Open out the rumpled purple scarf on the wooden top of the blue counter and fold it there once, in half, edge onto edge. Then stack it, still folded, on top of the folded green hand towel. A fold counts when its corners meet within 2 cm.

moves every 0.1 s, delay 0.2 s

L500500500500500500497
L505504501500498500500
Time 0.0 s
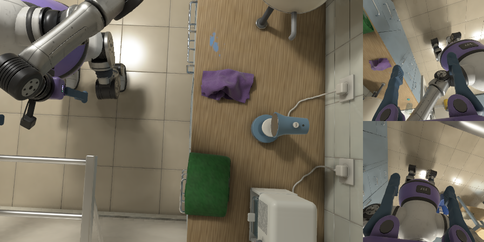C585 R354716272500600500400500505100e282676304 L421695286500600500400500505100e461676345

L513509502500495500492
L523516503500491500500
L532522505500488500495
L537526506500486500500e520520518
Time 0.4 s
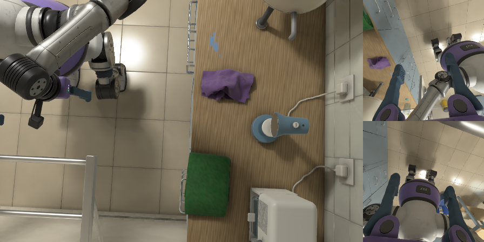C585 R354716272500600500400500505100e282676304 L427699286500600500400500497092e466679347

L540528506500485500494e513514526
L540528506500484500500e510513527
L541528506500484499494e507513525
L541529505500484499500e503510525
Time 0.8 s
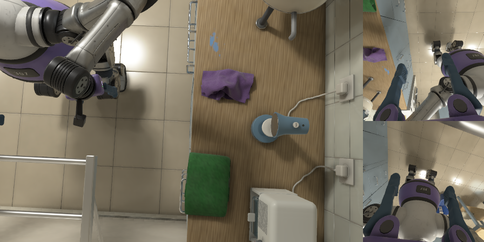C585 R354716273500600500400500505100e282675304 L444712289499600500403499474081e473687357

L541528506500484499495e503510523
L541527507500484499500e504511519
L541528506500484499494e499505519
L542529506500484499500e498504516
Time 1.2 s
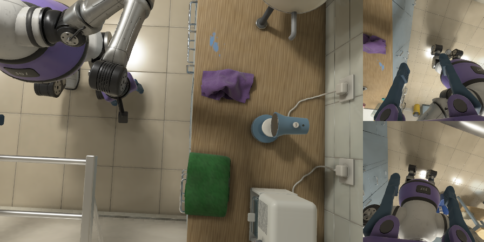C585 R354716273500600500400500505100e282676304 L463725292499600500413499451070e475693368

L542528506500484499494e502508512
L542528506500484499500e503509509
L541528506500484499495e503508507
L541527506500484499500e503507504
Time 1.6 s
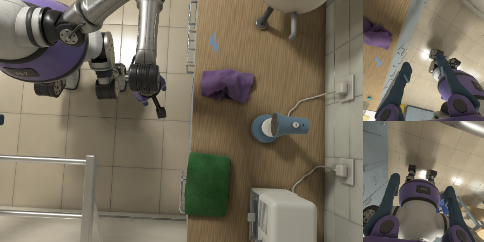C585 R354716273500600500400500505100e282675304 L481738295499600500427499431058e476697373

L542528506500484499494e503506502
L542528506500484499500
L542528506500484499494
L543528506500484499500
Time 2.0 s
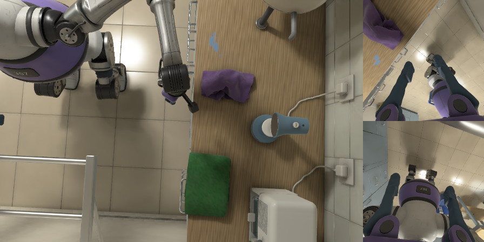C585 R354716273500600500400500505100e282675304 L502752298499600500449500414042e478700374

L543528506500484499495
L542528506500484499500
L542528506500483499495
L541527506500484499500
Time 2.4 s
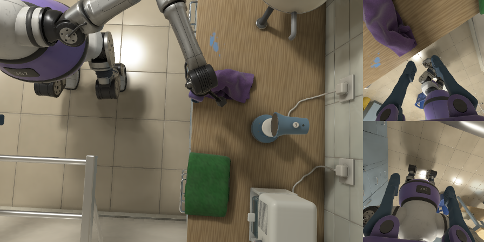C585 R354716273500600500400500505100e282675304 L518764300499600500468500405036e481705371

L539526506500485498497
L533521505500487498500
L526516504500490499500
L516509502500494499500
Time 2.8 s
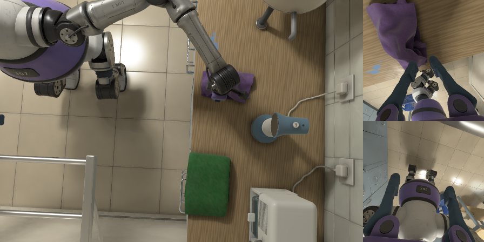C585 R354716273500600500400500505100e282675304 L535776303499600500492500400028e485711365

L507503501
hold
hold
L500501499
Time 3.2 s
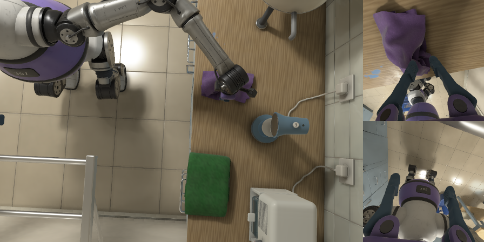C585 R354716273500600500400500505100e282675304 L538778303500600500495500400028e486713363

L497509496499500497500
L495517493499500494500
L494523492499500491500
L494526492499500490500
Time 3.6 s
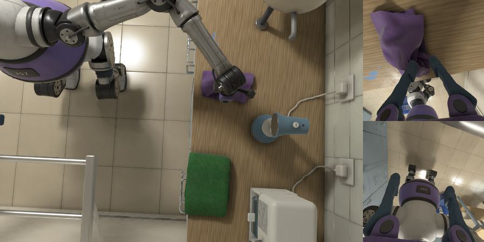C585 R354716273500600500400500505100e282675304 L537782302505600499495500400028e486712364

L496523494500500494500
L498518497500500498500
L499516499
L499514500
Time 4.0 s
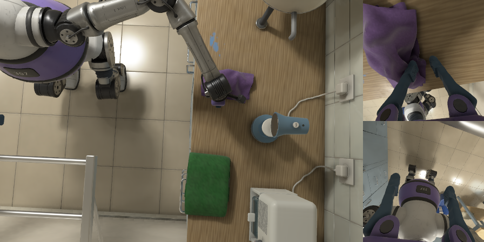C585 R354716272500600500400500505100e282675304 L535792299514599499495500400028e486712363

L500509501
hold
hold
L499510501500500501473
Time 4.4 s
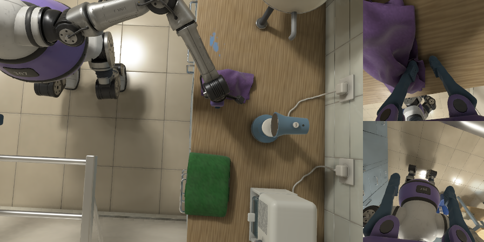C585 R354716273500600500400500505100e282675304 L535794299515599499495500400027e486713363

L499511501
hold
L499510497
L498506490
L497502482
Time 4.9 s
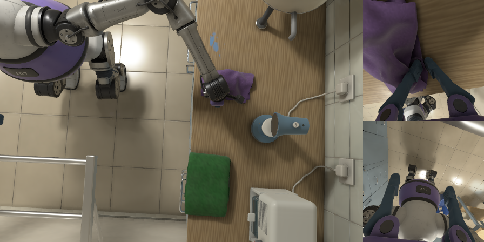C585 R354716273500600500400500505100e282675304 L535794300515599500496500400001e486713363

L496498475
L495495469
L495494463
L495496457
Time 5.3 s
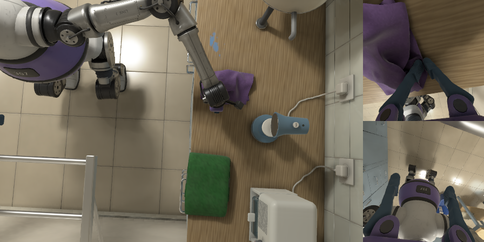C585 R354716273500600500400500505100e282675304 L534794291514599499495500400001e488717357

L495499455
L496500455500500500500
L497500457
L496501459e489557452
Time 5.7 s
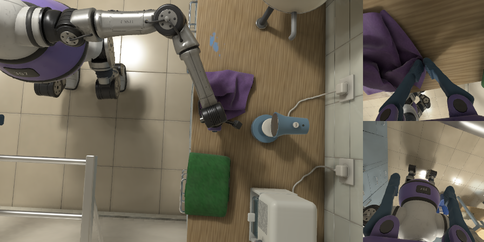C585 R354716272500600500400500505100e282675304 L531792272513599499495500400001e491736343

L496500466e488530457
L497498476
L499498487500500499500
hold
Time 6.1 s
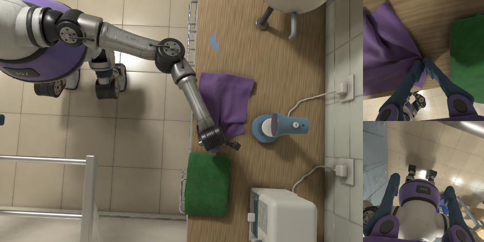C585 R354716272500600500400500505100e282676305 L530792256513599499496500400001e487753326

hold
L500500500
hold
hold
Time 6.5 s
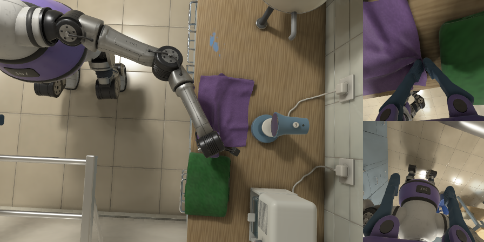C585 R354716273500600500400500505100e282676305 L530792254513599500496500400001e486753324

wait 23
L500491499498501500500
L500481497495501500500
L499469495492501501500
L498460493490502501500
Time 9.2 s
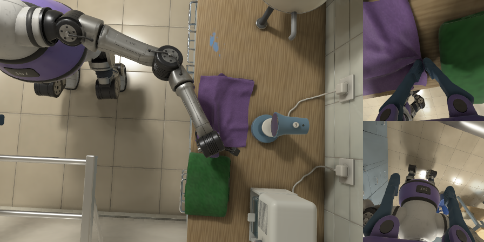C585 R354716272500600500400500505100e282676304 L530789254513599497495498400001e487752325

L499456492489502500500
L499455492488502500500
L499455492488502501500
L499456489488502501500
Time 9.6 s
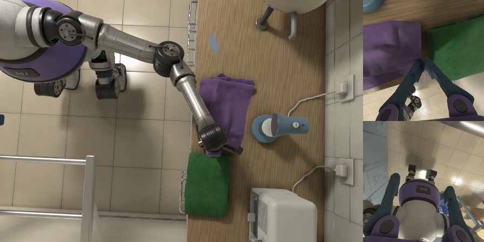C585 R354716273500600500400500505100e282676304 L529772251513597481492482402001e488747327

L499464477489501499500
L498474465490501496500
L498483455491502494500
L498490451491502494500
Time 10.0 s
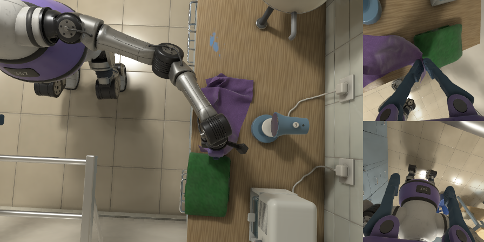C585 R354716273500600500400500505100e282676305 L529754243512593464490466407001e485744319

L497494450491501494500
L498499452492501494500
L499510465497500495500
L499523478502499497500
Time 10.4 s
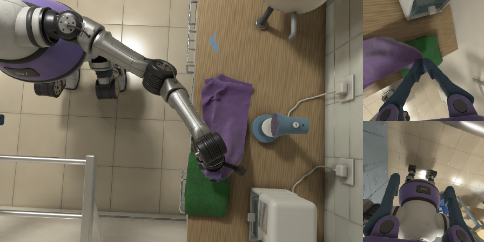C585 R354716273500600500400500505100e282676305 L527750219519585452483454413001e478740305

L500531489504498498500
L500534497505498499500
L501534500506499499500
L500533500506499500500
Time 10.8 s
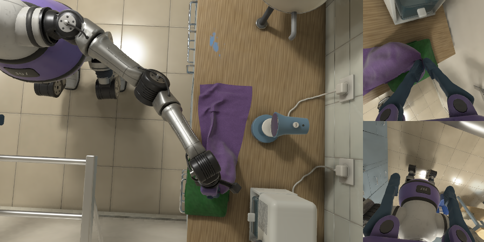C585 R354716272500600500400500505100e282676305 L527762213523587457484459410001e475743300

L500528500505498500500
L500521500504499500528
L499511500
hold
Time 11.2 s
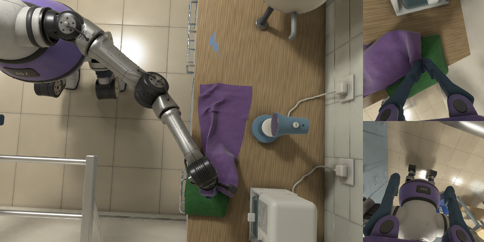C585 R354716272500600500400500505100e282676304 L527774213524590464486467407003e473745299

hold
L501499501500499500503
L500492504e501501500
L500482508500500500508
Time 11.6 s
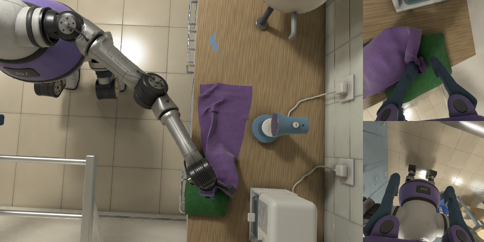C585 R354716273500600500400500505100e282676304 L527775213523590464486467407032e473746299

L500473514500500500500
L501469521500498500505
L502479524501491502500
L503492524502486503504
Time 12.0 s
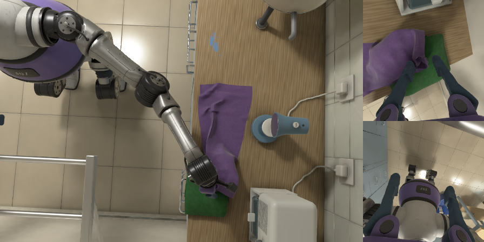C585 R354716272500600500400500505100e282675304 L527765218524590464487467407044e476745303

L505501525503484504500
L506505527503483504505
L505506527502483504500
L505506527502483504505
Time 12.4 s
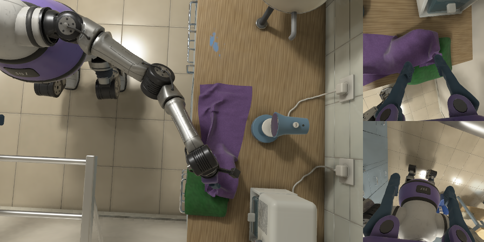C585 R354716272500600500400500505100e282675304 L529763231527593474512470405054e480746309

L505506528503483504500
L505506528503484504505
L505506527503484504500e505504513
L505506527502483504505e505504512
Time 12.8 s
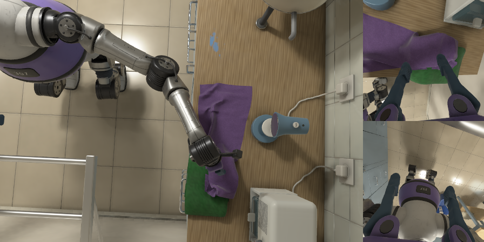C585 R354716272500600500400500505100e282675304 L531765242528595483534474410063e484748317

L505506527502483504500
L505505528503483504505
L505506528503483504500
L505506527502483503504
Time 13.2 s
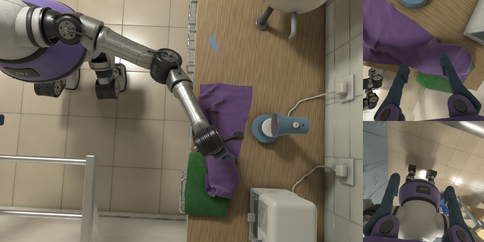C585 R354716273500600500400500505100e282675304 L533767254525597493558479421073e486749323

L505506527502484504500
L505506528503484504505
L505506528503483504500
L504505527502483504505
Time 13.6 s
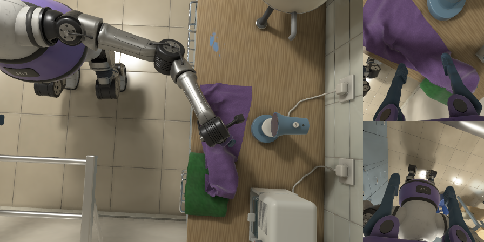C585 R354716273500600500400500505100e282675304 L536770266520598502577485438082e489747331

L504505528502483504500
L505505528502484504505
L505505527502484504500
L504505526502483503504
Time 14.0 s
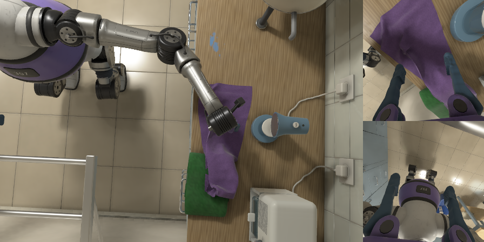C585 R354716273500600500400500505100e282675304 L538773280512599511593493463094e491740340

L503505525502484503500
L503504524502485504500
L504503519502488503500
L503503514501492502500
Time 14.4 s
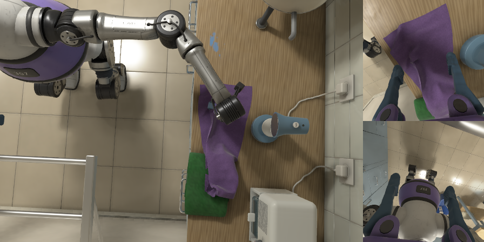C585 R354716273500600500400500505100e282675304 L540775292504599516599498487098e491729347

L501501508500496501500
hold
hold
hold
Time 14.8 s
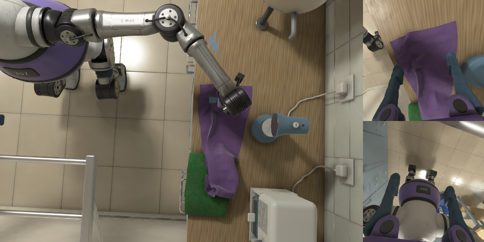C585 R354716273500600500400500505100e282675304 L540776296501599517600500495098e491727349

hold
L500505505
L500511511
L499517519
L499522525500500500500
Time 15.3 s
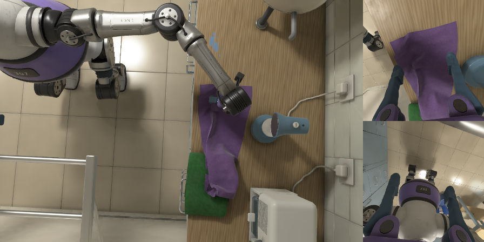C585 R354716272500600500400500505100e282675304 L540778298501599517600500495098e490725351

L499522524
L499520519
L500517513
L500515508
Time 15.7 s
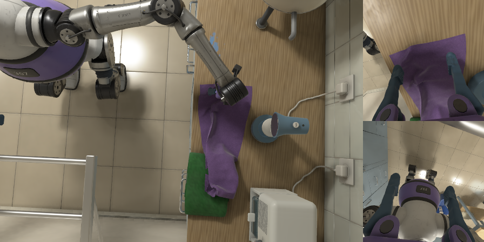C585 R354716273500600500400500505100e282675304 L540787307501599517600500495098e489719359

L500514504
L500512504
L500507509
L501502517
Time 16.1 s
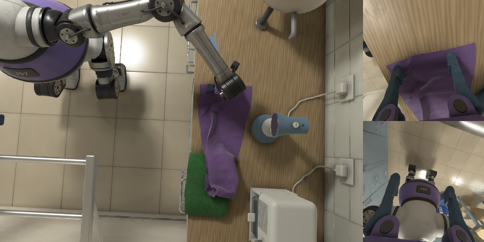C585 R354716272500600500400500505100e282675304 L540794310501599517600500495098e489719360

L501502528
L502502536
L502502539
L501502540
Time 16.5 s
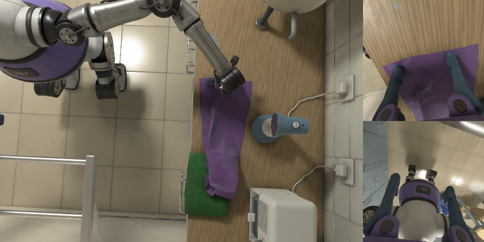C585 R354716272500600500400500505100e282675304 L540794319501599517600500495098e486714366

L501502541e491492522
L502502541
L502502540
L502502541
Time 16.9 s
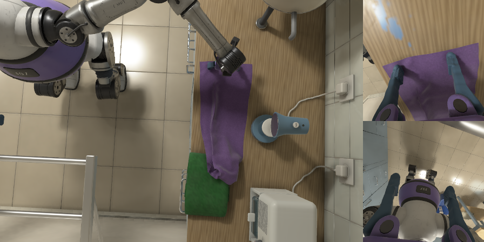C585 R354716273500600500400500505100e282676304 L541794339501599516600500495098e482710376

L501502540
L501502540
L502502540
L502502539
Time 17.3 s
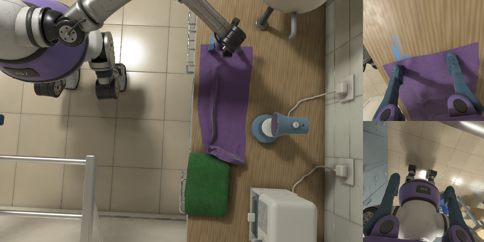C585 R354716273500600500400500505100e282676304 L541794354501599516600500495098e477707384

L501501532e493502515
L501500522501500500494
L500493509
L498483497501500500490
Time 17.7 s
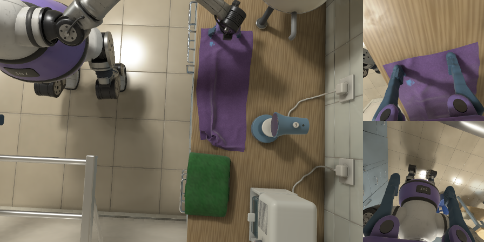C585 R354716273500600500400500505100e282676304 L542794369501599517600500495098e474707390

L495471486500501500487
L494466479500503501487
L495475471500509501500
L497487465499515501495
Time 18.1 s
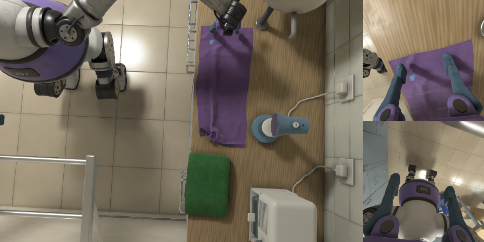C585 R354716273500600500400500505100e282676304 L540785366501599517600500493075e472702389

L498494462498517502500
L497496461498518502496
L497496460498518502500
L497496460499517502495
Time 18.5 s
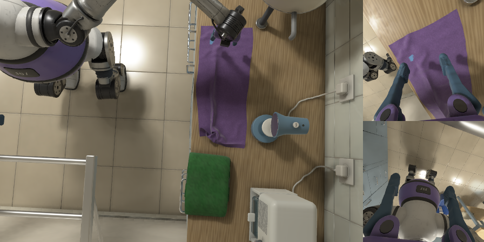C585 R354716273500600500400500505100e282676304 L539779351503599515596502471066e474701384

L497496460499517502500
L497496460498517502496e511510486
L497496460498517501500e511511486
L498496460498517501495
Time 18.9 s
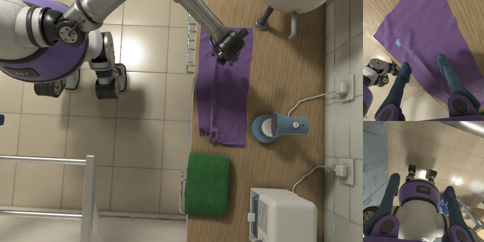C585 R354716272500600500400500505100e282676304 L537777333503599513584504447057e479704378

L498496460498517502500
L497496460498517502496
L497495460498517501500
L497495460498518501495
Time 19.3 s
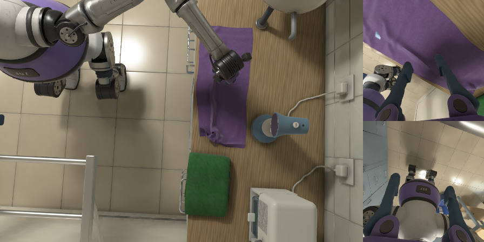C585 R354716272500600500400500505100e282676304 L536775312503600508565504424048e484709369

L497496460499518501500
L497496459499517502496
L497496459498517502500
L497496462498516501495
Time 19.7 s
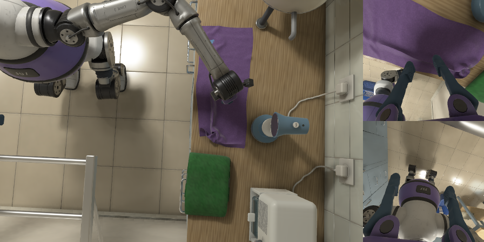C585 R354716273500600500400500505100e282676304 L535773296503600506544504410039e488716357

L498497473499512500500e506526478
L499499484499507500500e504522486
L499498488499505500500e503523487
L499498488499505500500e503534483
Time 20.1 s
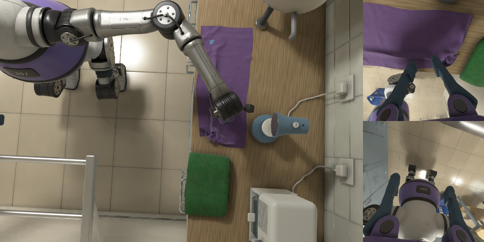C585 R354716272500600500400500505100e282676304 L534771282502600503524503403034e491727347

L499500489499504500500
L500502491500504501500e499529482
L500500491500504501500e498516483
L498497482500507500496e496511475
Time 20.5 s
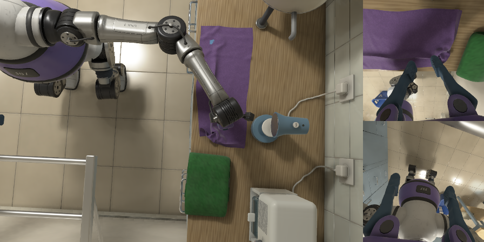C585 R354716272500600500400500505100e282675304 L534771278502600502518502402034e491741340

L498496472499512500500
L497495467499514501494
L497496473499511501500
L499497484499507500500
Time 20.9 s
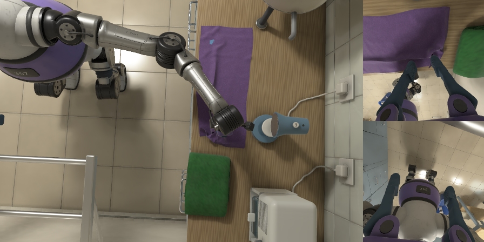C585 R354716272500600500400500505100e282676304 L533770267500600501501501400028e487745325

L500499494
hold
hold
hold
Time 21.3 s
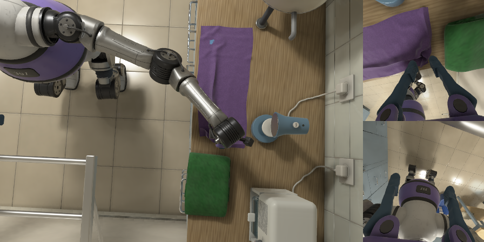C585 R354716273500600500400500505100e282676304 L532769263499600500495500400028e485744319

L497505500500500496496
L493510500500500492488
L489516500499500488500e512500537
L484521500499500485488
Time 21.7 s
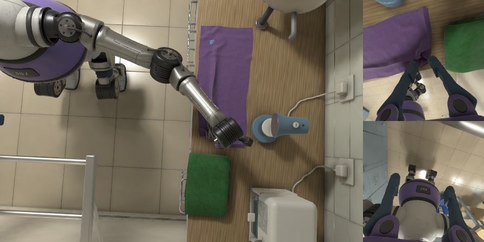C585 R354716272500600500400500505100e282676304 L531771263504600500495501400026e487747324

L481524501499500484500
L481525500498500484495
L485522500498500486500
L489518500499500489500
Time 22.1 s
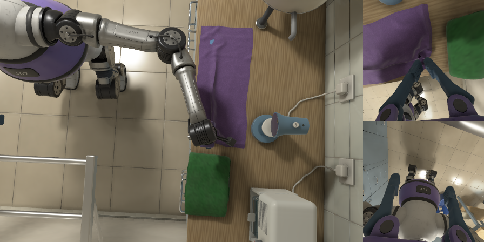C585 R354716272500600500400500505100e282676304 L523782263531595499495501400000e491740341

L493517500500500494500
L494518500
L496517500
L498515500
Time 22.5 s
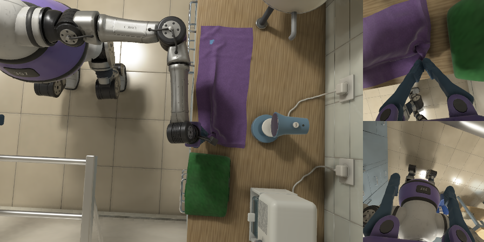C585 R354716273500600500400500505100e282676304 L520789263541591499496501400000e491737343

L496509497
L492503493
L489501490
L489501489
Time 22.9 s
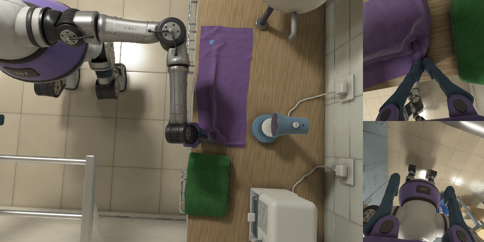C585 R354716273500600500400500505100e282676304 L518794262541591499495501400000e491739342

L489501489
L488501488
L489501489
L491500491
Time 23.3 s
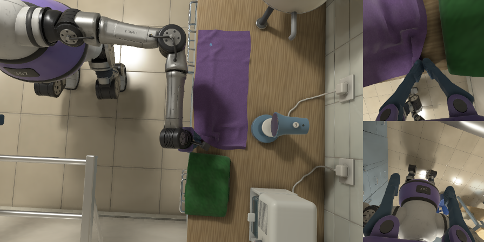C585 R354716273500600500400500505100e282676304 L513794257541591499495501400000e490745337

L496492495
L503483498499500500510
L516474501500500503508
L528470502500500506515
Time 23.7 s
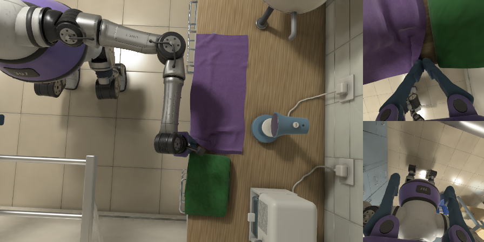C585 R354716272500600500400500505100e282676304 L510791254541591499495500400000e490748335

L538475502500500509500
L544481502501500511514
L543485501501500511500
L540487501500500509504
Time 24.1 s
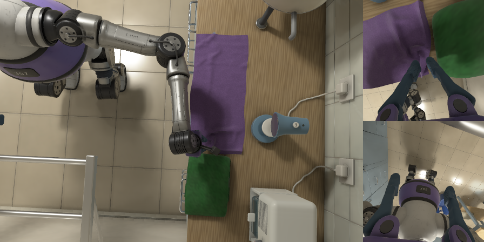C585 R354716273500600500400500505100e282676304 L524780255530595499495500400019e488748329

L532489501500500507500
L523492501501500505500
L514495500501500502500
hold
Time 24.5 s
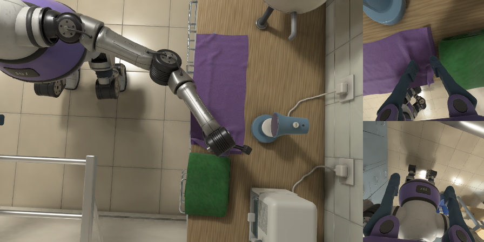C585 R354716273500600500400500505100e282676304 L540774256515599499495500400028e483744314

hold
hold
L502501508500500499503
L503502519500500499512
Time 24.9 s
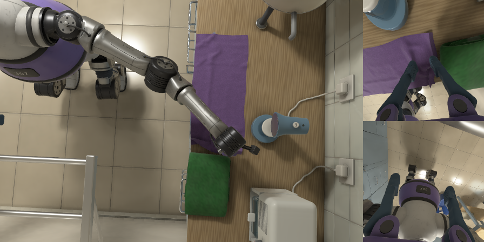C585 R354716273500600500400500505100e282676304 L542773256514599500495500400028e482742312

L505504532
L506505542499500499521
L506504547
L505503548500500500530e510458565
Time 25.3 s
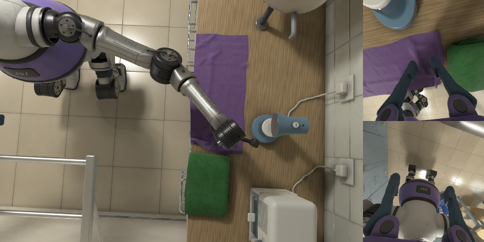C585 R354716272500600500400500505100e282676304 L544776269516599499495500400028e489745330

L505503547500500500500e501450556
L505505549500500500525e495456548
L506506550499499500500e492466543
L506505550499499500509e490475539
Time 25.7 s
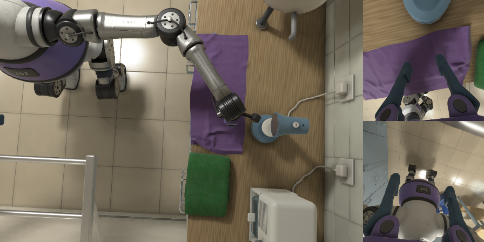C585 R354716272500600500400500505100e282676304 L546777287518598500495501400063e490725355

L506505550500500500500e489481535
L506506549500500500509e489487532
L506505548500500499500e488490532
L506505548500500499510
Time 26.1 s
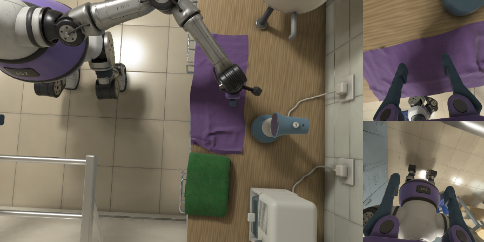C585 R354716273500600500400500505100e282676304 L549780309519598499495500400081e485716372

L506505548
L506506546501500499504
L505510539
L503513531
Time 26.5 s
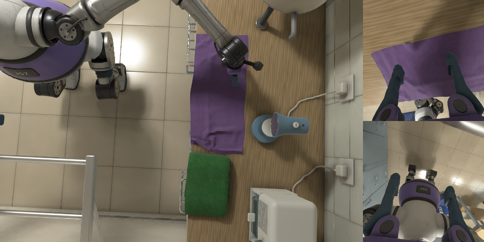C585 R354716273500600500400500505100e282676304 L551782331520598499496500400099e480713385

L502517523500500500500
L502520517
L502519512
L502515509
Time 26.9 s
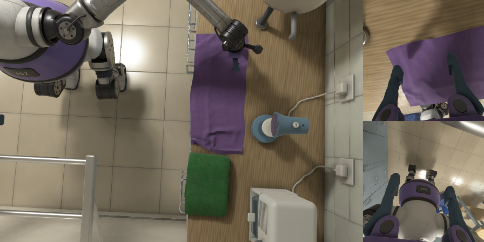C585 R354716273500600500400500505100e282676304 L553790344521598499495500400100e478715390

L503508509
L504502511500499500500
L506500515500498500500
L508501517500498500500e499506505
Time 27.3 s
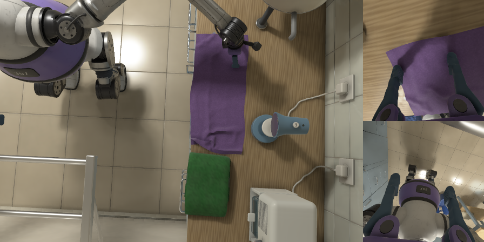C585 R354716272500600500400500505100e282676304 L554794348521598499496500400100e478717391

L508500515500498500500
L506499511500498500495
L502492504
L498483497500500500490
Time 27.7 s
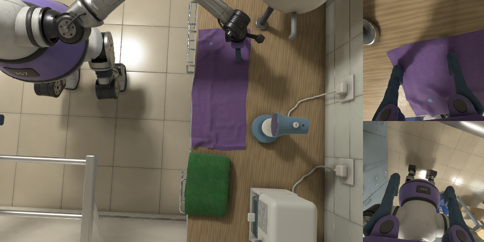C585 R354716273500600500400500505100e282675304 L557794355521598500499500400100e477718392

L494474487500500499492
L490469478500500499488
L486477466
L484488457500501500490
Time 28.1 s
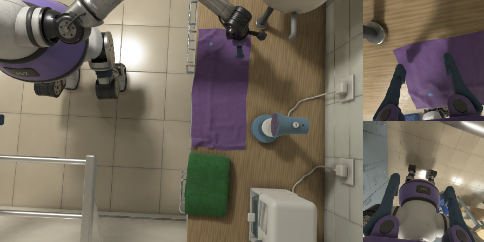C585 R354716273500600500400500505100e282675304 L555783350522598500499500400076e476713392

L484495454500501499500e506496486
L484496454500501499490
L483495454
L483495454500500499489
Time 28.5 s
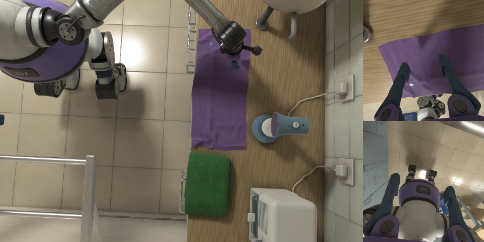C585 R354716272500600500400500505100e282676304 L548780333523597500498500400061e478710385

L483495454
L483495454499501499490
L484495455
L483495454500501499490e511510475
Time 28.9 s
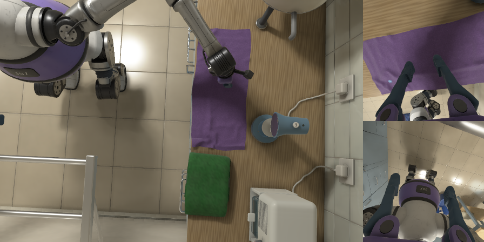C585 R354716272500600500400500505100e282676304 L541777312524597500498500400040e482709375

L483496454e511513473
L483496454500500499490e511516471
L484495454499500499500
L484495454499501498493
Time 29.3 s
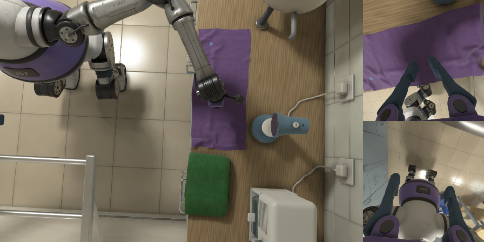C585 R354716273500600500400500505100e282676304 L533775292526597500497501400020e487715363

L483495454
L484496457500501499495
L489497468
L493498479
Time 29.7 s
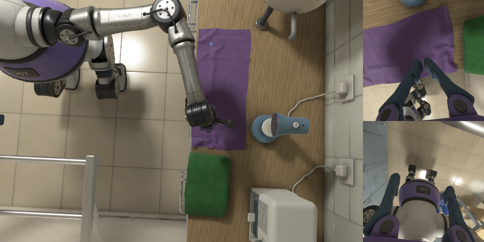C585 R354716273500600500400500505100e282675304 L526772271527596499496500400001e491731347

L496499489
hold
L500499500
hold
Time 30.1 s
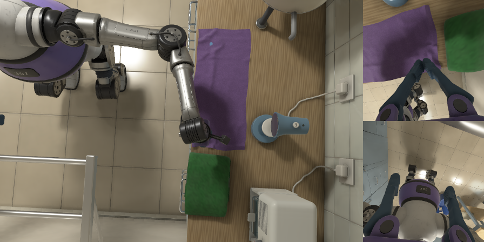C585 R354716272500600500400500505100e282675304 L523772263527596499496500400000e491744338

L502501499500500499510
L509504495500500499507
L518507491500500499512
L530512486500500498500
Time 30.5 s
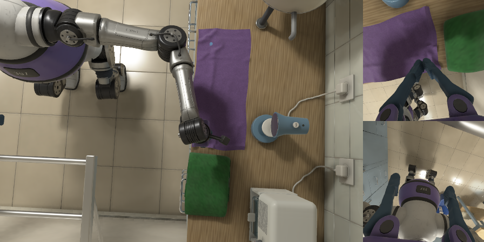C585 R354716273500600500400500505100e282676304 L524772263529596499496500400000e490746336

L540516481499500497515
L544518479499500496500
L542517480500500496504
L533513483500501496500
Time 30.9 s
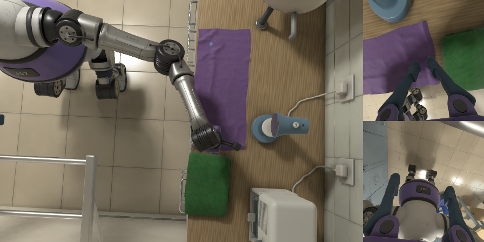C585 R354716273500600500400500505100e282675304 L541779255531595498496500400020e485752322

L523508488
L513504495
L505501499500500498500
hold
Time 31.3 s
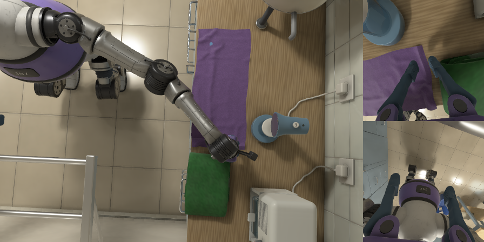C585 R354716272500600500400500505100e282675304 L551783250533594498495500400024e480748309

hold
L501500500
L501501499
L500507498e501498502
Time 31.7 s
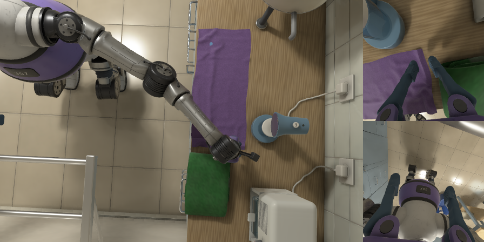C585 R354716272500600500400500505100e282676304 L551783250534594499495500400024e480748309

L500514498e502500503
L501516499
L500517499
L500515498
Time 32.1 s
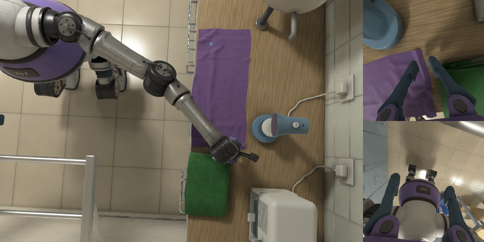C585 R354716273500600500400500505100e282676304 L552788249535594499495500400024e480748310

L500514499
L499510499500500500476
hold
hold
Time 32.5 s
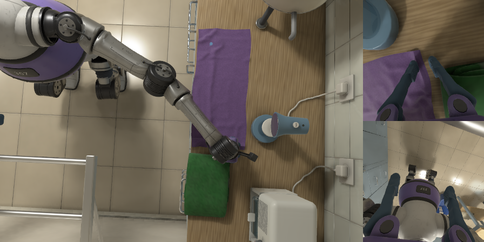C585 R354716273500600500400500505100e282676304 L552792249535594498496499400024e480750310

hold
hold
hold
hold
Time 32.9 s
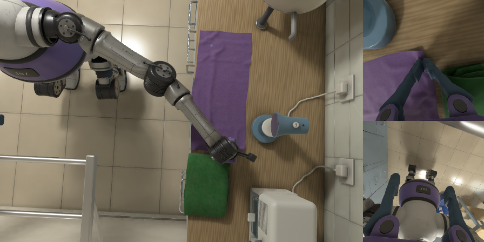C585 R354716273500600500400500505100e282676304 L551794249534594498495500400000e480750310

hold
L501499501
L501492503
L500483507
L500475512
L501472516
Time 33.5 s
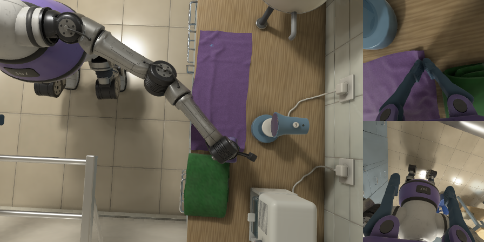C585 R354716272500600500400500505100e282676304 L552791250535594498495500400000e482750312

L502475524
L503480533
L504485543
L504489549
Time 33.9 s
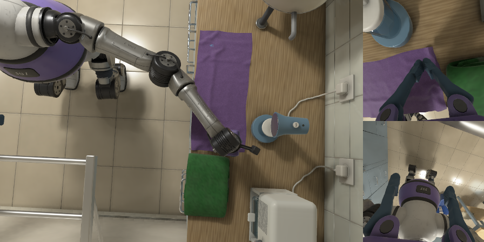C585 R354716272500600500400500505100e282676304 L552780259535594498495500400000e487747325

L503490551
L502490551
L503491552
L504493552
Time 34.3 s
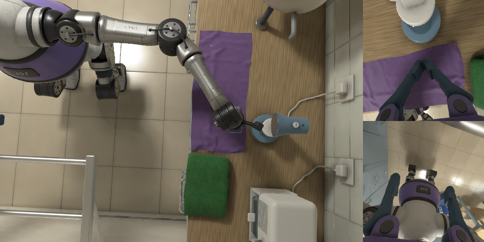C585 R354716273500600500400500505100e282676304 L554775280536593499495500400000e491729351

L504497552499500500500e489475542
L504501553500500499500e487482541
L504503553500500499500e486486538
L504504552500500498500
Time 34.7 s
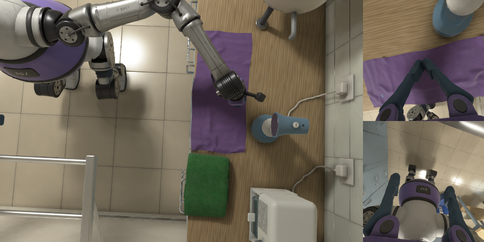C585 R354716273500600500400500505100e282676304 L555773303536593498495499400000e486716370

L504505552500499497500
L504506551500499498500
L503508546500500498500
L503509542500500497500e486501526
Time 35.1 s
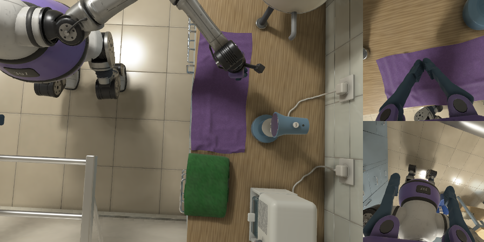C585 R354716273500600500400500505100e282676304 L557775327540592498496499400000e478711386

L503511539500500496500e487504524
L503513536500500496500
L503511529501500497500
L502508521501500498500
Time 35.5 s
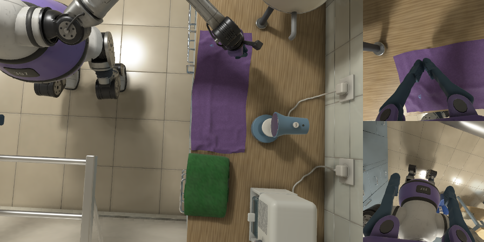C585 R354716273500600500400500505100e282676304 L558779345545589497495499400000e472712397

L501505511500500499500
hold
L500500500
hold
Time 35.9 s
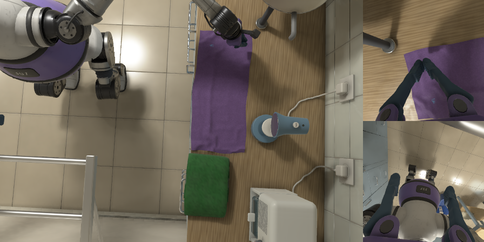C585 R354716273500600500400500505100e282676304 L559783353547588497495499400000e470713399

L499500499500500501538
L494502496501500504500
L488506492501500509540
L485510490501500511540
L486513491501500511540
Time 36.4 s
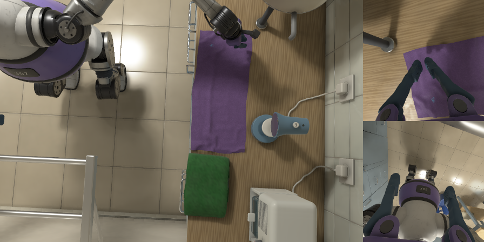C585 R354716273500600500400500505100e282676304 L556784351541591498495500400040e471713398

L490515494
L494516498500500502500
L496516500
L497514501
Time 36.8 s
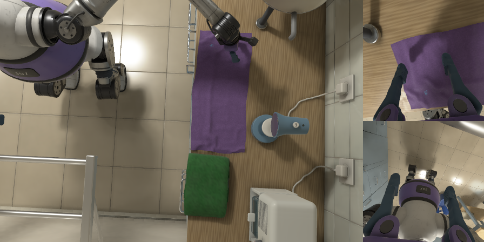C585 R354716272500600500400500505100e282676304 L552789348532595499495500400080e473714396

L499508508
L500503516e495504509
L501503520e494504510
L501501519e495502508
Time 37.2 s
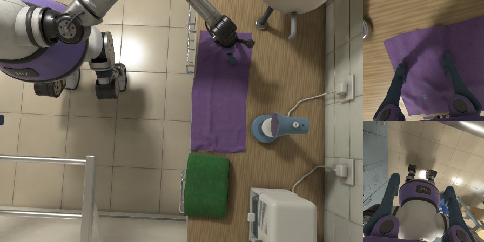C585 R354716272500600500400500505100e282676304 L551793352532595498495500400080e473715398

L500494512
L499485501500500500490
L496476486500500500493
L493472474501499500487
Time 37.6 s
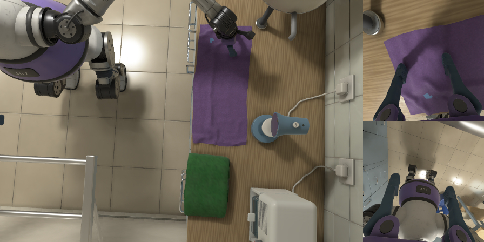C585 R354716273500600500400500505100e282676304 L551792357531595499495500400080e470714400

L492475464501499501500
L492480458500500502493
L492487454e513498479
L491492453500500502496
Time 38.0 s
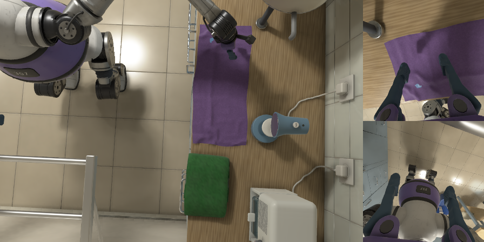C585 R354716273500600500400500505100e282676304 L548780344530595500496501400064e473709394

L491495452500500502500
L492496452500500502495
L492495452500500502500
L491495451499500502496
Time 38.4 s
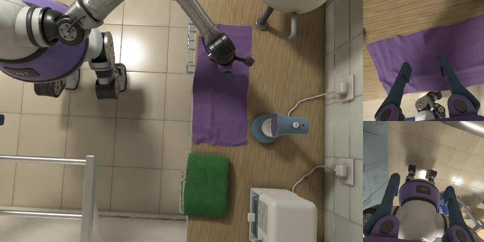C585 R354716273500600500400500505100e282676304 L544777323528596500496501400055e479709382

L491495451499501502500e515514469
L492495452500501502496
L492495452500500502500
L491495451500500502495
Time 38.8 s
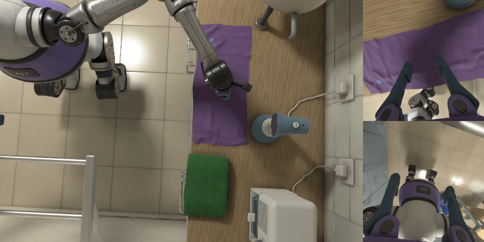C585 R354716273500600500400500505100e282676304 L540774298524597500495501400046e486715367

L491495451500500502500
L492495452500500502496e509549455
L494497458e504562450
L494498463499500501500e497555447
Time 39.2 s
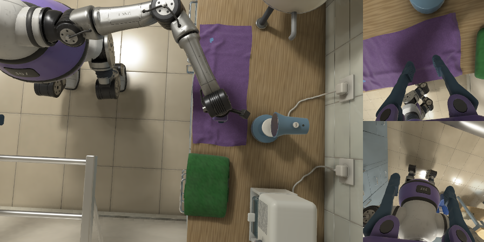C585 R354716273500600500400500505100e282676304 L536772279521598500496501400038e491730348

L494497468500500501500e490536450
L495495473500500500500
L496496481
L499497492
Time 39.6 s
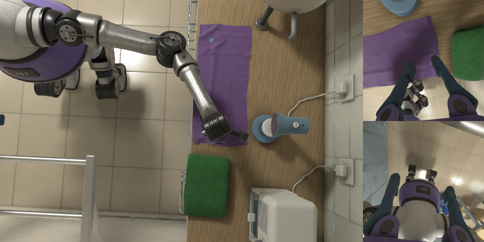C585 R354716272500600500400500505100e282675304 L533771264517599500496500400037e488747327

hold
L501499500
hold
L503503498500500500497
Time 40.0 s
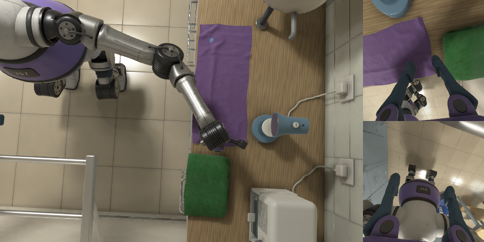C585 R354716272500600500400500505100e282675304 L533770260518598500496500400037e487748325

L508510496500500499500
L515520493500499496493
L523531489500498494500
L525533488499497494500
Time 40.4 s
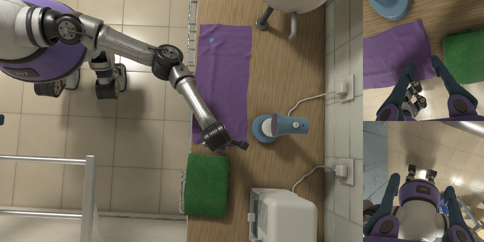C585 R354716273500600500400500505100e282676304 L537774259520598500497500400030e486748323

L520528490499498495500
L514522494500499496500
L508518496
L505516498499499499497
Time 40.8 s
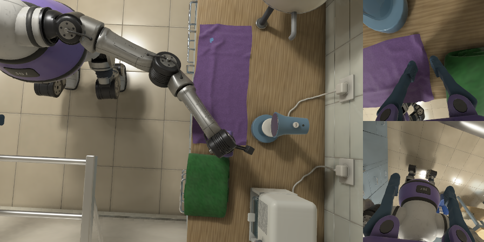C585 R354716273500600500400500505100e282675304 L546788254527596501500501400030e484751317

L503515498
L502512499500500500500
hold
L501503500500500500473
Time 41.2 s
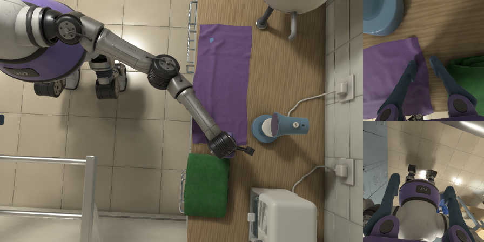C585 R354716273500600500400500505100e282675304 L547793254527596500500500400027e483753316

L501503500
hold
hold
hold
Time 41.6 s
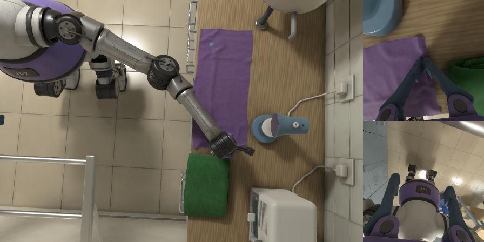C585 R354716273500600500400500505100e282676304 L547794254527596500500500400001e483753316

hold
L500500501
L500494503
L501486506
L501477509
L500472511
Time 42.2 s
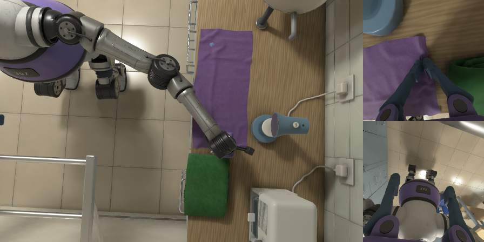C585 R354716272500600500400500505100e282676304 L547792255527596500501500400001e484752318

L500475511
L501481509
L501490504
L500497501
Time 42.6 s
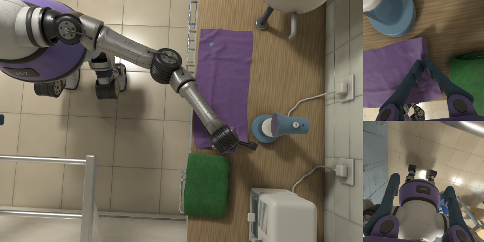C585 R354716273500600500400500505100e282676304 L547781259528596500500500400001e486748322

hold
hold
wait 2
L500499502
L501498509
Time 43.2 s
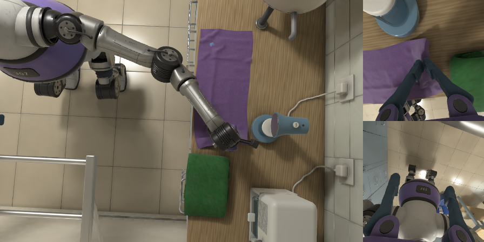C585 R354716273500600500400500505100e282676304 L547779260527596500500500400001e486748322

L502496519500501499500
L503493533500502499500
L504491544500502499500
L503488548500502499500e505440563
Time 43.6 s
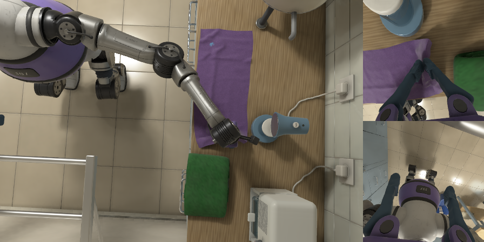C585 R354716272500600500400500505100e282676304 L548778266529596500499500400001e490745334

L502488550500502500500e496440554
L503491552499502500500e491454549
L504493552499502500500
L504497552500501500500
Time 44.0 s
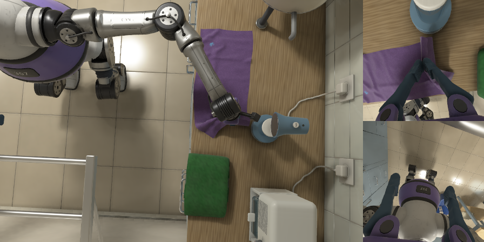C585 R354716272500600500400500505100e282676304 L549774288531595500496501400001e489721359

L503501552500500499500
L503503551500500499500
L504504551500500499500
L504505551500500498500e484496534
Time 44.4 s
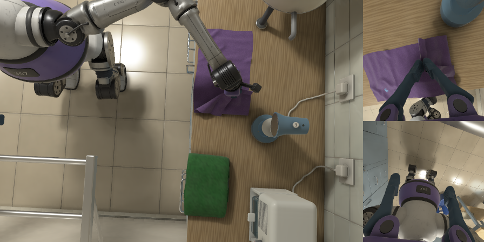C585 R354716272500600500400500505100e282675304 L551773311533594498495500400001e482711376

L504506550
L504507546501500498500
L503509540501500498500
L503511537500499498500
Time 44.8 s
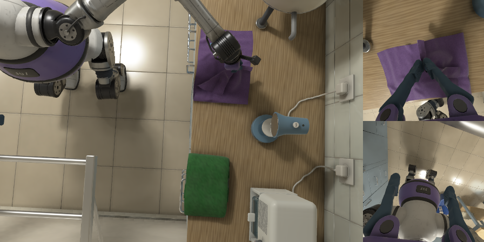C585 R354716273500600500400500505100e282676304 L553776333536593498495500400001e475710390

L503512535500499497500
L502511529500500497500
L502508521e493506513
L501504512
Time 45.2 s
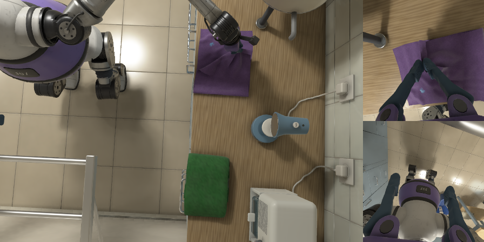C585 R354716273500600500400500505100e282676304 L554781350540592498495500400001e470710399

L500502504501500500500
hold
hold
hold
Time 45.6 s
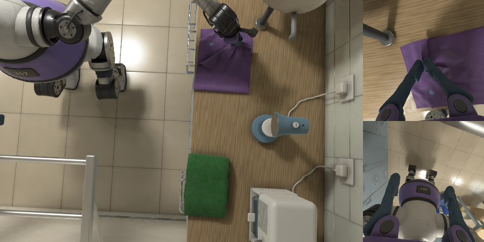C585 R354716273500600500400500505100e282675304 L554782354540591498495500400001e469712400

hold
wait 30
L500503506500500499500
L501507513
L501509517499500499500
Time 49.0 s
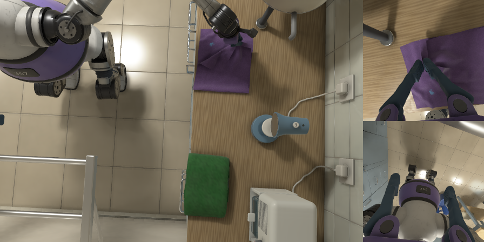C585 R354716272500600500400500505100e282675304 L554782354541591498495500400001e469712401

L501510519499500499500
L501510519500500498500
L501510519500500498521
L500509517
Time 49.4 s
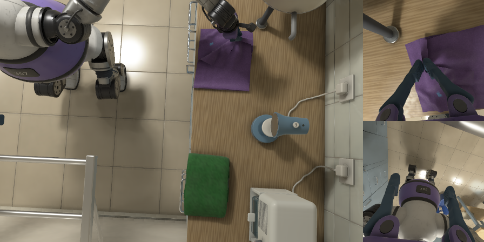C585 R354716273500600500400500505100e282675304 L555787363543590498495500400001e466714405

L500506515500500499523
L500495508
L498483501500499500503
L495477494500496502500e497491498
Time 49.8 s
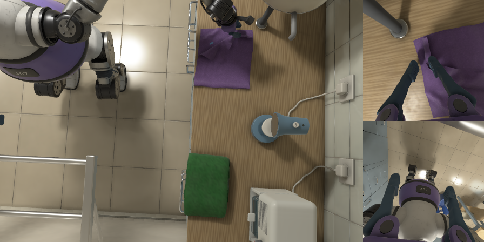C585 R354716273500600500400500505100e282675304 L555790369544590497495500400024e464714407

L493477490498493505500
L493484490497489507500
L493492490496486509500
L492495488496485509500
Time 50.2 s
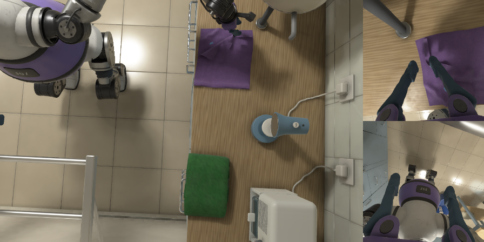C585 R354716272500600500400500505100e282676304 L552780366540592499503498400027e463710405

L492495487496485509503
L492496488496485509500
L492496487496485509504
L491496487496485509500
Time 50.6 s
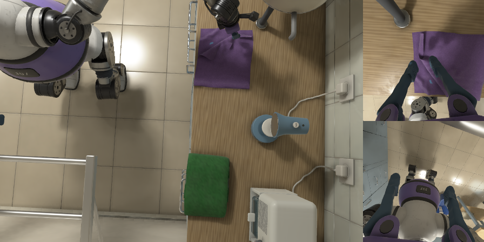C585 R354716273500600500400500505100e282676304 L549777361527596501527493404030e467708400

L491496487496485509500
L492495487495485509500
L492495486495486509500
L492496486496485509500
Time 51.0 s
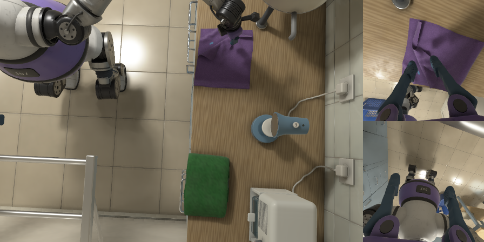C585 R354716273500600500400500505100e282676304 L545776355513599499550493413031e470707396

L491496486496485509503
L492495487496486509500
L492496488496486509500
L494497490497489507500
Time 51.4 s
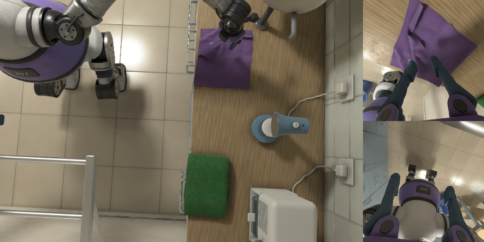C585 R354716272500600500400500505100e282676304 L541773349500600494569496428034e473707392

L496497493498493504500
L498499496498496502500
L499500499499499501500
hold
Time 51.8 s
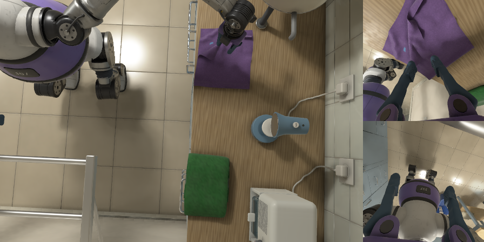C585 R354716272500600500400500505100e282676304 L539772345492599489579500439034e474708390

hold
L502506502502498499500
L505513504503496498497
L508522506505493497500
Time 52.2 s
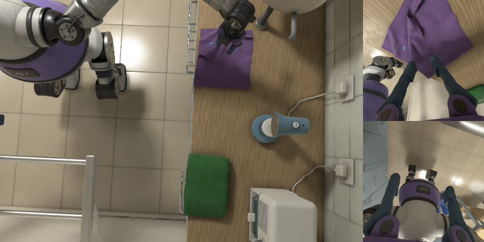C585 R354716272500600500400500505100e282676304 L539772345492599489579500439034e474708390

L510529508506490496497
L509527507506491496500
L507521506505493496500
L504517504503496498500
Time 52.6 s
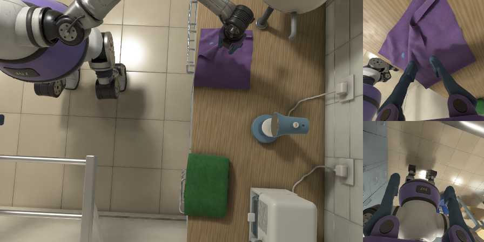C585 R354716272500600500400500505100e282676304 L542783348497600496586500449030e476709388

L502516503e504508500
L501515501
L501513499
L500507500
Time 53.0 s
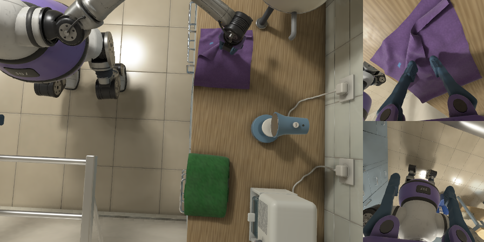C585 R354716273500600500400500505100e282675304 L544791349500600500589500454030e478711387

hold
hold
L500500500500500500490
L500500500500500500490
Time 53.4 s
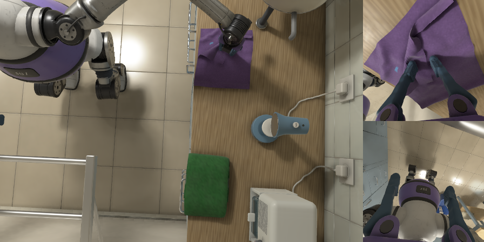C585 R354716273500600500400500505100e282676304 L544793349500600500589500454030e478712387

L500500500500500500490
hold
L500500500500500500490
L500500500500500500490
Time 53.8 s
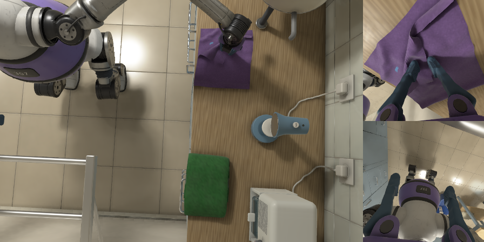C585 R354716273500600500400500505100e282676304 L544793349500600500589500454020e478712387

L500500500500500500491
L500500500500500500495
L500500500500500500495
L500500500500500500495
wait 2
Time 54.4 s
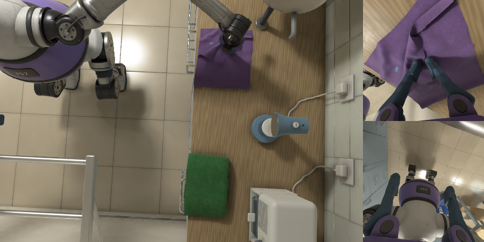C585 R354716273500600500400500505100e282676304 L544793349500600500589500454010e478712387

hold
hold
L500498500
L499491501
L498484502
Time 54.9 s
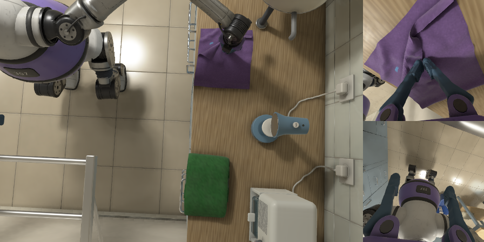C585 R354716272500600500400500505100e282676304 L544793349500600500589500454001e478712387

L497480505500502499500
L495481506500504499500
L495486506501509500500
L496492505502514499500
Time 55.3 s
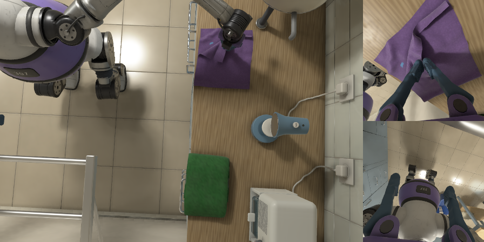C585 R354716273500600500400500505100e282676304 L543785351501600500587499451000e475708389

L496496505502516499500
L495497506502517499500
L495497507502517499500
L495498507501517499500
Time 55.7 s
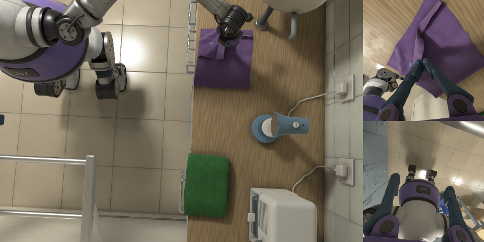C585 R354716272500600500400500505100e282676304 L541782354503600503573500432000e473707392

L495500507501516498500
L495501506501515498500
L495502506500515498500
L496503506499516498500
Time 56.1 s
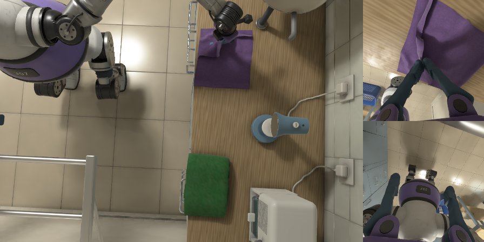C585 R354716273500600500400500505100e282676304 L538782357506600503554499416000e469706396

L496505506498516497500
L495506506498516497500
L495506506498516497500e490511517
L495506505498516497500e491512516
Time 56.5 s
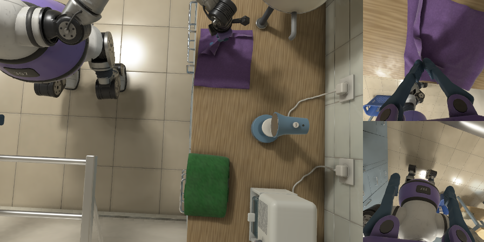C585 R354716273500600500400500505100e282676304 L536784359511599499531496405000e465708402

L496506505498514497500e491508513
L497505504498511498500
L498503502499506499500
hold
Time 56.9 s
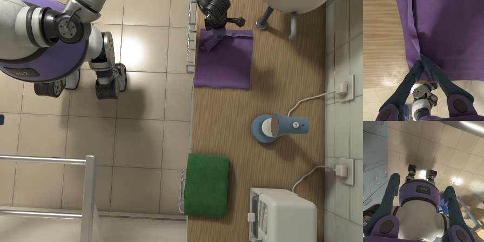C585 R354716273500600500400500505100e282676304 L534787361514599493510492401000e462712408

hold
hold
hold
hold
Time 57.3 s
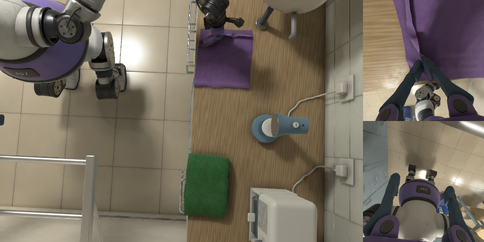C585 R354716273500600500400500505100e282676304 L534787362515599493508492401000e461713409

hold
hold
hold
hold
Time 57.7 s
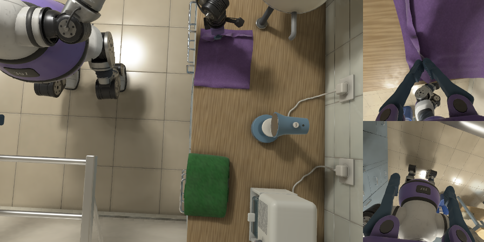C585 R354716273500600500400500505100e282676304 L534787362515599493508492401000e462712409

hold
Le500506503
Le500519508
Le500527510
Le501528508
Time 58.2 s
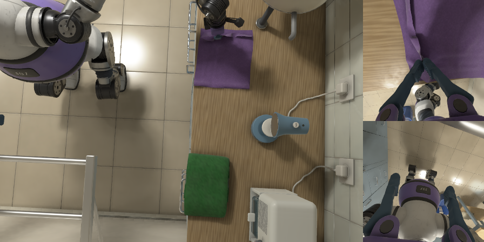C585 R354716272500600500400500505100e282675304 L534787362515599493508492401000e462716410

Le502529506
Le501528505
L500500500500501500500e501531504
L500501501499504499500e501544504
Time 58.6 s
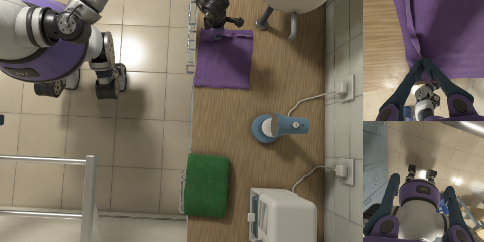C585 R354716272500600500400500505100e282676304 L534787362515599493508491401000e462729413

L500503504498506499500e500562499
L500504506497508499500e499578490
L500505507496510498500e499580478
L499506509496512498500e499570471
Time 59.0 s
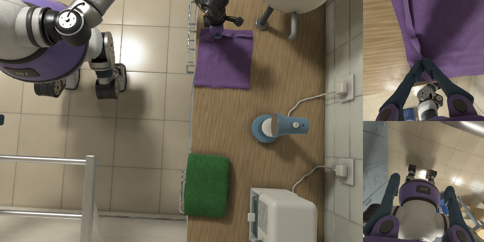C585 R354716273500600500400500505100e282676304 L534788363515598488499488401000e461756412

L499506509496513498500e499551472
L499506508496513498522e499534477
L499505507497510498500e499523483
L499501506499506499524e500512490
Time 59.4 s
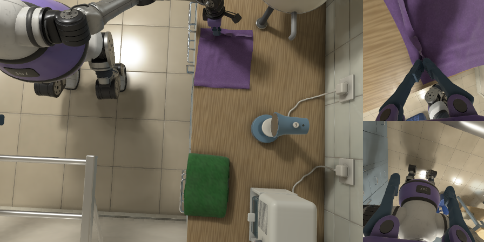C585 R354716273500600500400500505100e282675304 L534790367515596477480481404000e461780401

L500492503500503499500e502497501
L501482499500500500506e504483510
L503473497501497500500e508472513
L506471495503495500506e511466512
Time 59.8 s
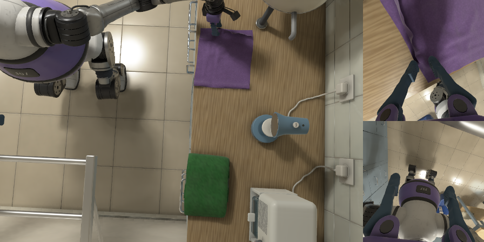C585 R354716273500600500400500505100e282676304 L534787368515596475475480405030e462779400

L508478495505490501500e510468509
L508485495506486501506e510471505
L509488494507485501500e510472503
L509488493507486501505e511472500
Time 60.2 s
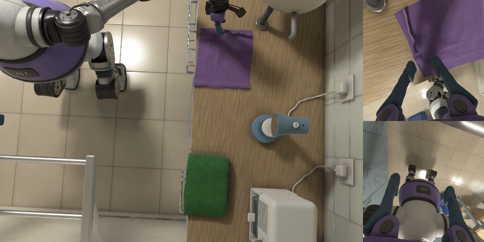C585 R354716273500600500400500505100e282675304 L537777366517597485489486402042e466765404

L509488493507486501500e511470498
L509489494507487500503e511471496
L507492495505490500500e508479496
L504495497503494500500e505487497
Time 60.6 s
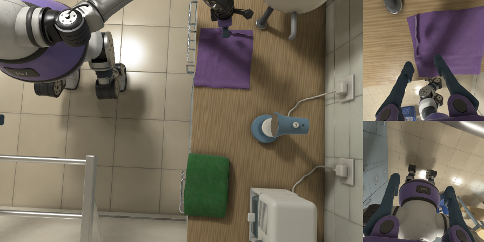C585 R354716273500600500400500505100e282676304 L541771363518598501513498401050e471752404

Le502493499
hold
hold
L500500500
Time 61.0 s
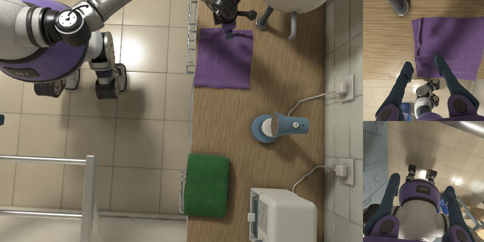C585 R354716273500600500400500505100e282676304 L542770362517598503516500401050e472748403

L501501500500500500497
L505503501500502498500
L509507501500504495492e496499505
L515512502500506492500
L519515502500509489494
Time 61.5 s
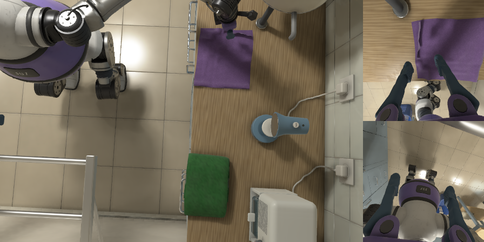C585 R354716272500600500400500505100e282676304 L545773363523597502512500401042e472748404

L522517502499510488500
L522517502500510487495
L521517502500510487500e492516505
L519516502500509488497e492517504
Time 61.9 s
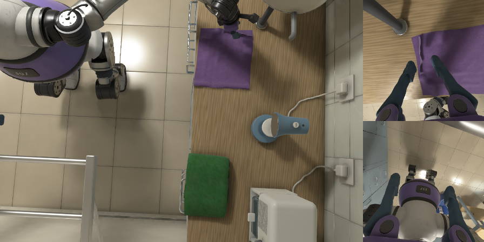C585 R354716273500600500400500505100e282676304 L555780364540592498497499400031e469752406

L515513501499507490500
L510511501499505493500
L508513501
L507514500
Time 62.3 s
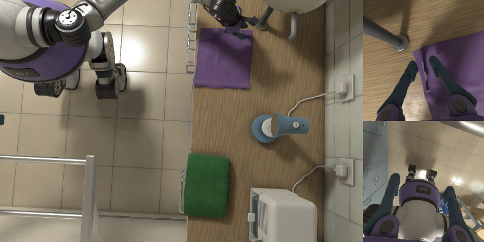C585 R354716273500600500400500505100e282676304 L560785364550586493487499401028e466758408

L505514499
L503512500
L501506500e500505498
hold
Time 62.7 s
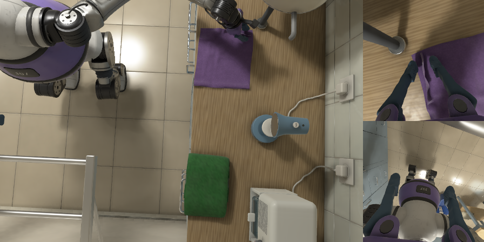C585 R354716273500600500400500505100e282676304 L563792364551586493487499401028e466760407

hold
L500500500501500500472
hold
hold
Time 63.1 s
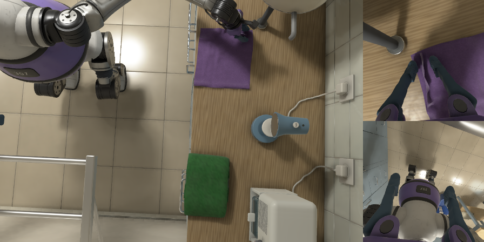C585 R354716273500600500400500505100e282676304 L563792365551586493487500401028e466760407

hold
hold
hold
hold
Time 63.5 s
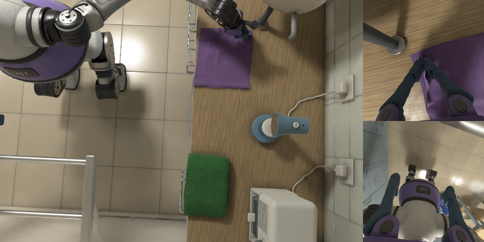C585 R354716273500600500400500505100e282676304 L563792364551586493487500401001e466760407

hold
L500499499
L499493496
L498487492
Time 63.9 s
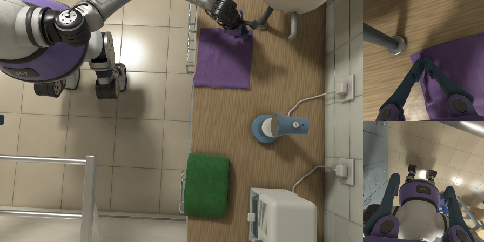C585 R354716272500600500400500505100e282676304 L563792364551586493487500401001e466760407

L498485487
L497487483e506498494
L497493480
L496498477
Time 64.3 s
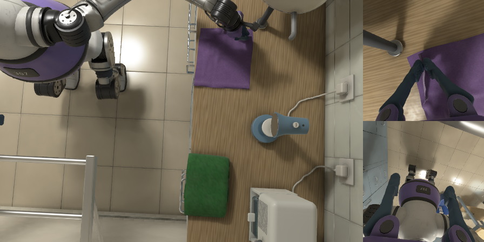C585 R354716273500600500400500505100e282676304 L562786359551586493487500401001e468758405

L496501477
L496503478
L496504481e505503493
L498502488
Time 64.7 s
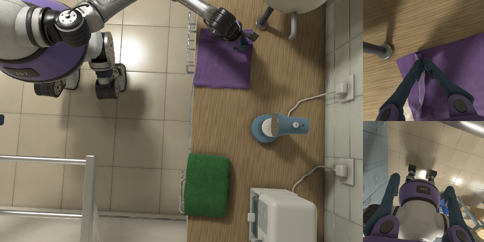C585 R354716272500600500400500505100e282676304 L560786349551586494487500401001e472757402

L501499502
L503497516
L504497525499501500500
L505497527e491501510
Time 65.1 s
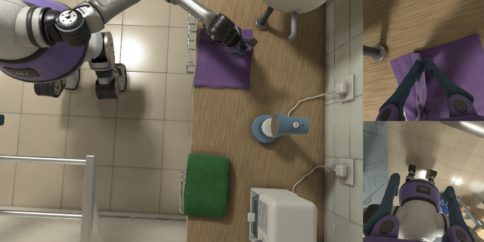C585 R354716273500600500400500505100e282676304 L560786350551586493487500401001e472757402

L504500525500500500500e493503507
L504504522e493504506
L503508521e493505506
L502510520
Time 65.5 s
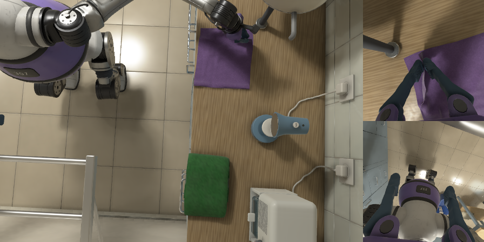C585 R354716272500600500400500505100e282676304 L562786360551586493486499401001e468758405

L502509517
L502507513500500500519
L501504507
hold
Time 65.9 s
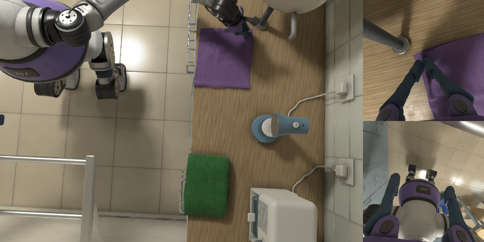C585 R354716273500600500400500505100e282676304 L563790368551586493486500401005e465759408

L500500500
L499497500500500500503
L497489499
L493480497500499501506e501494501
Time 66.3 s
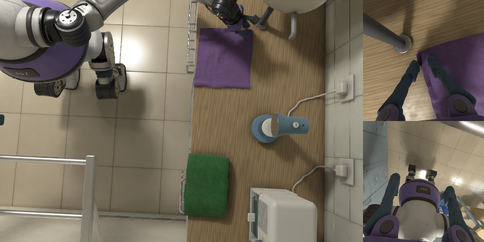C585 R354716273500600500400500505100e282676304 L562789368551586493486499401023e465759408

L485475494500497505500e503490500
L477476490500494509506e506486498
L472480488501492513500e508484496
L469483486501491515506e510485493
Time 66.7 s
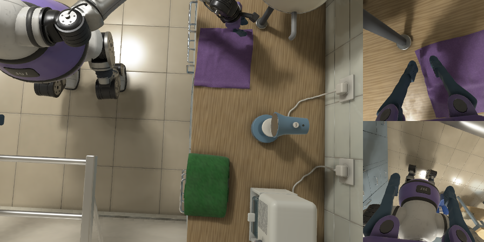C585 R354716273500600500400500505100e282676304 L556780366545589495491498400035e466755408

L468485485501491516500e511486491
L470486486500492515503e510485492
L477489490500493512500e507483495
L485493493500495508500e504483498
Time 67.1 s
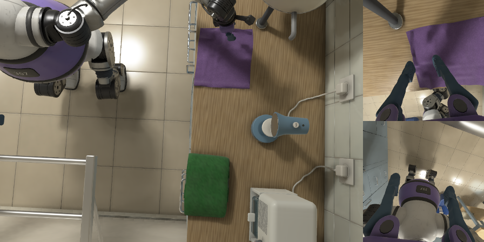C585 R354716272500600500400500505100e282676304 L543773360524597500505499400044e470748405

L493497497
L498499499
L500500500500500501500
hold
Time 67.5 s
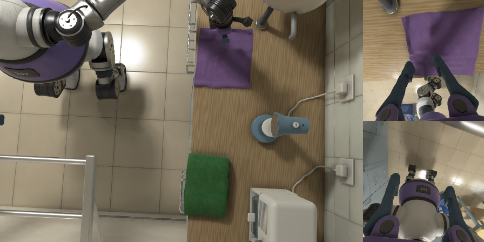C585 R354716272500600500400500505100e282676305 L539771358518598501509499400044e471744405

hold
L505503501500501497497
L512507503500503494493
L520511506500504491500
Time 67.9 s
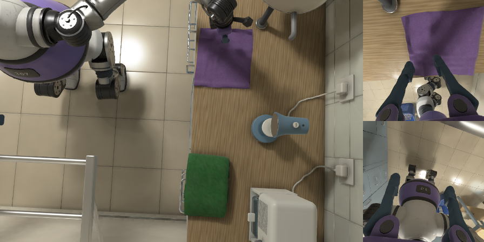C585 R354716273500600500400500505100e282676305 L540771358519598501509500400044e471744405

L527514509500505488490
L531515509500506486500e494514504
L532516509500507485496
L531517509500507485500
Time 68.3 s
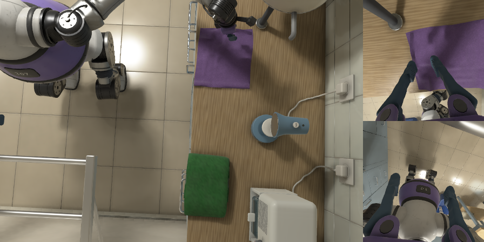C585 R354716273500600500400500505100e282676304 L551777361535594499501499400032e469748407

L529516509500506485500
L522513506500505488500
L515511504500503492500e496513501
L511512503500502496500
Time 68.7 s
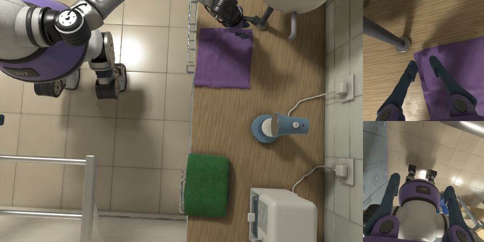C585 R354716272500600500400500505100e282675304 L563784365553585495491500400028e467753408

L509514501500501498497
L507514500
L504513501
L502508500
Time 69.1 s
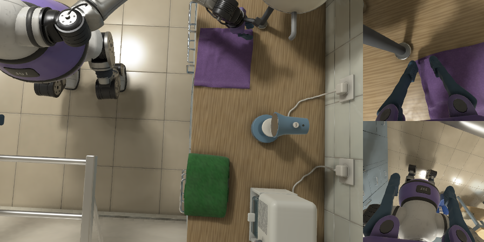C585 R354716273500600500400500505100e282676304 L567790366556583495490500401025e467756407

hold
hold
L500499500500500500475
hold
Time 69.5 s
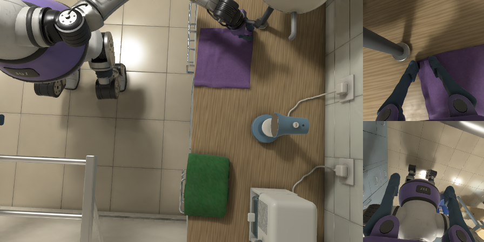C585 R354716273500600500400500505100e282676304 L568792365556583495490500401025e467757407

hold
hold
hold
hold
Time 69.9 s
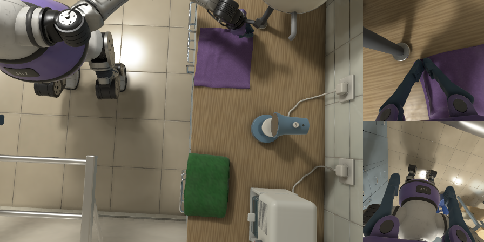C585 R354716273500600500400500505100e282676304 L568791365556583495490500401001e467757407

L500500500
L499495497
L498490493
L497488487e504498496
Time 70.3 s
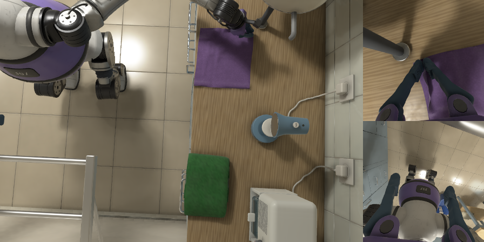C585 R354716273500600500400500505100e282676304 L567791365556583494490500401001e467756407

L496488482e506499494
L495493479
L494499478
L494502478
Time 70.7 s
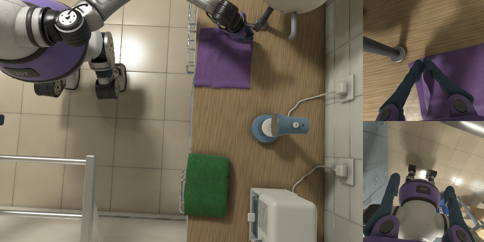C585 R354716272500600500400500505100e282676304 L566786358556583495490500401001e469755405

L494502478e506500493
L494503481e505503493
L496503487
L500499499
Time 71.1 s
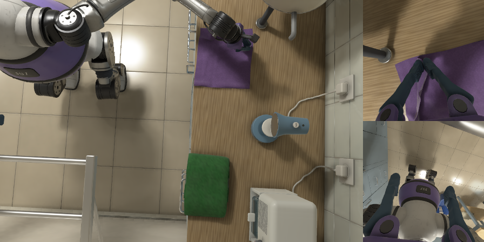C585 R354716272500600500400500505100e282676304 L563787348556583495490500401001e472755402

L503496511
L505495520
L507495523e495500506
L507497522e495503505
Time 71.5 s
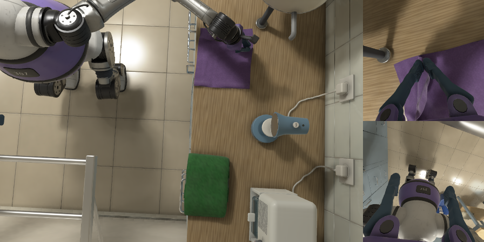C585 R354716272500600500400500505100e282675304 L564786352556583495490500401001e471754404

L505501521
L505504520
L504507518
L503508516
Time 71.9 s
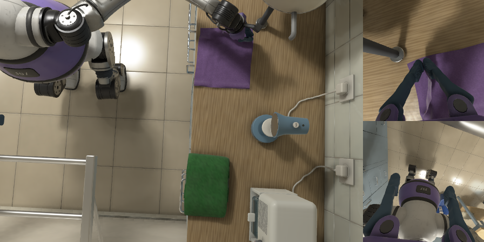C585 R354716273500600500400500505100e282676304 L566786361556583494490500401001e468755406

L503506513500500500519
L502504507
hold
L500500500
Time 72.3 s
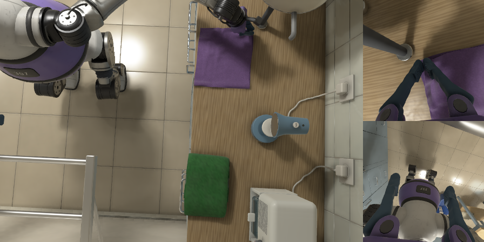C585 R354716273500600500400500505100e282676304 L568789367556583494490500401016e467755407

L499498500500500500503
L497492499e500501500
L494486499500499501506
L486480498500498503500
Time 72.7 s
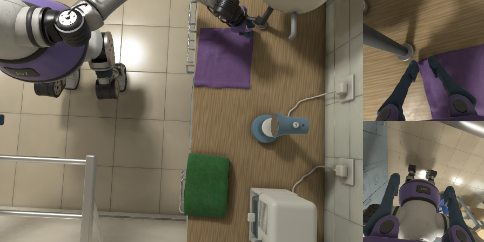C585 R354716273500600500400500505100e282676304 L567787367556583494490500401023e467755408

L478478497500497506508
L473482497500495510500e500490502
L470487497500493513507
L468489497500492515500
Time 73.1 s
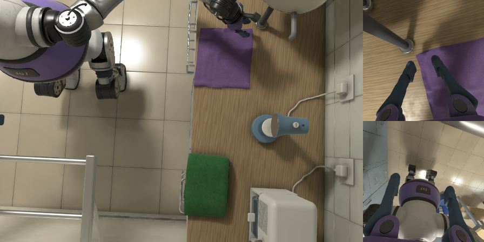C585 R354716273500600500400500505100e282676304 L558779366549587497495499400037e466751409

L467489497500492515507
L467490497500493514500e502492499
L469491497500493514503e503494498
L476493498499495511500e503495498
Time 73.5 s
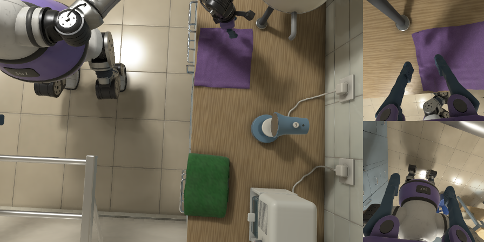C585 R354716273500600500400500505100e282676304 L544774365529596501507499400051e467746410

L484495499500497508500e501498499
L492498500500498504500e501498499
hold
hold
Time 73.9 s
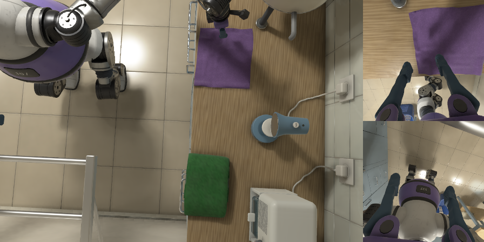C585 R354716273500600500400500505100e282676304 L536771364518598502512500401054e467745409

hold
L500502492500501501497
L501503482500502501493
L502506470500503501500
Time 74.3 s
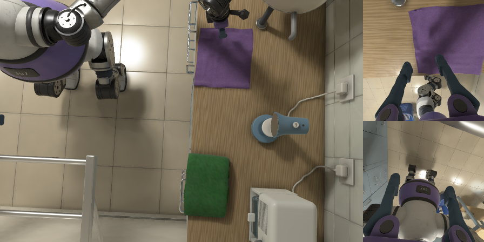C585 R354716273500600500400500505100e282676304 L536772363517598502512500401054e468745409

L502508461500504501494e515489484
L501508456500504501500
L501509455500505501495
L502509454500505501500
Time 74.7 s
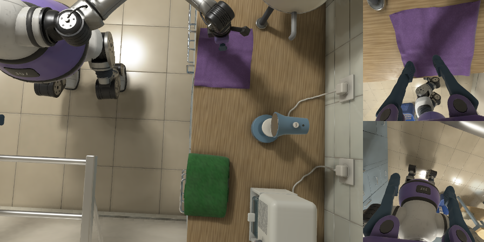C585 R354716273500600500400500505100e282676304 L537775347516599501507500400042e474741401

L502509454500505501495e518501471
L502509455499505501500e517503469
L502508458499504501500e514501472
L501506468500503500500e510499478
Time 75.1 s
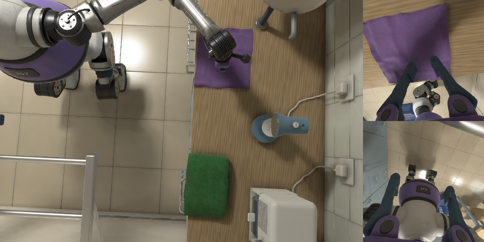C585 R354716273500600500400500505100e282676304 L538779326514599500499500400032e483741388

L500504479500502500500
L500502490
L500501498499501500497
hold
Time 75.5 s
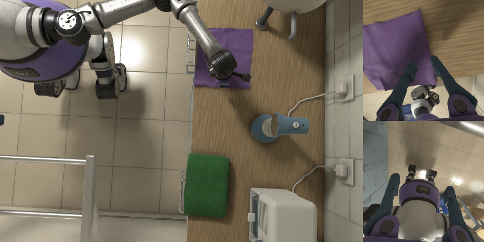C585 R354716272500600500400500505100e282676304 L538781316513599500496501400032e486740381

L500499500
hold
hold
hold
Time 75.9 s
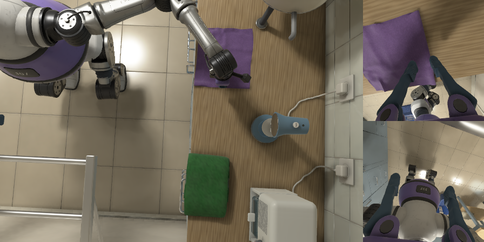C585 R354716272500600500400500505100e282676304 L538781316513599499495500400029e486740381

L500506501
L500513501
L499517501
L499519500
L500517500
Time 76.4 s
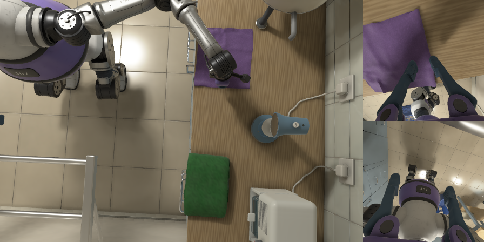C585 R354716273500600500400500505100e282676304 L538785316513599499495500400029e486741382

L500514500
L500512500e499505501
L499511500
L500506500
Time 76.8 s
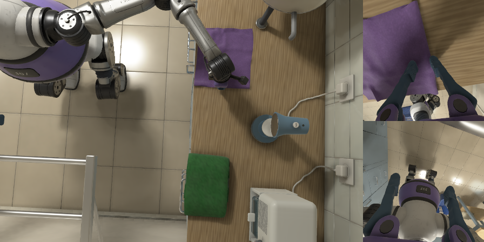C585 R354716273500600500400500505100e282675304 L538792316513599499495500400029e485742382

hold
L500503500500500500490
L500503500500500500490
L500503500500500500490
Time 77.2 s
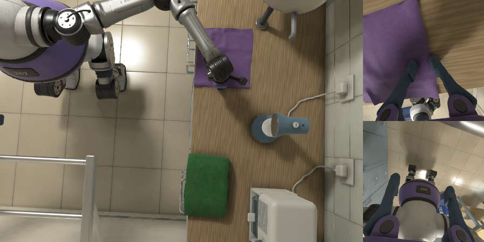C585 R354716273500600500400500505100e282675304 L538794316513599499495500400026e485742383

L500502500500500500491
L500502500500500500491
L501501500500500500495
L501501500500500500495
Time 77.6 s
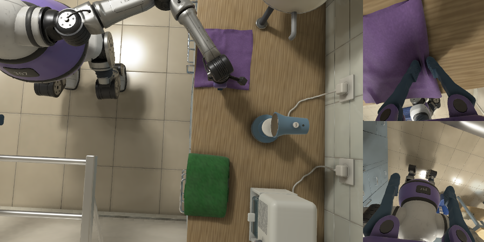C585 R354716273500600500400500505100e282675304 L538794316514599500495500400010e485742383

L500501499500500500495
hold
L500501500
hold
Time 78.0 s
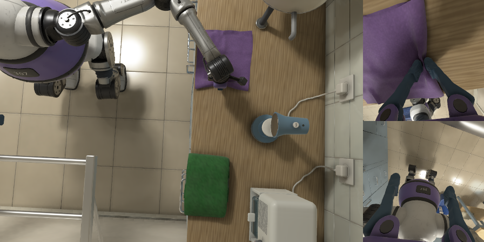C585 R354716273500600500400500505100e282675304 L538794316514599500495500400002e485742383

hold
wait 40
L499499495
L497497486
L494495475
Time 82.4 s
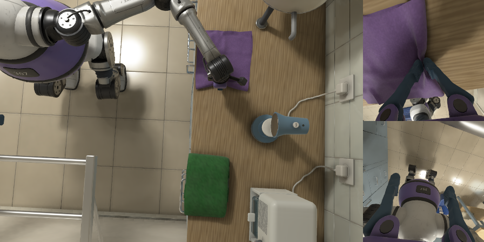C585 R354716273500600500400500505100e282675304 L537794315514599500495500400002e485742382

L491492466
L489490461e509500471
L489489459e508501469
L490486459499500500500e507499468
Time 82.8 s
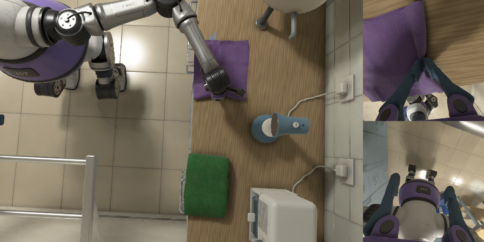C585 R354716273500600500400500505100e282676304 L534791301513599500495500400002e489741372

L490482459498500500500e505498468
L490478459496500500500
L490473458495501500500
L490470458495501500500
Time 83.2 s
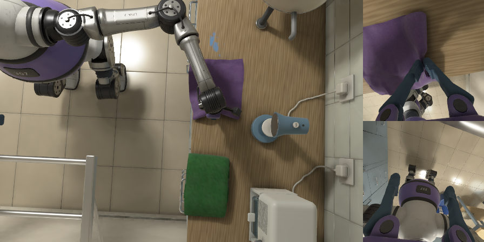C585 R354716273500600500400500505100e282675304 L529783283513599497495497400002e491740358

L489469458495501500500
L489470458495501500500
L490470458495501500500
L491471458495501499500
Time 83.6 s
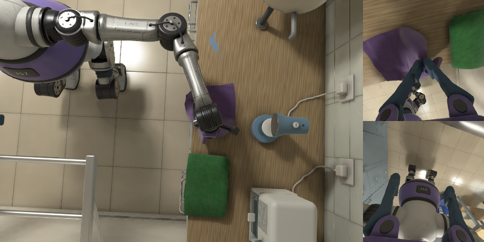C585 R354716273500600500400500505100e282676304 L525769264513599489493490401002e491738342

L491473456495502499500
L493479454494502498500
L495488450493502496500
L498494447492502494500
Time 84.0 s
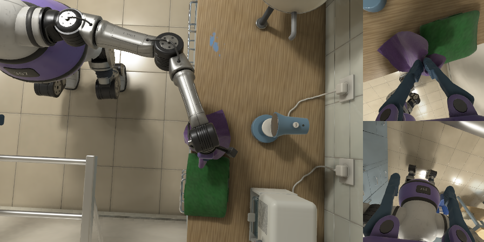C585 R354716273500600500400500505100e282676304 L521757244513597481491482402002e487734324

L499497447491502493500e484491467
L500498447491503493500
L500498449490503494500
L500500451488503494500
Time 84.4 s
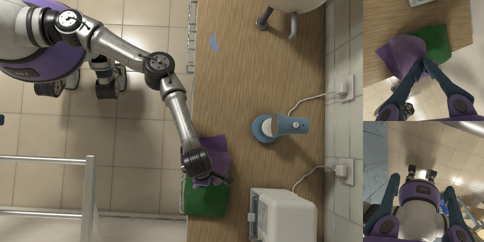C585 R354716273500600500400500505100e282676304 L520755221520593469485472405002e479730307

L502501455485504493500
L502502457484505493500
L502502458483506494500
L501502462484505495500
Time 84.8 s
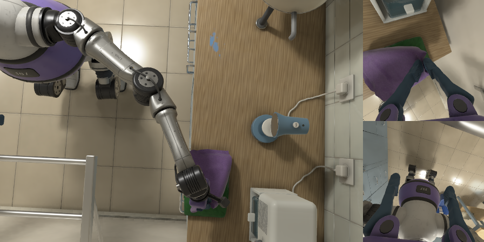C585 R354716273500600500400500505100e282676304 L520756200525583450477455414002e471730297

L502502471487504496500
L502501482492503497500
L502500493
L501500499499500499500
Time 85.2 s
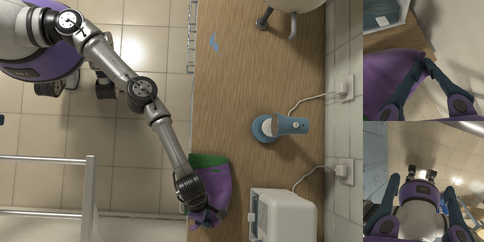C585 R354716272500600500400500505100e282676304 L520756187526571434469442425002e467732292

hold
hold
hold
hold
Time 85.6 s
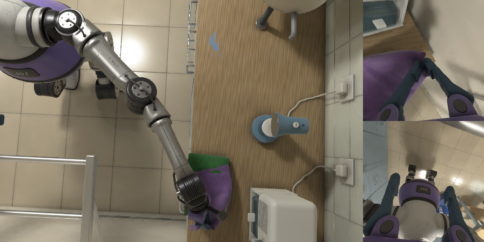C585 R354716273500600500400500505100e282676304 L521756187526570434468442425002e467732292

hold
hold
hold
hold
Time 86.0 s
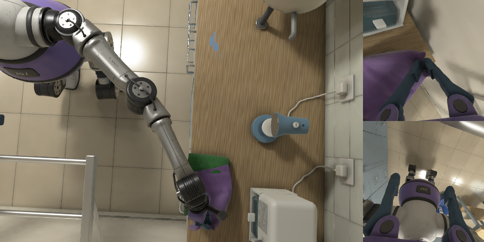C585 R354716273500600500400500505100e282676304 L521756187526570434468442425002e467732292

hold
L500508499501499498500
L500516499503498496500
L500522499504498496500
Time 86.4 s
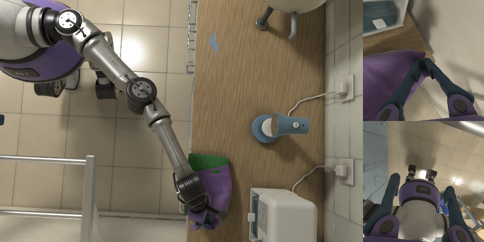C585 R354716273500600500400500505100e282676304 L521758187528570434468443425002e467733292

L499525499505497495500
L499526499506497494500
L500525498505497494500
L501523499504497495500
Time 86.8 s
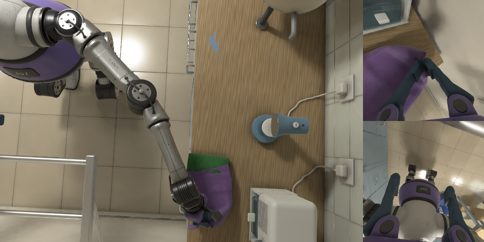C585 R354716273500600500400500505100e282676304 L520770186537573442467452419002e466737291

L500518500504498496523
L500510500
hold
hold
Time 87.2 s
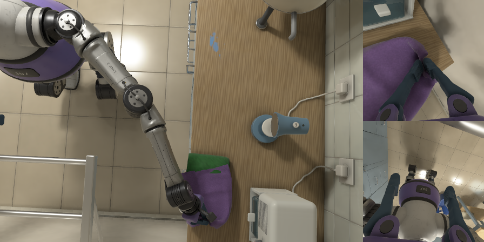C585 R354716272500600500400500505100e282676304 L521776186542573446466457416013e463740288

L499498501
L499491504
L499482509500500500504
L498474519502498501500
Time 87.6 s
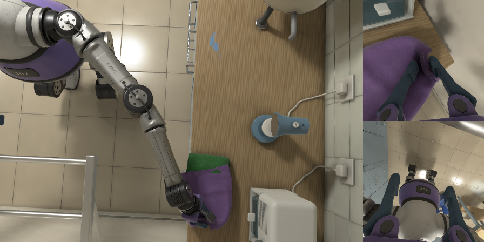C585 R354716272500600500400500505100e282676304 L520775187542573446466457416025e465739290

L497472527504497502503
L496479532508494505500
L496489534512491507503
L496495535514490508500
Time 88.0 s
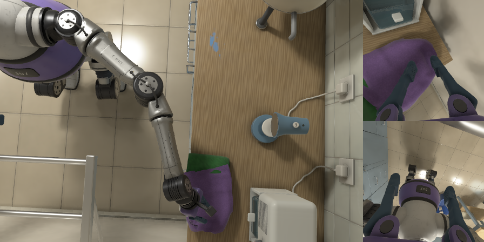C585 R354716273500600500400500505100e282676304 L519764198542578453473462412032e474735299

L496497537514489508504
L496496538514489508500
L496496537514489508503
L496496537514489508500
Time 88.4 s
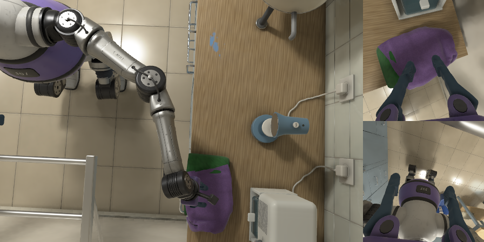C585 R354716273500600500400500505100e282676304 L517762214538590477491478403039e475732302

L496496535513490508500
L497496528510492506500
L497498519508494504500
L498499510
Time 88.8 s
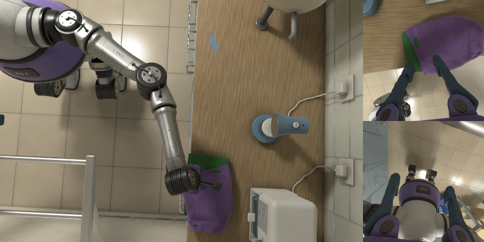C585 R354716273500600500400500505100e282676304 L516760229530595498507496400042e476729303

hold
hold
L500501500500500501500
hold
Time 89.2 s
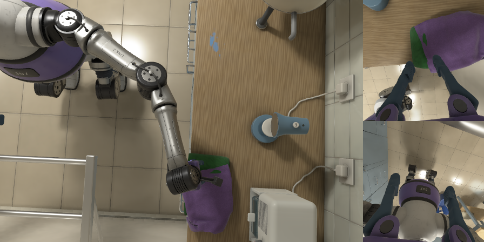C585 R354716273500600500400500505100e282676304 L515759231528596502509500400042e476729303

L500501499500500500497
L500507498500499500500
L500515497501498500490
L501524496501496500500
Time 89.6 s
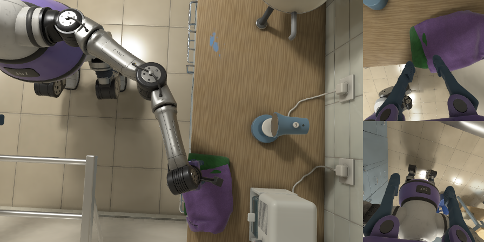C585 R354716273500600500400500505100e282676304 L515761231528596502510500400039e476730303

L501530495500495500500
L500526496
L500519498500498501500
L500515500
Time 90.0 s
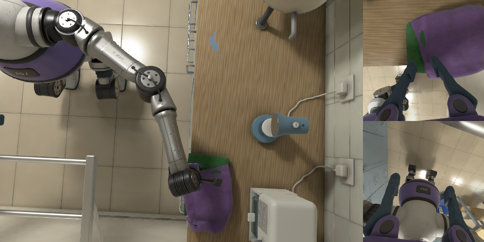C585 R354716272500600500400500505100e282676304 L515772229527596505515500401032e475734301

L500515499500500500497
L500514500
L500511500
L500506500
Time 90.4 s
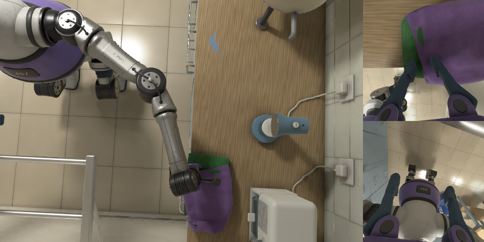C585 R354716272500600500400500505100e282676304 L515779229527596505516501401029e475736301

L500504500500500500471
hold
hold
hold
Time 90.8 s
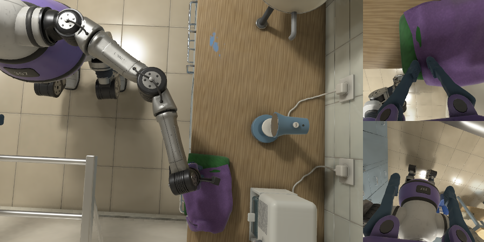C585 R354716272500600500400500505100e282676304 L515780229527596504516500401001e476737302

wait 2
L501501501
L502498504
L504495507
L507495510500503500500
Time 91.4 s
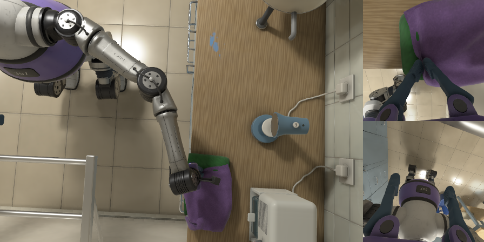C585 R354716272500600500400500505100e282676304 L516780229527596505516500401001e476737302

L508496513500507500500
L508498515500509500500
L509499515500510500500
L509500515500510501500
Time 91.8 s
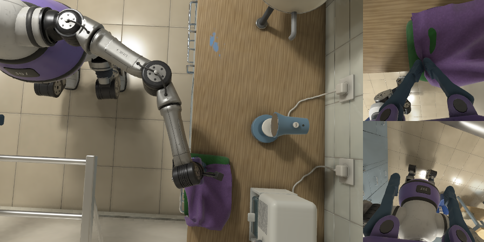C585 R354716273500600500400500505100e282676304 L519778235528596502508500400001e481737309

L509500516500510501500
L509500515500509500500
L508500512500508500523
L504501507
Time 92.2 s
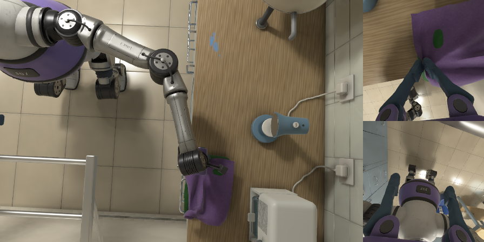C585 R354716273500600500400500505100e282676304 L523778242527596497491500400001e485738319

hold
L500500500
L500498500
L499491500
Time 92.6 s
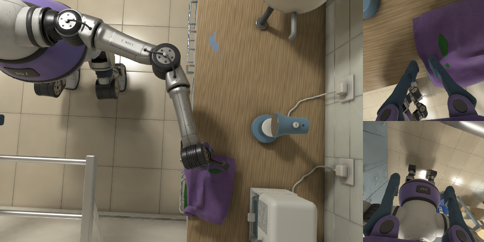C585 R354716272500600500400500505100e282676304 L524778244527596497489500401024e486738321

L497481500500500500515
L493467500500498500500
L487458498500496500536
L480456496501493500500
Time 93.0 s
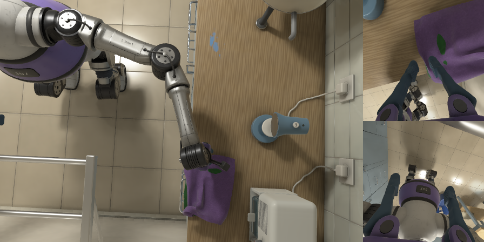C585 R354716272500600500400500505100e282676304 L522769244527596497490500401027e486736320

L477460494501490500521
L481469494500492500500
L487479497500495500500
L494490499501497499500
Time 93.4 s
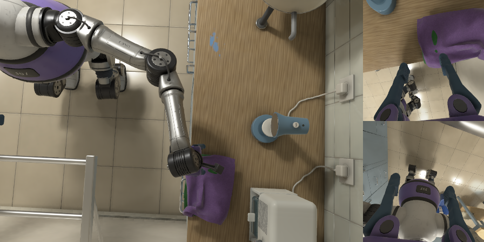C585 R354716272500600500400500505100e282676304 L513752241527596500501500400069e482730313

hold
L500501499500500500500
hold
hold
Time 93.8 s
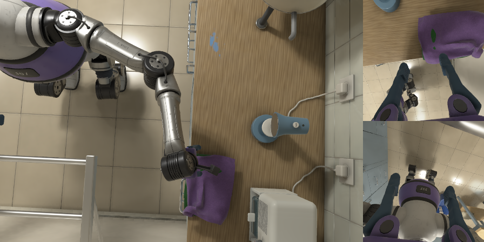C585 R354716272500600500400500505100e282676304 L512749241527596501504500400069e481729312

hold
L499503495500503499497
L497505490499507499493
L495508484499511498500
L495511479499514497495
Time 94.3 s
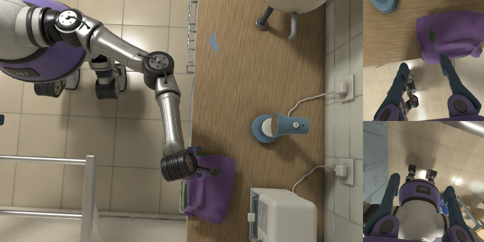C585 R354716273500600500400500505100e282676304 L511751239528596500499500400062e481730311

L495512476498516496500e498500495
L495512475498516496494
L494512475498516496500
L493513474498517496495
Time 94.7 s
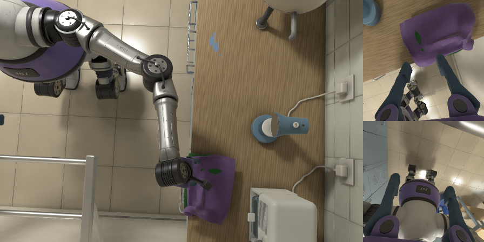C585 R354716273500600500400500505100e282676304 L509756229532594491476499403051e480730308

L494513474498517496500
L494512475498516497495
L493512475497517497500
L493512475497517496495
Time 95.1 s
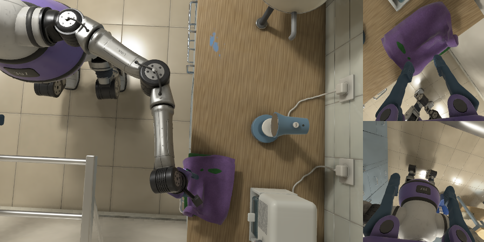C585 R354716273500600500400500505100e282676304 L506761217534592480452499412041e477732305

L494512476498516496500
L494511477498515496500
L496508482498512497500
L497506488499508498500
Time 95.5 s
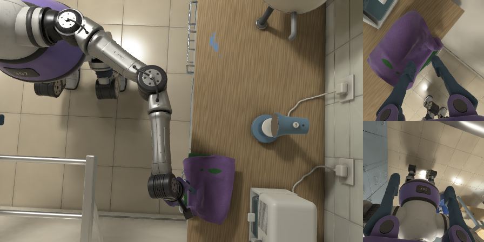C585 R354716272500600500400500505100e282676304 L503767206533589469432499427036e475734301

L498503494
L499501498499501500497
hold
L501500501500500500500
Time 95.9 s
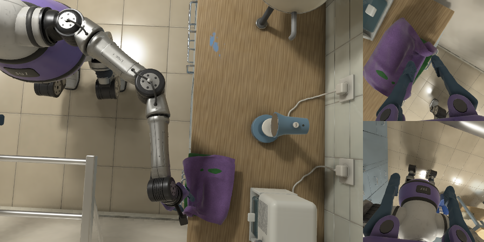C585 R354716272500600500400500505100e282676304 L502768203532588465426500432036e474735300

hold
L500500500
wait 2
L501503501500505500500
L503506503500510500503
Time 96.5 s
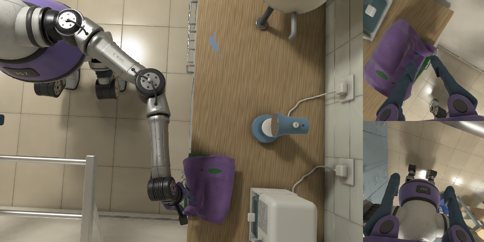C585 R354716273500600500400500505100e282676304 L503768203532588465426500432033e474735300

L504510504500513500500
L503512503500514500500
L503513502500509500500
L502514501
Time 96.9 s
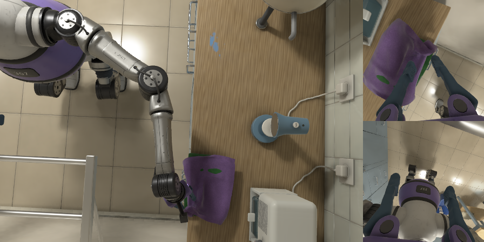C585 R354716273500600500400500505100e282676304 L504772204525588460415500447036e477737304

L501514501
L500513501
L500508500
hold
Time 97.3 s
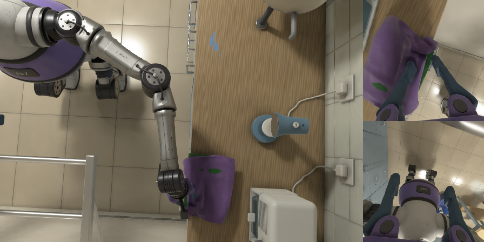C585 R354716272500600500400500505100e282676304 L505778205524588460414500449036e478739306

L500503500500501501463
hold
hold
hold
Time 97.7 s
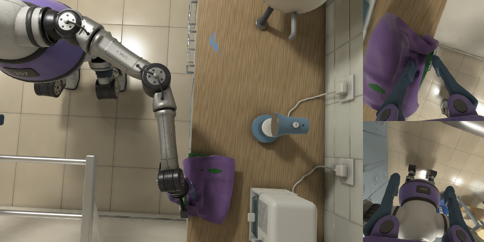C585 R354716273500600500400500505100e282676304 L504779205523588459413500450036e479739306

L500501499
hold
hold
hold
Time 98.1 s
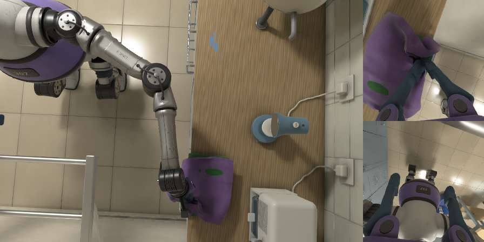C585 R354716273500600500400500505100e282676304 L505779205523588459413499450001e478740306

L499500499
L498496499
L496492499
L492491499
L490491499
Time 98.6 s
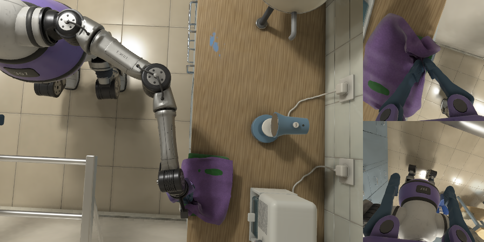C585 R354716272500600500400500505100e282676304 L504778204523588459413499450001e478739305

L489494499
L489497499
hold
hold
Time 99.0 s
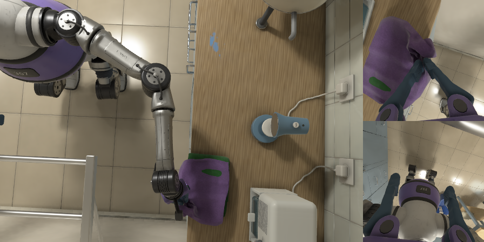C585 R354716273500600500400500505100e282676304 L499775204523588459413500450001e478738305

L500500500
hold
hold
hold
hold
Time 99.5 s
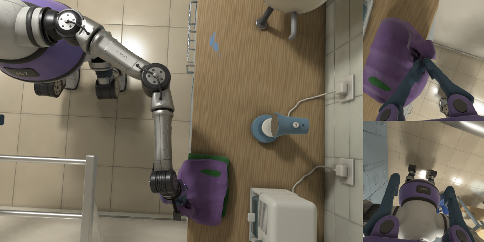C585 R354716273500600500400500505100e282676304 L498775204523588459413499450001e478738305

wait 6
L503505499
L505509499500500500526
hold
L501501500
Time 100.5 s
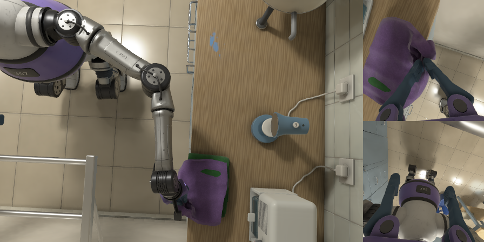C585 R354716273500600500400500505100e282676304 L500777204523588459413499450001e478739305

hold
hold
hold
L500499500
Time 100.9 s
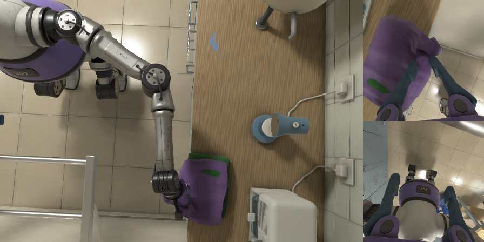C585 R354716273500600500400500505100e282676304 L500777204523588459413499450027e478739305

L501492500
L502484501500499499500
L508476504500497499503
L515471507500494499500
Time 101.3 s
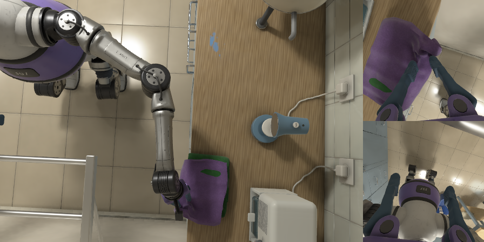C585 R354716272500600500400500505100e282676304 L500773204524588459414500449027e478738305

L523473509499490499500
L527478510498487499500
L524484509499489499500
L516490506499493498500
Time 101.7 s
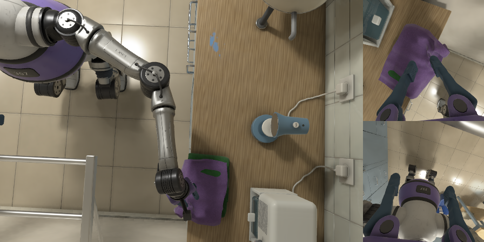C585 R354716273500600500400500505100e282676304 L510762208530587462422500438030e478734305

L508495503499496499500
hold
hold
hold
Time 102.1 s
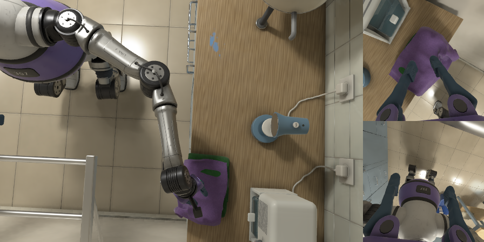C585 R354716273500600500400500505100e282676304 L514759209534587463426500432030e478733305

hold
L493502495500497499503
L485505490499494498508
L475509483498490497500
L468512479498486497507
L463512476497484496500
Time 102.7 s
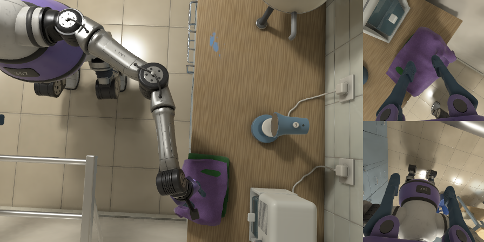C585 R354716273500600500400500505100e282676304 L510760206538585464431501428038e475733301

L465512477497485496500
L473510482498489497500
L482506489499492498500
L491503495
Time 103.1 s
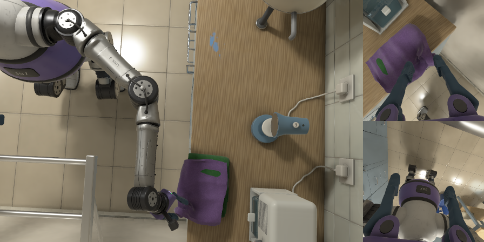C585 R354716272500600500400500505100e282676304 L494766196550582471449501414045e465734290

L497501498499499500503
L500500500
hold
hold
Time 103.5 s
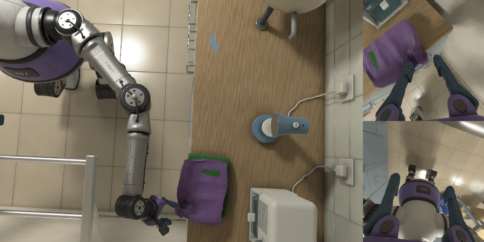C585 R354716273500600500400500505100e282676304 L491767194552581473454500411048e463734288

hold
L500507500500497500500
L500514499500494500495
L499520499500493500500
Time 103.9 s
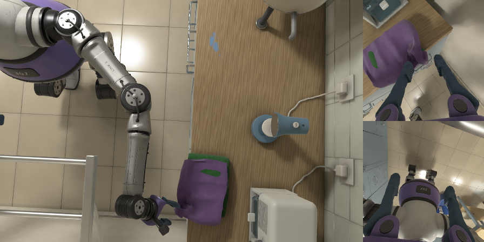C585 R354716273500600500400500505100e282676304 L491768194553581474455500411048e463735288

L500522500500492500500
L501521500
L502518499
L503515500
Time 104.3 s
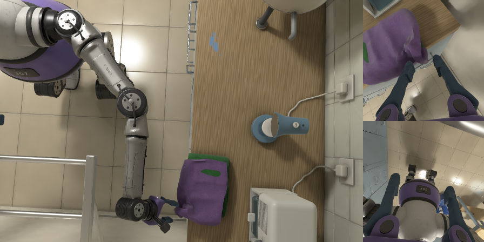C585 R354716272500600500400500505100e282676304 L491777194555581479464500407043e460738285

L502513500
L501508500
hold
L500500500
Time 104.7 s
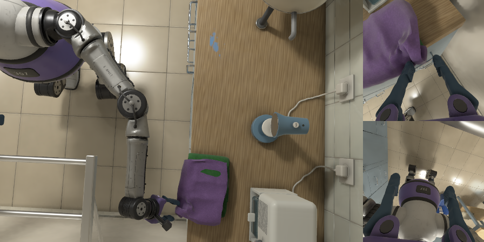C585 R354716272500600500400500505100e282676304 L492783194555581479464500407043e460741285

L500500500500499501460
L500500500500500501460
L500499500500500500460
hold
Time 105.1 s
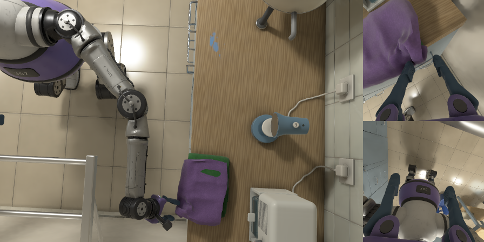C585 R354716272500600500400500505100e282676304 L492783194555581479464500407043e460741285

hold
hold
hold
L500501500500500500471
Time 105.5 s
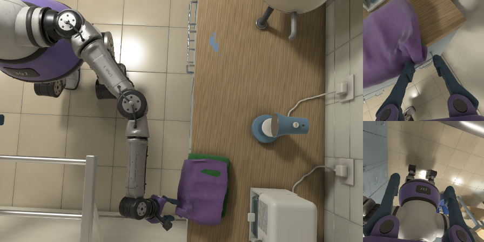C585 R354716272500600500400500505100e282676304 L492783194555581479465500406029e460741285

hold
L500500500
hold
hold
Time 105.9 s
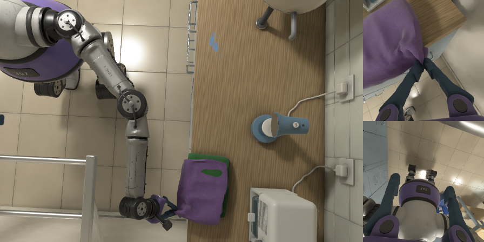C585 R354716272500600500400500505100e282676304 L492783194555581479465500406001e460741285

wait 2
L499500499500501500500
L497497496500505499500
L495494492500509499500
L495492488499512499500
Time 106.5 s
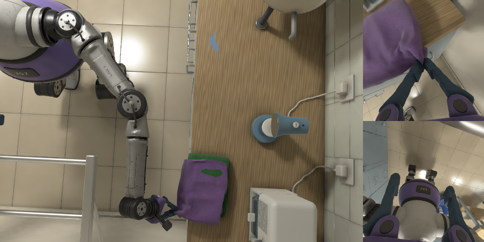C585 R354716272500600500400500505100e282676304 L491782193555581478462500408001e460740285

L495492485499514499500
L496494482499515499500
L498496480499514499500
L499497482499512499500
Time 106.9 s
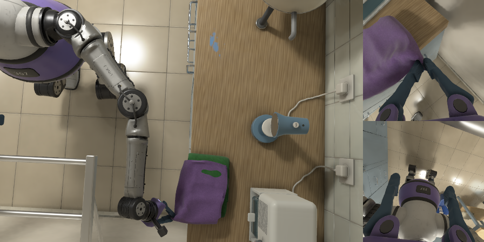C585 R354716273500600500400500505100e282676304 L489779185549580465441500419001e460740285

L498498485499510500500
L500498492499506500500
hold
L500500500
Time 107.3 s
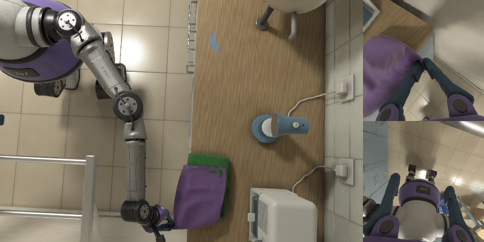C585 R354716272500600500400500505100e282676304 L489778180545579459432500426001e456739283

hold
hold
hold
hold
hold
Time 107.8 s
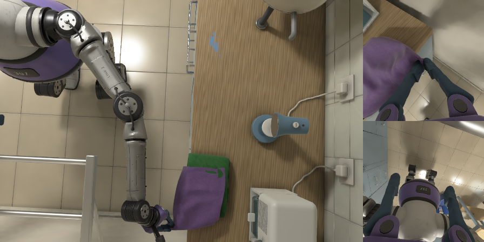C585 R354716273500600500400500505100e282676304 L489778180545579458432500426001e457739283

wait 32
L502505500
L503510500
L503512500
L503512500
L504513501
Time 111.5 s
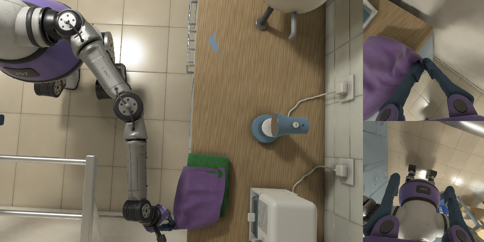C585 R354716272500600500400500505100e282676304 L490782180545579458432500426001e457741283

L503513501
L504512501
L503510500
L501506500
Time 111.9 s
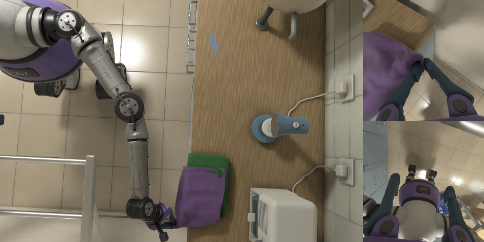C585 R354716273500600500400500505100e282676304 L492788181545579458432500426001e457743283

L500502500
hold
hold
hold
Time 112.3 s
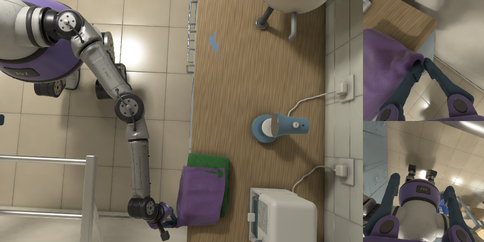C585 R354716273500600500400500505100e282676304 L492789181545579458432500426001e457744283

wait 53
L500500500501500500529
hold
L500499500
L501499500
hold
hold
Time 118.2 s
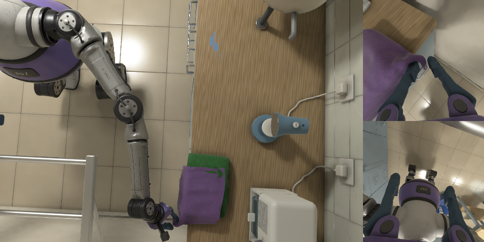C585 R354716273500600500400500505100e282676304 L492789181545579459432500427030e456744283

L499497501
L495489504
L493479508
L493468514500498501500
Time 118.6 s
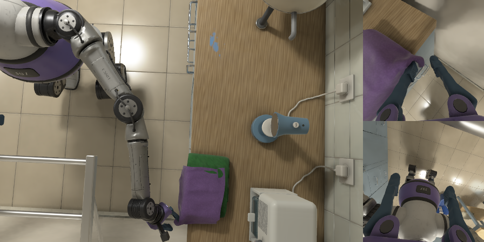C585 R354716272500600500400500505100e282676304 L491788181545579459432500426030e458743284

L498464521501494502500
L506466525503488504500
L515471528504484505500
L522476530504483505500
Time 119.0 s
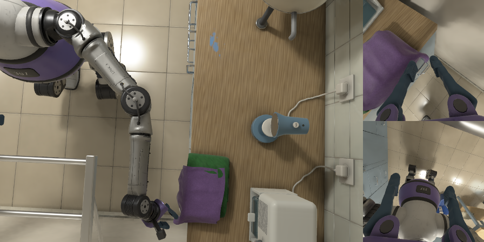C585 R354716273500600500400500505100e282676304 L490774188546580462437500422030e464737289

L527483533504483505500
L532493535503484505500
L537500536501485504500
L538502536501485503500
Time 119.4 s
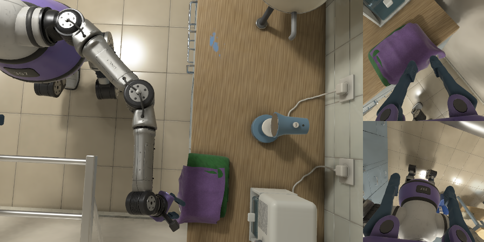C585 R354716273500600500400500505100e282676304 L500764202547586479459500409030e468733293

L538503536501484503500
L537503535501485503500
L533503532501487503500
L525502524501490503500
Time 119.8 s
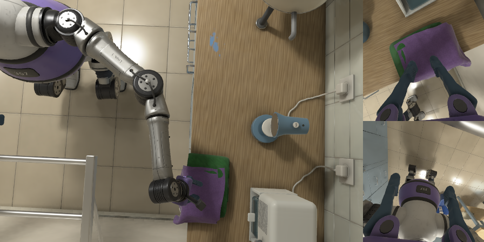C585 R354716272500600500400500505100e282676304 L519766220546589492484499401030e475733301

L516501515501493501500
hold
hold
L500500500
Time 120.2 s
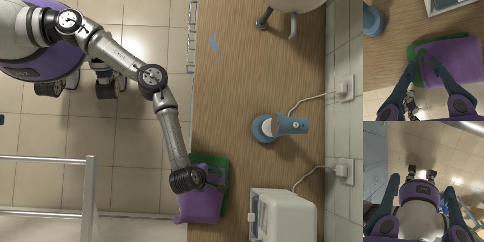C585 R354716272500600500400500505100e282676304 L526766228544590498495500400030e476733303

hold
L501502501500500500497
L501508502
L502513503500500501496
L502517503
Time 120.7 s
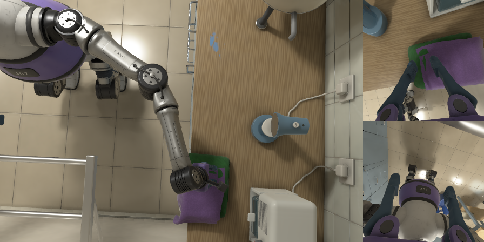C585 R354716273500600500400500505100e282676304 L527767228544590498495500400030e477734304

L502518503
L502515503
L502512501
L501510500
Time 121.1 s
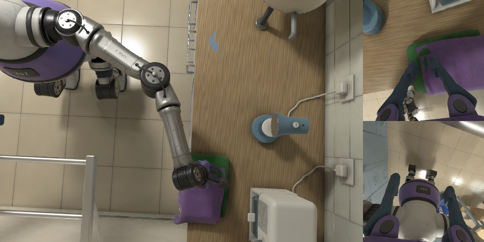C585 R354716272500600500400500505100e282676304 L528774230544590498495501400026e479737306

L500509500
hold
hold
L500499500500500500474
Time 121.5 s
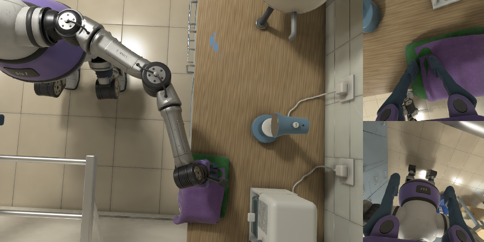C585 R354716272500600500400500505100e282676304 L528779230544590498495501400026e479738306

hold
hold
hold
L500500500
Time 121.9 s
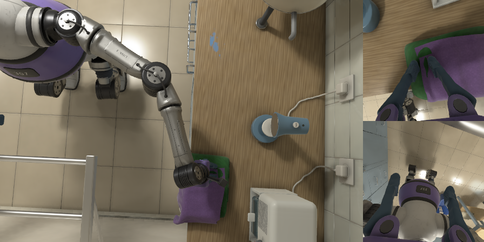C585 R354716273500600500400500505100e282676304 L528778230544590498495501400001e479738306

hold
hold
L502497500
L504494499
L508494498
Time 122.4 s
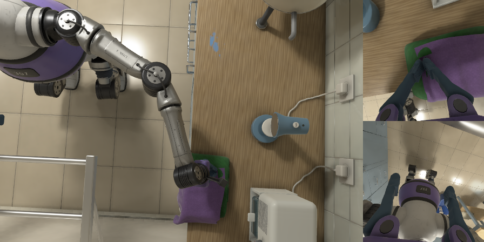C585 R354716272500600500400500505100e282676304 L528778230544590498495501400000e479738306

L511497498
L513499499
L512500499
L507500499
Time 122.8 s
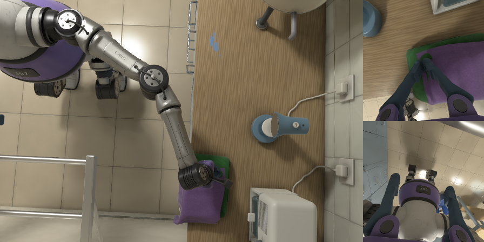C585 R354716273500600500400500505100e282676304 L533776229543590498495501400000e476736302

hold
hold
L494498502500500500516
L488498503500500500526
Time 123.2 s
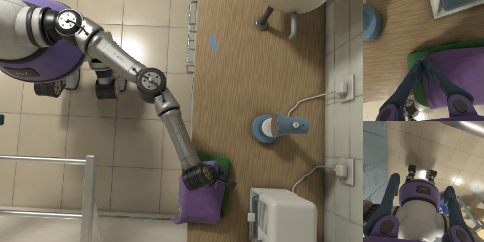C585 R354716273500600500400500505100e282676304 L535776229544590498495500400000e475736301

L487502502
L488507501
L492510501
L496510501
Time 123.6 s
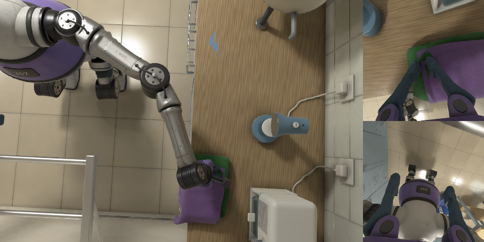C585 R354716273500600500400500505100e282676304 L529777230544590498495500400026e478737306

L498506500
L499503500
hold
hold
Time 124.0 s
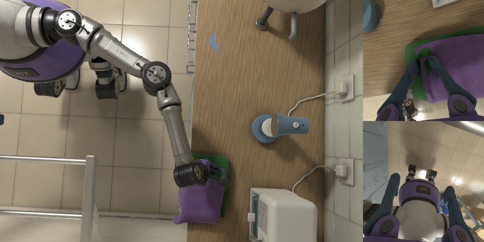C585 R354716273500600500400500505100e282676304 L528779230544590498495500400026e479738307

L500501500
L500499500
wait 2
L503499500
L506500501
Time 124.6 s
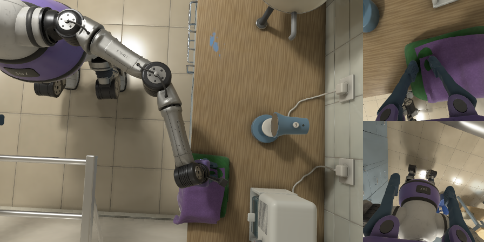C585 R354716273500600500400500505100e282676304 L528779230544590498495500400026e479738306

L507500501
L506500501
L504500501
L501500500
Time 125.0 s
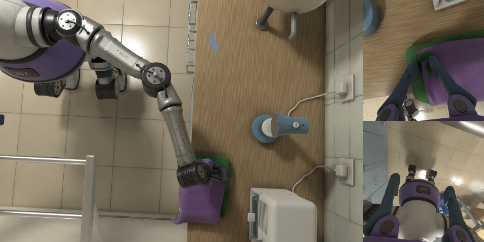C585 R354716273500600500400500505100e282676304 L531779230543590498495501400026e478738306

hold
hold
L501500498500500500496
L503500497500500500489
L502500496
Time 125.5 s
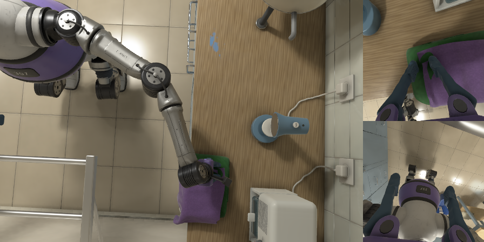C585 R354716273500600500400500505100e282676304 L531779230543590498495501400026e478738305

L501501496500500500484
L501501497
L500501498
L500501499
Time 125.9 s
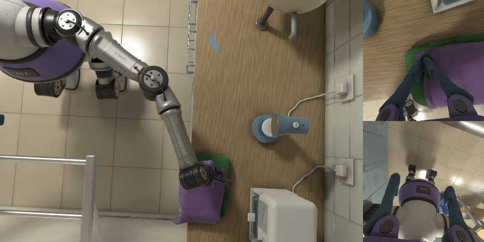C585 R354716273500600500400500505100e282676304 L532779229543590498495500400001e476738303

L501500499
L501496500
L502494500
L506496500
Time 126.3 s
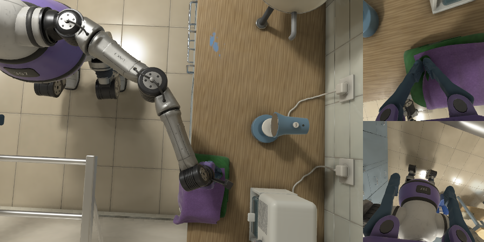C585 R354716273500600500400500505100e282676304 L532779228543590498495501400001e476737302

L509499499
hold
L502500500
hold
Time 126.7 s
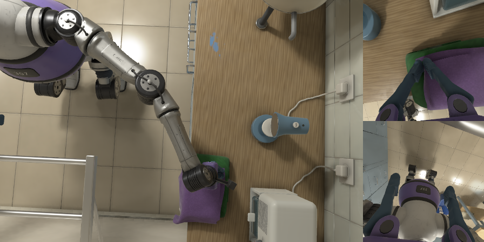C585 R354716272500600500400500505100e282676304 L535778228543590498495501400001e474736299

hold
hold
hold
hold
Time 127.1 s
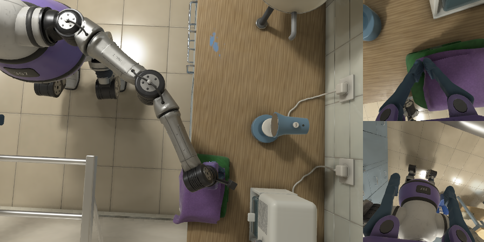C585 R354716273500600500400500505100e282676304 L535777228543590498495501400001e474736299

hold
hold
hold
hold
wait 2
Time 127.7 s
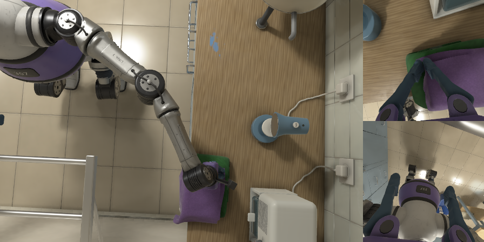C585 R354716273500600500400500505100e282676304 L535777228543590498495500400001e474736299

hold
hold
hold
hold
hold
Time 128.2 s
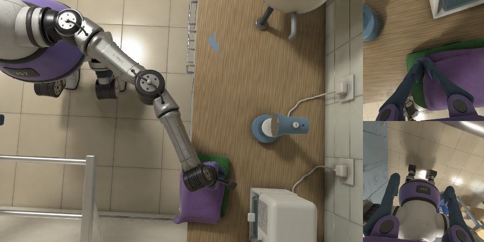C585 R354716273500600500400500505100e282676304 L535777228543590498495501400001e474736299

hold
hold
hold
hold
hold
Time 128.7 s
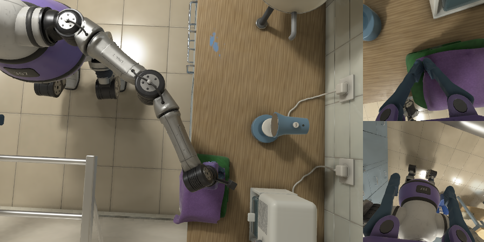C585 R354716273500600500400500505100e282676304 L535777228543590498495500400001e474736299

hold
hold
hold
hold
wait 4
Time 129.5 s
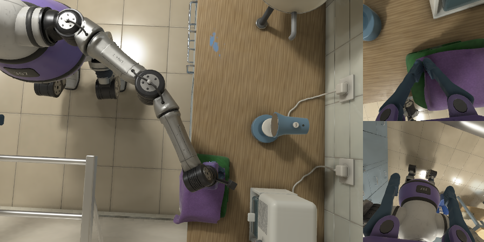C585 R354716273500600500400500505100e282676304 L535778228543590498495501400001e474736299

hold
hold
hold
hold
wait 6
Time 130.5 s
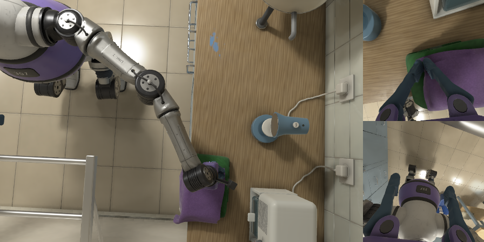C585 R354716273500600500400500505100e282676304 L535778228543590498495501400001e474736299

hold
hold
hold
hold
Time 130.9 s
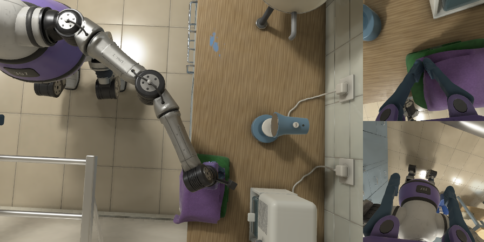C585 R354716273500600500400500505100e282676304 L535778228543590498495501400001e474736299

hold
L504500500
L507501501
L508501502
L508501502499500500521
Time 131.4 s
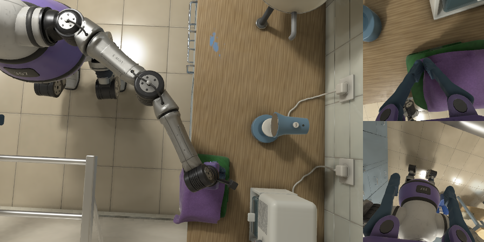C585 R354716272500600500400500505100e282676304 L537778228543590498495501400001e473736298

L505501501
hold
hold
L500499500
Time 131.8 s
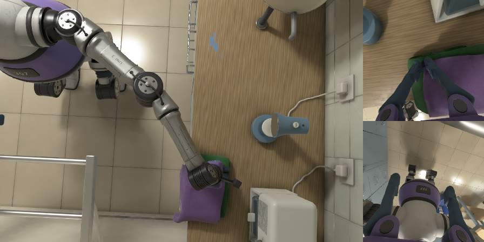C585 R354716273500600500400500505100e282676304 L539778229543590498495500400022e472736298

L498492500
L497485501500500500504
L496485500500503499500
L496489499500507499500
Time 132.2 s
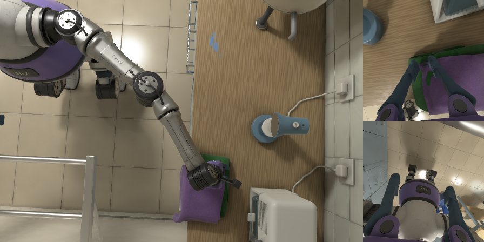C585 R354716272500600500400500505100e282676304 L538775229543590497495500400026e473735298

L497493498500512499500
L498495498499516499500
L497497498499517499500
L497497498499517499500
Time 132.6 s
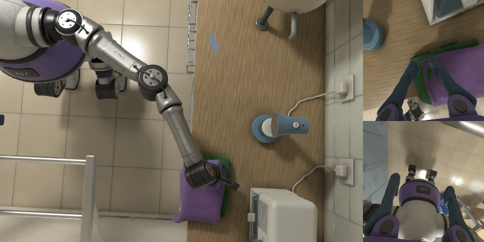C585 R354716272500600500400500505100e282676304 L537771228544589489478499403026e478735305

L497497497499517498500
L497497497499517498500
L497497497499517499500
L497497497499517499500
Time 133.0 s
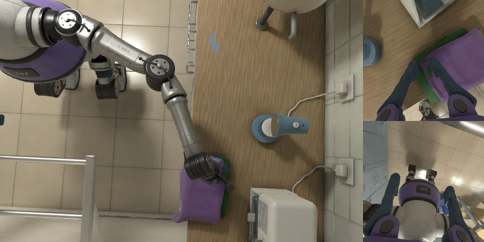C585 R354716273500600500400500505100e282676304 L535769227542588477453499412026e482736313

L496497497500517499500
L497497497500516499500
L498498498499512499500
L498499499499509499500
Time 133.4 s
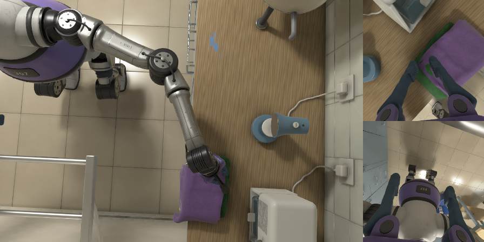C585 R354716272500600500400500505100e282676304 L534768226536587466432500427026e485737317

L499499500
hold
hold
hold
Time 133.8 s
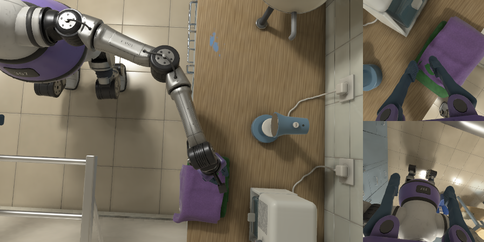C585 R354716272500600500400500505100e282676304 L533768225534586463426500433026e485737319

L502504493499501500503
L505509485498502499506
L507513481498502498500
L507515480498502498500
L505515485
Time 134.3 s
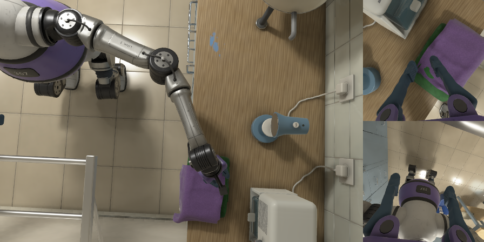C585 R354716272500600500400500505100e282676304 L535771220534585460425500434032e483738314

L503515491499501499500
L502514495
L501513498
L501508500
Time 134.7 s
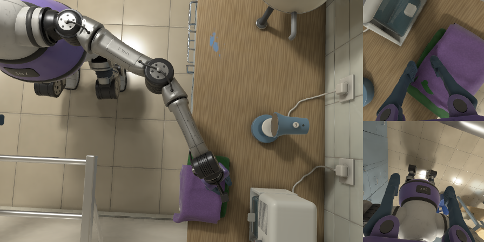C585 R354716273500600500400500505100e282676304 L537777215535584458424500436032e480739309

hold
hold
L501504500501500500490
L501504500501500500490
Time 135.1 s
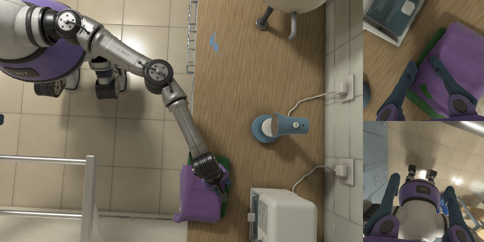C585 R354716273500600500400500505100e282676304 L537779215535584458424499436032e480740309

L501504500501500500490
hold
hold
hold
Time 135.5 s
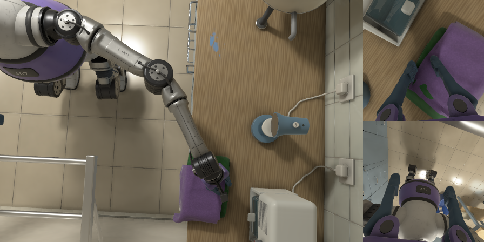C585 R354716273500600500400500505100e282676304 L537779215534584458423499436031e480740309

L501504501501499499490
L501504501501500499490
L502504501501500500490
L503503502501499500494
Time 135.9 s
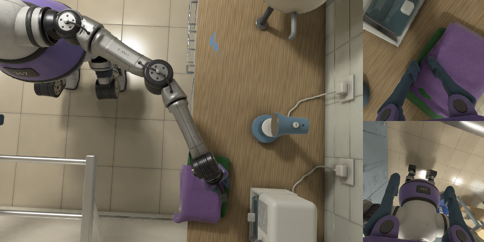C585 R354716273500600500400500505100e282676304 L536779215535584458423499436012e480740309

L502503501501500500494
L502503501501500500495
hold
hold
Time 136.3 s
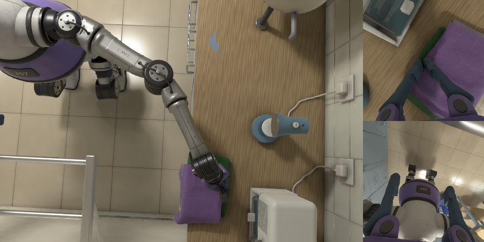C585 R354716273500600500400500505100e282676304 L537779215534584458424499436003e480740308

hold
hold
hold
hold
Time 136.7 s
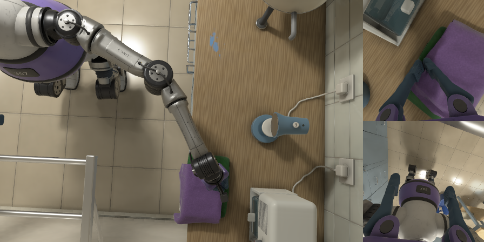C585 R354716273500600500400500505100e282676304 L537779215535584458424499435001e480740308

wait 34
L501501501
L503499503
L506496506
L509495509
L511496510
L512499511
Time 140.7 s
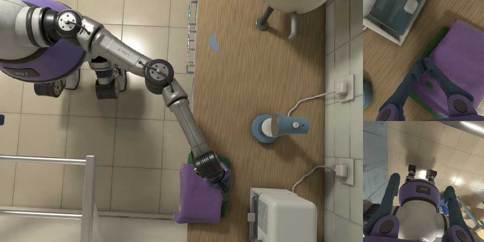C585 R354716273500600500400500505100e282676304 L539778217535584459424500435001e481740310

L512500512500500500495
L512500512
L510499510
L506500506
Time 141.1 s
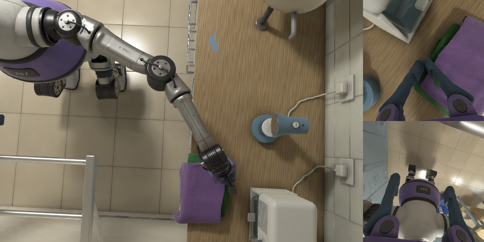C585 R354716273500600500400500505100e282676304 L545778223535584459424500435000e482739313

L502500502
hold
hold
hold
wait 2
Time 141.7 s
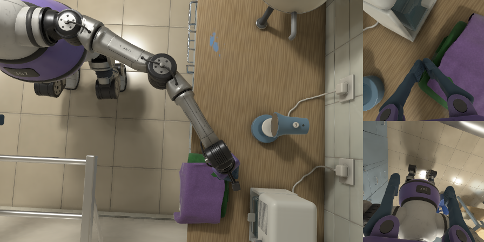C585 R354716273500600500400500505100e282676304 L546778224535584459424500435000e483739313

L498499498498499501510
L496498496496497503509
L493496494495494506500
L490494491493492509506
L489494489492491510500
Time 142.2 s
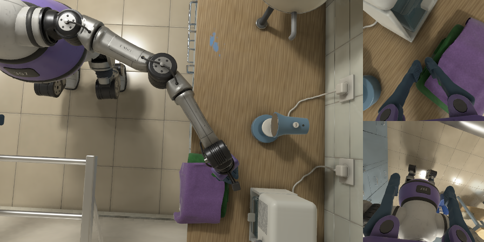C585 R354716273500600500400500505100e282676304 L544777223533584456427493432008e483739314

L489494489491491510513
L489494489491491510500
L489494490492491510506
L489493490492492509500
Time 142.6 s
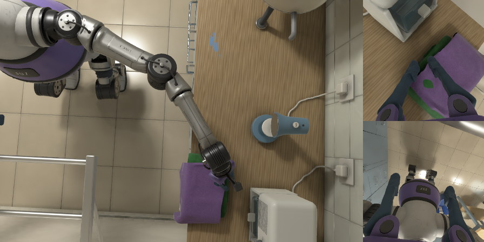C585 R354716273500600500400500505100e282676304 L540774218526582449440473425021e483739313

L490494490492492509503
L493496493494494507500
L495497495495493507500
L498498498493481515500
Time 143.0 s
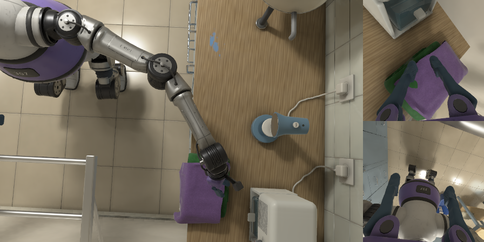C585 R354716273500600500400500505100e282676304 L535771214522579443454457422030e483740313

L499500500491468524500
L500501500490463528500
Re501500500 L500500500489461528500e500497501
L500500500489461528500
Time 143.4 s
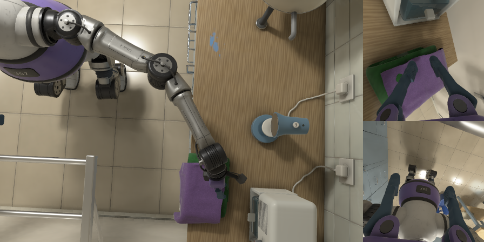C585 R354716273500600500400500505100e282676304 L535771213521579442505440420030e483740313

L500500501489461529500
L500500500489461529500
L500500499490461529500
L500500500490461529500
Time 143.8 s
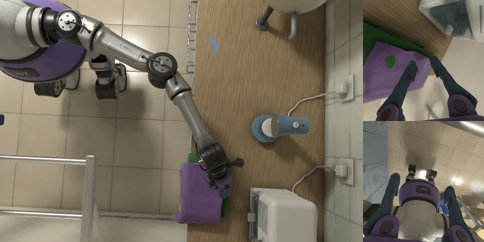C585 R354716273500600500400500505100e282676304 L535771213522578442577450461030e483739314

L500500500489461529500
L500500500489461529500
L500500500490464527500
L500500500494478516500
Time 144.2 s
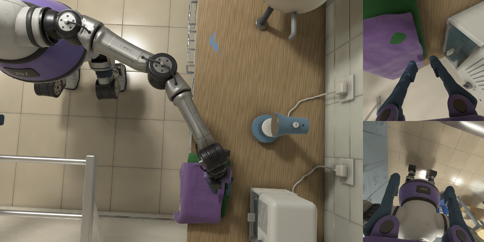C585 R354716273500600500400500505100e282676304 L535771213521579442598484514030e483740314

L500500500498493505500
L500500500
L500500500500500500500
hold
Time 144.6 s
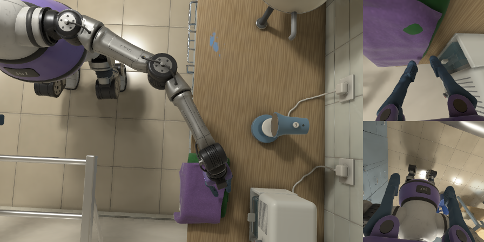C585 R354716273500600500400500505100e282676304 L535771213521578442594499534030e483740314

L500501500
L500505500
L501511499
L501514499
L501515498
L501514499
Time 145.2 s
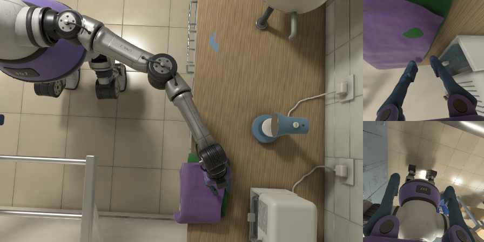C585 R354716272500600500400500505100e282676304 L535775213521579442594499534030e483741314

L501513499501500500500
L501507499
L500506499
L500506500501499500490
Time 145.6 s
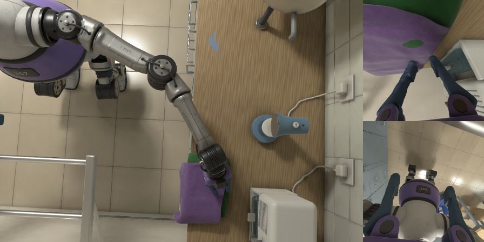C585 R354716273500600500400500505100e282676304 L535779212521578442594499534030e482743313

L501506500501500499490
L501506499501500499490
hold
L502506501501500499490
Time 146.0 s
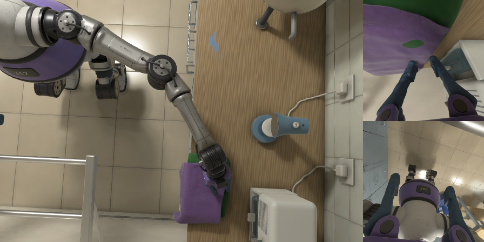C585 R354716273500600500400500505100e282676304 L535779212521578442594500534020e483743313

L502506501501500499490
L502506501501500500490
L502505500501500500495
L502505500502500499495
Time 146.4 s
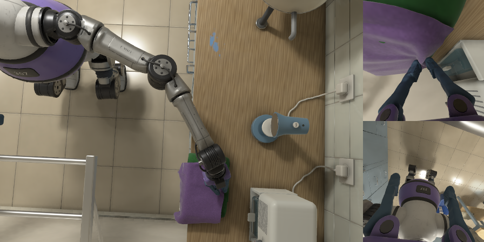C585 R354716273500600500400500505100e282676304 L535779212521578441594500534010e483743313

hold
hold
hold
hold
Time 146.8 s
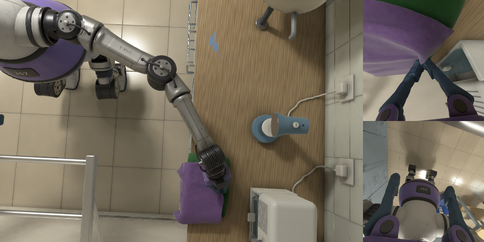C585 R354716273500600500400500505100e282676304 L535779212522579442594499534002e482743313

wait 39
L502502501
L503497501
L503493501500500500500
L502489501
L502491501
L500496500
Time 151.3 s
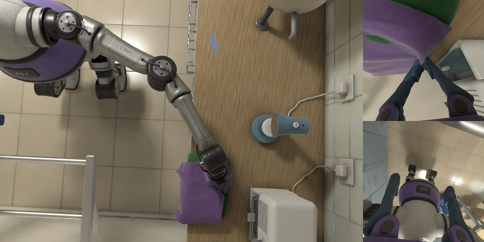C585 R354716272500600500400500505100e282676304 L536777212522579442594499534002e482742312

hold
hold
hold
hold
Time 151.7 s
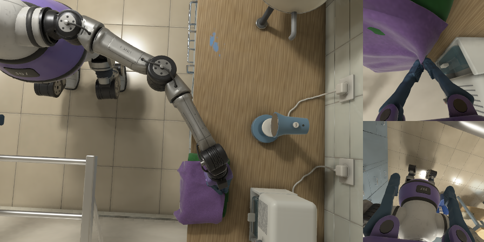C585 R354716273500600500400500505100e282676304 L536775213522579442594499534002e482741312

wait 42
L504501502
L508502504
L509502505
L509502505
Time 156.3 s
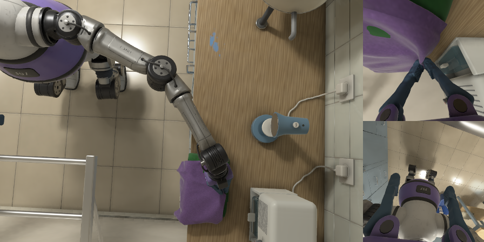C585 R354716273500600500400500505100e282676304 L538776213522579442594499534002e482741312

L509502505
L509502505
L509502504
L508502504
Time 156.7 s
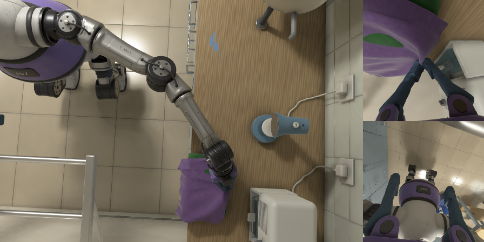C585 R354716273500600500400500505100e282676304 L541777215522579442594499534002e482741311

hold
L502501501
hold
hold
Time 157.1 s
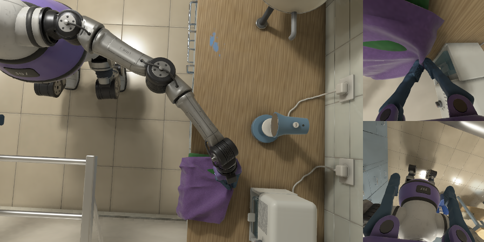C585 R354716273500600500400500505100e282676304 L544777217522579442594499534002e481741310

hold
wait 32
L500500500500500500524
hold
hold
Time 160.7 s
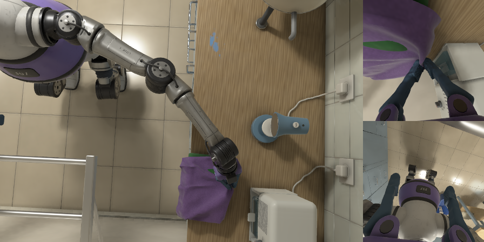C585 R354716273500600500400500505100e282676304 L544777217522579442594499534002e481741310

hold
hold
hold
L499497500
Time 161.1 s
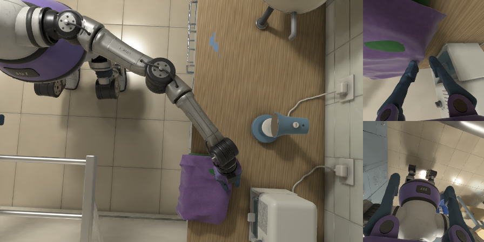C585 R354716273500600500400500505100e282676304 L544777217522579442594499534026e481741310

L498492501
L497487502500500500503
L496482503
L496481503500500500504
L497484502
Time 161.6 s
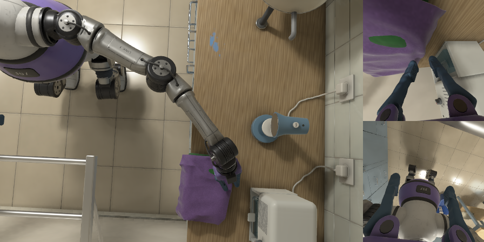C585 R354716272500600500400500505100e282676304 L543772218522579442594499534029e482740313

L498490501503510493500
L499497500508527480500
L500500500511539472500
L500500500511542469500
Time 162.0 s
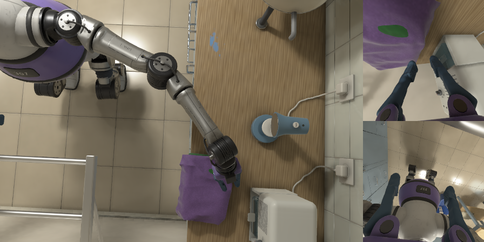C585 R354716273500600500400500505100e282676304 L542767218522579443597489522030e483738313

L500500500511543469500
L500500500512543469500
L500500499512543469500
L500500500512543469500
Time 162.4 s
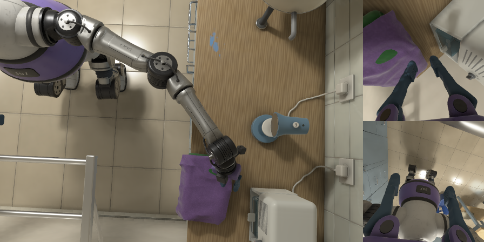C585 R354716273500600500400500505100e282676304 L542767218522579442574448457030e483738313

L500500500512543469500
L500500500511543469500
L496499501510533475500
L490498503507514485500
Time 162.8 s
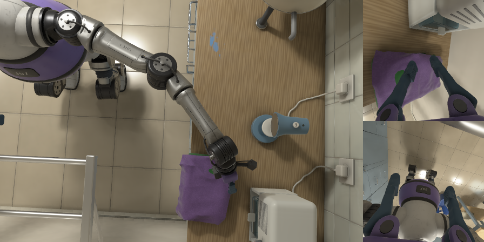C585 R354716273500600500400500505100e282676304 L542767218521579443503441419030e483738313

L480497505506502491504
L470495508507498491500
L463494510508496489508
L460494511509496489500
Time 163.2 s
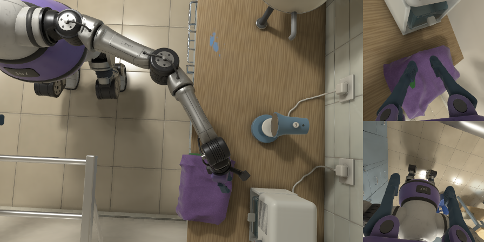C585 R354716272500600500400500505100e282676304 L533766220531580449472456415032e486738321

L460495511510496489503e501496504
L461498511510496488500e499497499
L463503510510496488504e497497495
L465507510510496488500e497500491
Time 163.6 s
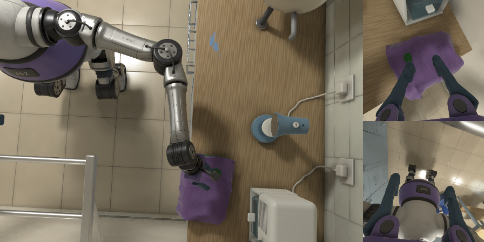C585 R354716273500600500400500505100e282675304 L517764225546579460471471409041e487738325

L467508510510496488503
L468510511510496489500
L472508508508497490500
L480506506506498493500
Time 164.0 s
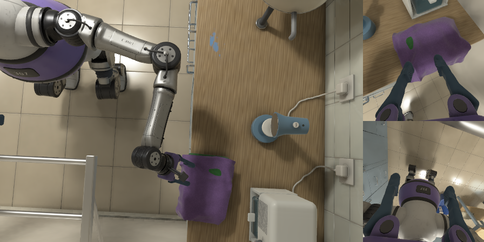C585 R354716273500600500400500505100e282676304 L502767229562574474472490404048e486738320

L489504504504498496500
hold
hold
L500500500
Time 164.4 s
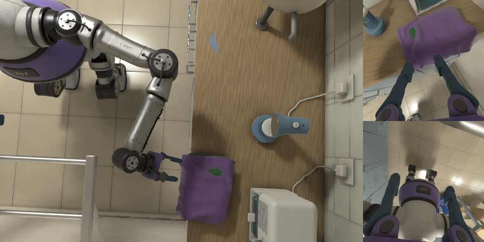C585 R354716273500600500400500505100e282676304 L494769232570569482475500403048e484738316

hold
L500499497500502501500
L501499494501504502500
L502498489501508502493
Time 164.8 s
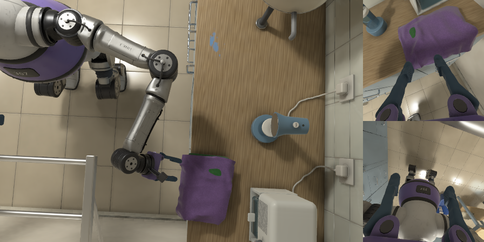C585 R354716273500600500400500505100e282676304 L494769231569570481474500404048e484738316

L502497482501512503500
L504497479502514505487
L504497478502516505500
L504497479502516505495
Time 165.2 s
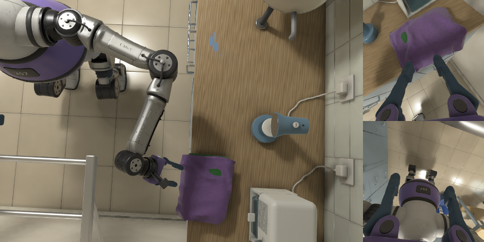C585 R354716273500600500400500505100e282676304 L496768224562574472458501409035e484738316

L505498479502516505500
L510502477502516504500
L517506472501516502500
L521510470500516501496
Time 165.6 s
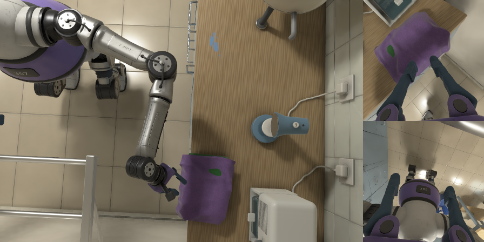C585 R354716273500600500400500505100e282676304 L500768213546579460435500424030e483737314

L522512471500516500500
L519511477500514500500
L512510484500510500500
L507510490500505500500
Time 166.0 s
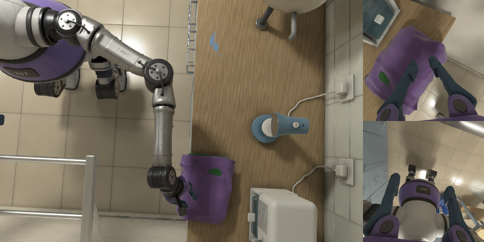C585 R354716272500600500400500505100e282676304 L508772202537580453421500439026e479738307

L505511494
L504512496
L503513498
L501509499
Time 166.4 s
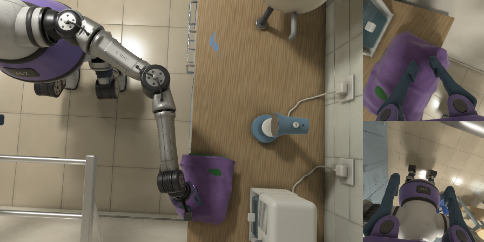C585 R354716272500600500400500505100e282676304 L510777199534580451418500442026e478740304

L500504500
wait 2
L500502500
L500501499
L500501496
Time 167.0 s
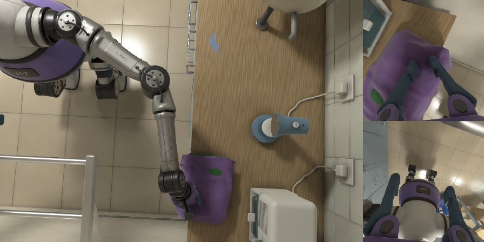C585 R354716273500600500400500505100e282676304 L511779198535580451418500442026e477741304

L499501492
L499501489
L500501490
L500501494
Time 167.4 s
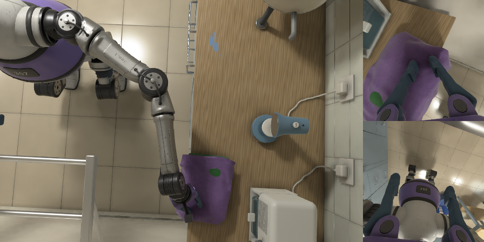C585 R354716273500600500400500505100e282676304 L510779195534580451418500442026e475741301

hold
hold
L499493500
L498485502
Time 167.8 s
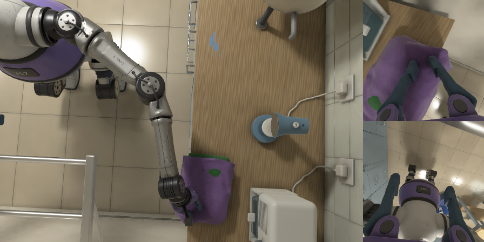C585 R354716273500600500400500505100e282676304 L510779194534580451418500442026e474740299

L496483507499497500500
L494487512499494499504
L492492517499489498500
L489496520499484498506
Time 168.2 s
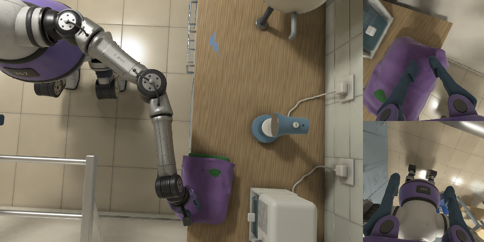C585 R354716273500600500400500505100e282676304 L509772197537579452421500439026e476739302

L487498523498482497500
L486498526498482497503
L486499527498482498500
L486499526498482498503
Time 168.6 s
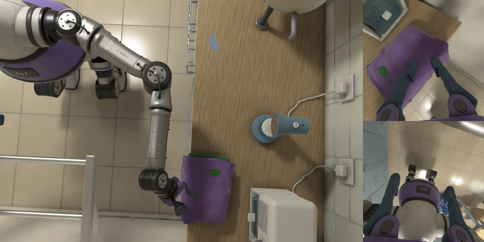C585 R354716272500600500400500505100e282676304 L503771207552576461439501421035e480738308

L486499526499482497500e501497503
L486499524499483497500e500497500
L489499519499486498500e499499498
L493500514500490499500e499498499
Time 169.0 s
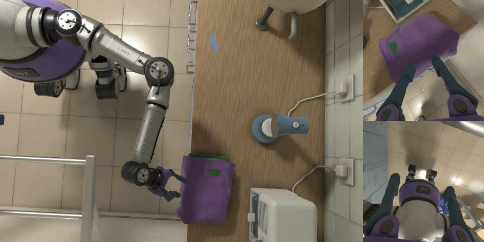C585 R354716273500600500400500505100e282676304 L497770219564572473462499407038e481738310

L497501507e500499500
L499500502500498500500
hold
hold
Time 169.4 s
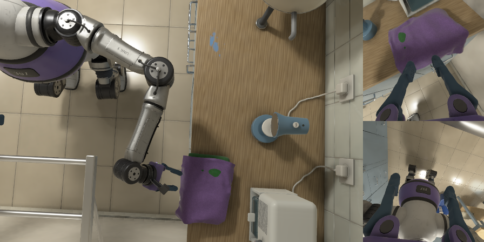C585 R354716273500600500400500505100e282675304 L495770222567571479471499404038e481737310

L498504504500503499500
L496508509500506499494
L494512516499509498500
L491516521498512496488
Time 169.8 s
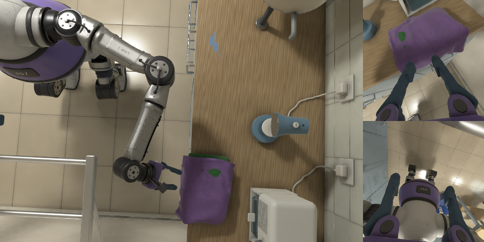C585 R354716272500600500400500505100e282676304 L494772224567571476467500406038e483738313

L491519523498514495500
L492521522499515495500
L496521518498514496500
L499521513497514497495
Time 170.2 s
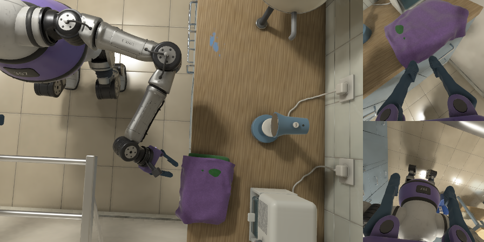C585 R354716273500600500400500505100e282676304 L490780234565565461448500414026e489740328

L502523510497514496500
L503524509497514496500
L502520508497513497500
L502515506498510498500
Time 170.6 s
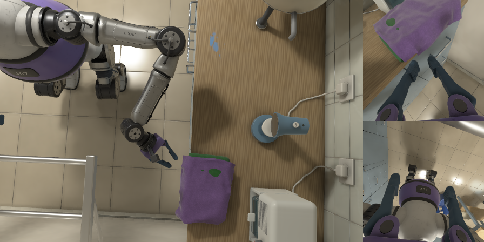C585 R354716272500600500400500505100e282676304 L490790239559559444431500428021e491741341

L501508503499505499500
hold
hold
hold
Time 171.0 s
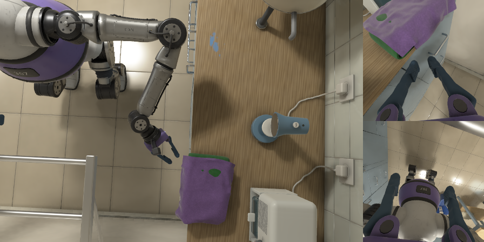C585 R354716273500600500400500505100e282676304 L491794241554556438425500434021e492740345

hold
hold
L501499499
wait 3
L505504497
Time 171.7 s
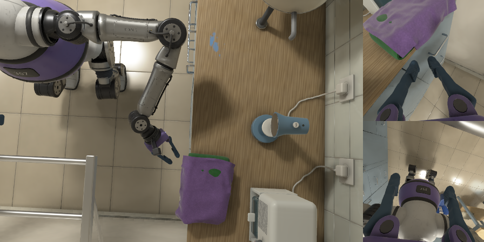C585 R354716273500600500400500505100e282676304 L491793240554557438425500434021e492740345

L509507493499500500500
L511508491
L511506491
L510503492
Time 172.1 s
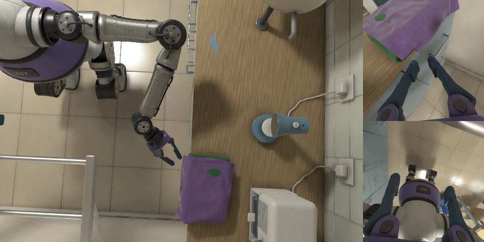C585 R354716272500600500400500505100e282676304 L494796238554556438425500434021e491741344

L509501492
L508501491
L506500492
L504500496
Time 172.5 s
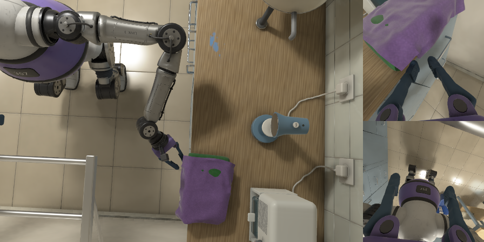C585 R354716273500600500400500505100e282676304 L498797234554556438425500434021e491741341

hold
hold
hold
hold
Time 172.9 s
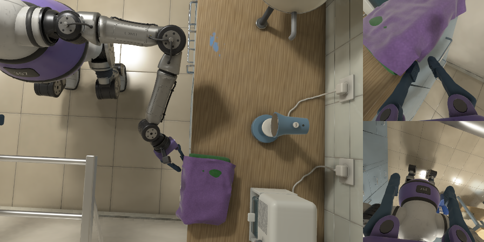C585 R354716273500600500400500505100e282676304 L499797233554556438425500434021e491741340

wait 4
L501498498
L502496496500500500479
L501497496
hold
hold
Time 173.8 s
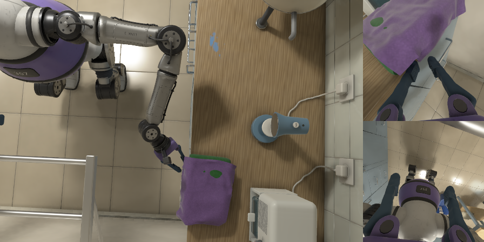C585 R354716273500600500400500505100e282676304 L500796232555556438425500434011e491741340

hold
hold
L499500501
L495498503
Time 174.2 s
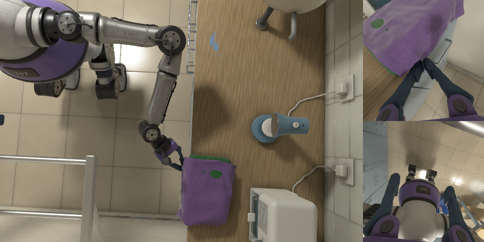C585 R354716273500600500400500505100e282676304 L500796232554556438425500434001e491741340

L493497505
L496498503
L499499501
hold
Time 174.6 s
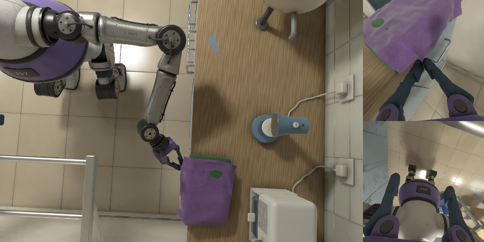C585 R354716273500600500400500505100e282676304 L498795233554556438425500434000e491741341

hold
hold
L500500500
hold
hold
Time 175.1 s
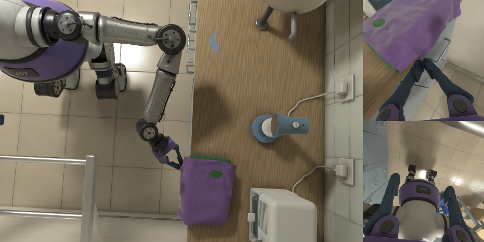C585 R354716273500600500400500505100e282676304 L498795233554556438425500434000e491741341

hold
hold
hold
hold
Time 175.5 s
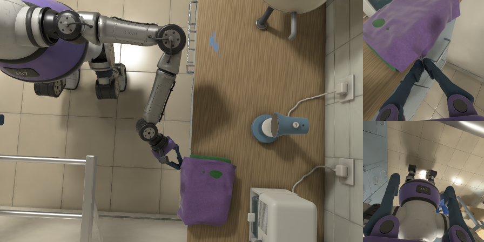C585 R354716273500600500400500505100e282676304 L498795233554556438425500434000e491741341

hold
hold
hold
hold
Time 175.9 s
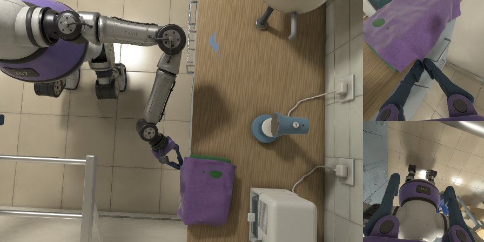C585 R354716273500600500400500505100e282676304 L498795233554556437425500434000e491741341

hold
hold
hold
hold
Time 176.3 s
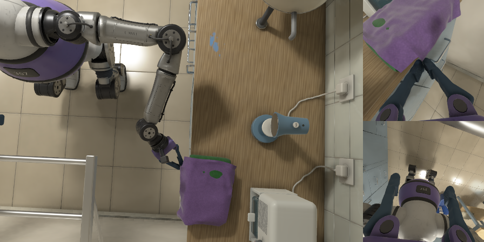C585 R354716273500600500400500505100e282676304 L498795233554556437425500434000e491741341

L500498503
L499496507
L499495509
L499495508
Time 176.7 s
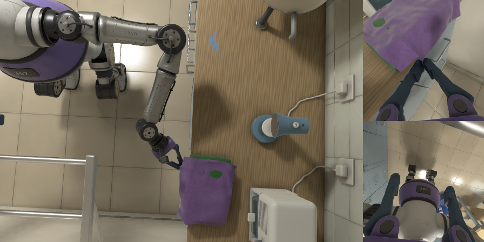C585 R354716272500600500400500505100e282676304 L498794234554556438425500434000e491741342

L500497505
L500499502
hold
hold
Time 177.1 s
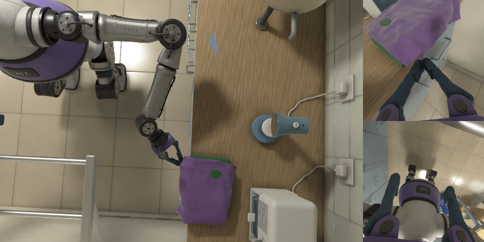C585 R354716273500600500400500505100e282676304 L497793237554556437425500434000e491740345

hold
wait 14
L502497504
L503494508
L503493510
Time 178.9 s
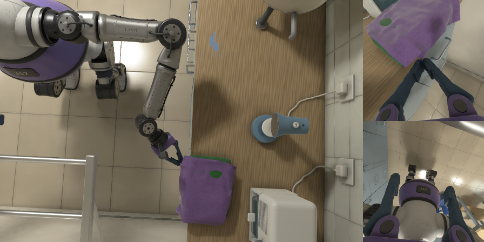C585 R354716272500600500400500505100e282676304 L498792238554556438425500434000e492740346

L503494510
L503494510
L503495509
L502497505
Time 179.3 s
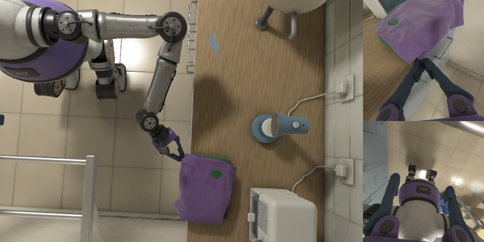C585 R354716272500600500400500505100e282676304 L499789242554556438425500434000e492739351

hold
hold
hold
hold
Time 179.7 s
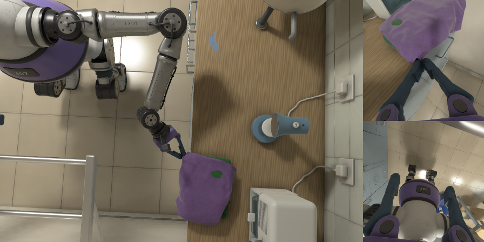C585 R354716273500600500400500505100e282676304 L499789244554556438425500434000e492738353

hold
hold
hold
hold
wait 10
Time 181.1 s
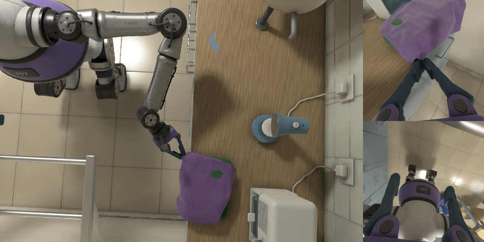C585 R354716273500600500400500505100e282676304 L499789243554556438425500434000e492738352

hold
hold
hold
hold
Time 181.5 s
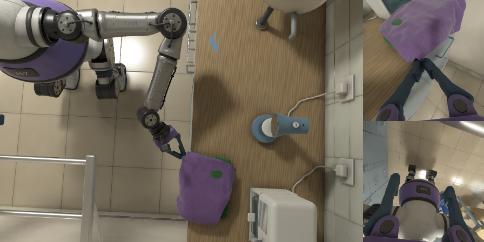C585 R354716272500600500400500505100e282676304 L499789244554556438425500434000e492738352

hold
hold
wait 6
L499503500
L498505499500500500514
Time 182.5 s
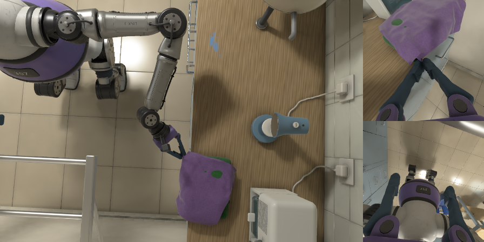C585 R354716273500600500400500505100e282676304 L499789243554556438425500434000e492738352

L498504499
hold
hold
L499501501
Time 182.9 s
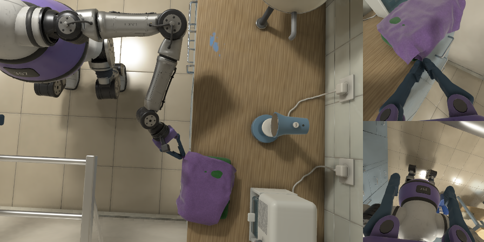C585 R354716272500600500400500505100e282676304 L499790243554556438425500434014e492738352

L495504504
L490507508500500500510
L485506512e501502506
L484504514500500500528e501502507
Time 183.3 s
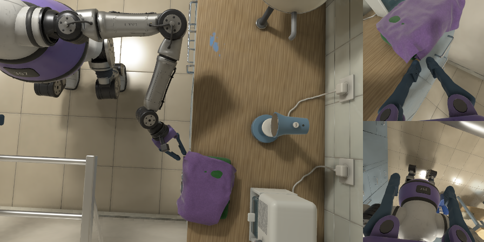C585 R354716272500600500400500505100e282676304 L496792245554556438425500434024e492738352

L487502512e501501506
L491500508
L495500504
hold
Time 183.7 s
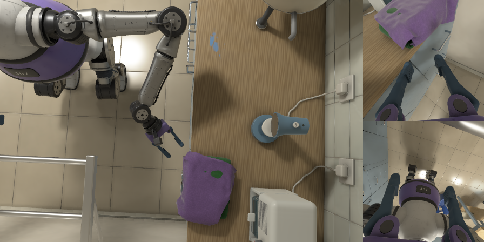C585 R354716273500600500400500505100e282676304 L491793250554556437425500434052e492739355

hold
L499494496501497501496
L498486491503494503486
L498476486505491505500
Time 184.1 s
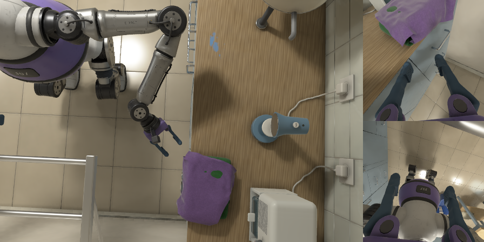C585 R354716273500600500400500505100e282676304 L490793250555556438425500434052e492739354

L499469482506488506484
L501469478507487507500
L506472474507489508500
L516479469507495508500
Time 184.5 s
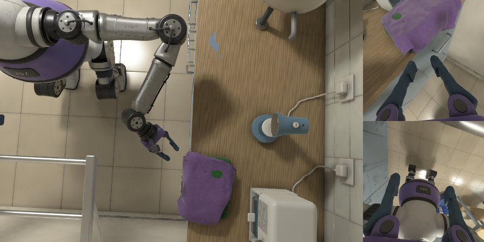C585 R354716273500600500400500505100e282676304 L490781244558565451436500423030e491740340

L526486465506501508497
L531490463506504508500
L532493463505504507500
L532499466504503505500
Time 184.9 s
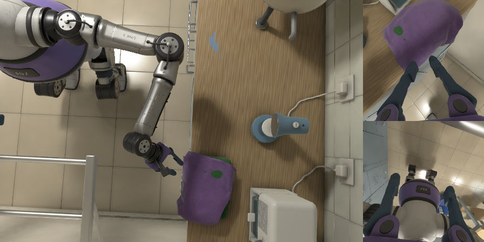C585 R354716273500600500400500505100e282676304 L498773229551577462441500420027e488739326

L532505470502502503500e487496472
L528510478
L521513485
L512515492
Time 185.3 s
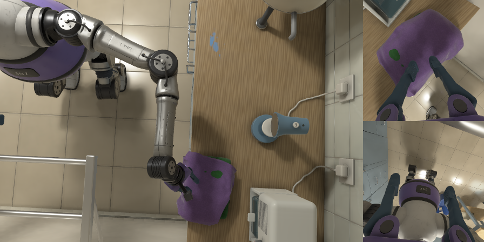C585 R354716272500600500400500505100e282675304 L512773215543583465438500422027e482738313

L505514496500500499500
L500509496500498499500
L495503493499496499500
L493502491500495500500
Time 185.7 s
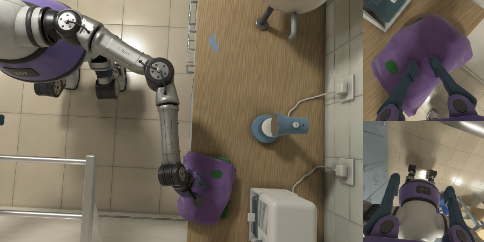C585 R354716273500600500400500505100e282675304 L516779212544583465438500422027e481739309

L493502490500495500500
L493502490500496500500
L493502492500496500500
L496502495
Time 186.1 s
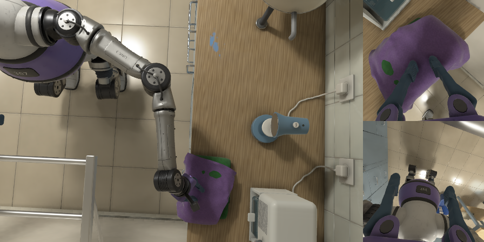C585 R354716273500600500400500505100e282675304 L513779208546583468444500417027e477739304

hold
hold
hold
hold
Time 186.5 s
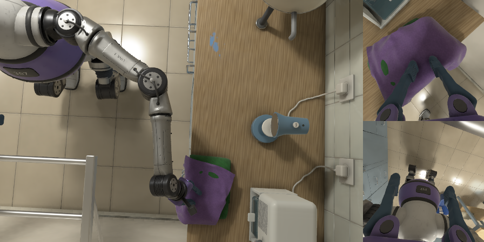C585 R354716273500600500400500505100e282675304 L511779206547583470446500416027e476739302

hold
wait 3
L501502497
L501502494
L501502492
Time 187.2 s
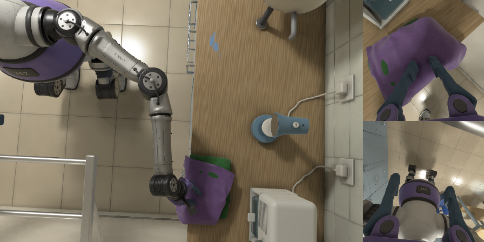C585 R354716273500600500400500505100e282675304 L511779205547583470446500416027e476739302

L502502492
hold
L501502498
hold
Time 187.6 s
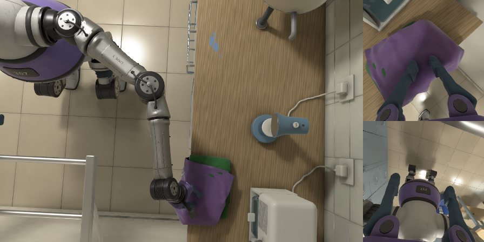C585 R354716273500600500400500505100e282675304 L512779203547583470446500416027e473739299

hold
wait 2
L502494502
L505487505500498500500
L516483515501494502500
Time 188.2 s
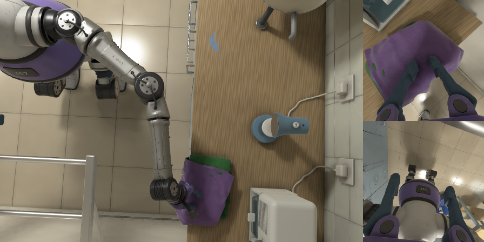C585 R354716272500600500400500505100e282675304 L512777204547583470446500416027e474738299

L527483525502491504500
L534488532502490505500
L537495535502489505500
L536502535501490505500
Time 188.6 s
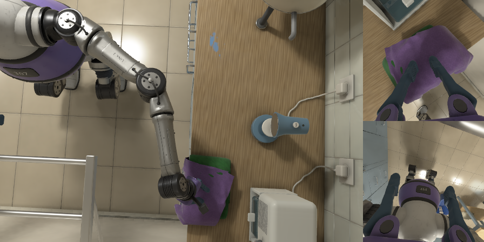C585 R354716273500600500400500505100e282675304 L522771213546586477456499410027e476735302

L533506534500491505500
L526506527499493504500
L517505518499495502500
L508503509500498501500
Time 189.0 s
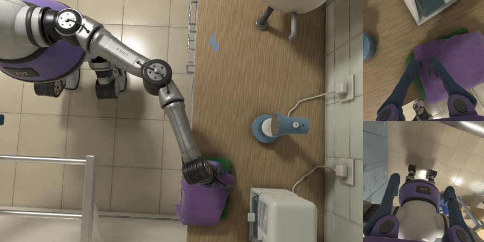C585 R354716273500600500400500505100e282675304 L537773228542589483469496405027e480736309

hold
L500499500
hold
hold
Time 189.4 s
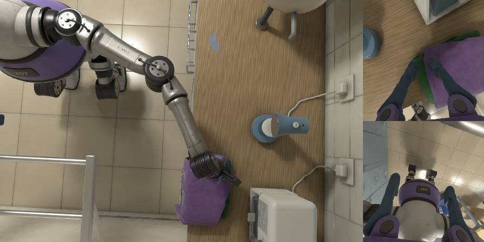C585 R354716273500600500400500505100e282675304 L539773230541590484471496404027e481736310

hold
hold
L500501499
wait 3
L500504497498501501500
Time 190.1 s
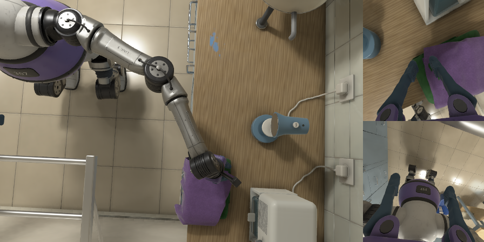C585 R354716272500600500400500505100e282675304 L539773230541590484471496404027e481736310

L500508494496502501500
L501511495496501501500
L500511497
L500510499
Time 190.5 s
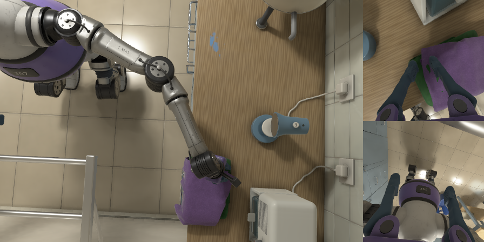C585 R354716273500600500400500505100e282675304 L539776228540589479469492405027e481737311

L500509500
L500506500
L500505500
L500505500500500501473
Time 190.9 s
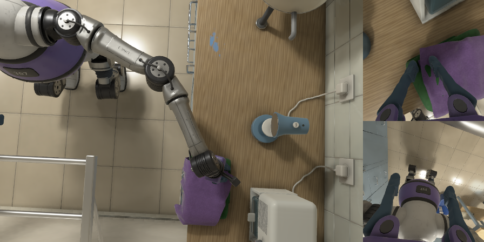C585 R354716273500600500400500505100e282675304 L539779228540589479469491405027e482738311

hold
hold
hold
hold
L500502500500500500500
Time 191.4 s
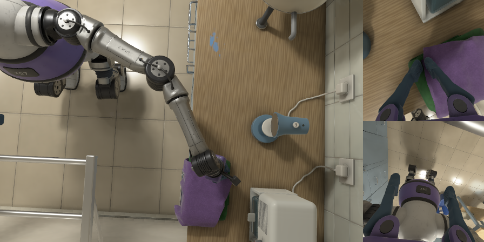C585 R354716273500600500400500505100e282675304 L539780228539589478469491405000e482738311

hold
hold
L502500501
L502497503
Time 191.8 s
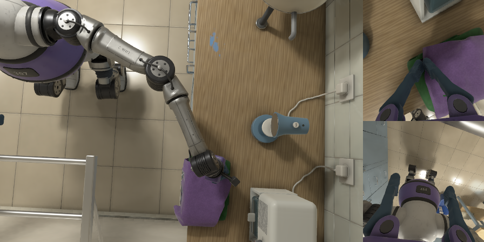C585 R354716273500600500400500505100e282675304 L538780228539589478469491405000e482739311

L503496507501498500500
L504495510502496499500
L504496512504494499500
L504499514505492499500
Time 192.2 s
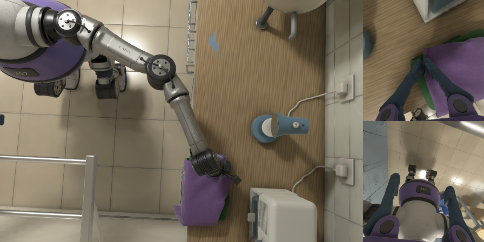C585 R354716273500600500400500505100e282675304 L540778231541589482473493404000e482738313

L505500513504492499500
L505500512504493499500
L503499509503495499500
L501499504501497500500
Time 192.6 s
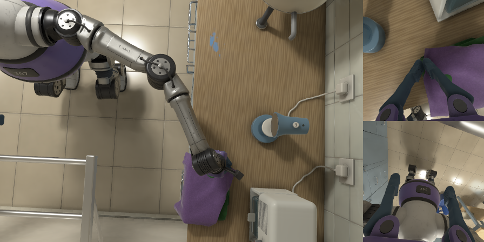C585 R354716273500600500400500505100e282675304 L542778236543590492483499401000e482737312

hold
hold
hold
hold
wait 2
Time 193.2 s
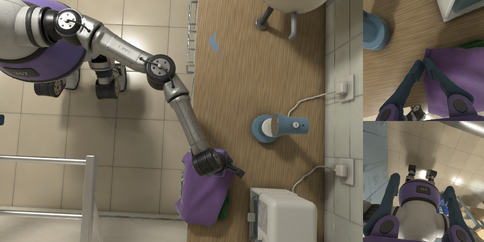C585 R354716273500600500400500505100e282675304 L542778237543590494485500401000e482737312

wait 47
L498501494
L496501488
L495500485
L495500484
L494500485500499500500
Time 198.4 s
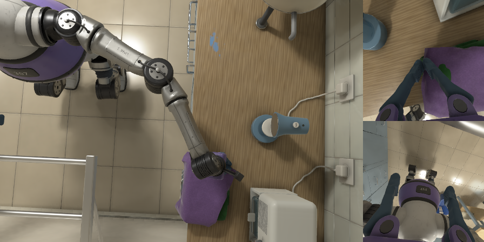C585 R354716272500600500400500505100e282675304 L541778233543590494485500401000e479737307

L494500486500498499500
L493500487500496499500
L492501488500495500500
L493501490500495500500
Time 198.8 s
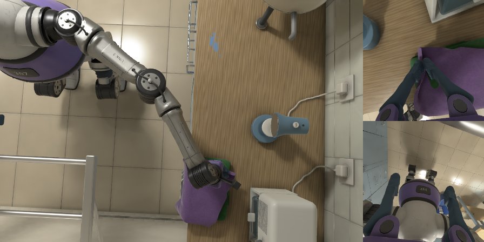C585 R354716273500600500400500505100e282675304 L538778227544590495489500401000e473736298

L493500492500496500500
L495499495500497500500
hold
hold
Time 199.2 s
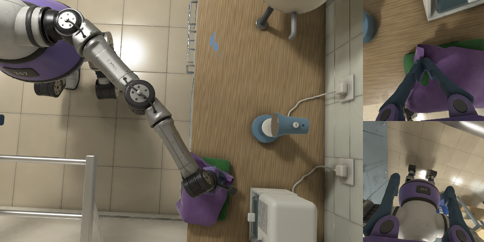C585 R354716272500600500400500505100e282675304 L535778223544590498495500400000e465734290

hold
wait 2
L501501501
hold
hold
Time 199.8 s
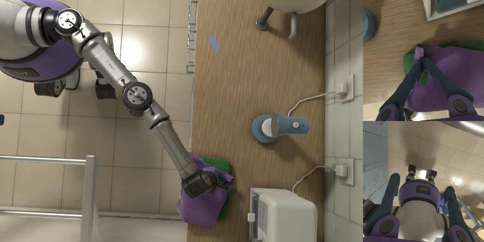C585 R354716273500600500400500505100e282675304 L535778223544590498495500400000e465734290

hold
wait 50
L503497506
L505494513
L507495519500501500500
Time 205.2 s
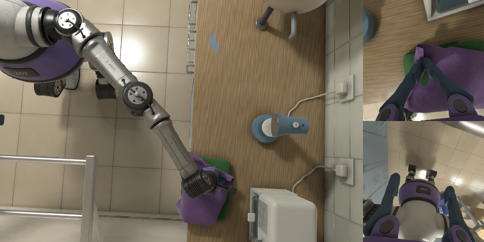C585 R354716272500600500400500505100e282675304 L536778224544590498495500400000e467735292

L507497520500503499500
L506500519500506497500
L505503518500508497500
L505504516500508497500
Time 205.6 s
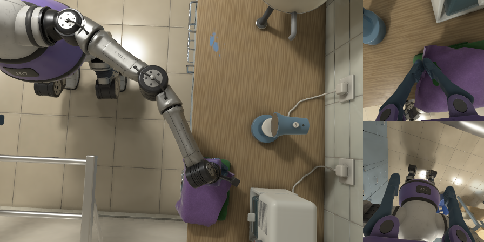C585 R354716272500600500400500505100e282675304 L538776233546589496490500400000e479737307

L504504513500506497522
L502503507500503499500
L500501502500501500500
L500500500
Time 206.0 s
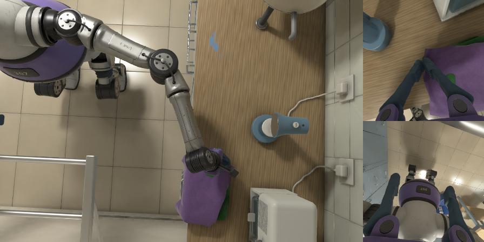C585 R354716273500600500400500505100e282675304 L540778238549587491481501402000e485738318

hold
hold
L499499500
L499493500
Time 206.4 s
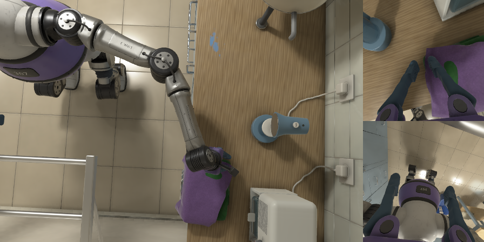C585 R354716273500600500400500505100e282675304 L540778238549587491481501402022e485738318

L499486500500501500504
L494485496499503499500
L490489491499506498500
L487493488499510497500
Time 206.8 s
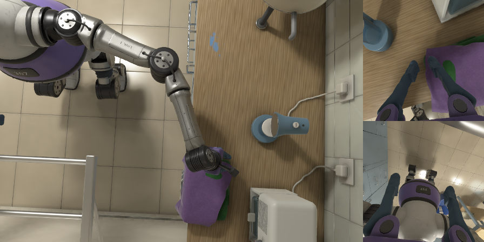C585 R354716273500600500400500505100e282675304 L539773238549586489479500402026e485737318

L485496485499514497500
L484498483499515496500
L483500482498515496500
L482503481498513497500
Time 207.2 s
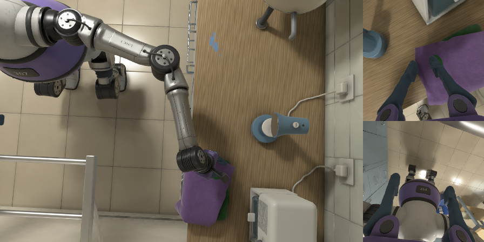C585 R354716273500600500400500505100e282675304 L532771231551583479461500408026e486737320

L482506480499510498500
L484508482500507499500
L488508486500504500500
L494505493
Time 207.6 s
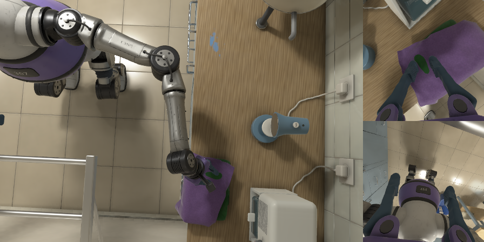C585 R354716272500600500400500505100e282675304 L525773223550581469447501415026e485738318

hold
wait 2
L500500500
L498501498499501499500
L494502493499502499500
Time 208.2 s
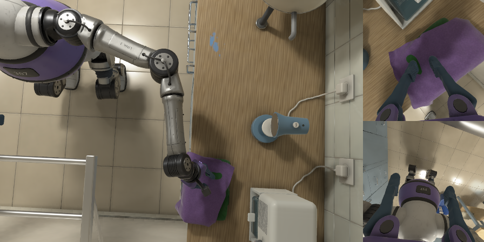C585 R354716272500600500400500505100e282675304 L523774221549581469446501416026e485738317

L492504489499504499500
L490506487498505498500
L492508490498503498500
L496509495
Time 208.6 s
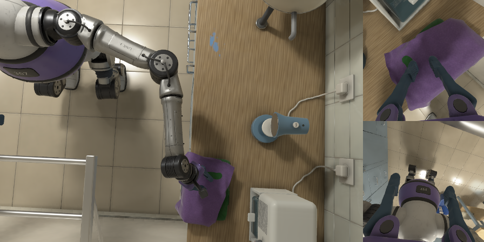C585 R354716272500600500400500505100e282675304 L520776217549579464441500419026e484739316

L498508495
L498504491
Re500501500 L497502487e493497487
L497502484
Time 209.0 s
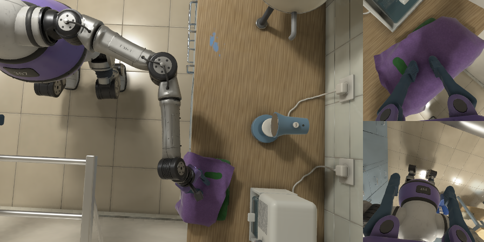C585 R354716273500600500400500505100e282675304 L519779214550579463441500419026e483740314

L497502483
L497502484
L497502484
L497502485
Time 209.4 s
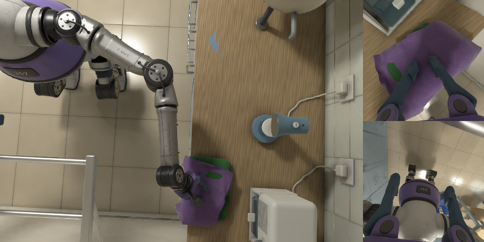C585 R354716273500600500400500505100e282676304 L517779208550579463441500419026e479739306

L498502489
L499502495
hold
hold
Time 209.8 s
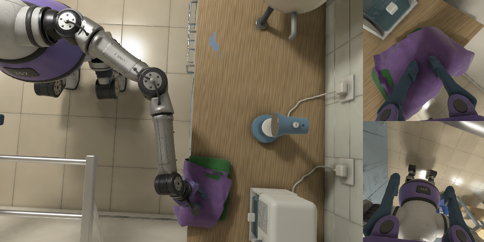C585 R354716273500600500400500505100e282676304 L516779203550579463441500419026e476739302

hold
hold
L502495500
L504487502501499501500
L511483511501494502500
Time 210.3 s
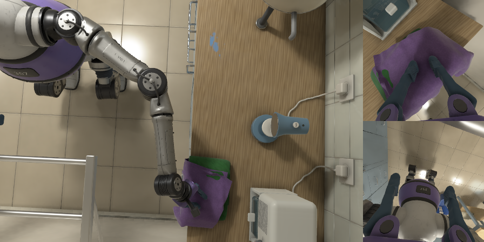C585 R354716273500600500400500505100e282676304 L517778203550579463441500420026e476739302

L518485520502489503500
L525489526503485505500
L528494529503484505504
L530502531502485505500
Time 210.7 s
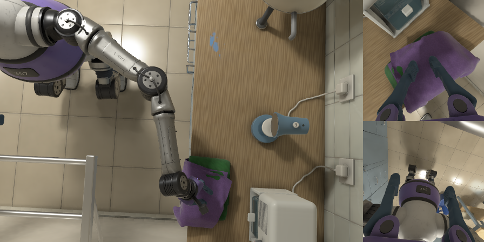C585 R354716273500600500400500505100e282676304 L524772211550582473453500412026e476736302

L530508532502486504506
L524509526502489503500
L516507517501493502500
L508504509501496501500
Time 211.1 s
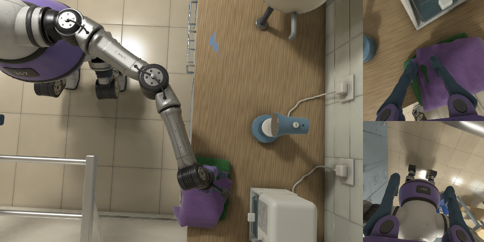C585 R354716273500600500400500505100e282676304 L536774224549586486472500404032e477736304

hold
L499500500500500500500
hold
hold
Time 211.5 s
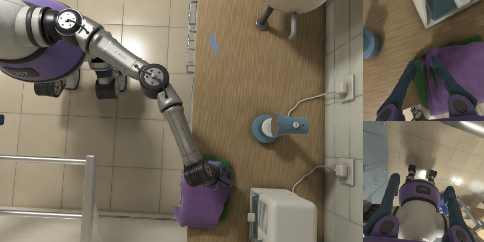C585 R354716272500600500400500505100e282676304 L538775226548587488476500403032e478736304

hold
hold
L500500499
hold
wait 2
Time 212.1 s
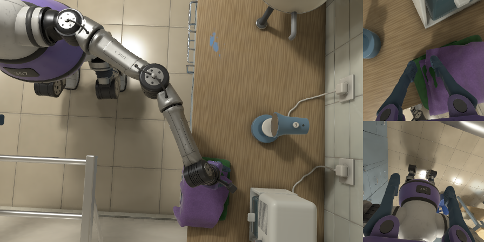C585 R354716272500600500400500505100e282676304 L538775226548587488476500403032e477736304

L500505500499499500500
L499511500499498500500
L500513500499498500500
L500511500499498500500
L500507500
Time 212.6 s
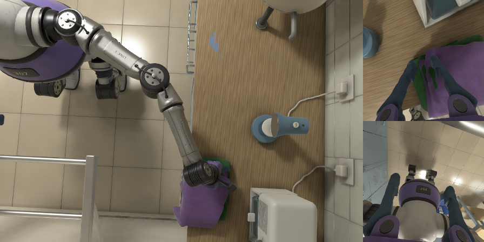C585 R354716273500600500400500505100e282676304 L538778226549587488478499403032e478737305

L500505500500500501485
L500504500501500501500
hold
hold
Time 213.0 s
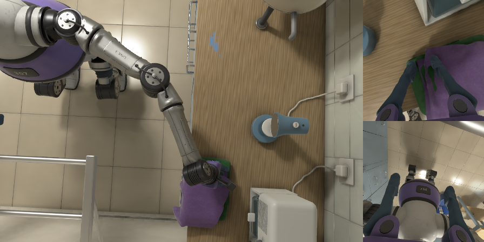C585 R354716273500600500400500505100e282676304 L538779226548587487479497402024e478738305

hold
hold
L501504501501500500491
L501504501501500500491
L501504501501500500492
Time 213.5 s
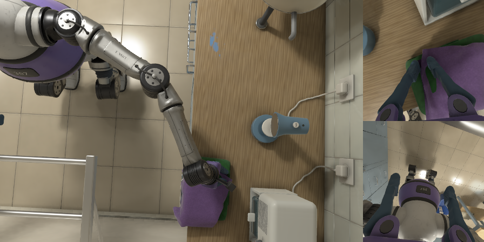C585 R354716273500600500400500505100e282676304 L538779225548587487479498402017e478738305

L502503501501500500495
hold
hold
hold
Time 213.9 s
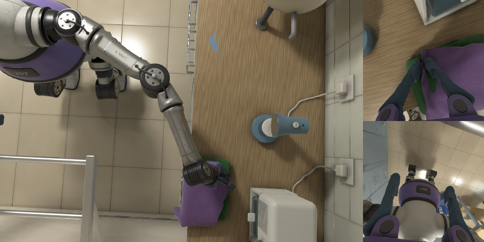C585 R354716273500600500400500505100e282676304 L538779225548587488479498402004e478738305

L501502501
hold
hold
hold
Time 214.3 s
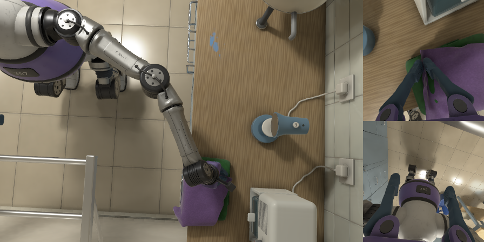C585 R354716273500600500400500505100e282676304 L538780225548587488479498402001e478738305

L502499503
L502496505
L503495507
L503496509
L503498510
L503499509
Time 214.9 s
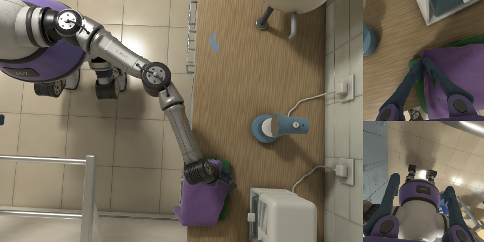C585 R354716273500600500400500505100e282676304 L539778228548587488479499402001e480737308

L502500506
hold
hold
hold
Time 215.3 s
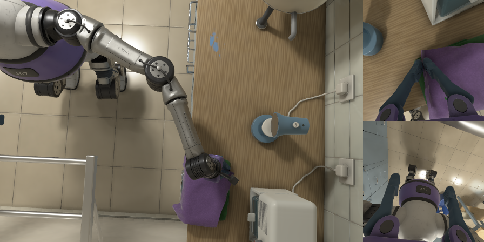C585 R354716273500600500400500505100e282676304 L540778231548587488479498402001e482738311

hold
hold
hold
hold
hold
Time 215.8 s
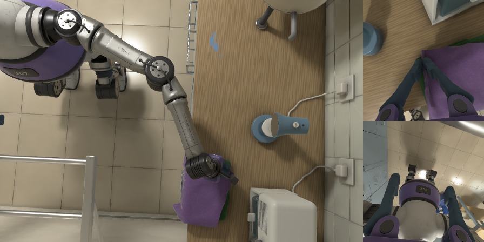C585 R354716273500600500400500505100e282676304 L540778231548587488479499402001e482738311

hold
hold
hold
hold
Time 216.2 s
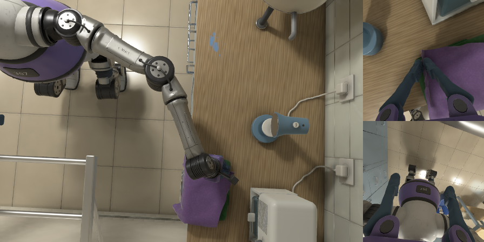C585 R354716273500600500400500505100e282676304 L540778231548587488479499402001e482738311

hold
hold
hold
hold
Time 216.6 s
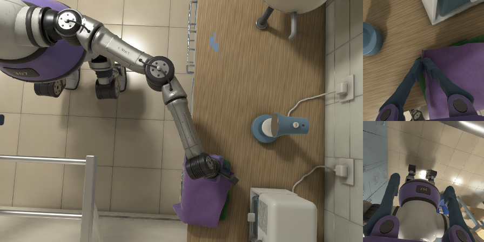C585 R354716273500600500400500505100e282676304 L540778231548587488479499402001e482738311

hold
hold
hold
hold
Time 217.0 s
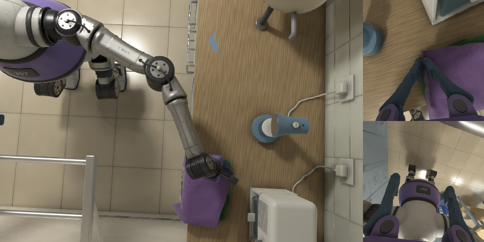C585 R354716273500600500400500505100e282676304 L540778231548587488479498402001e482738311

hold
hold
hold
hold
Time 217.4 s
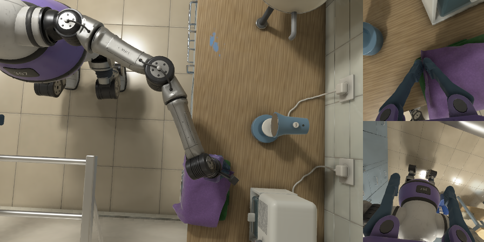C585 R354716273500600500400500505100e282676304 L540778231548587488479499402001e482738311

hold
hold
hold
hold
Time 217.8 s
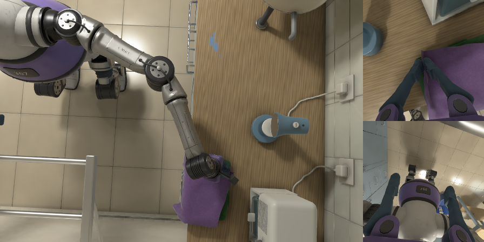C585 R354716273500600500400500505100e282676304 L540778231548587488479498402001e482738311

hold
hold
hold
hold
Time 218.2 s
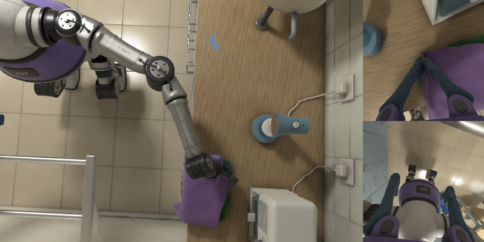C585 R354716273500600500400500505100e282676304 L540778231548587488479498402001e482738311

hold
hold
hold
hold
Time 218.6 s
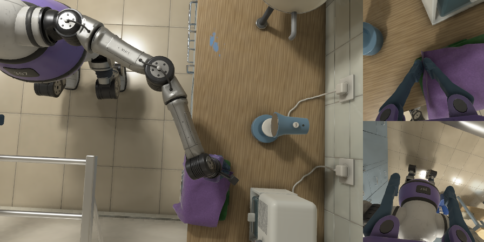C585 R354716273500600500400500505100e282676304 L540777231548587488479498402001e482738311

hold
hold
hold
hold
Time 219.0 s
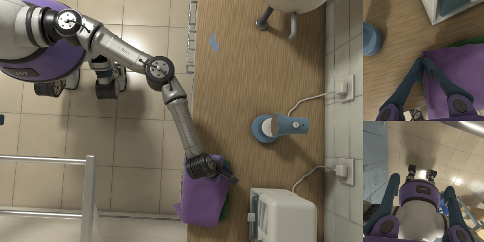C585 R354716273500600500400500505100e282676304 L540778231548587488479499402001e482738311

hold
hold
hold
hold
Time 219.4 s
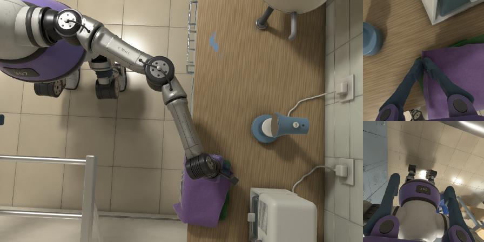C585 R354716273500600500400500505100e282676304 L540778231548587488479498402001e482738311

hold
hold
hold
hold
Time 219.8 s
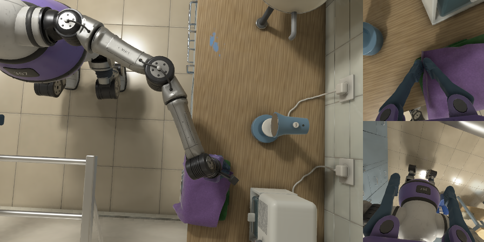C585 R354716273500600500400500505100e282676304 L540778231548587488479499402001e482738311

hold
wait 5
L501500501
L503500504500498500500
L505500509500495500500
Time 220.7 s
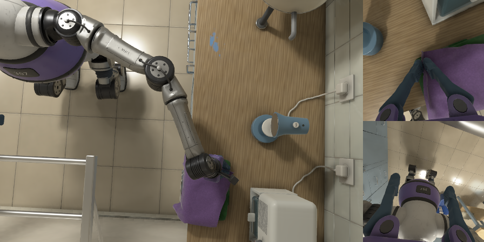C585 R354716273500600500400500505100e282676304 L540778231548587488479499402001e482738311

L506500512501494500500
L506500513501494500500
L506500512501494499500
L505500510501495499500
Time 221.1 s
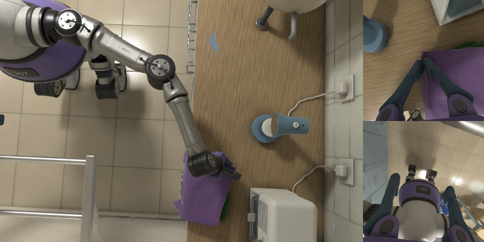C585 R354716273500600500400500505100e282676304 L542778236549587493487499401001e483738313

L503500506500497500500
hold
hold
hold
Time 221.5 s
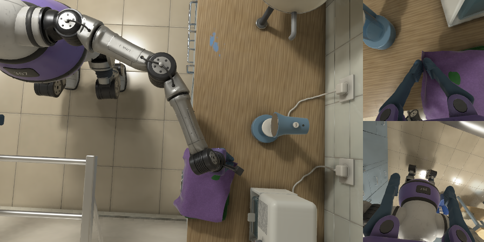C585 R354716273500600500400500505100e282676304 L544778239550586496492500400001e483738314

L500501500
hold
hold
L500500500
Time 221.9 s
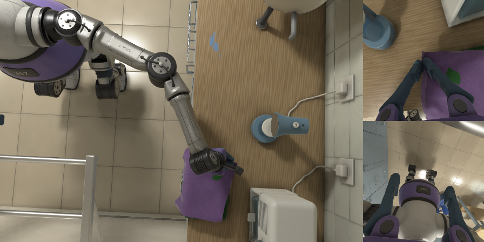C585 R354716273500600500400500505100e282676304 L544778239550586496492500400001e483738314

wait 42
L505500502
L510501505
L511501506
L510501505500500500520
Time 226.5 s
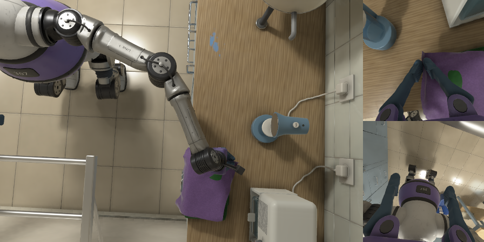C585 R354716272500600500400500505100e282676304 L546778240550587496492500400001e483738314

L506500503
hold
hold
L500499500
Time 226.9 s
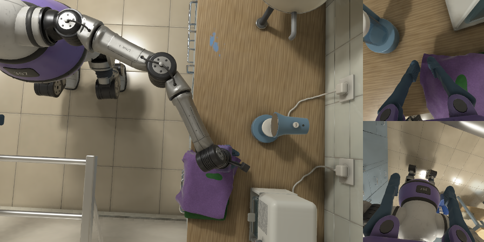C585 R354716272500600500400500505100e282676304 L548778241550587496492500400022e483738314

L499492501
L497484501500500500504
L491481499501502500500
L484481495501505501500
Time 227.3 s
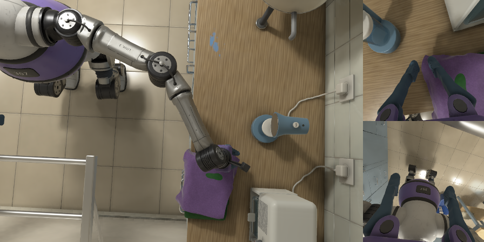C585 R354716272500600500400500505100e282676304 L548774242550587496492500400022e483737315

L477485489501509503500
L471490484501513505500
L474494485501512504500
L482496490501508503500
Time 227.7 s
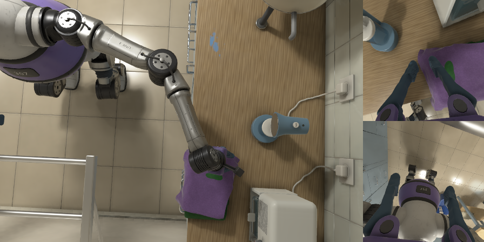C585 R354716273500600500400500505100e282676304 L538768237545589490478501402026e484735315

L490498495
hold
hold
hold
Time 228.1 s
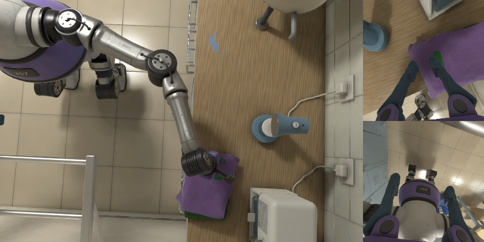C585 R354716273500600500400500505100e282676304 L533767234542590488472501404026e483735315

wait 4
L494501504499502498500
L487502508498505495497
L479503514496508493500
L471504518495509491495
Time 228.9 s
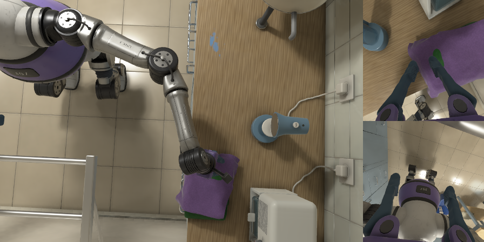C585 R354716272500600500400500505100e282676304 L530767236545588485468500405026e486736320

L466504521495510490500
L464505521495511489500
L467509519494512489500
L472513516494512490496
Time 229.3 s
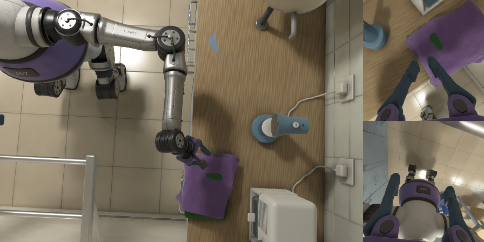C585 R354716272500600500400500505100e282676304 L516769245555578470454499411021e491738340

L476516513494512491500e502504532
Re501502501 L477518511493512491500e500505530
L479519510493512491500
L480517509493512492497
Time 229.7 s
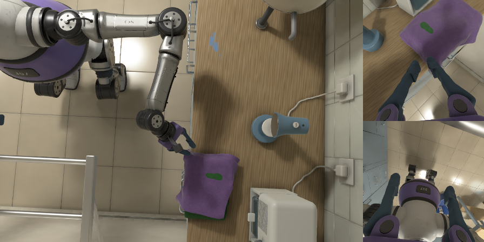C585 R354716273500600500400500505100e282676304 L504775251560565452438499422017e492740355

L484514508494509494500
L489510505496506496500
L495506502498503498500
L498502501
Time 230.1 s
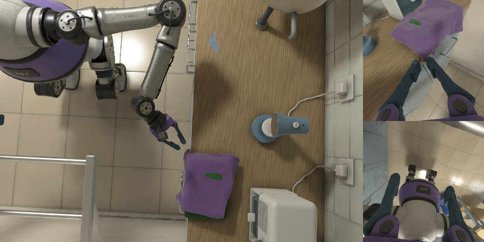C585 R354716273500600500400500505100e282676304 L497782254558554439428500431014e491739363

hold
hold
L502495498502499501500
L504489495504497503505
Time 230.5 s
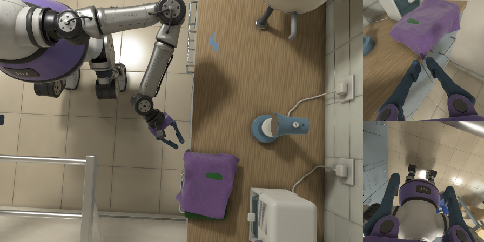C585 R354716273500600500400500505100e282676304 L496782255558553438427499431014e491739363

L505482493506494506500
L507477491508492508507
L509478488509491509500
L513481484509490510500
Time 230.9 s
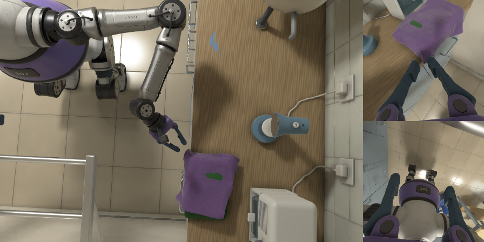C585 R354716273500600500400500505100e282676304 L499775252558563448433500426022e491739357

L519489477508490511500
L524496471507491511503
L527501469507491510500
L528503469507491509500e489494453
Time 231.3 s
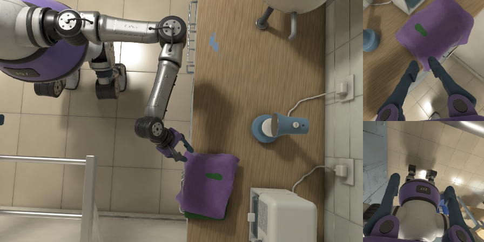C585 R354716273500600500400500505100e282676304 L507769242552578465445500417025e491739339

L525506473505492507500e488494460
L520510479503495505500e490497470
L516514485e493501481
L513517489e496503489
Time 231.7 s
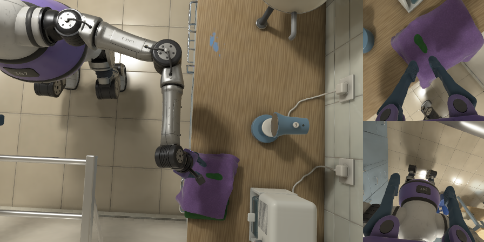C585 R354716272500600500400500505100e282676304 L518772230544587478454501411025e486737321

L508516494e498503495
L503513497499499499500
L498507498499497499500
L494503497500496499500
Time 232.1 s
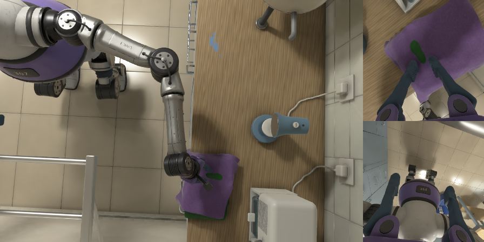C585 R354716272500600500400500505100e282676304 L521779227545587478455500411025e485738318

L491502495500495500500
L491502494500495500500
L491502495500495500500
L492502496500495500500
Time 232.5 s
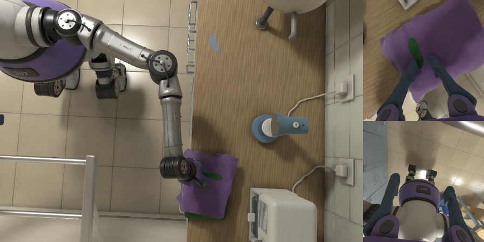C585 R354716273500600500400500505100e282676304 L518779225547586481462500408025e484738315

L495502497
hold
hold
hold
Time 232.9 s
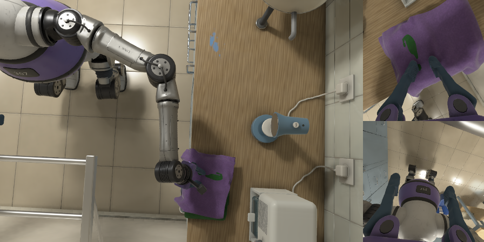C585 R354716273500600500400500505100e282676304 L516779224548586483466500406025e483738313

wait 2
L499494497
L499486493500501500500
L498484482499506497500
L496486471497512494503
L495488462496515493500
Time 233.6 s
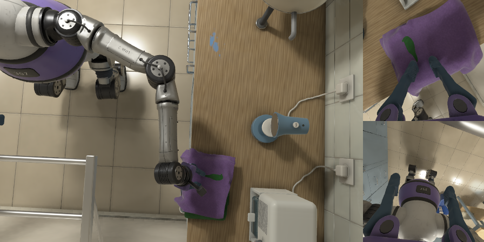C585 R354716272500600500400500505100e282676304 L515775221548586482464500407025e481737310

L496491458496516493500
L500497454495514493500
L504503453495512493500
L505506461496509494500
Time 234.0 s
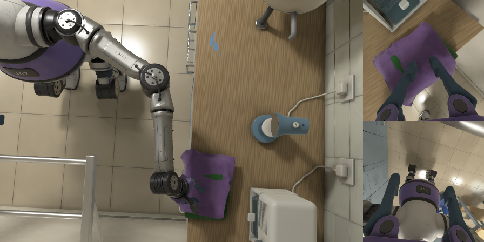C585 R354716273500600500400500505100e282676304 L514771204550580466444500417028e474737300

L505505473497505496500
L503502487497502498500
L501501496498501499500
hold
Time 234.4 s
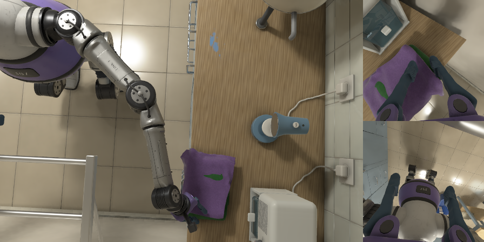C585 R354716272500600500400500505100e282676304 L516773189551574457435500424028e465737290

hold
L500507500501499499500
L501513501502498498500
L501515500502498498500
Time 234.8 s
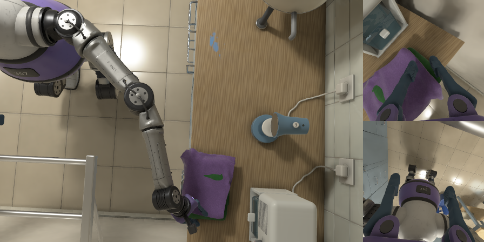C585 R354716272500600500400500505100e282676304 L516773189551574456435500424028e465738290

L501514500502498498500
L501508500
L500503500
hold
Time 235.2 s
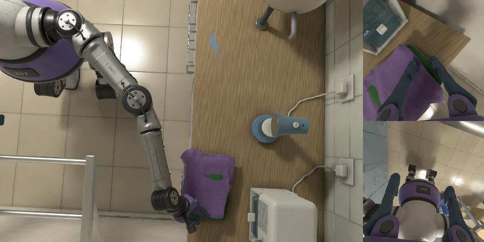C585 R354716273500600500400500505100e282676304 L516779189555573460437504422028e463740288

L500503500500500500486
hold
hold
hold
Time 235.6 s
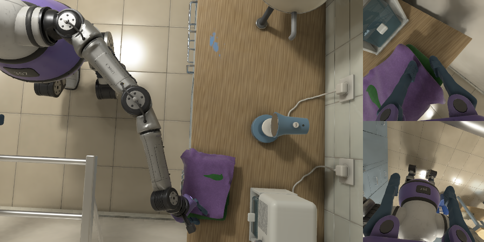C585 R354716273500600500400500505100e282676304 L516779189555573459437504422027e463740288

hold
L501503500500500500486
hold
hold
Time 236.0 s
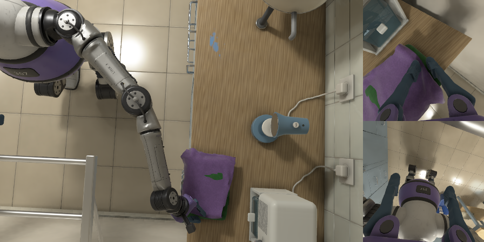C585 R354716273500600500400500505100e282676304 L516779189555573459438504422010e463740288

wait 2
L500502500
L500500499
L501497498
L503496495499499499500
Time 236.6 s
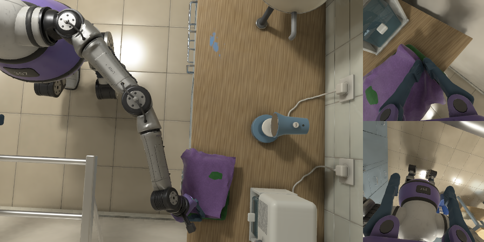C585 R354716273500600500400500505100e282676304 L516779189555573459437504422001e463740288

L506496493497498497500
L507498492496498495500
L507500492496498495500
L506500494497498496500
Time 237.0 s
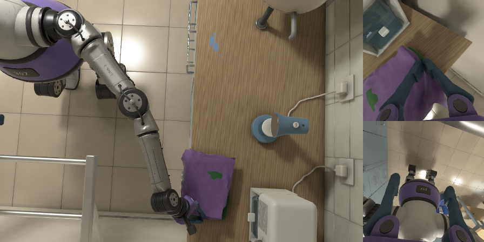C585 R354716273500600500400500505100e282676304 L518777187558570458439504421001e459740285

hold
hold
hold
hold
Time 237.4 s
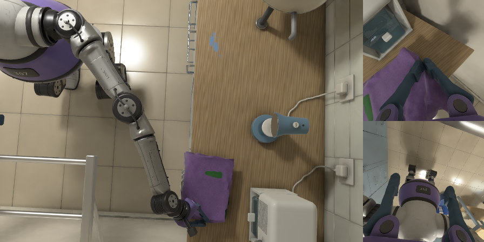C585 R354716273500600500400500505100e282676304 L520777185562566457441504419001e456741283

hold
hold
hold
hold
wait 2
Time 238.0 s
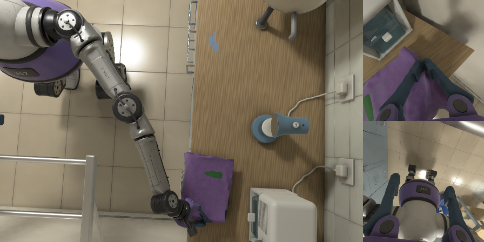C585 R354716273500600500400500505100e282676304 L520777185562566457441504419001e456741283

hold
hold
hold
hold
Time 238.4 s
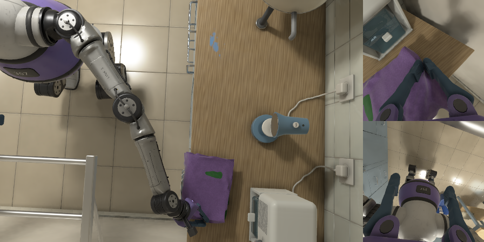C585 R354716273500600500400500505100e282676304 L520777185562566457441504419001e456741283

hold
hold
hold
hold
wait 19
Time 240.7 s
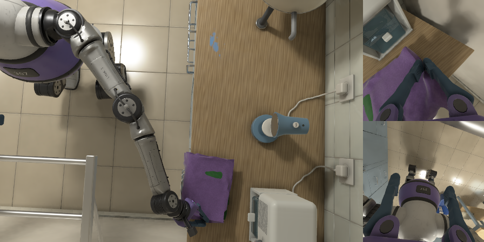C585 R354716273500600500400500505100e282676304 L520777185562566457441504419001e456741283

hold
hold
hold
hold
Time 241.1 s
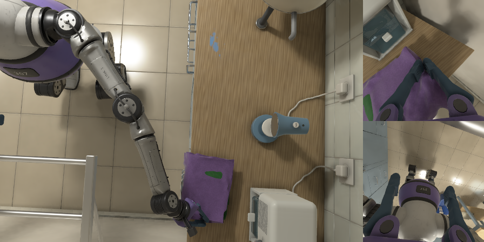C585 R354716273500600500400500505100e282676304 L520777185562566457441504419001e456741283

hold
hold
hold
hold
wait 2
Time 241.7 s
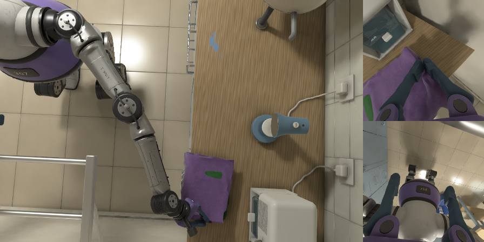C585 R354716273500600500400500505100e282676304 L520777185562566457441504419001e456741283

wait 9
L500500500500500500521
hold
L500500499
hold
hold
hold
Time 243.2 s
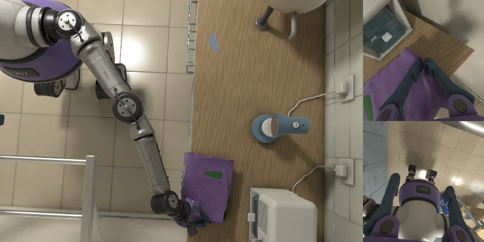C585 R354716273500600500400500505100e282676304 L520777184562566457441504419022e455741282

L500499501
L498492503
L496485506500500500505
L496480513500501500500
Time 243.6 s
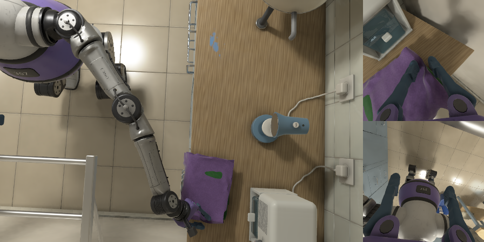C585 R354716272500600500400500505100e282676304 L520777185562566457441504419022e458740284

L497479521500501501508
L500483534500502502500
L503488545500503502504
L506492550501504502500
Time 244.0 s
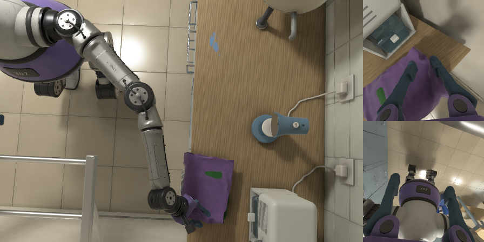C585 R354716272500600500400500505100e282676304 L518767195561566456439503420030e473737298

L506493551501504503504
L506494551501504503500
L507494551500504502505
L511497549499505501500
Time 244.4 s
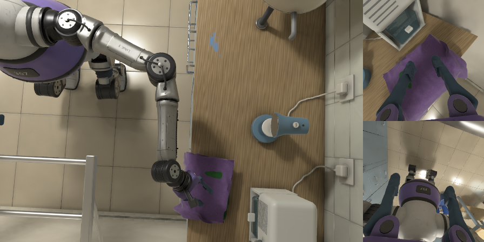C585 R354716272500600500400500505100e282676304 L520764214557568453435502424038e487737322

L517502547498506499506
L525508543495506497500
L530512540493507494507e502507554
Re501500502 L530515536493507493500e498508550
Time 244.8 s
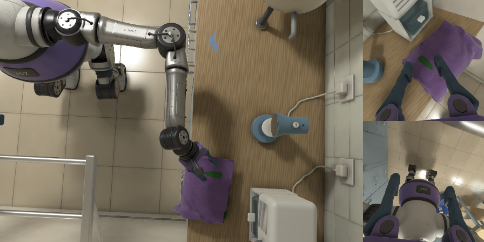C585 R354716273500600500400500505100e282676304 L526764236554565447429500429049e492739347

L527518532493507493500e495506544
L519522524495504496500
L511527516
L506526507500501500500
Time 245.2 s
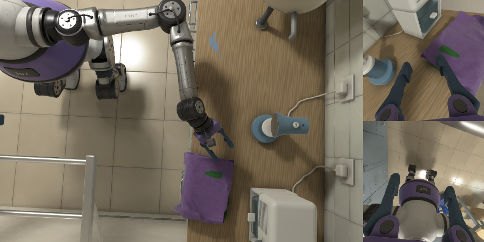C585 R354716273500600500400500505100e282675304 L539771251554554435423500436056e490741366

L503522505
L501512503
L500504501
hold
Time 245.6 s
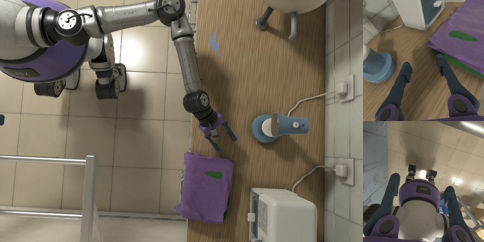C585 R354716273500600500400500505100e282675304 L541782255553553434422500437056e490741367

hold
L500491496502499501489
L500482491503499503470
L498475482506499505500
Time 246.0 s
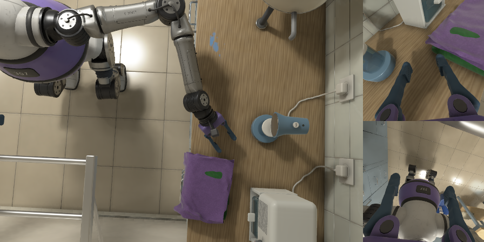C585 R354716273500600500400500505100e282675304 L541780254553554435422500437056e490741366

L497473472508499506500
L495484460509500507500
L495497454508500507500
L495505458507500505500
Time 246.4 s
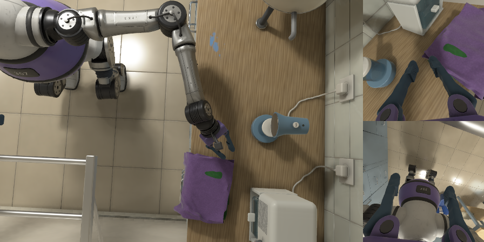C585 R354716273500600500400500505100e282675305 L540771242548566442423500436026e492739351

L497507468505500504500
L499509481503500502500
L499512492
L500514498
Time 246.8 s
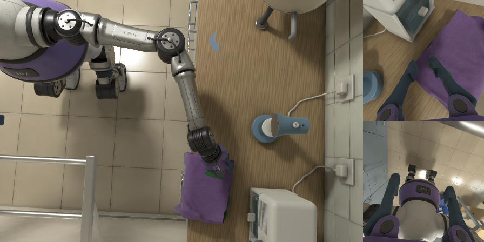C585 R354716272500600500400500505100e282675305 L538774227543573447423500437026e490739332

L500512500
L501507502
L502502503
L503502504
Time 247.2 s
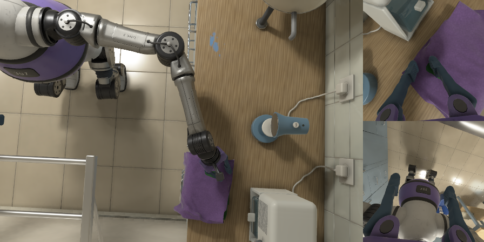C585 R354716273500600500400500505100e282675304 L538778227543573447423500437026e490740332

L504502505
L504502505
L503502504
L502502503
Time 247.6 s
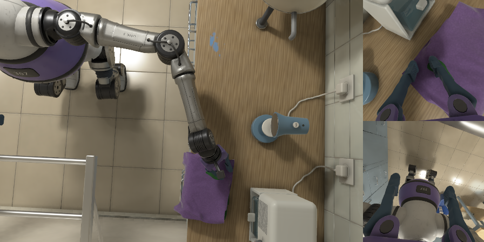C585 R354716273500600500400500505100e282675304 L539778228543573447423500437026e490740334

hold
hold
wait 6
L501497501
L501492503500500500500
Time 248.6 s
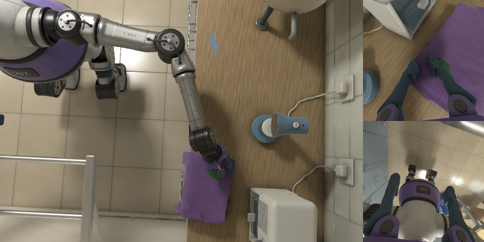C585 R354716273500600500400500505100e282675304 L540778229543573447423500437026e490740334

L500485508498501499500
L498482515496502497512
L498484527494503496500
L498488536493504495530e503503551
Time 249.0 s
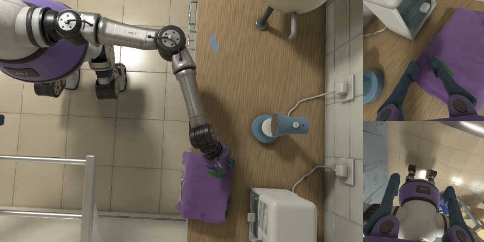C585 R354716272500600500400500505100e282675304 L539772234545569443421500438026e491739340

Re501502501 L498497541492505494500e499506556
L498505542493505494500e495505555
Re500498500 L498513540494503496500e492504549
L498518536496502498500e491503540
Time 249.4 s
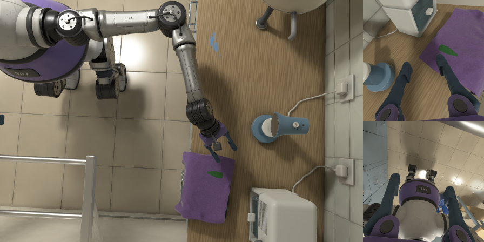C585 R354716273500600500400500505100e282676305 L538771250546560434418501443056e491741364

L499516526497502499500e492502529
L500512516498501499500
L500506507
hold
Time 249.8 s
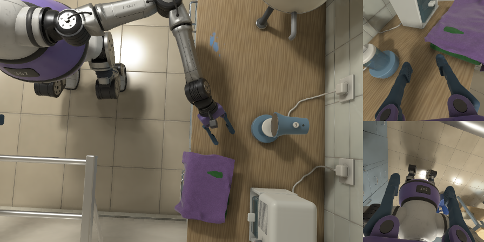C585 R354716273500600500400500505100e282675305 L538778263546555430417500445056e487742377

hold
L500500500
L499500499500500500493
L496496494501499501500
L492492487503498502476
L486486477505497503500
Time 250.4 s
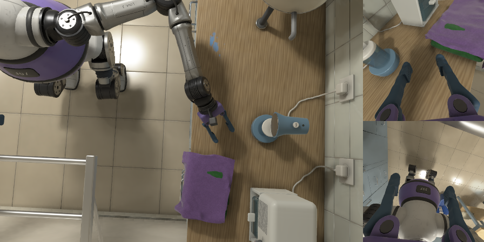C585 R354716273500600500400500505100e282675305 L538778263546555431417500444056e488742376

L482483469507496504494
L480487463507496505500
L481494459507496505500
L482500457506497505500
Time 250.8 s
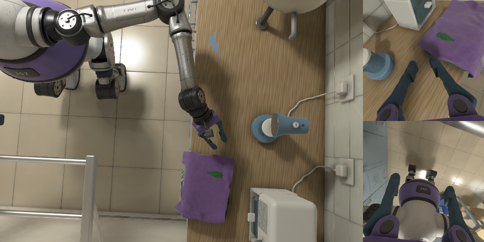C585 R354716273500600500400500505100e282675305 L531771251546563438420500441026e491740362

L484504459505498504500
L488506467504498503500
L491508476503499502500
L494510487502500501500
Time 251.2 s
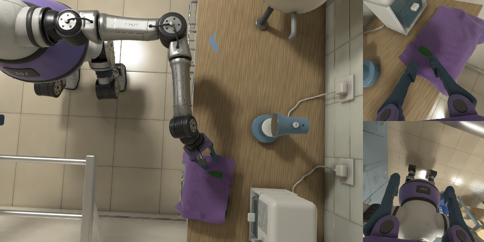C585 R354716272500600500400500505100e282675305 L523772233544571446422500437026e491739341

L498512495
L500512498
L500511499
L501507500
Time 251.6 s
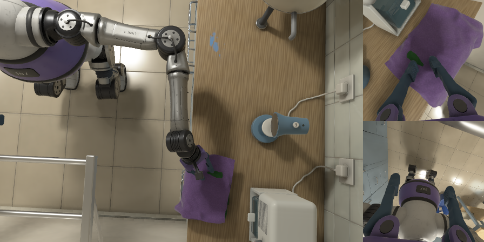C585 R354716273500600500400500505100e282675305 L522777228543574448423500437026e490740336

L503502500
L504502499
L504502498
L503502499
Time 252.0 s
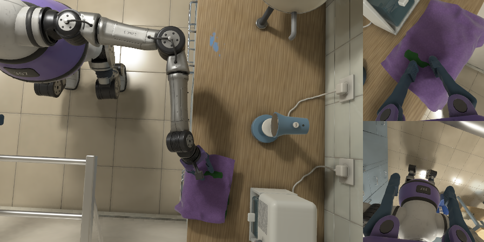C585 R354716273500600500400500505100e282675305 L522778227543573447422500437026e490740336

hold
hold
L502497501
L503490503499500500500
L505482512497501498500
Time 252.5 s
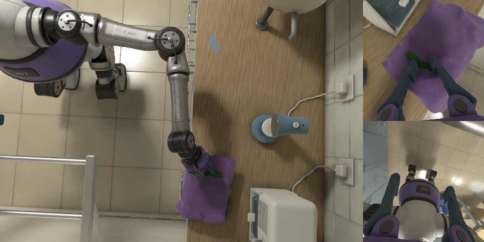C585 R354716273500600500400500505100e282675305 L523778227543573447422500437026e490740336

L508479524494503496517
L513484536493504495500
Re499500500 L518492544493504494529e500504555
L519500547492504494500e496507557
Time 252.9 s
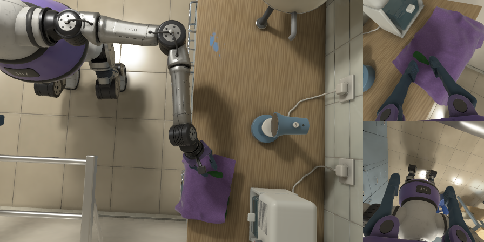C585 R354716273500600500400500505100e282675305 L527770237545567441420500440043e492739349

L517506547493503496500e492505554
L516511546495503497500e489503550
L514514543496502498500e488502542
L511514534498501499500e490501530
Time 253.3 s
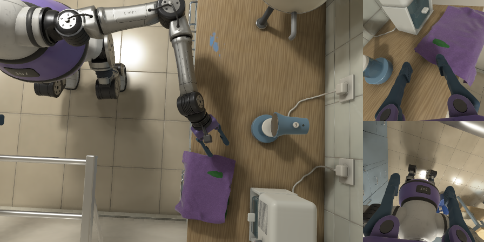C585 R354716273500600500400500505100e282675305 L533771256546558433418500443056e488741373

L507509522499501499500e493501518
L503505511
hold
hold
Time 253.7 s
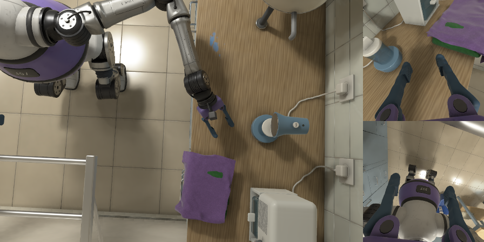C585 R354716273500600500400500505100e282675305 L538776269546554430417500445056e485742383

hold
hold
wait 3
L496496492501499501493
L492493482502498502478
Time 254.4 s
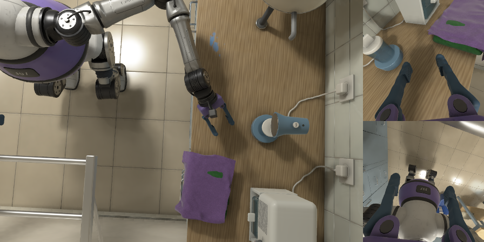C585 R354716273500600500400500505100e282675305 L538777269546555430417500445056e485742383

L486489471504497503500
L482486463506496504484
L480488458507496504500
L480493455507496504500
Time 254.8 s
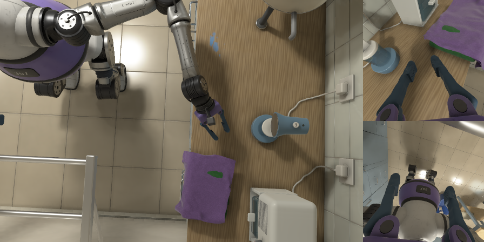C585 R354716273500600500400500505100e282675305 L533773260546559434419499442030e489740371

L481499454506497504500
L482503455505498504500
L485505461505498504500
L489508470504498503500
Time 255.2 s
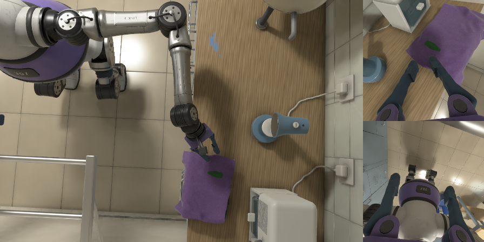C585 R354716272500600500400500505100e282675305 L525771240545569443422500438026e492739348

L493510482
L497512492500500500500
L500513498
L500512500
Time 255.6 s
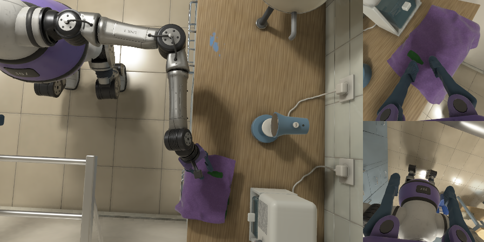C585 R354716272500600500400500505100e282675305 L520775228544573447423500436026e491739337

L499507499
L499502497
L499501496
L499501496
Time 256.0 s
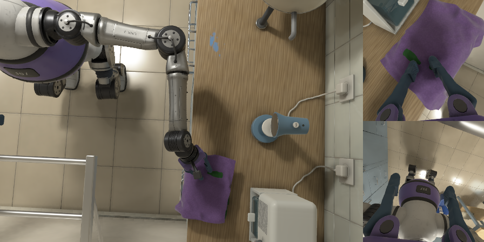C585 R354716273500600500400500505100e282675305 L520778228544573447423500436026e490740336

L500501497
hold
hold
hold
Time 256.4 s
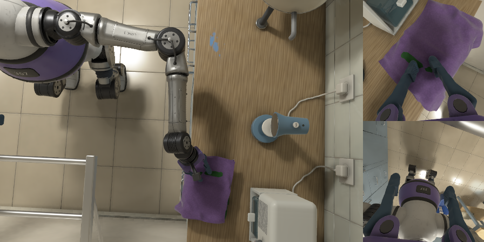C585 R354716273500600500400500505100e282675305 L520778226544573447423500436026e490740335

hold
L501501501
L501501502
L501501502
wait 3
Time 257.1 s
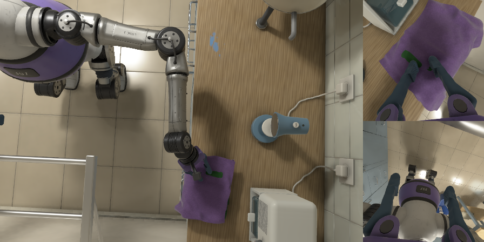C585 R354716273500600500400500505100e282675305 L520778227544573447423500436026e490740336

L500495501
L502489504500501500500
L506482513498502498500
L510479523495503496517
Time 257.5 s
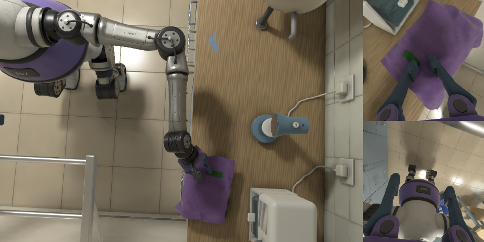C585 R354716272500600500400500505100e282676305 L520776228543573447422500437026e491740337

L516484535493504495500
Re499500500 L520492543492505495530e500503555
L521500547493505495500e496506557
L521505547494504496500e492505553
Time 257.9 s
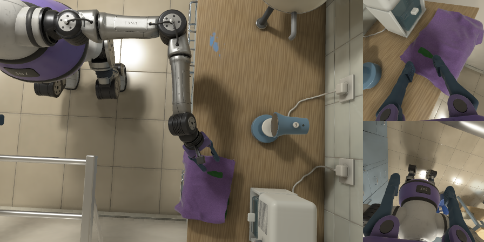C585 R354716273500600500400500505100e282676304 L528769245545563436418500442056e492739356

L520511546495502497500e490501547
L517515543496501498500e488503541
L513513534497501498500
L509509523498501499500
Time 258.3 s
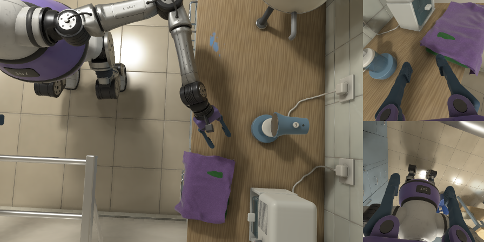C585 R354716273500600500400500505100e282676304 L535774263546556431417500444056e487741378

L504505511
L501501503
hold
hold
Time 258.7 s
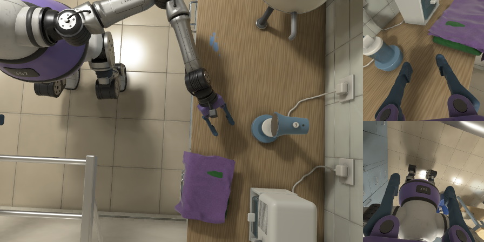C585 R354716272500600500400500505100e282676304 L538776269546555430416500445056e485741383

L497493502502499501505
L494483504503498502517
L489471507505497504500
L486463510507496505528e501496499
Re499499500 L485459511508495505500e502497496
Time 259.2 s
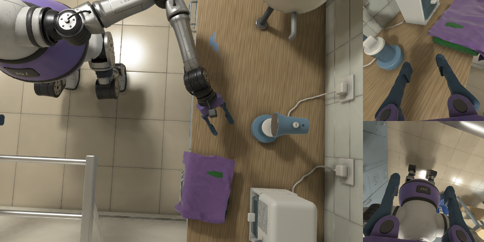C585 R354716272500600500400500505100e282676304 L536771270546558433418500443064e485739384

Re500501500 L485460510507495505505e503494492
L488470507506497504500e503495492
L491479504504498503500e503497492
L496490502
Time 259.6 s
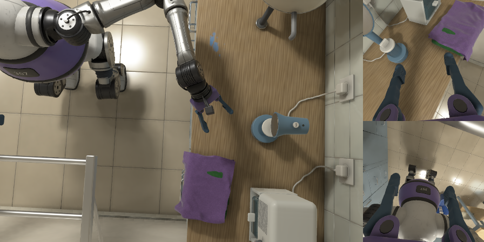C585 R354716272500600500400500505100e282676304 L529753275545568442422500438090e486737381

L499497501501499501500
hold
hold
hold
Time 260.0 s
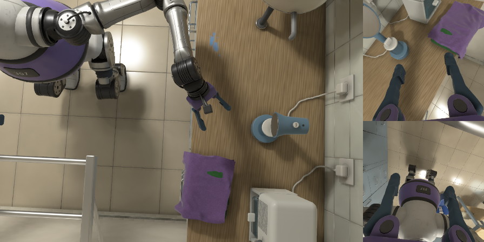C585 R354716273500600500400500505100e282676304 L527749276545571445423500437090e486737380

hold
hold
hold
hold
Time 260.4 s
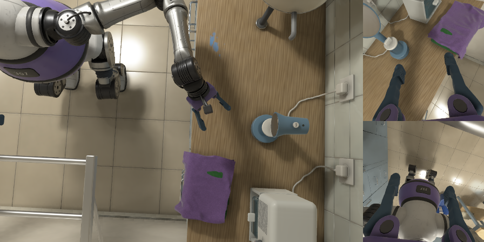C585 R354716273500600500400500505100e282676304 L527750276545571445423500437090e486737380

hold
hold
hold
hold
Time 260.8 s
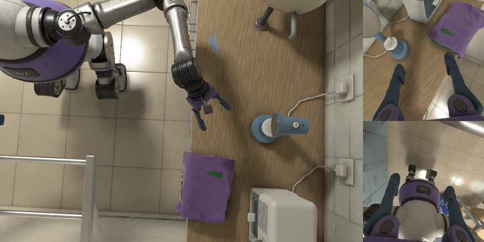C585 R354716273500600500400500505100e282676304 L527750276545571445423500437090e486737380

done
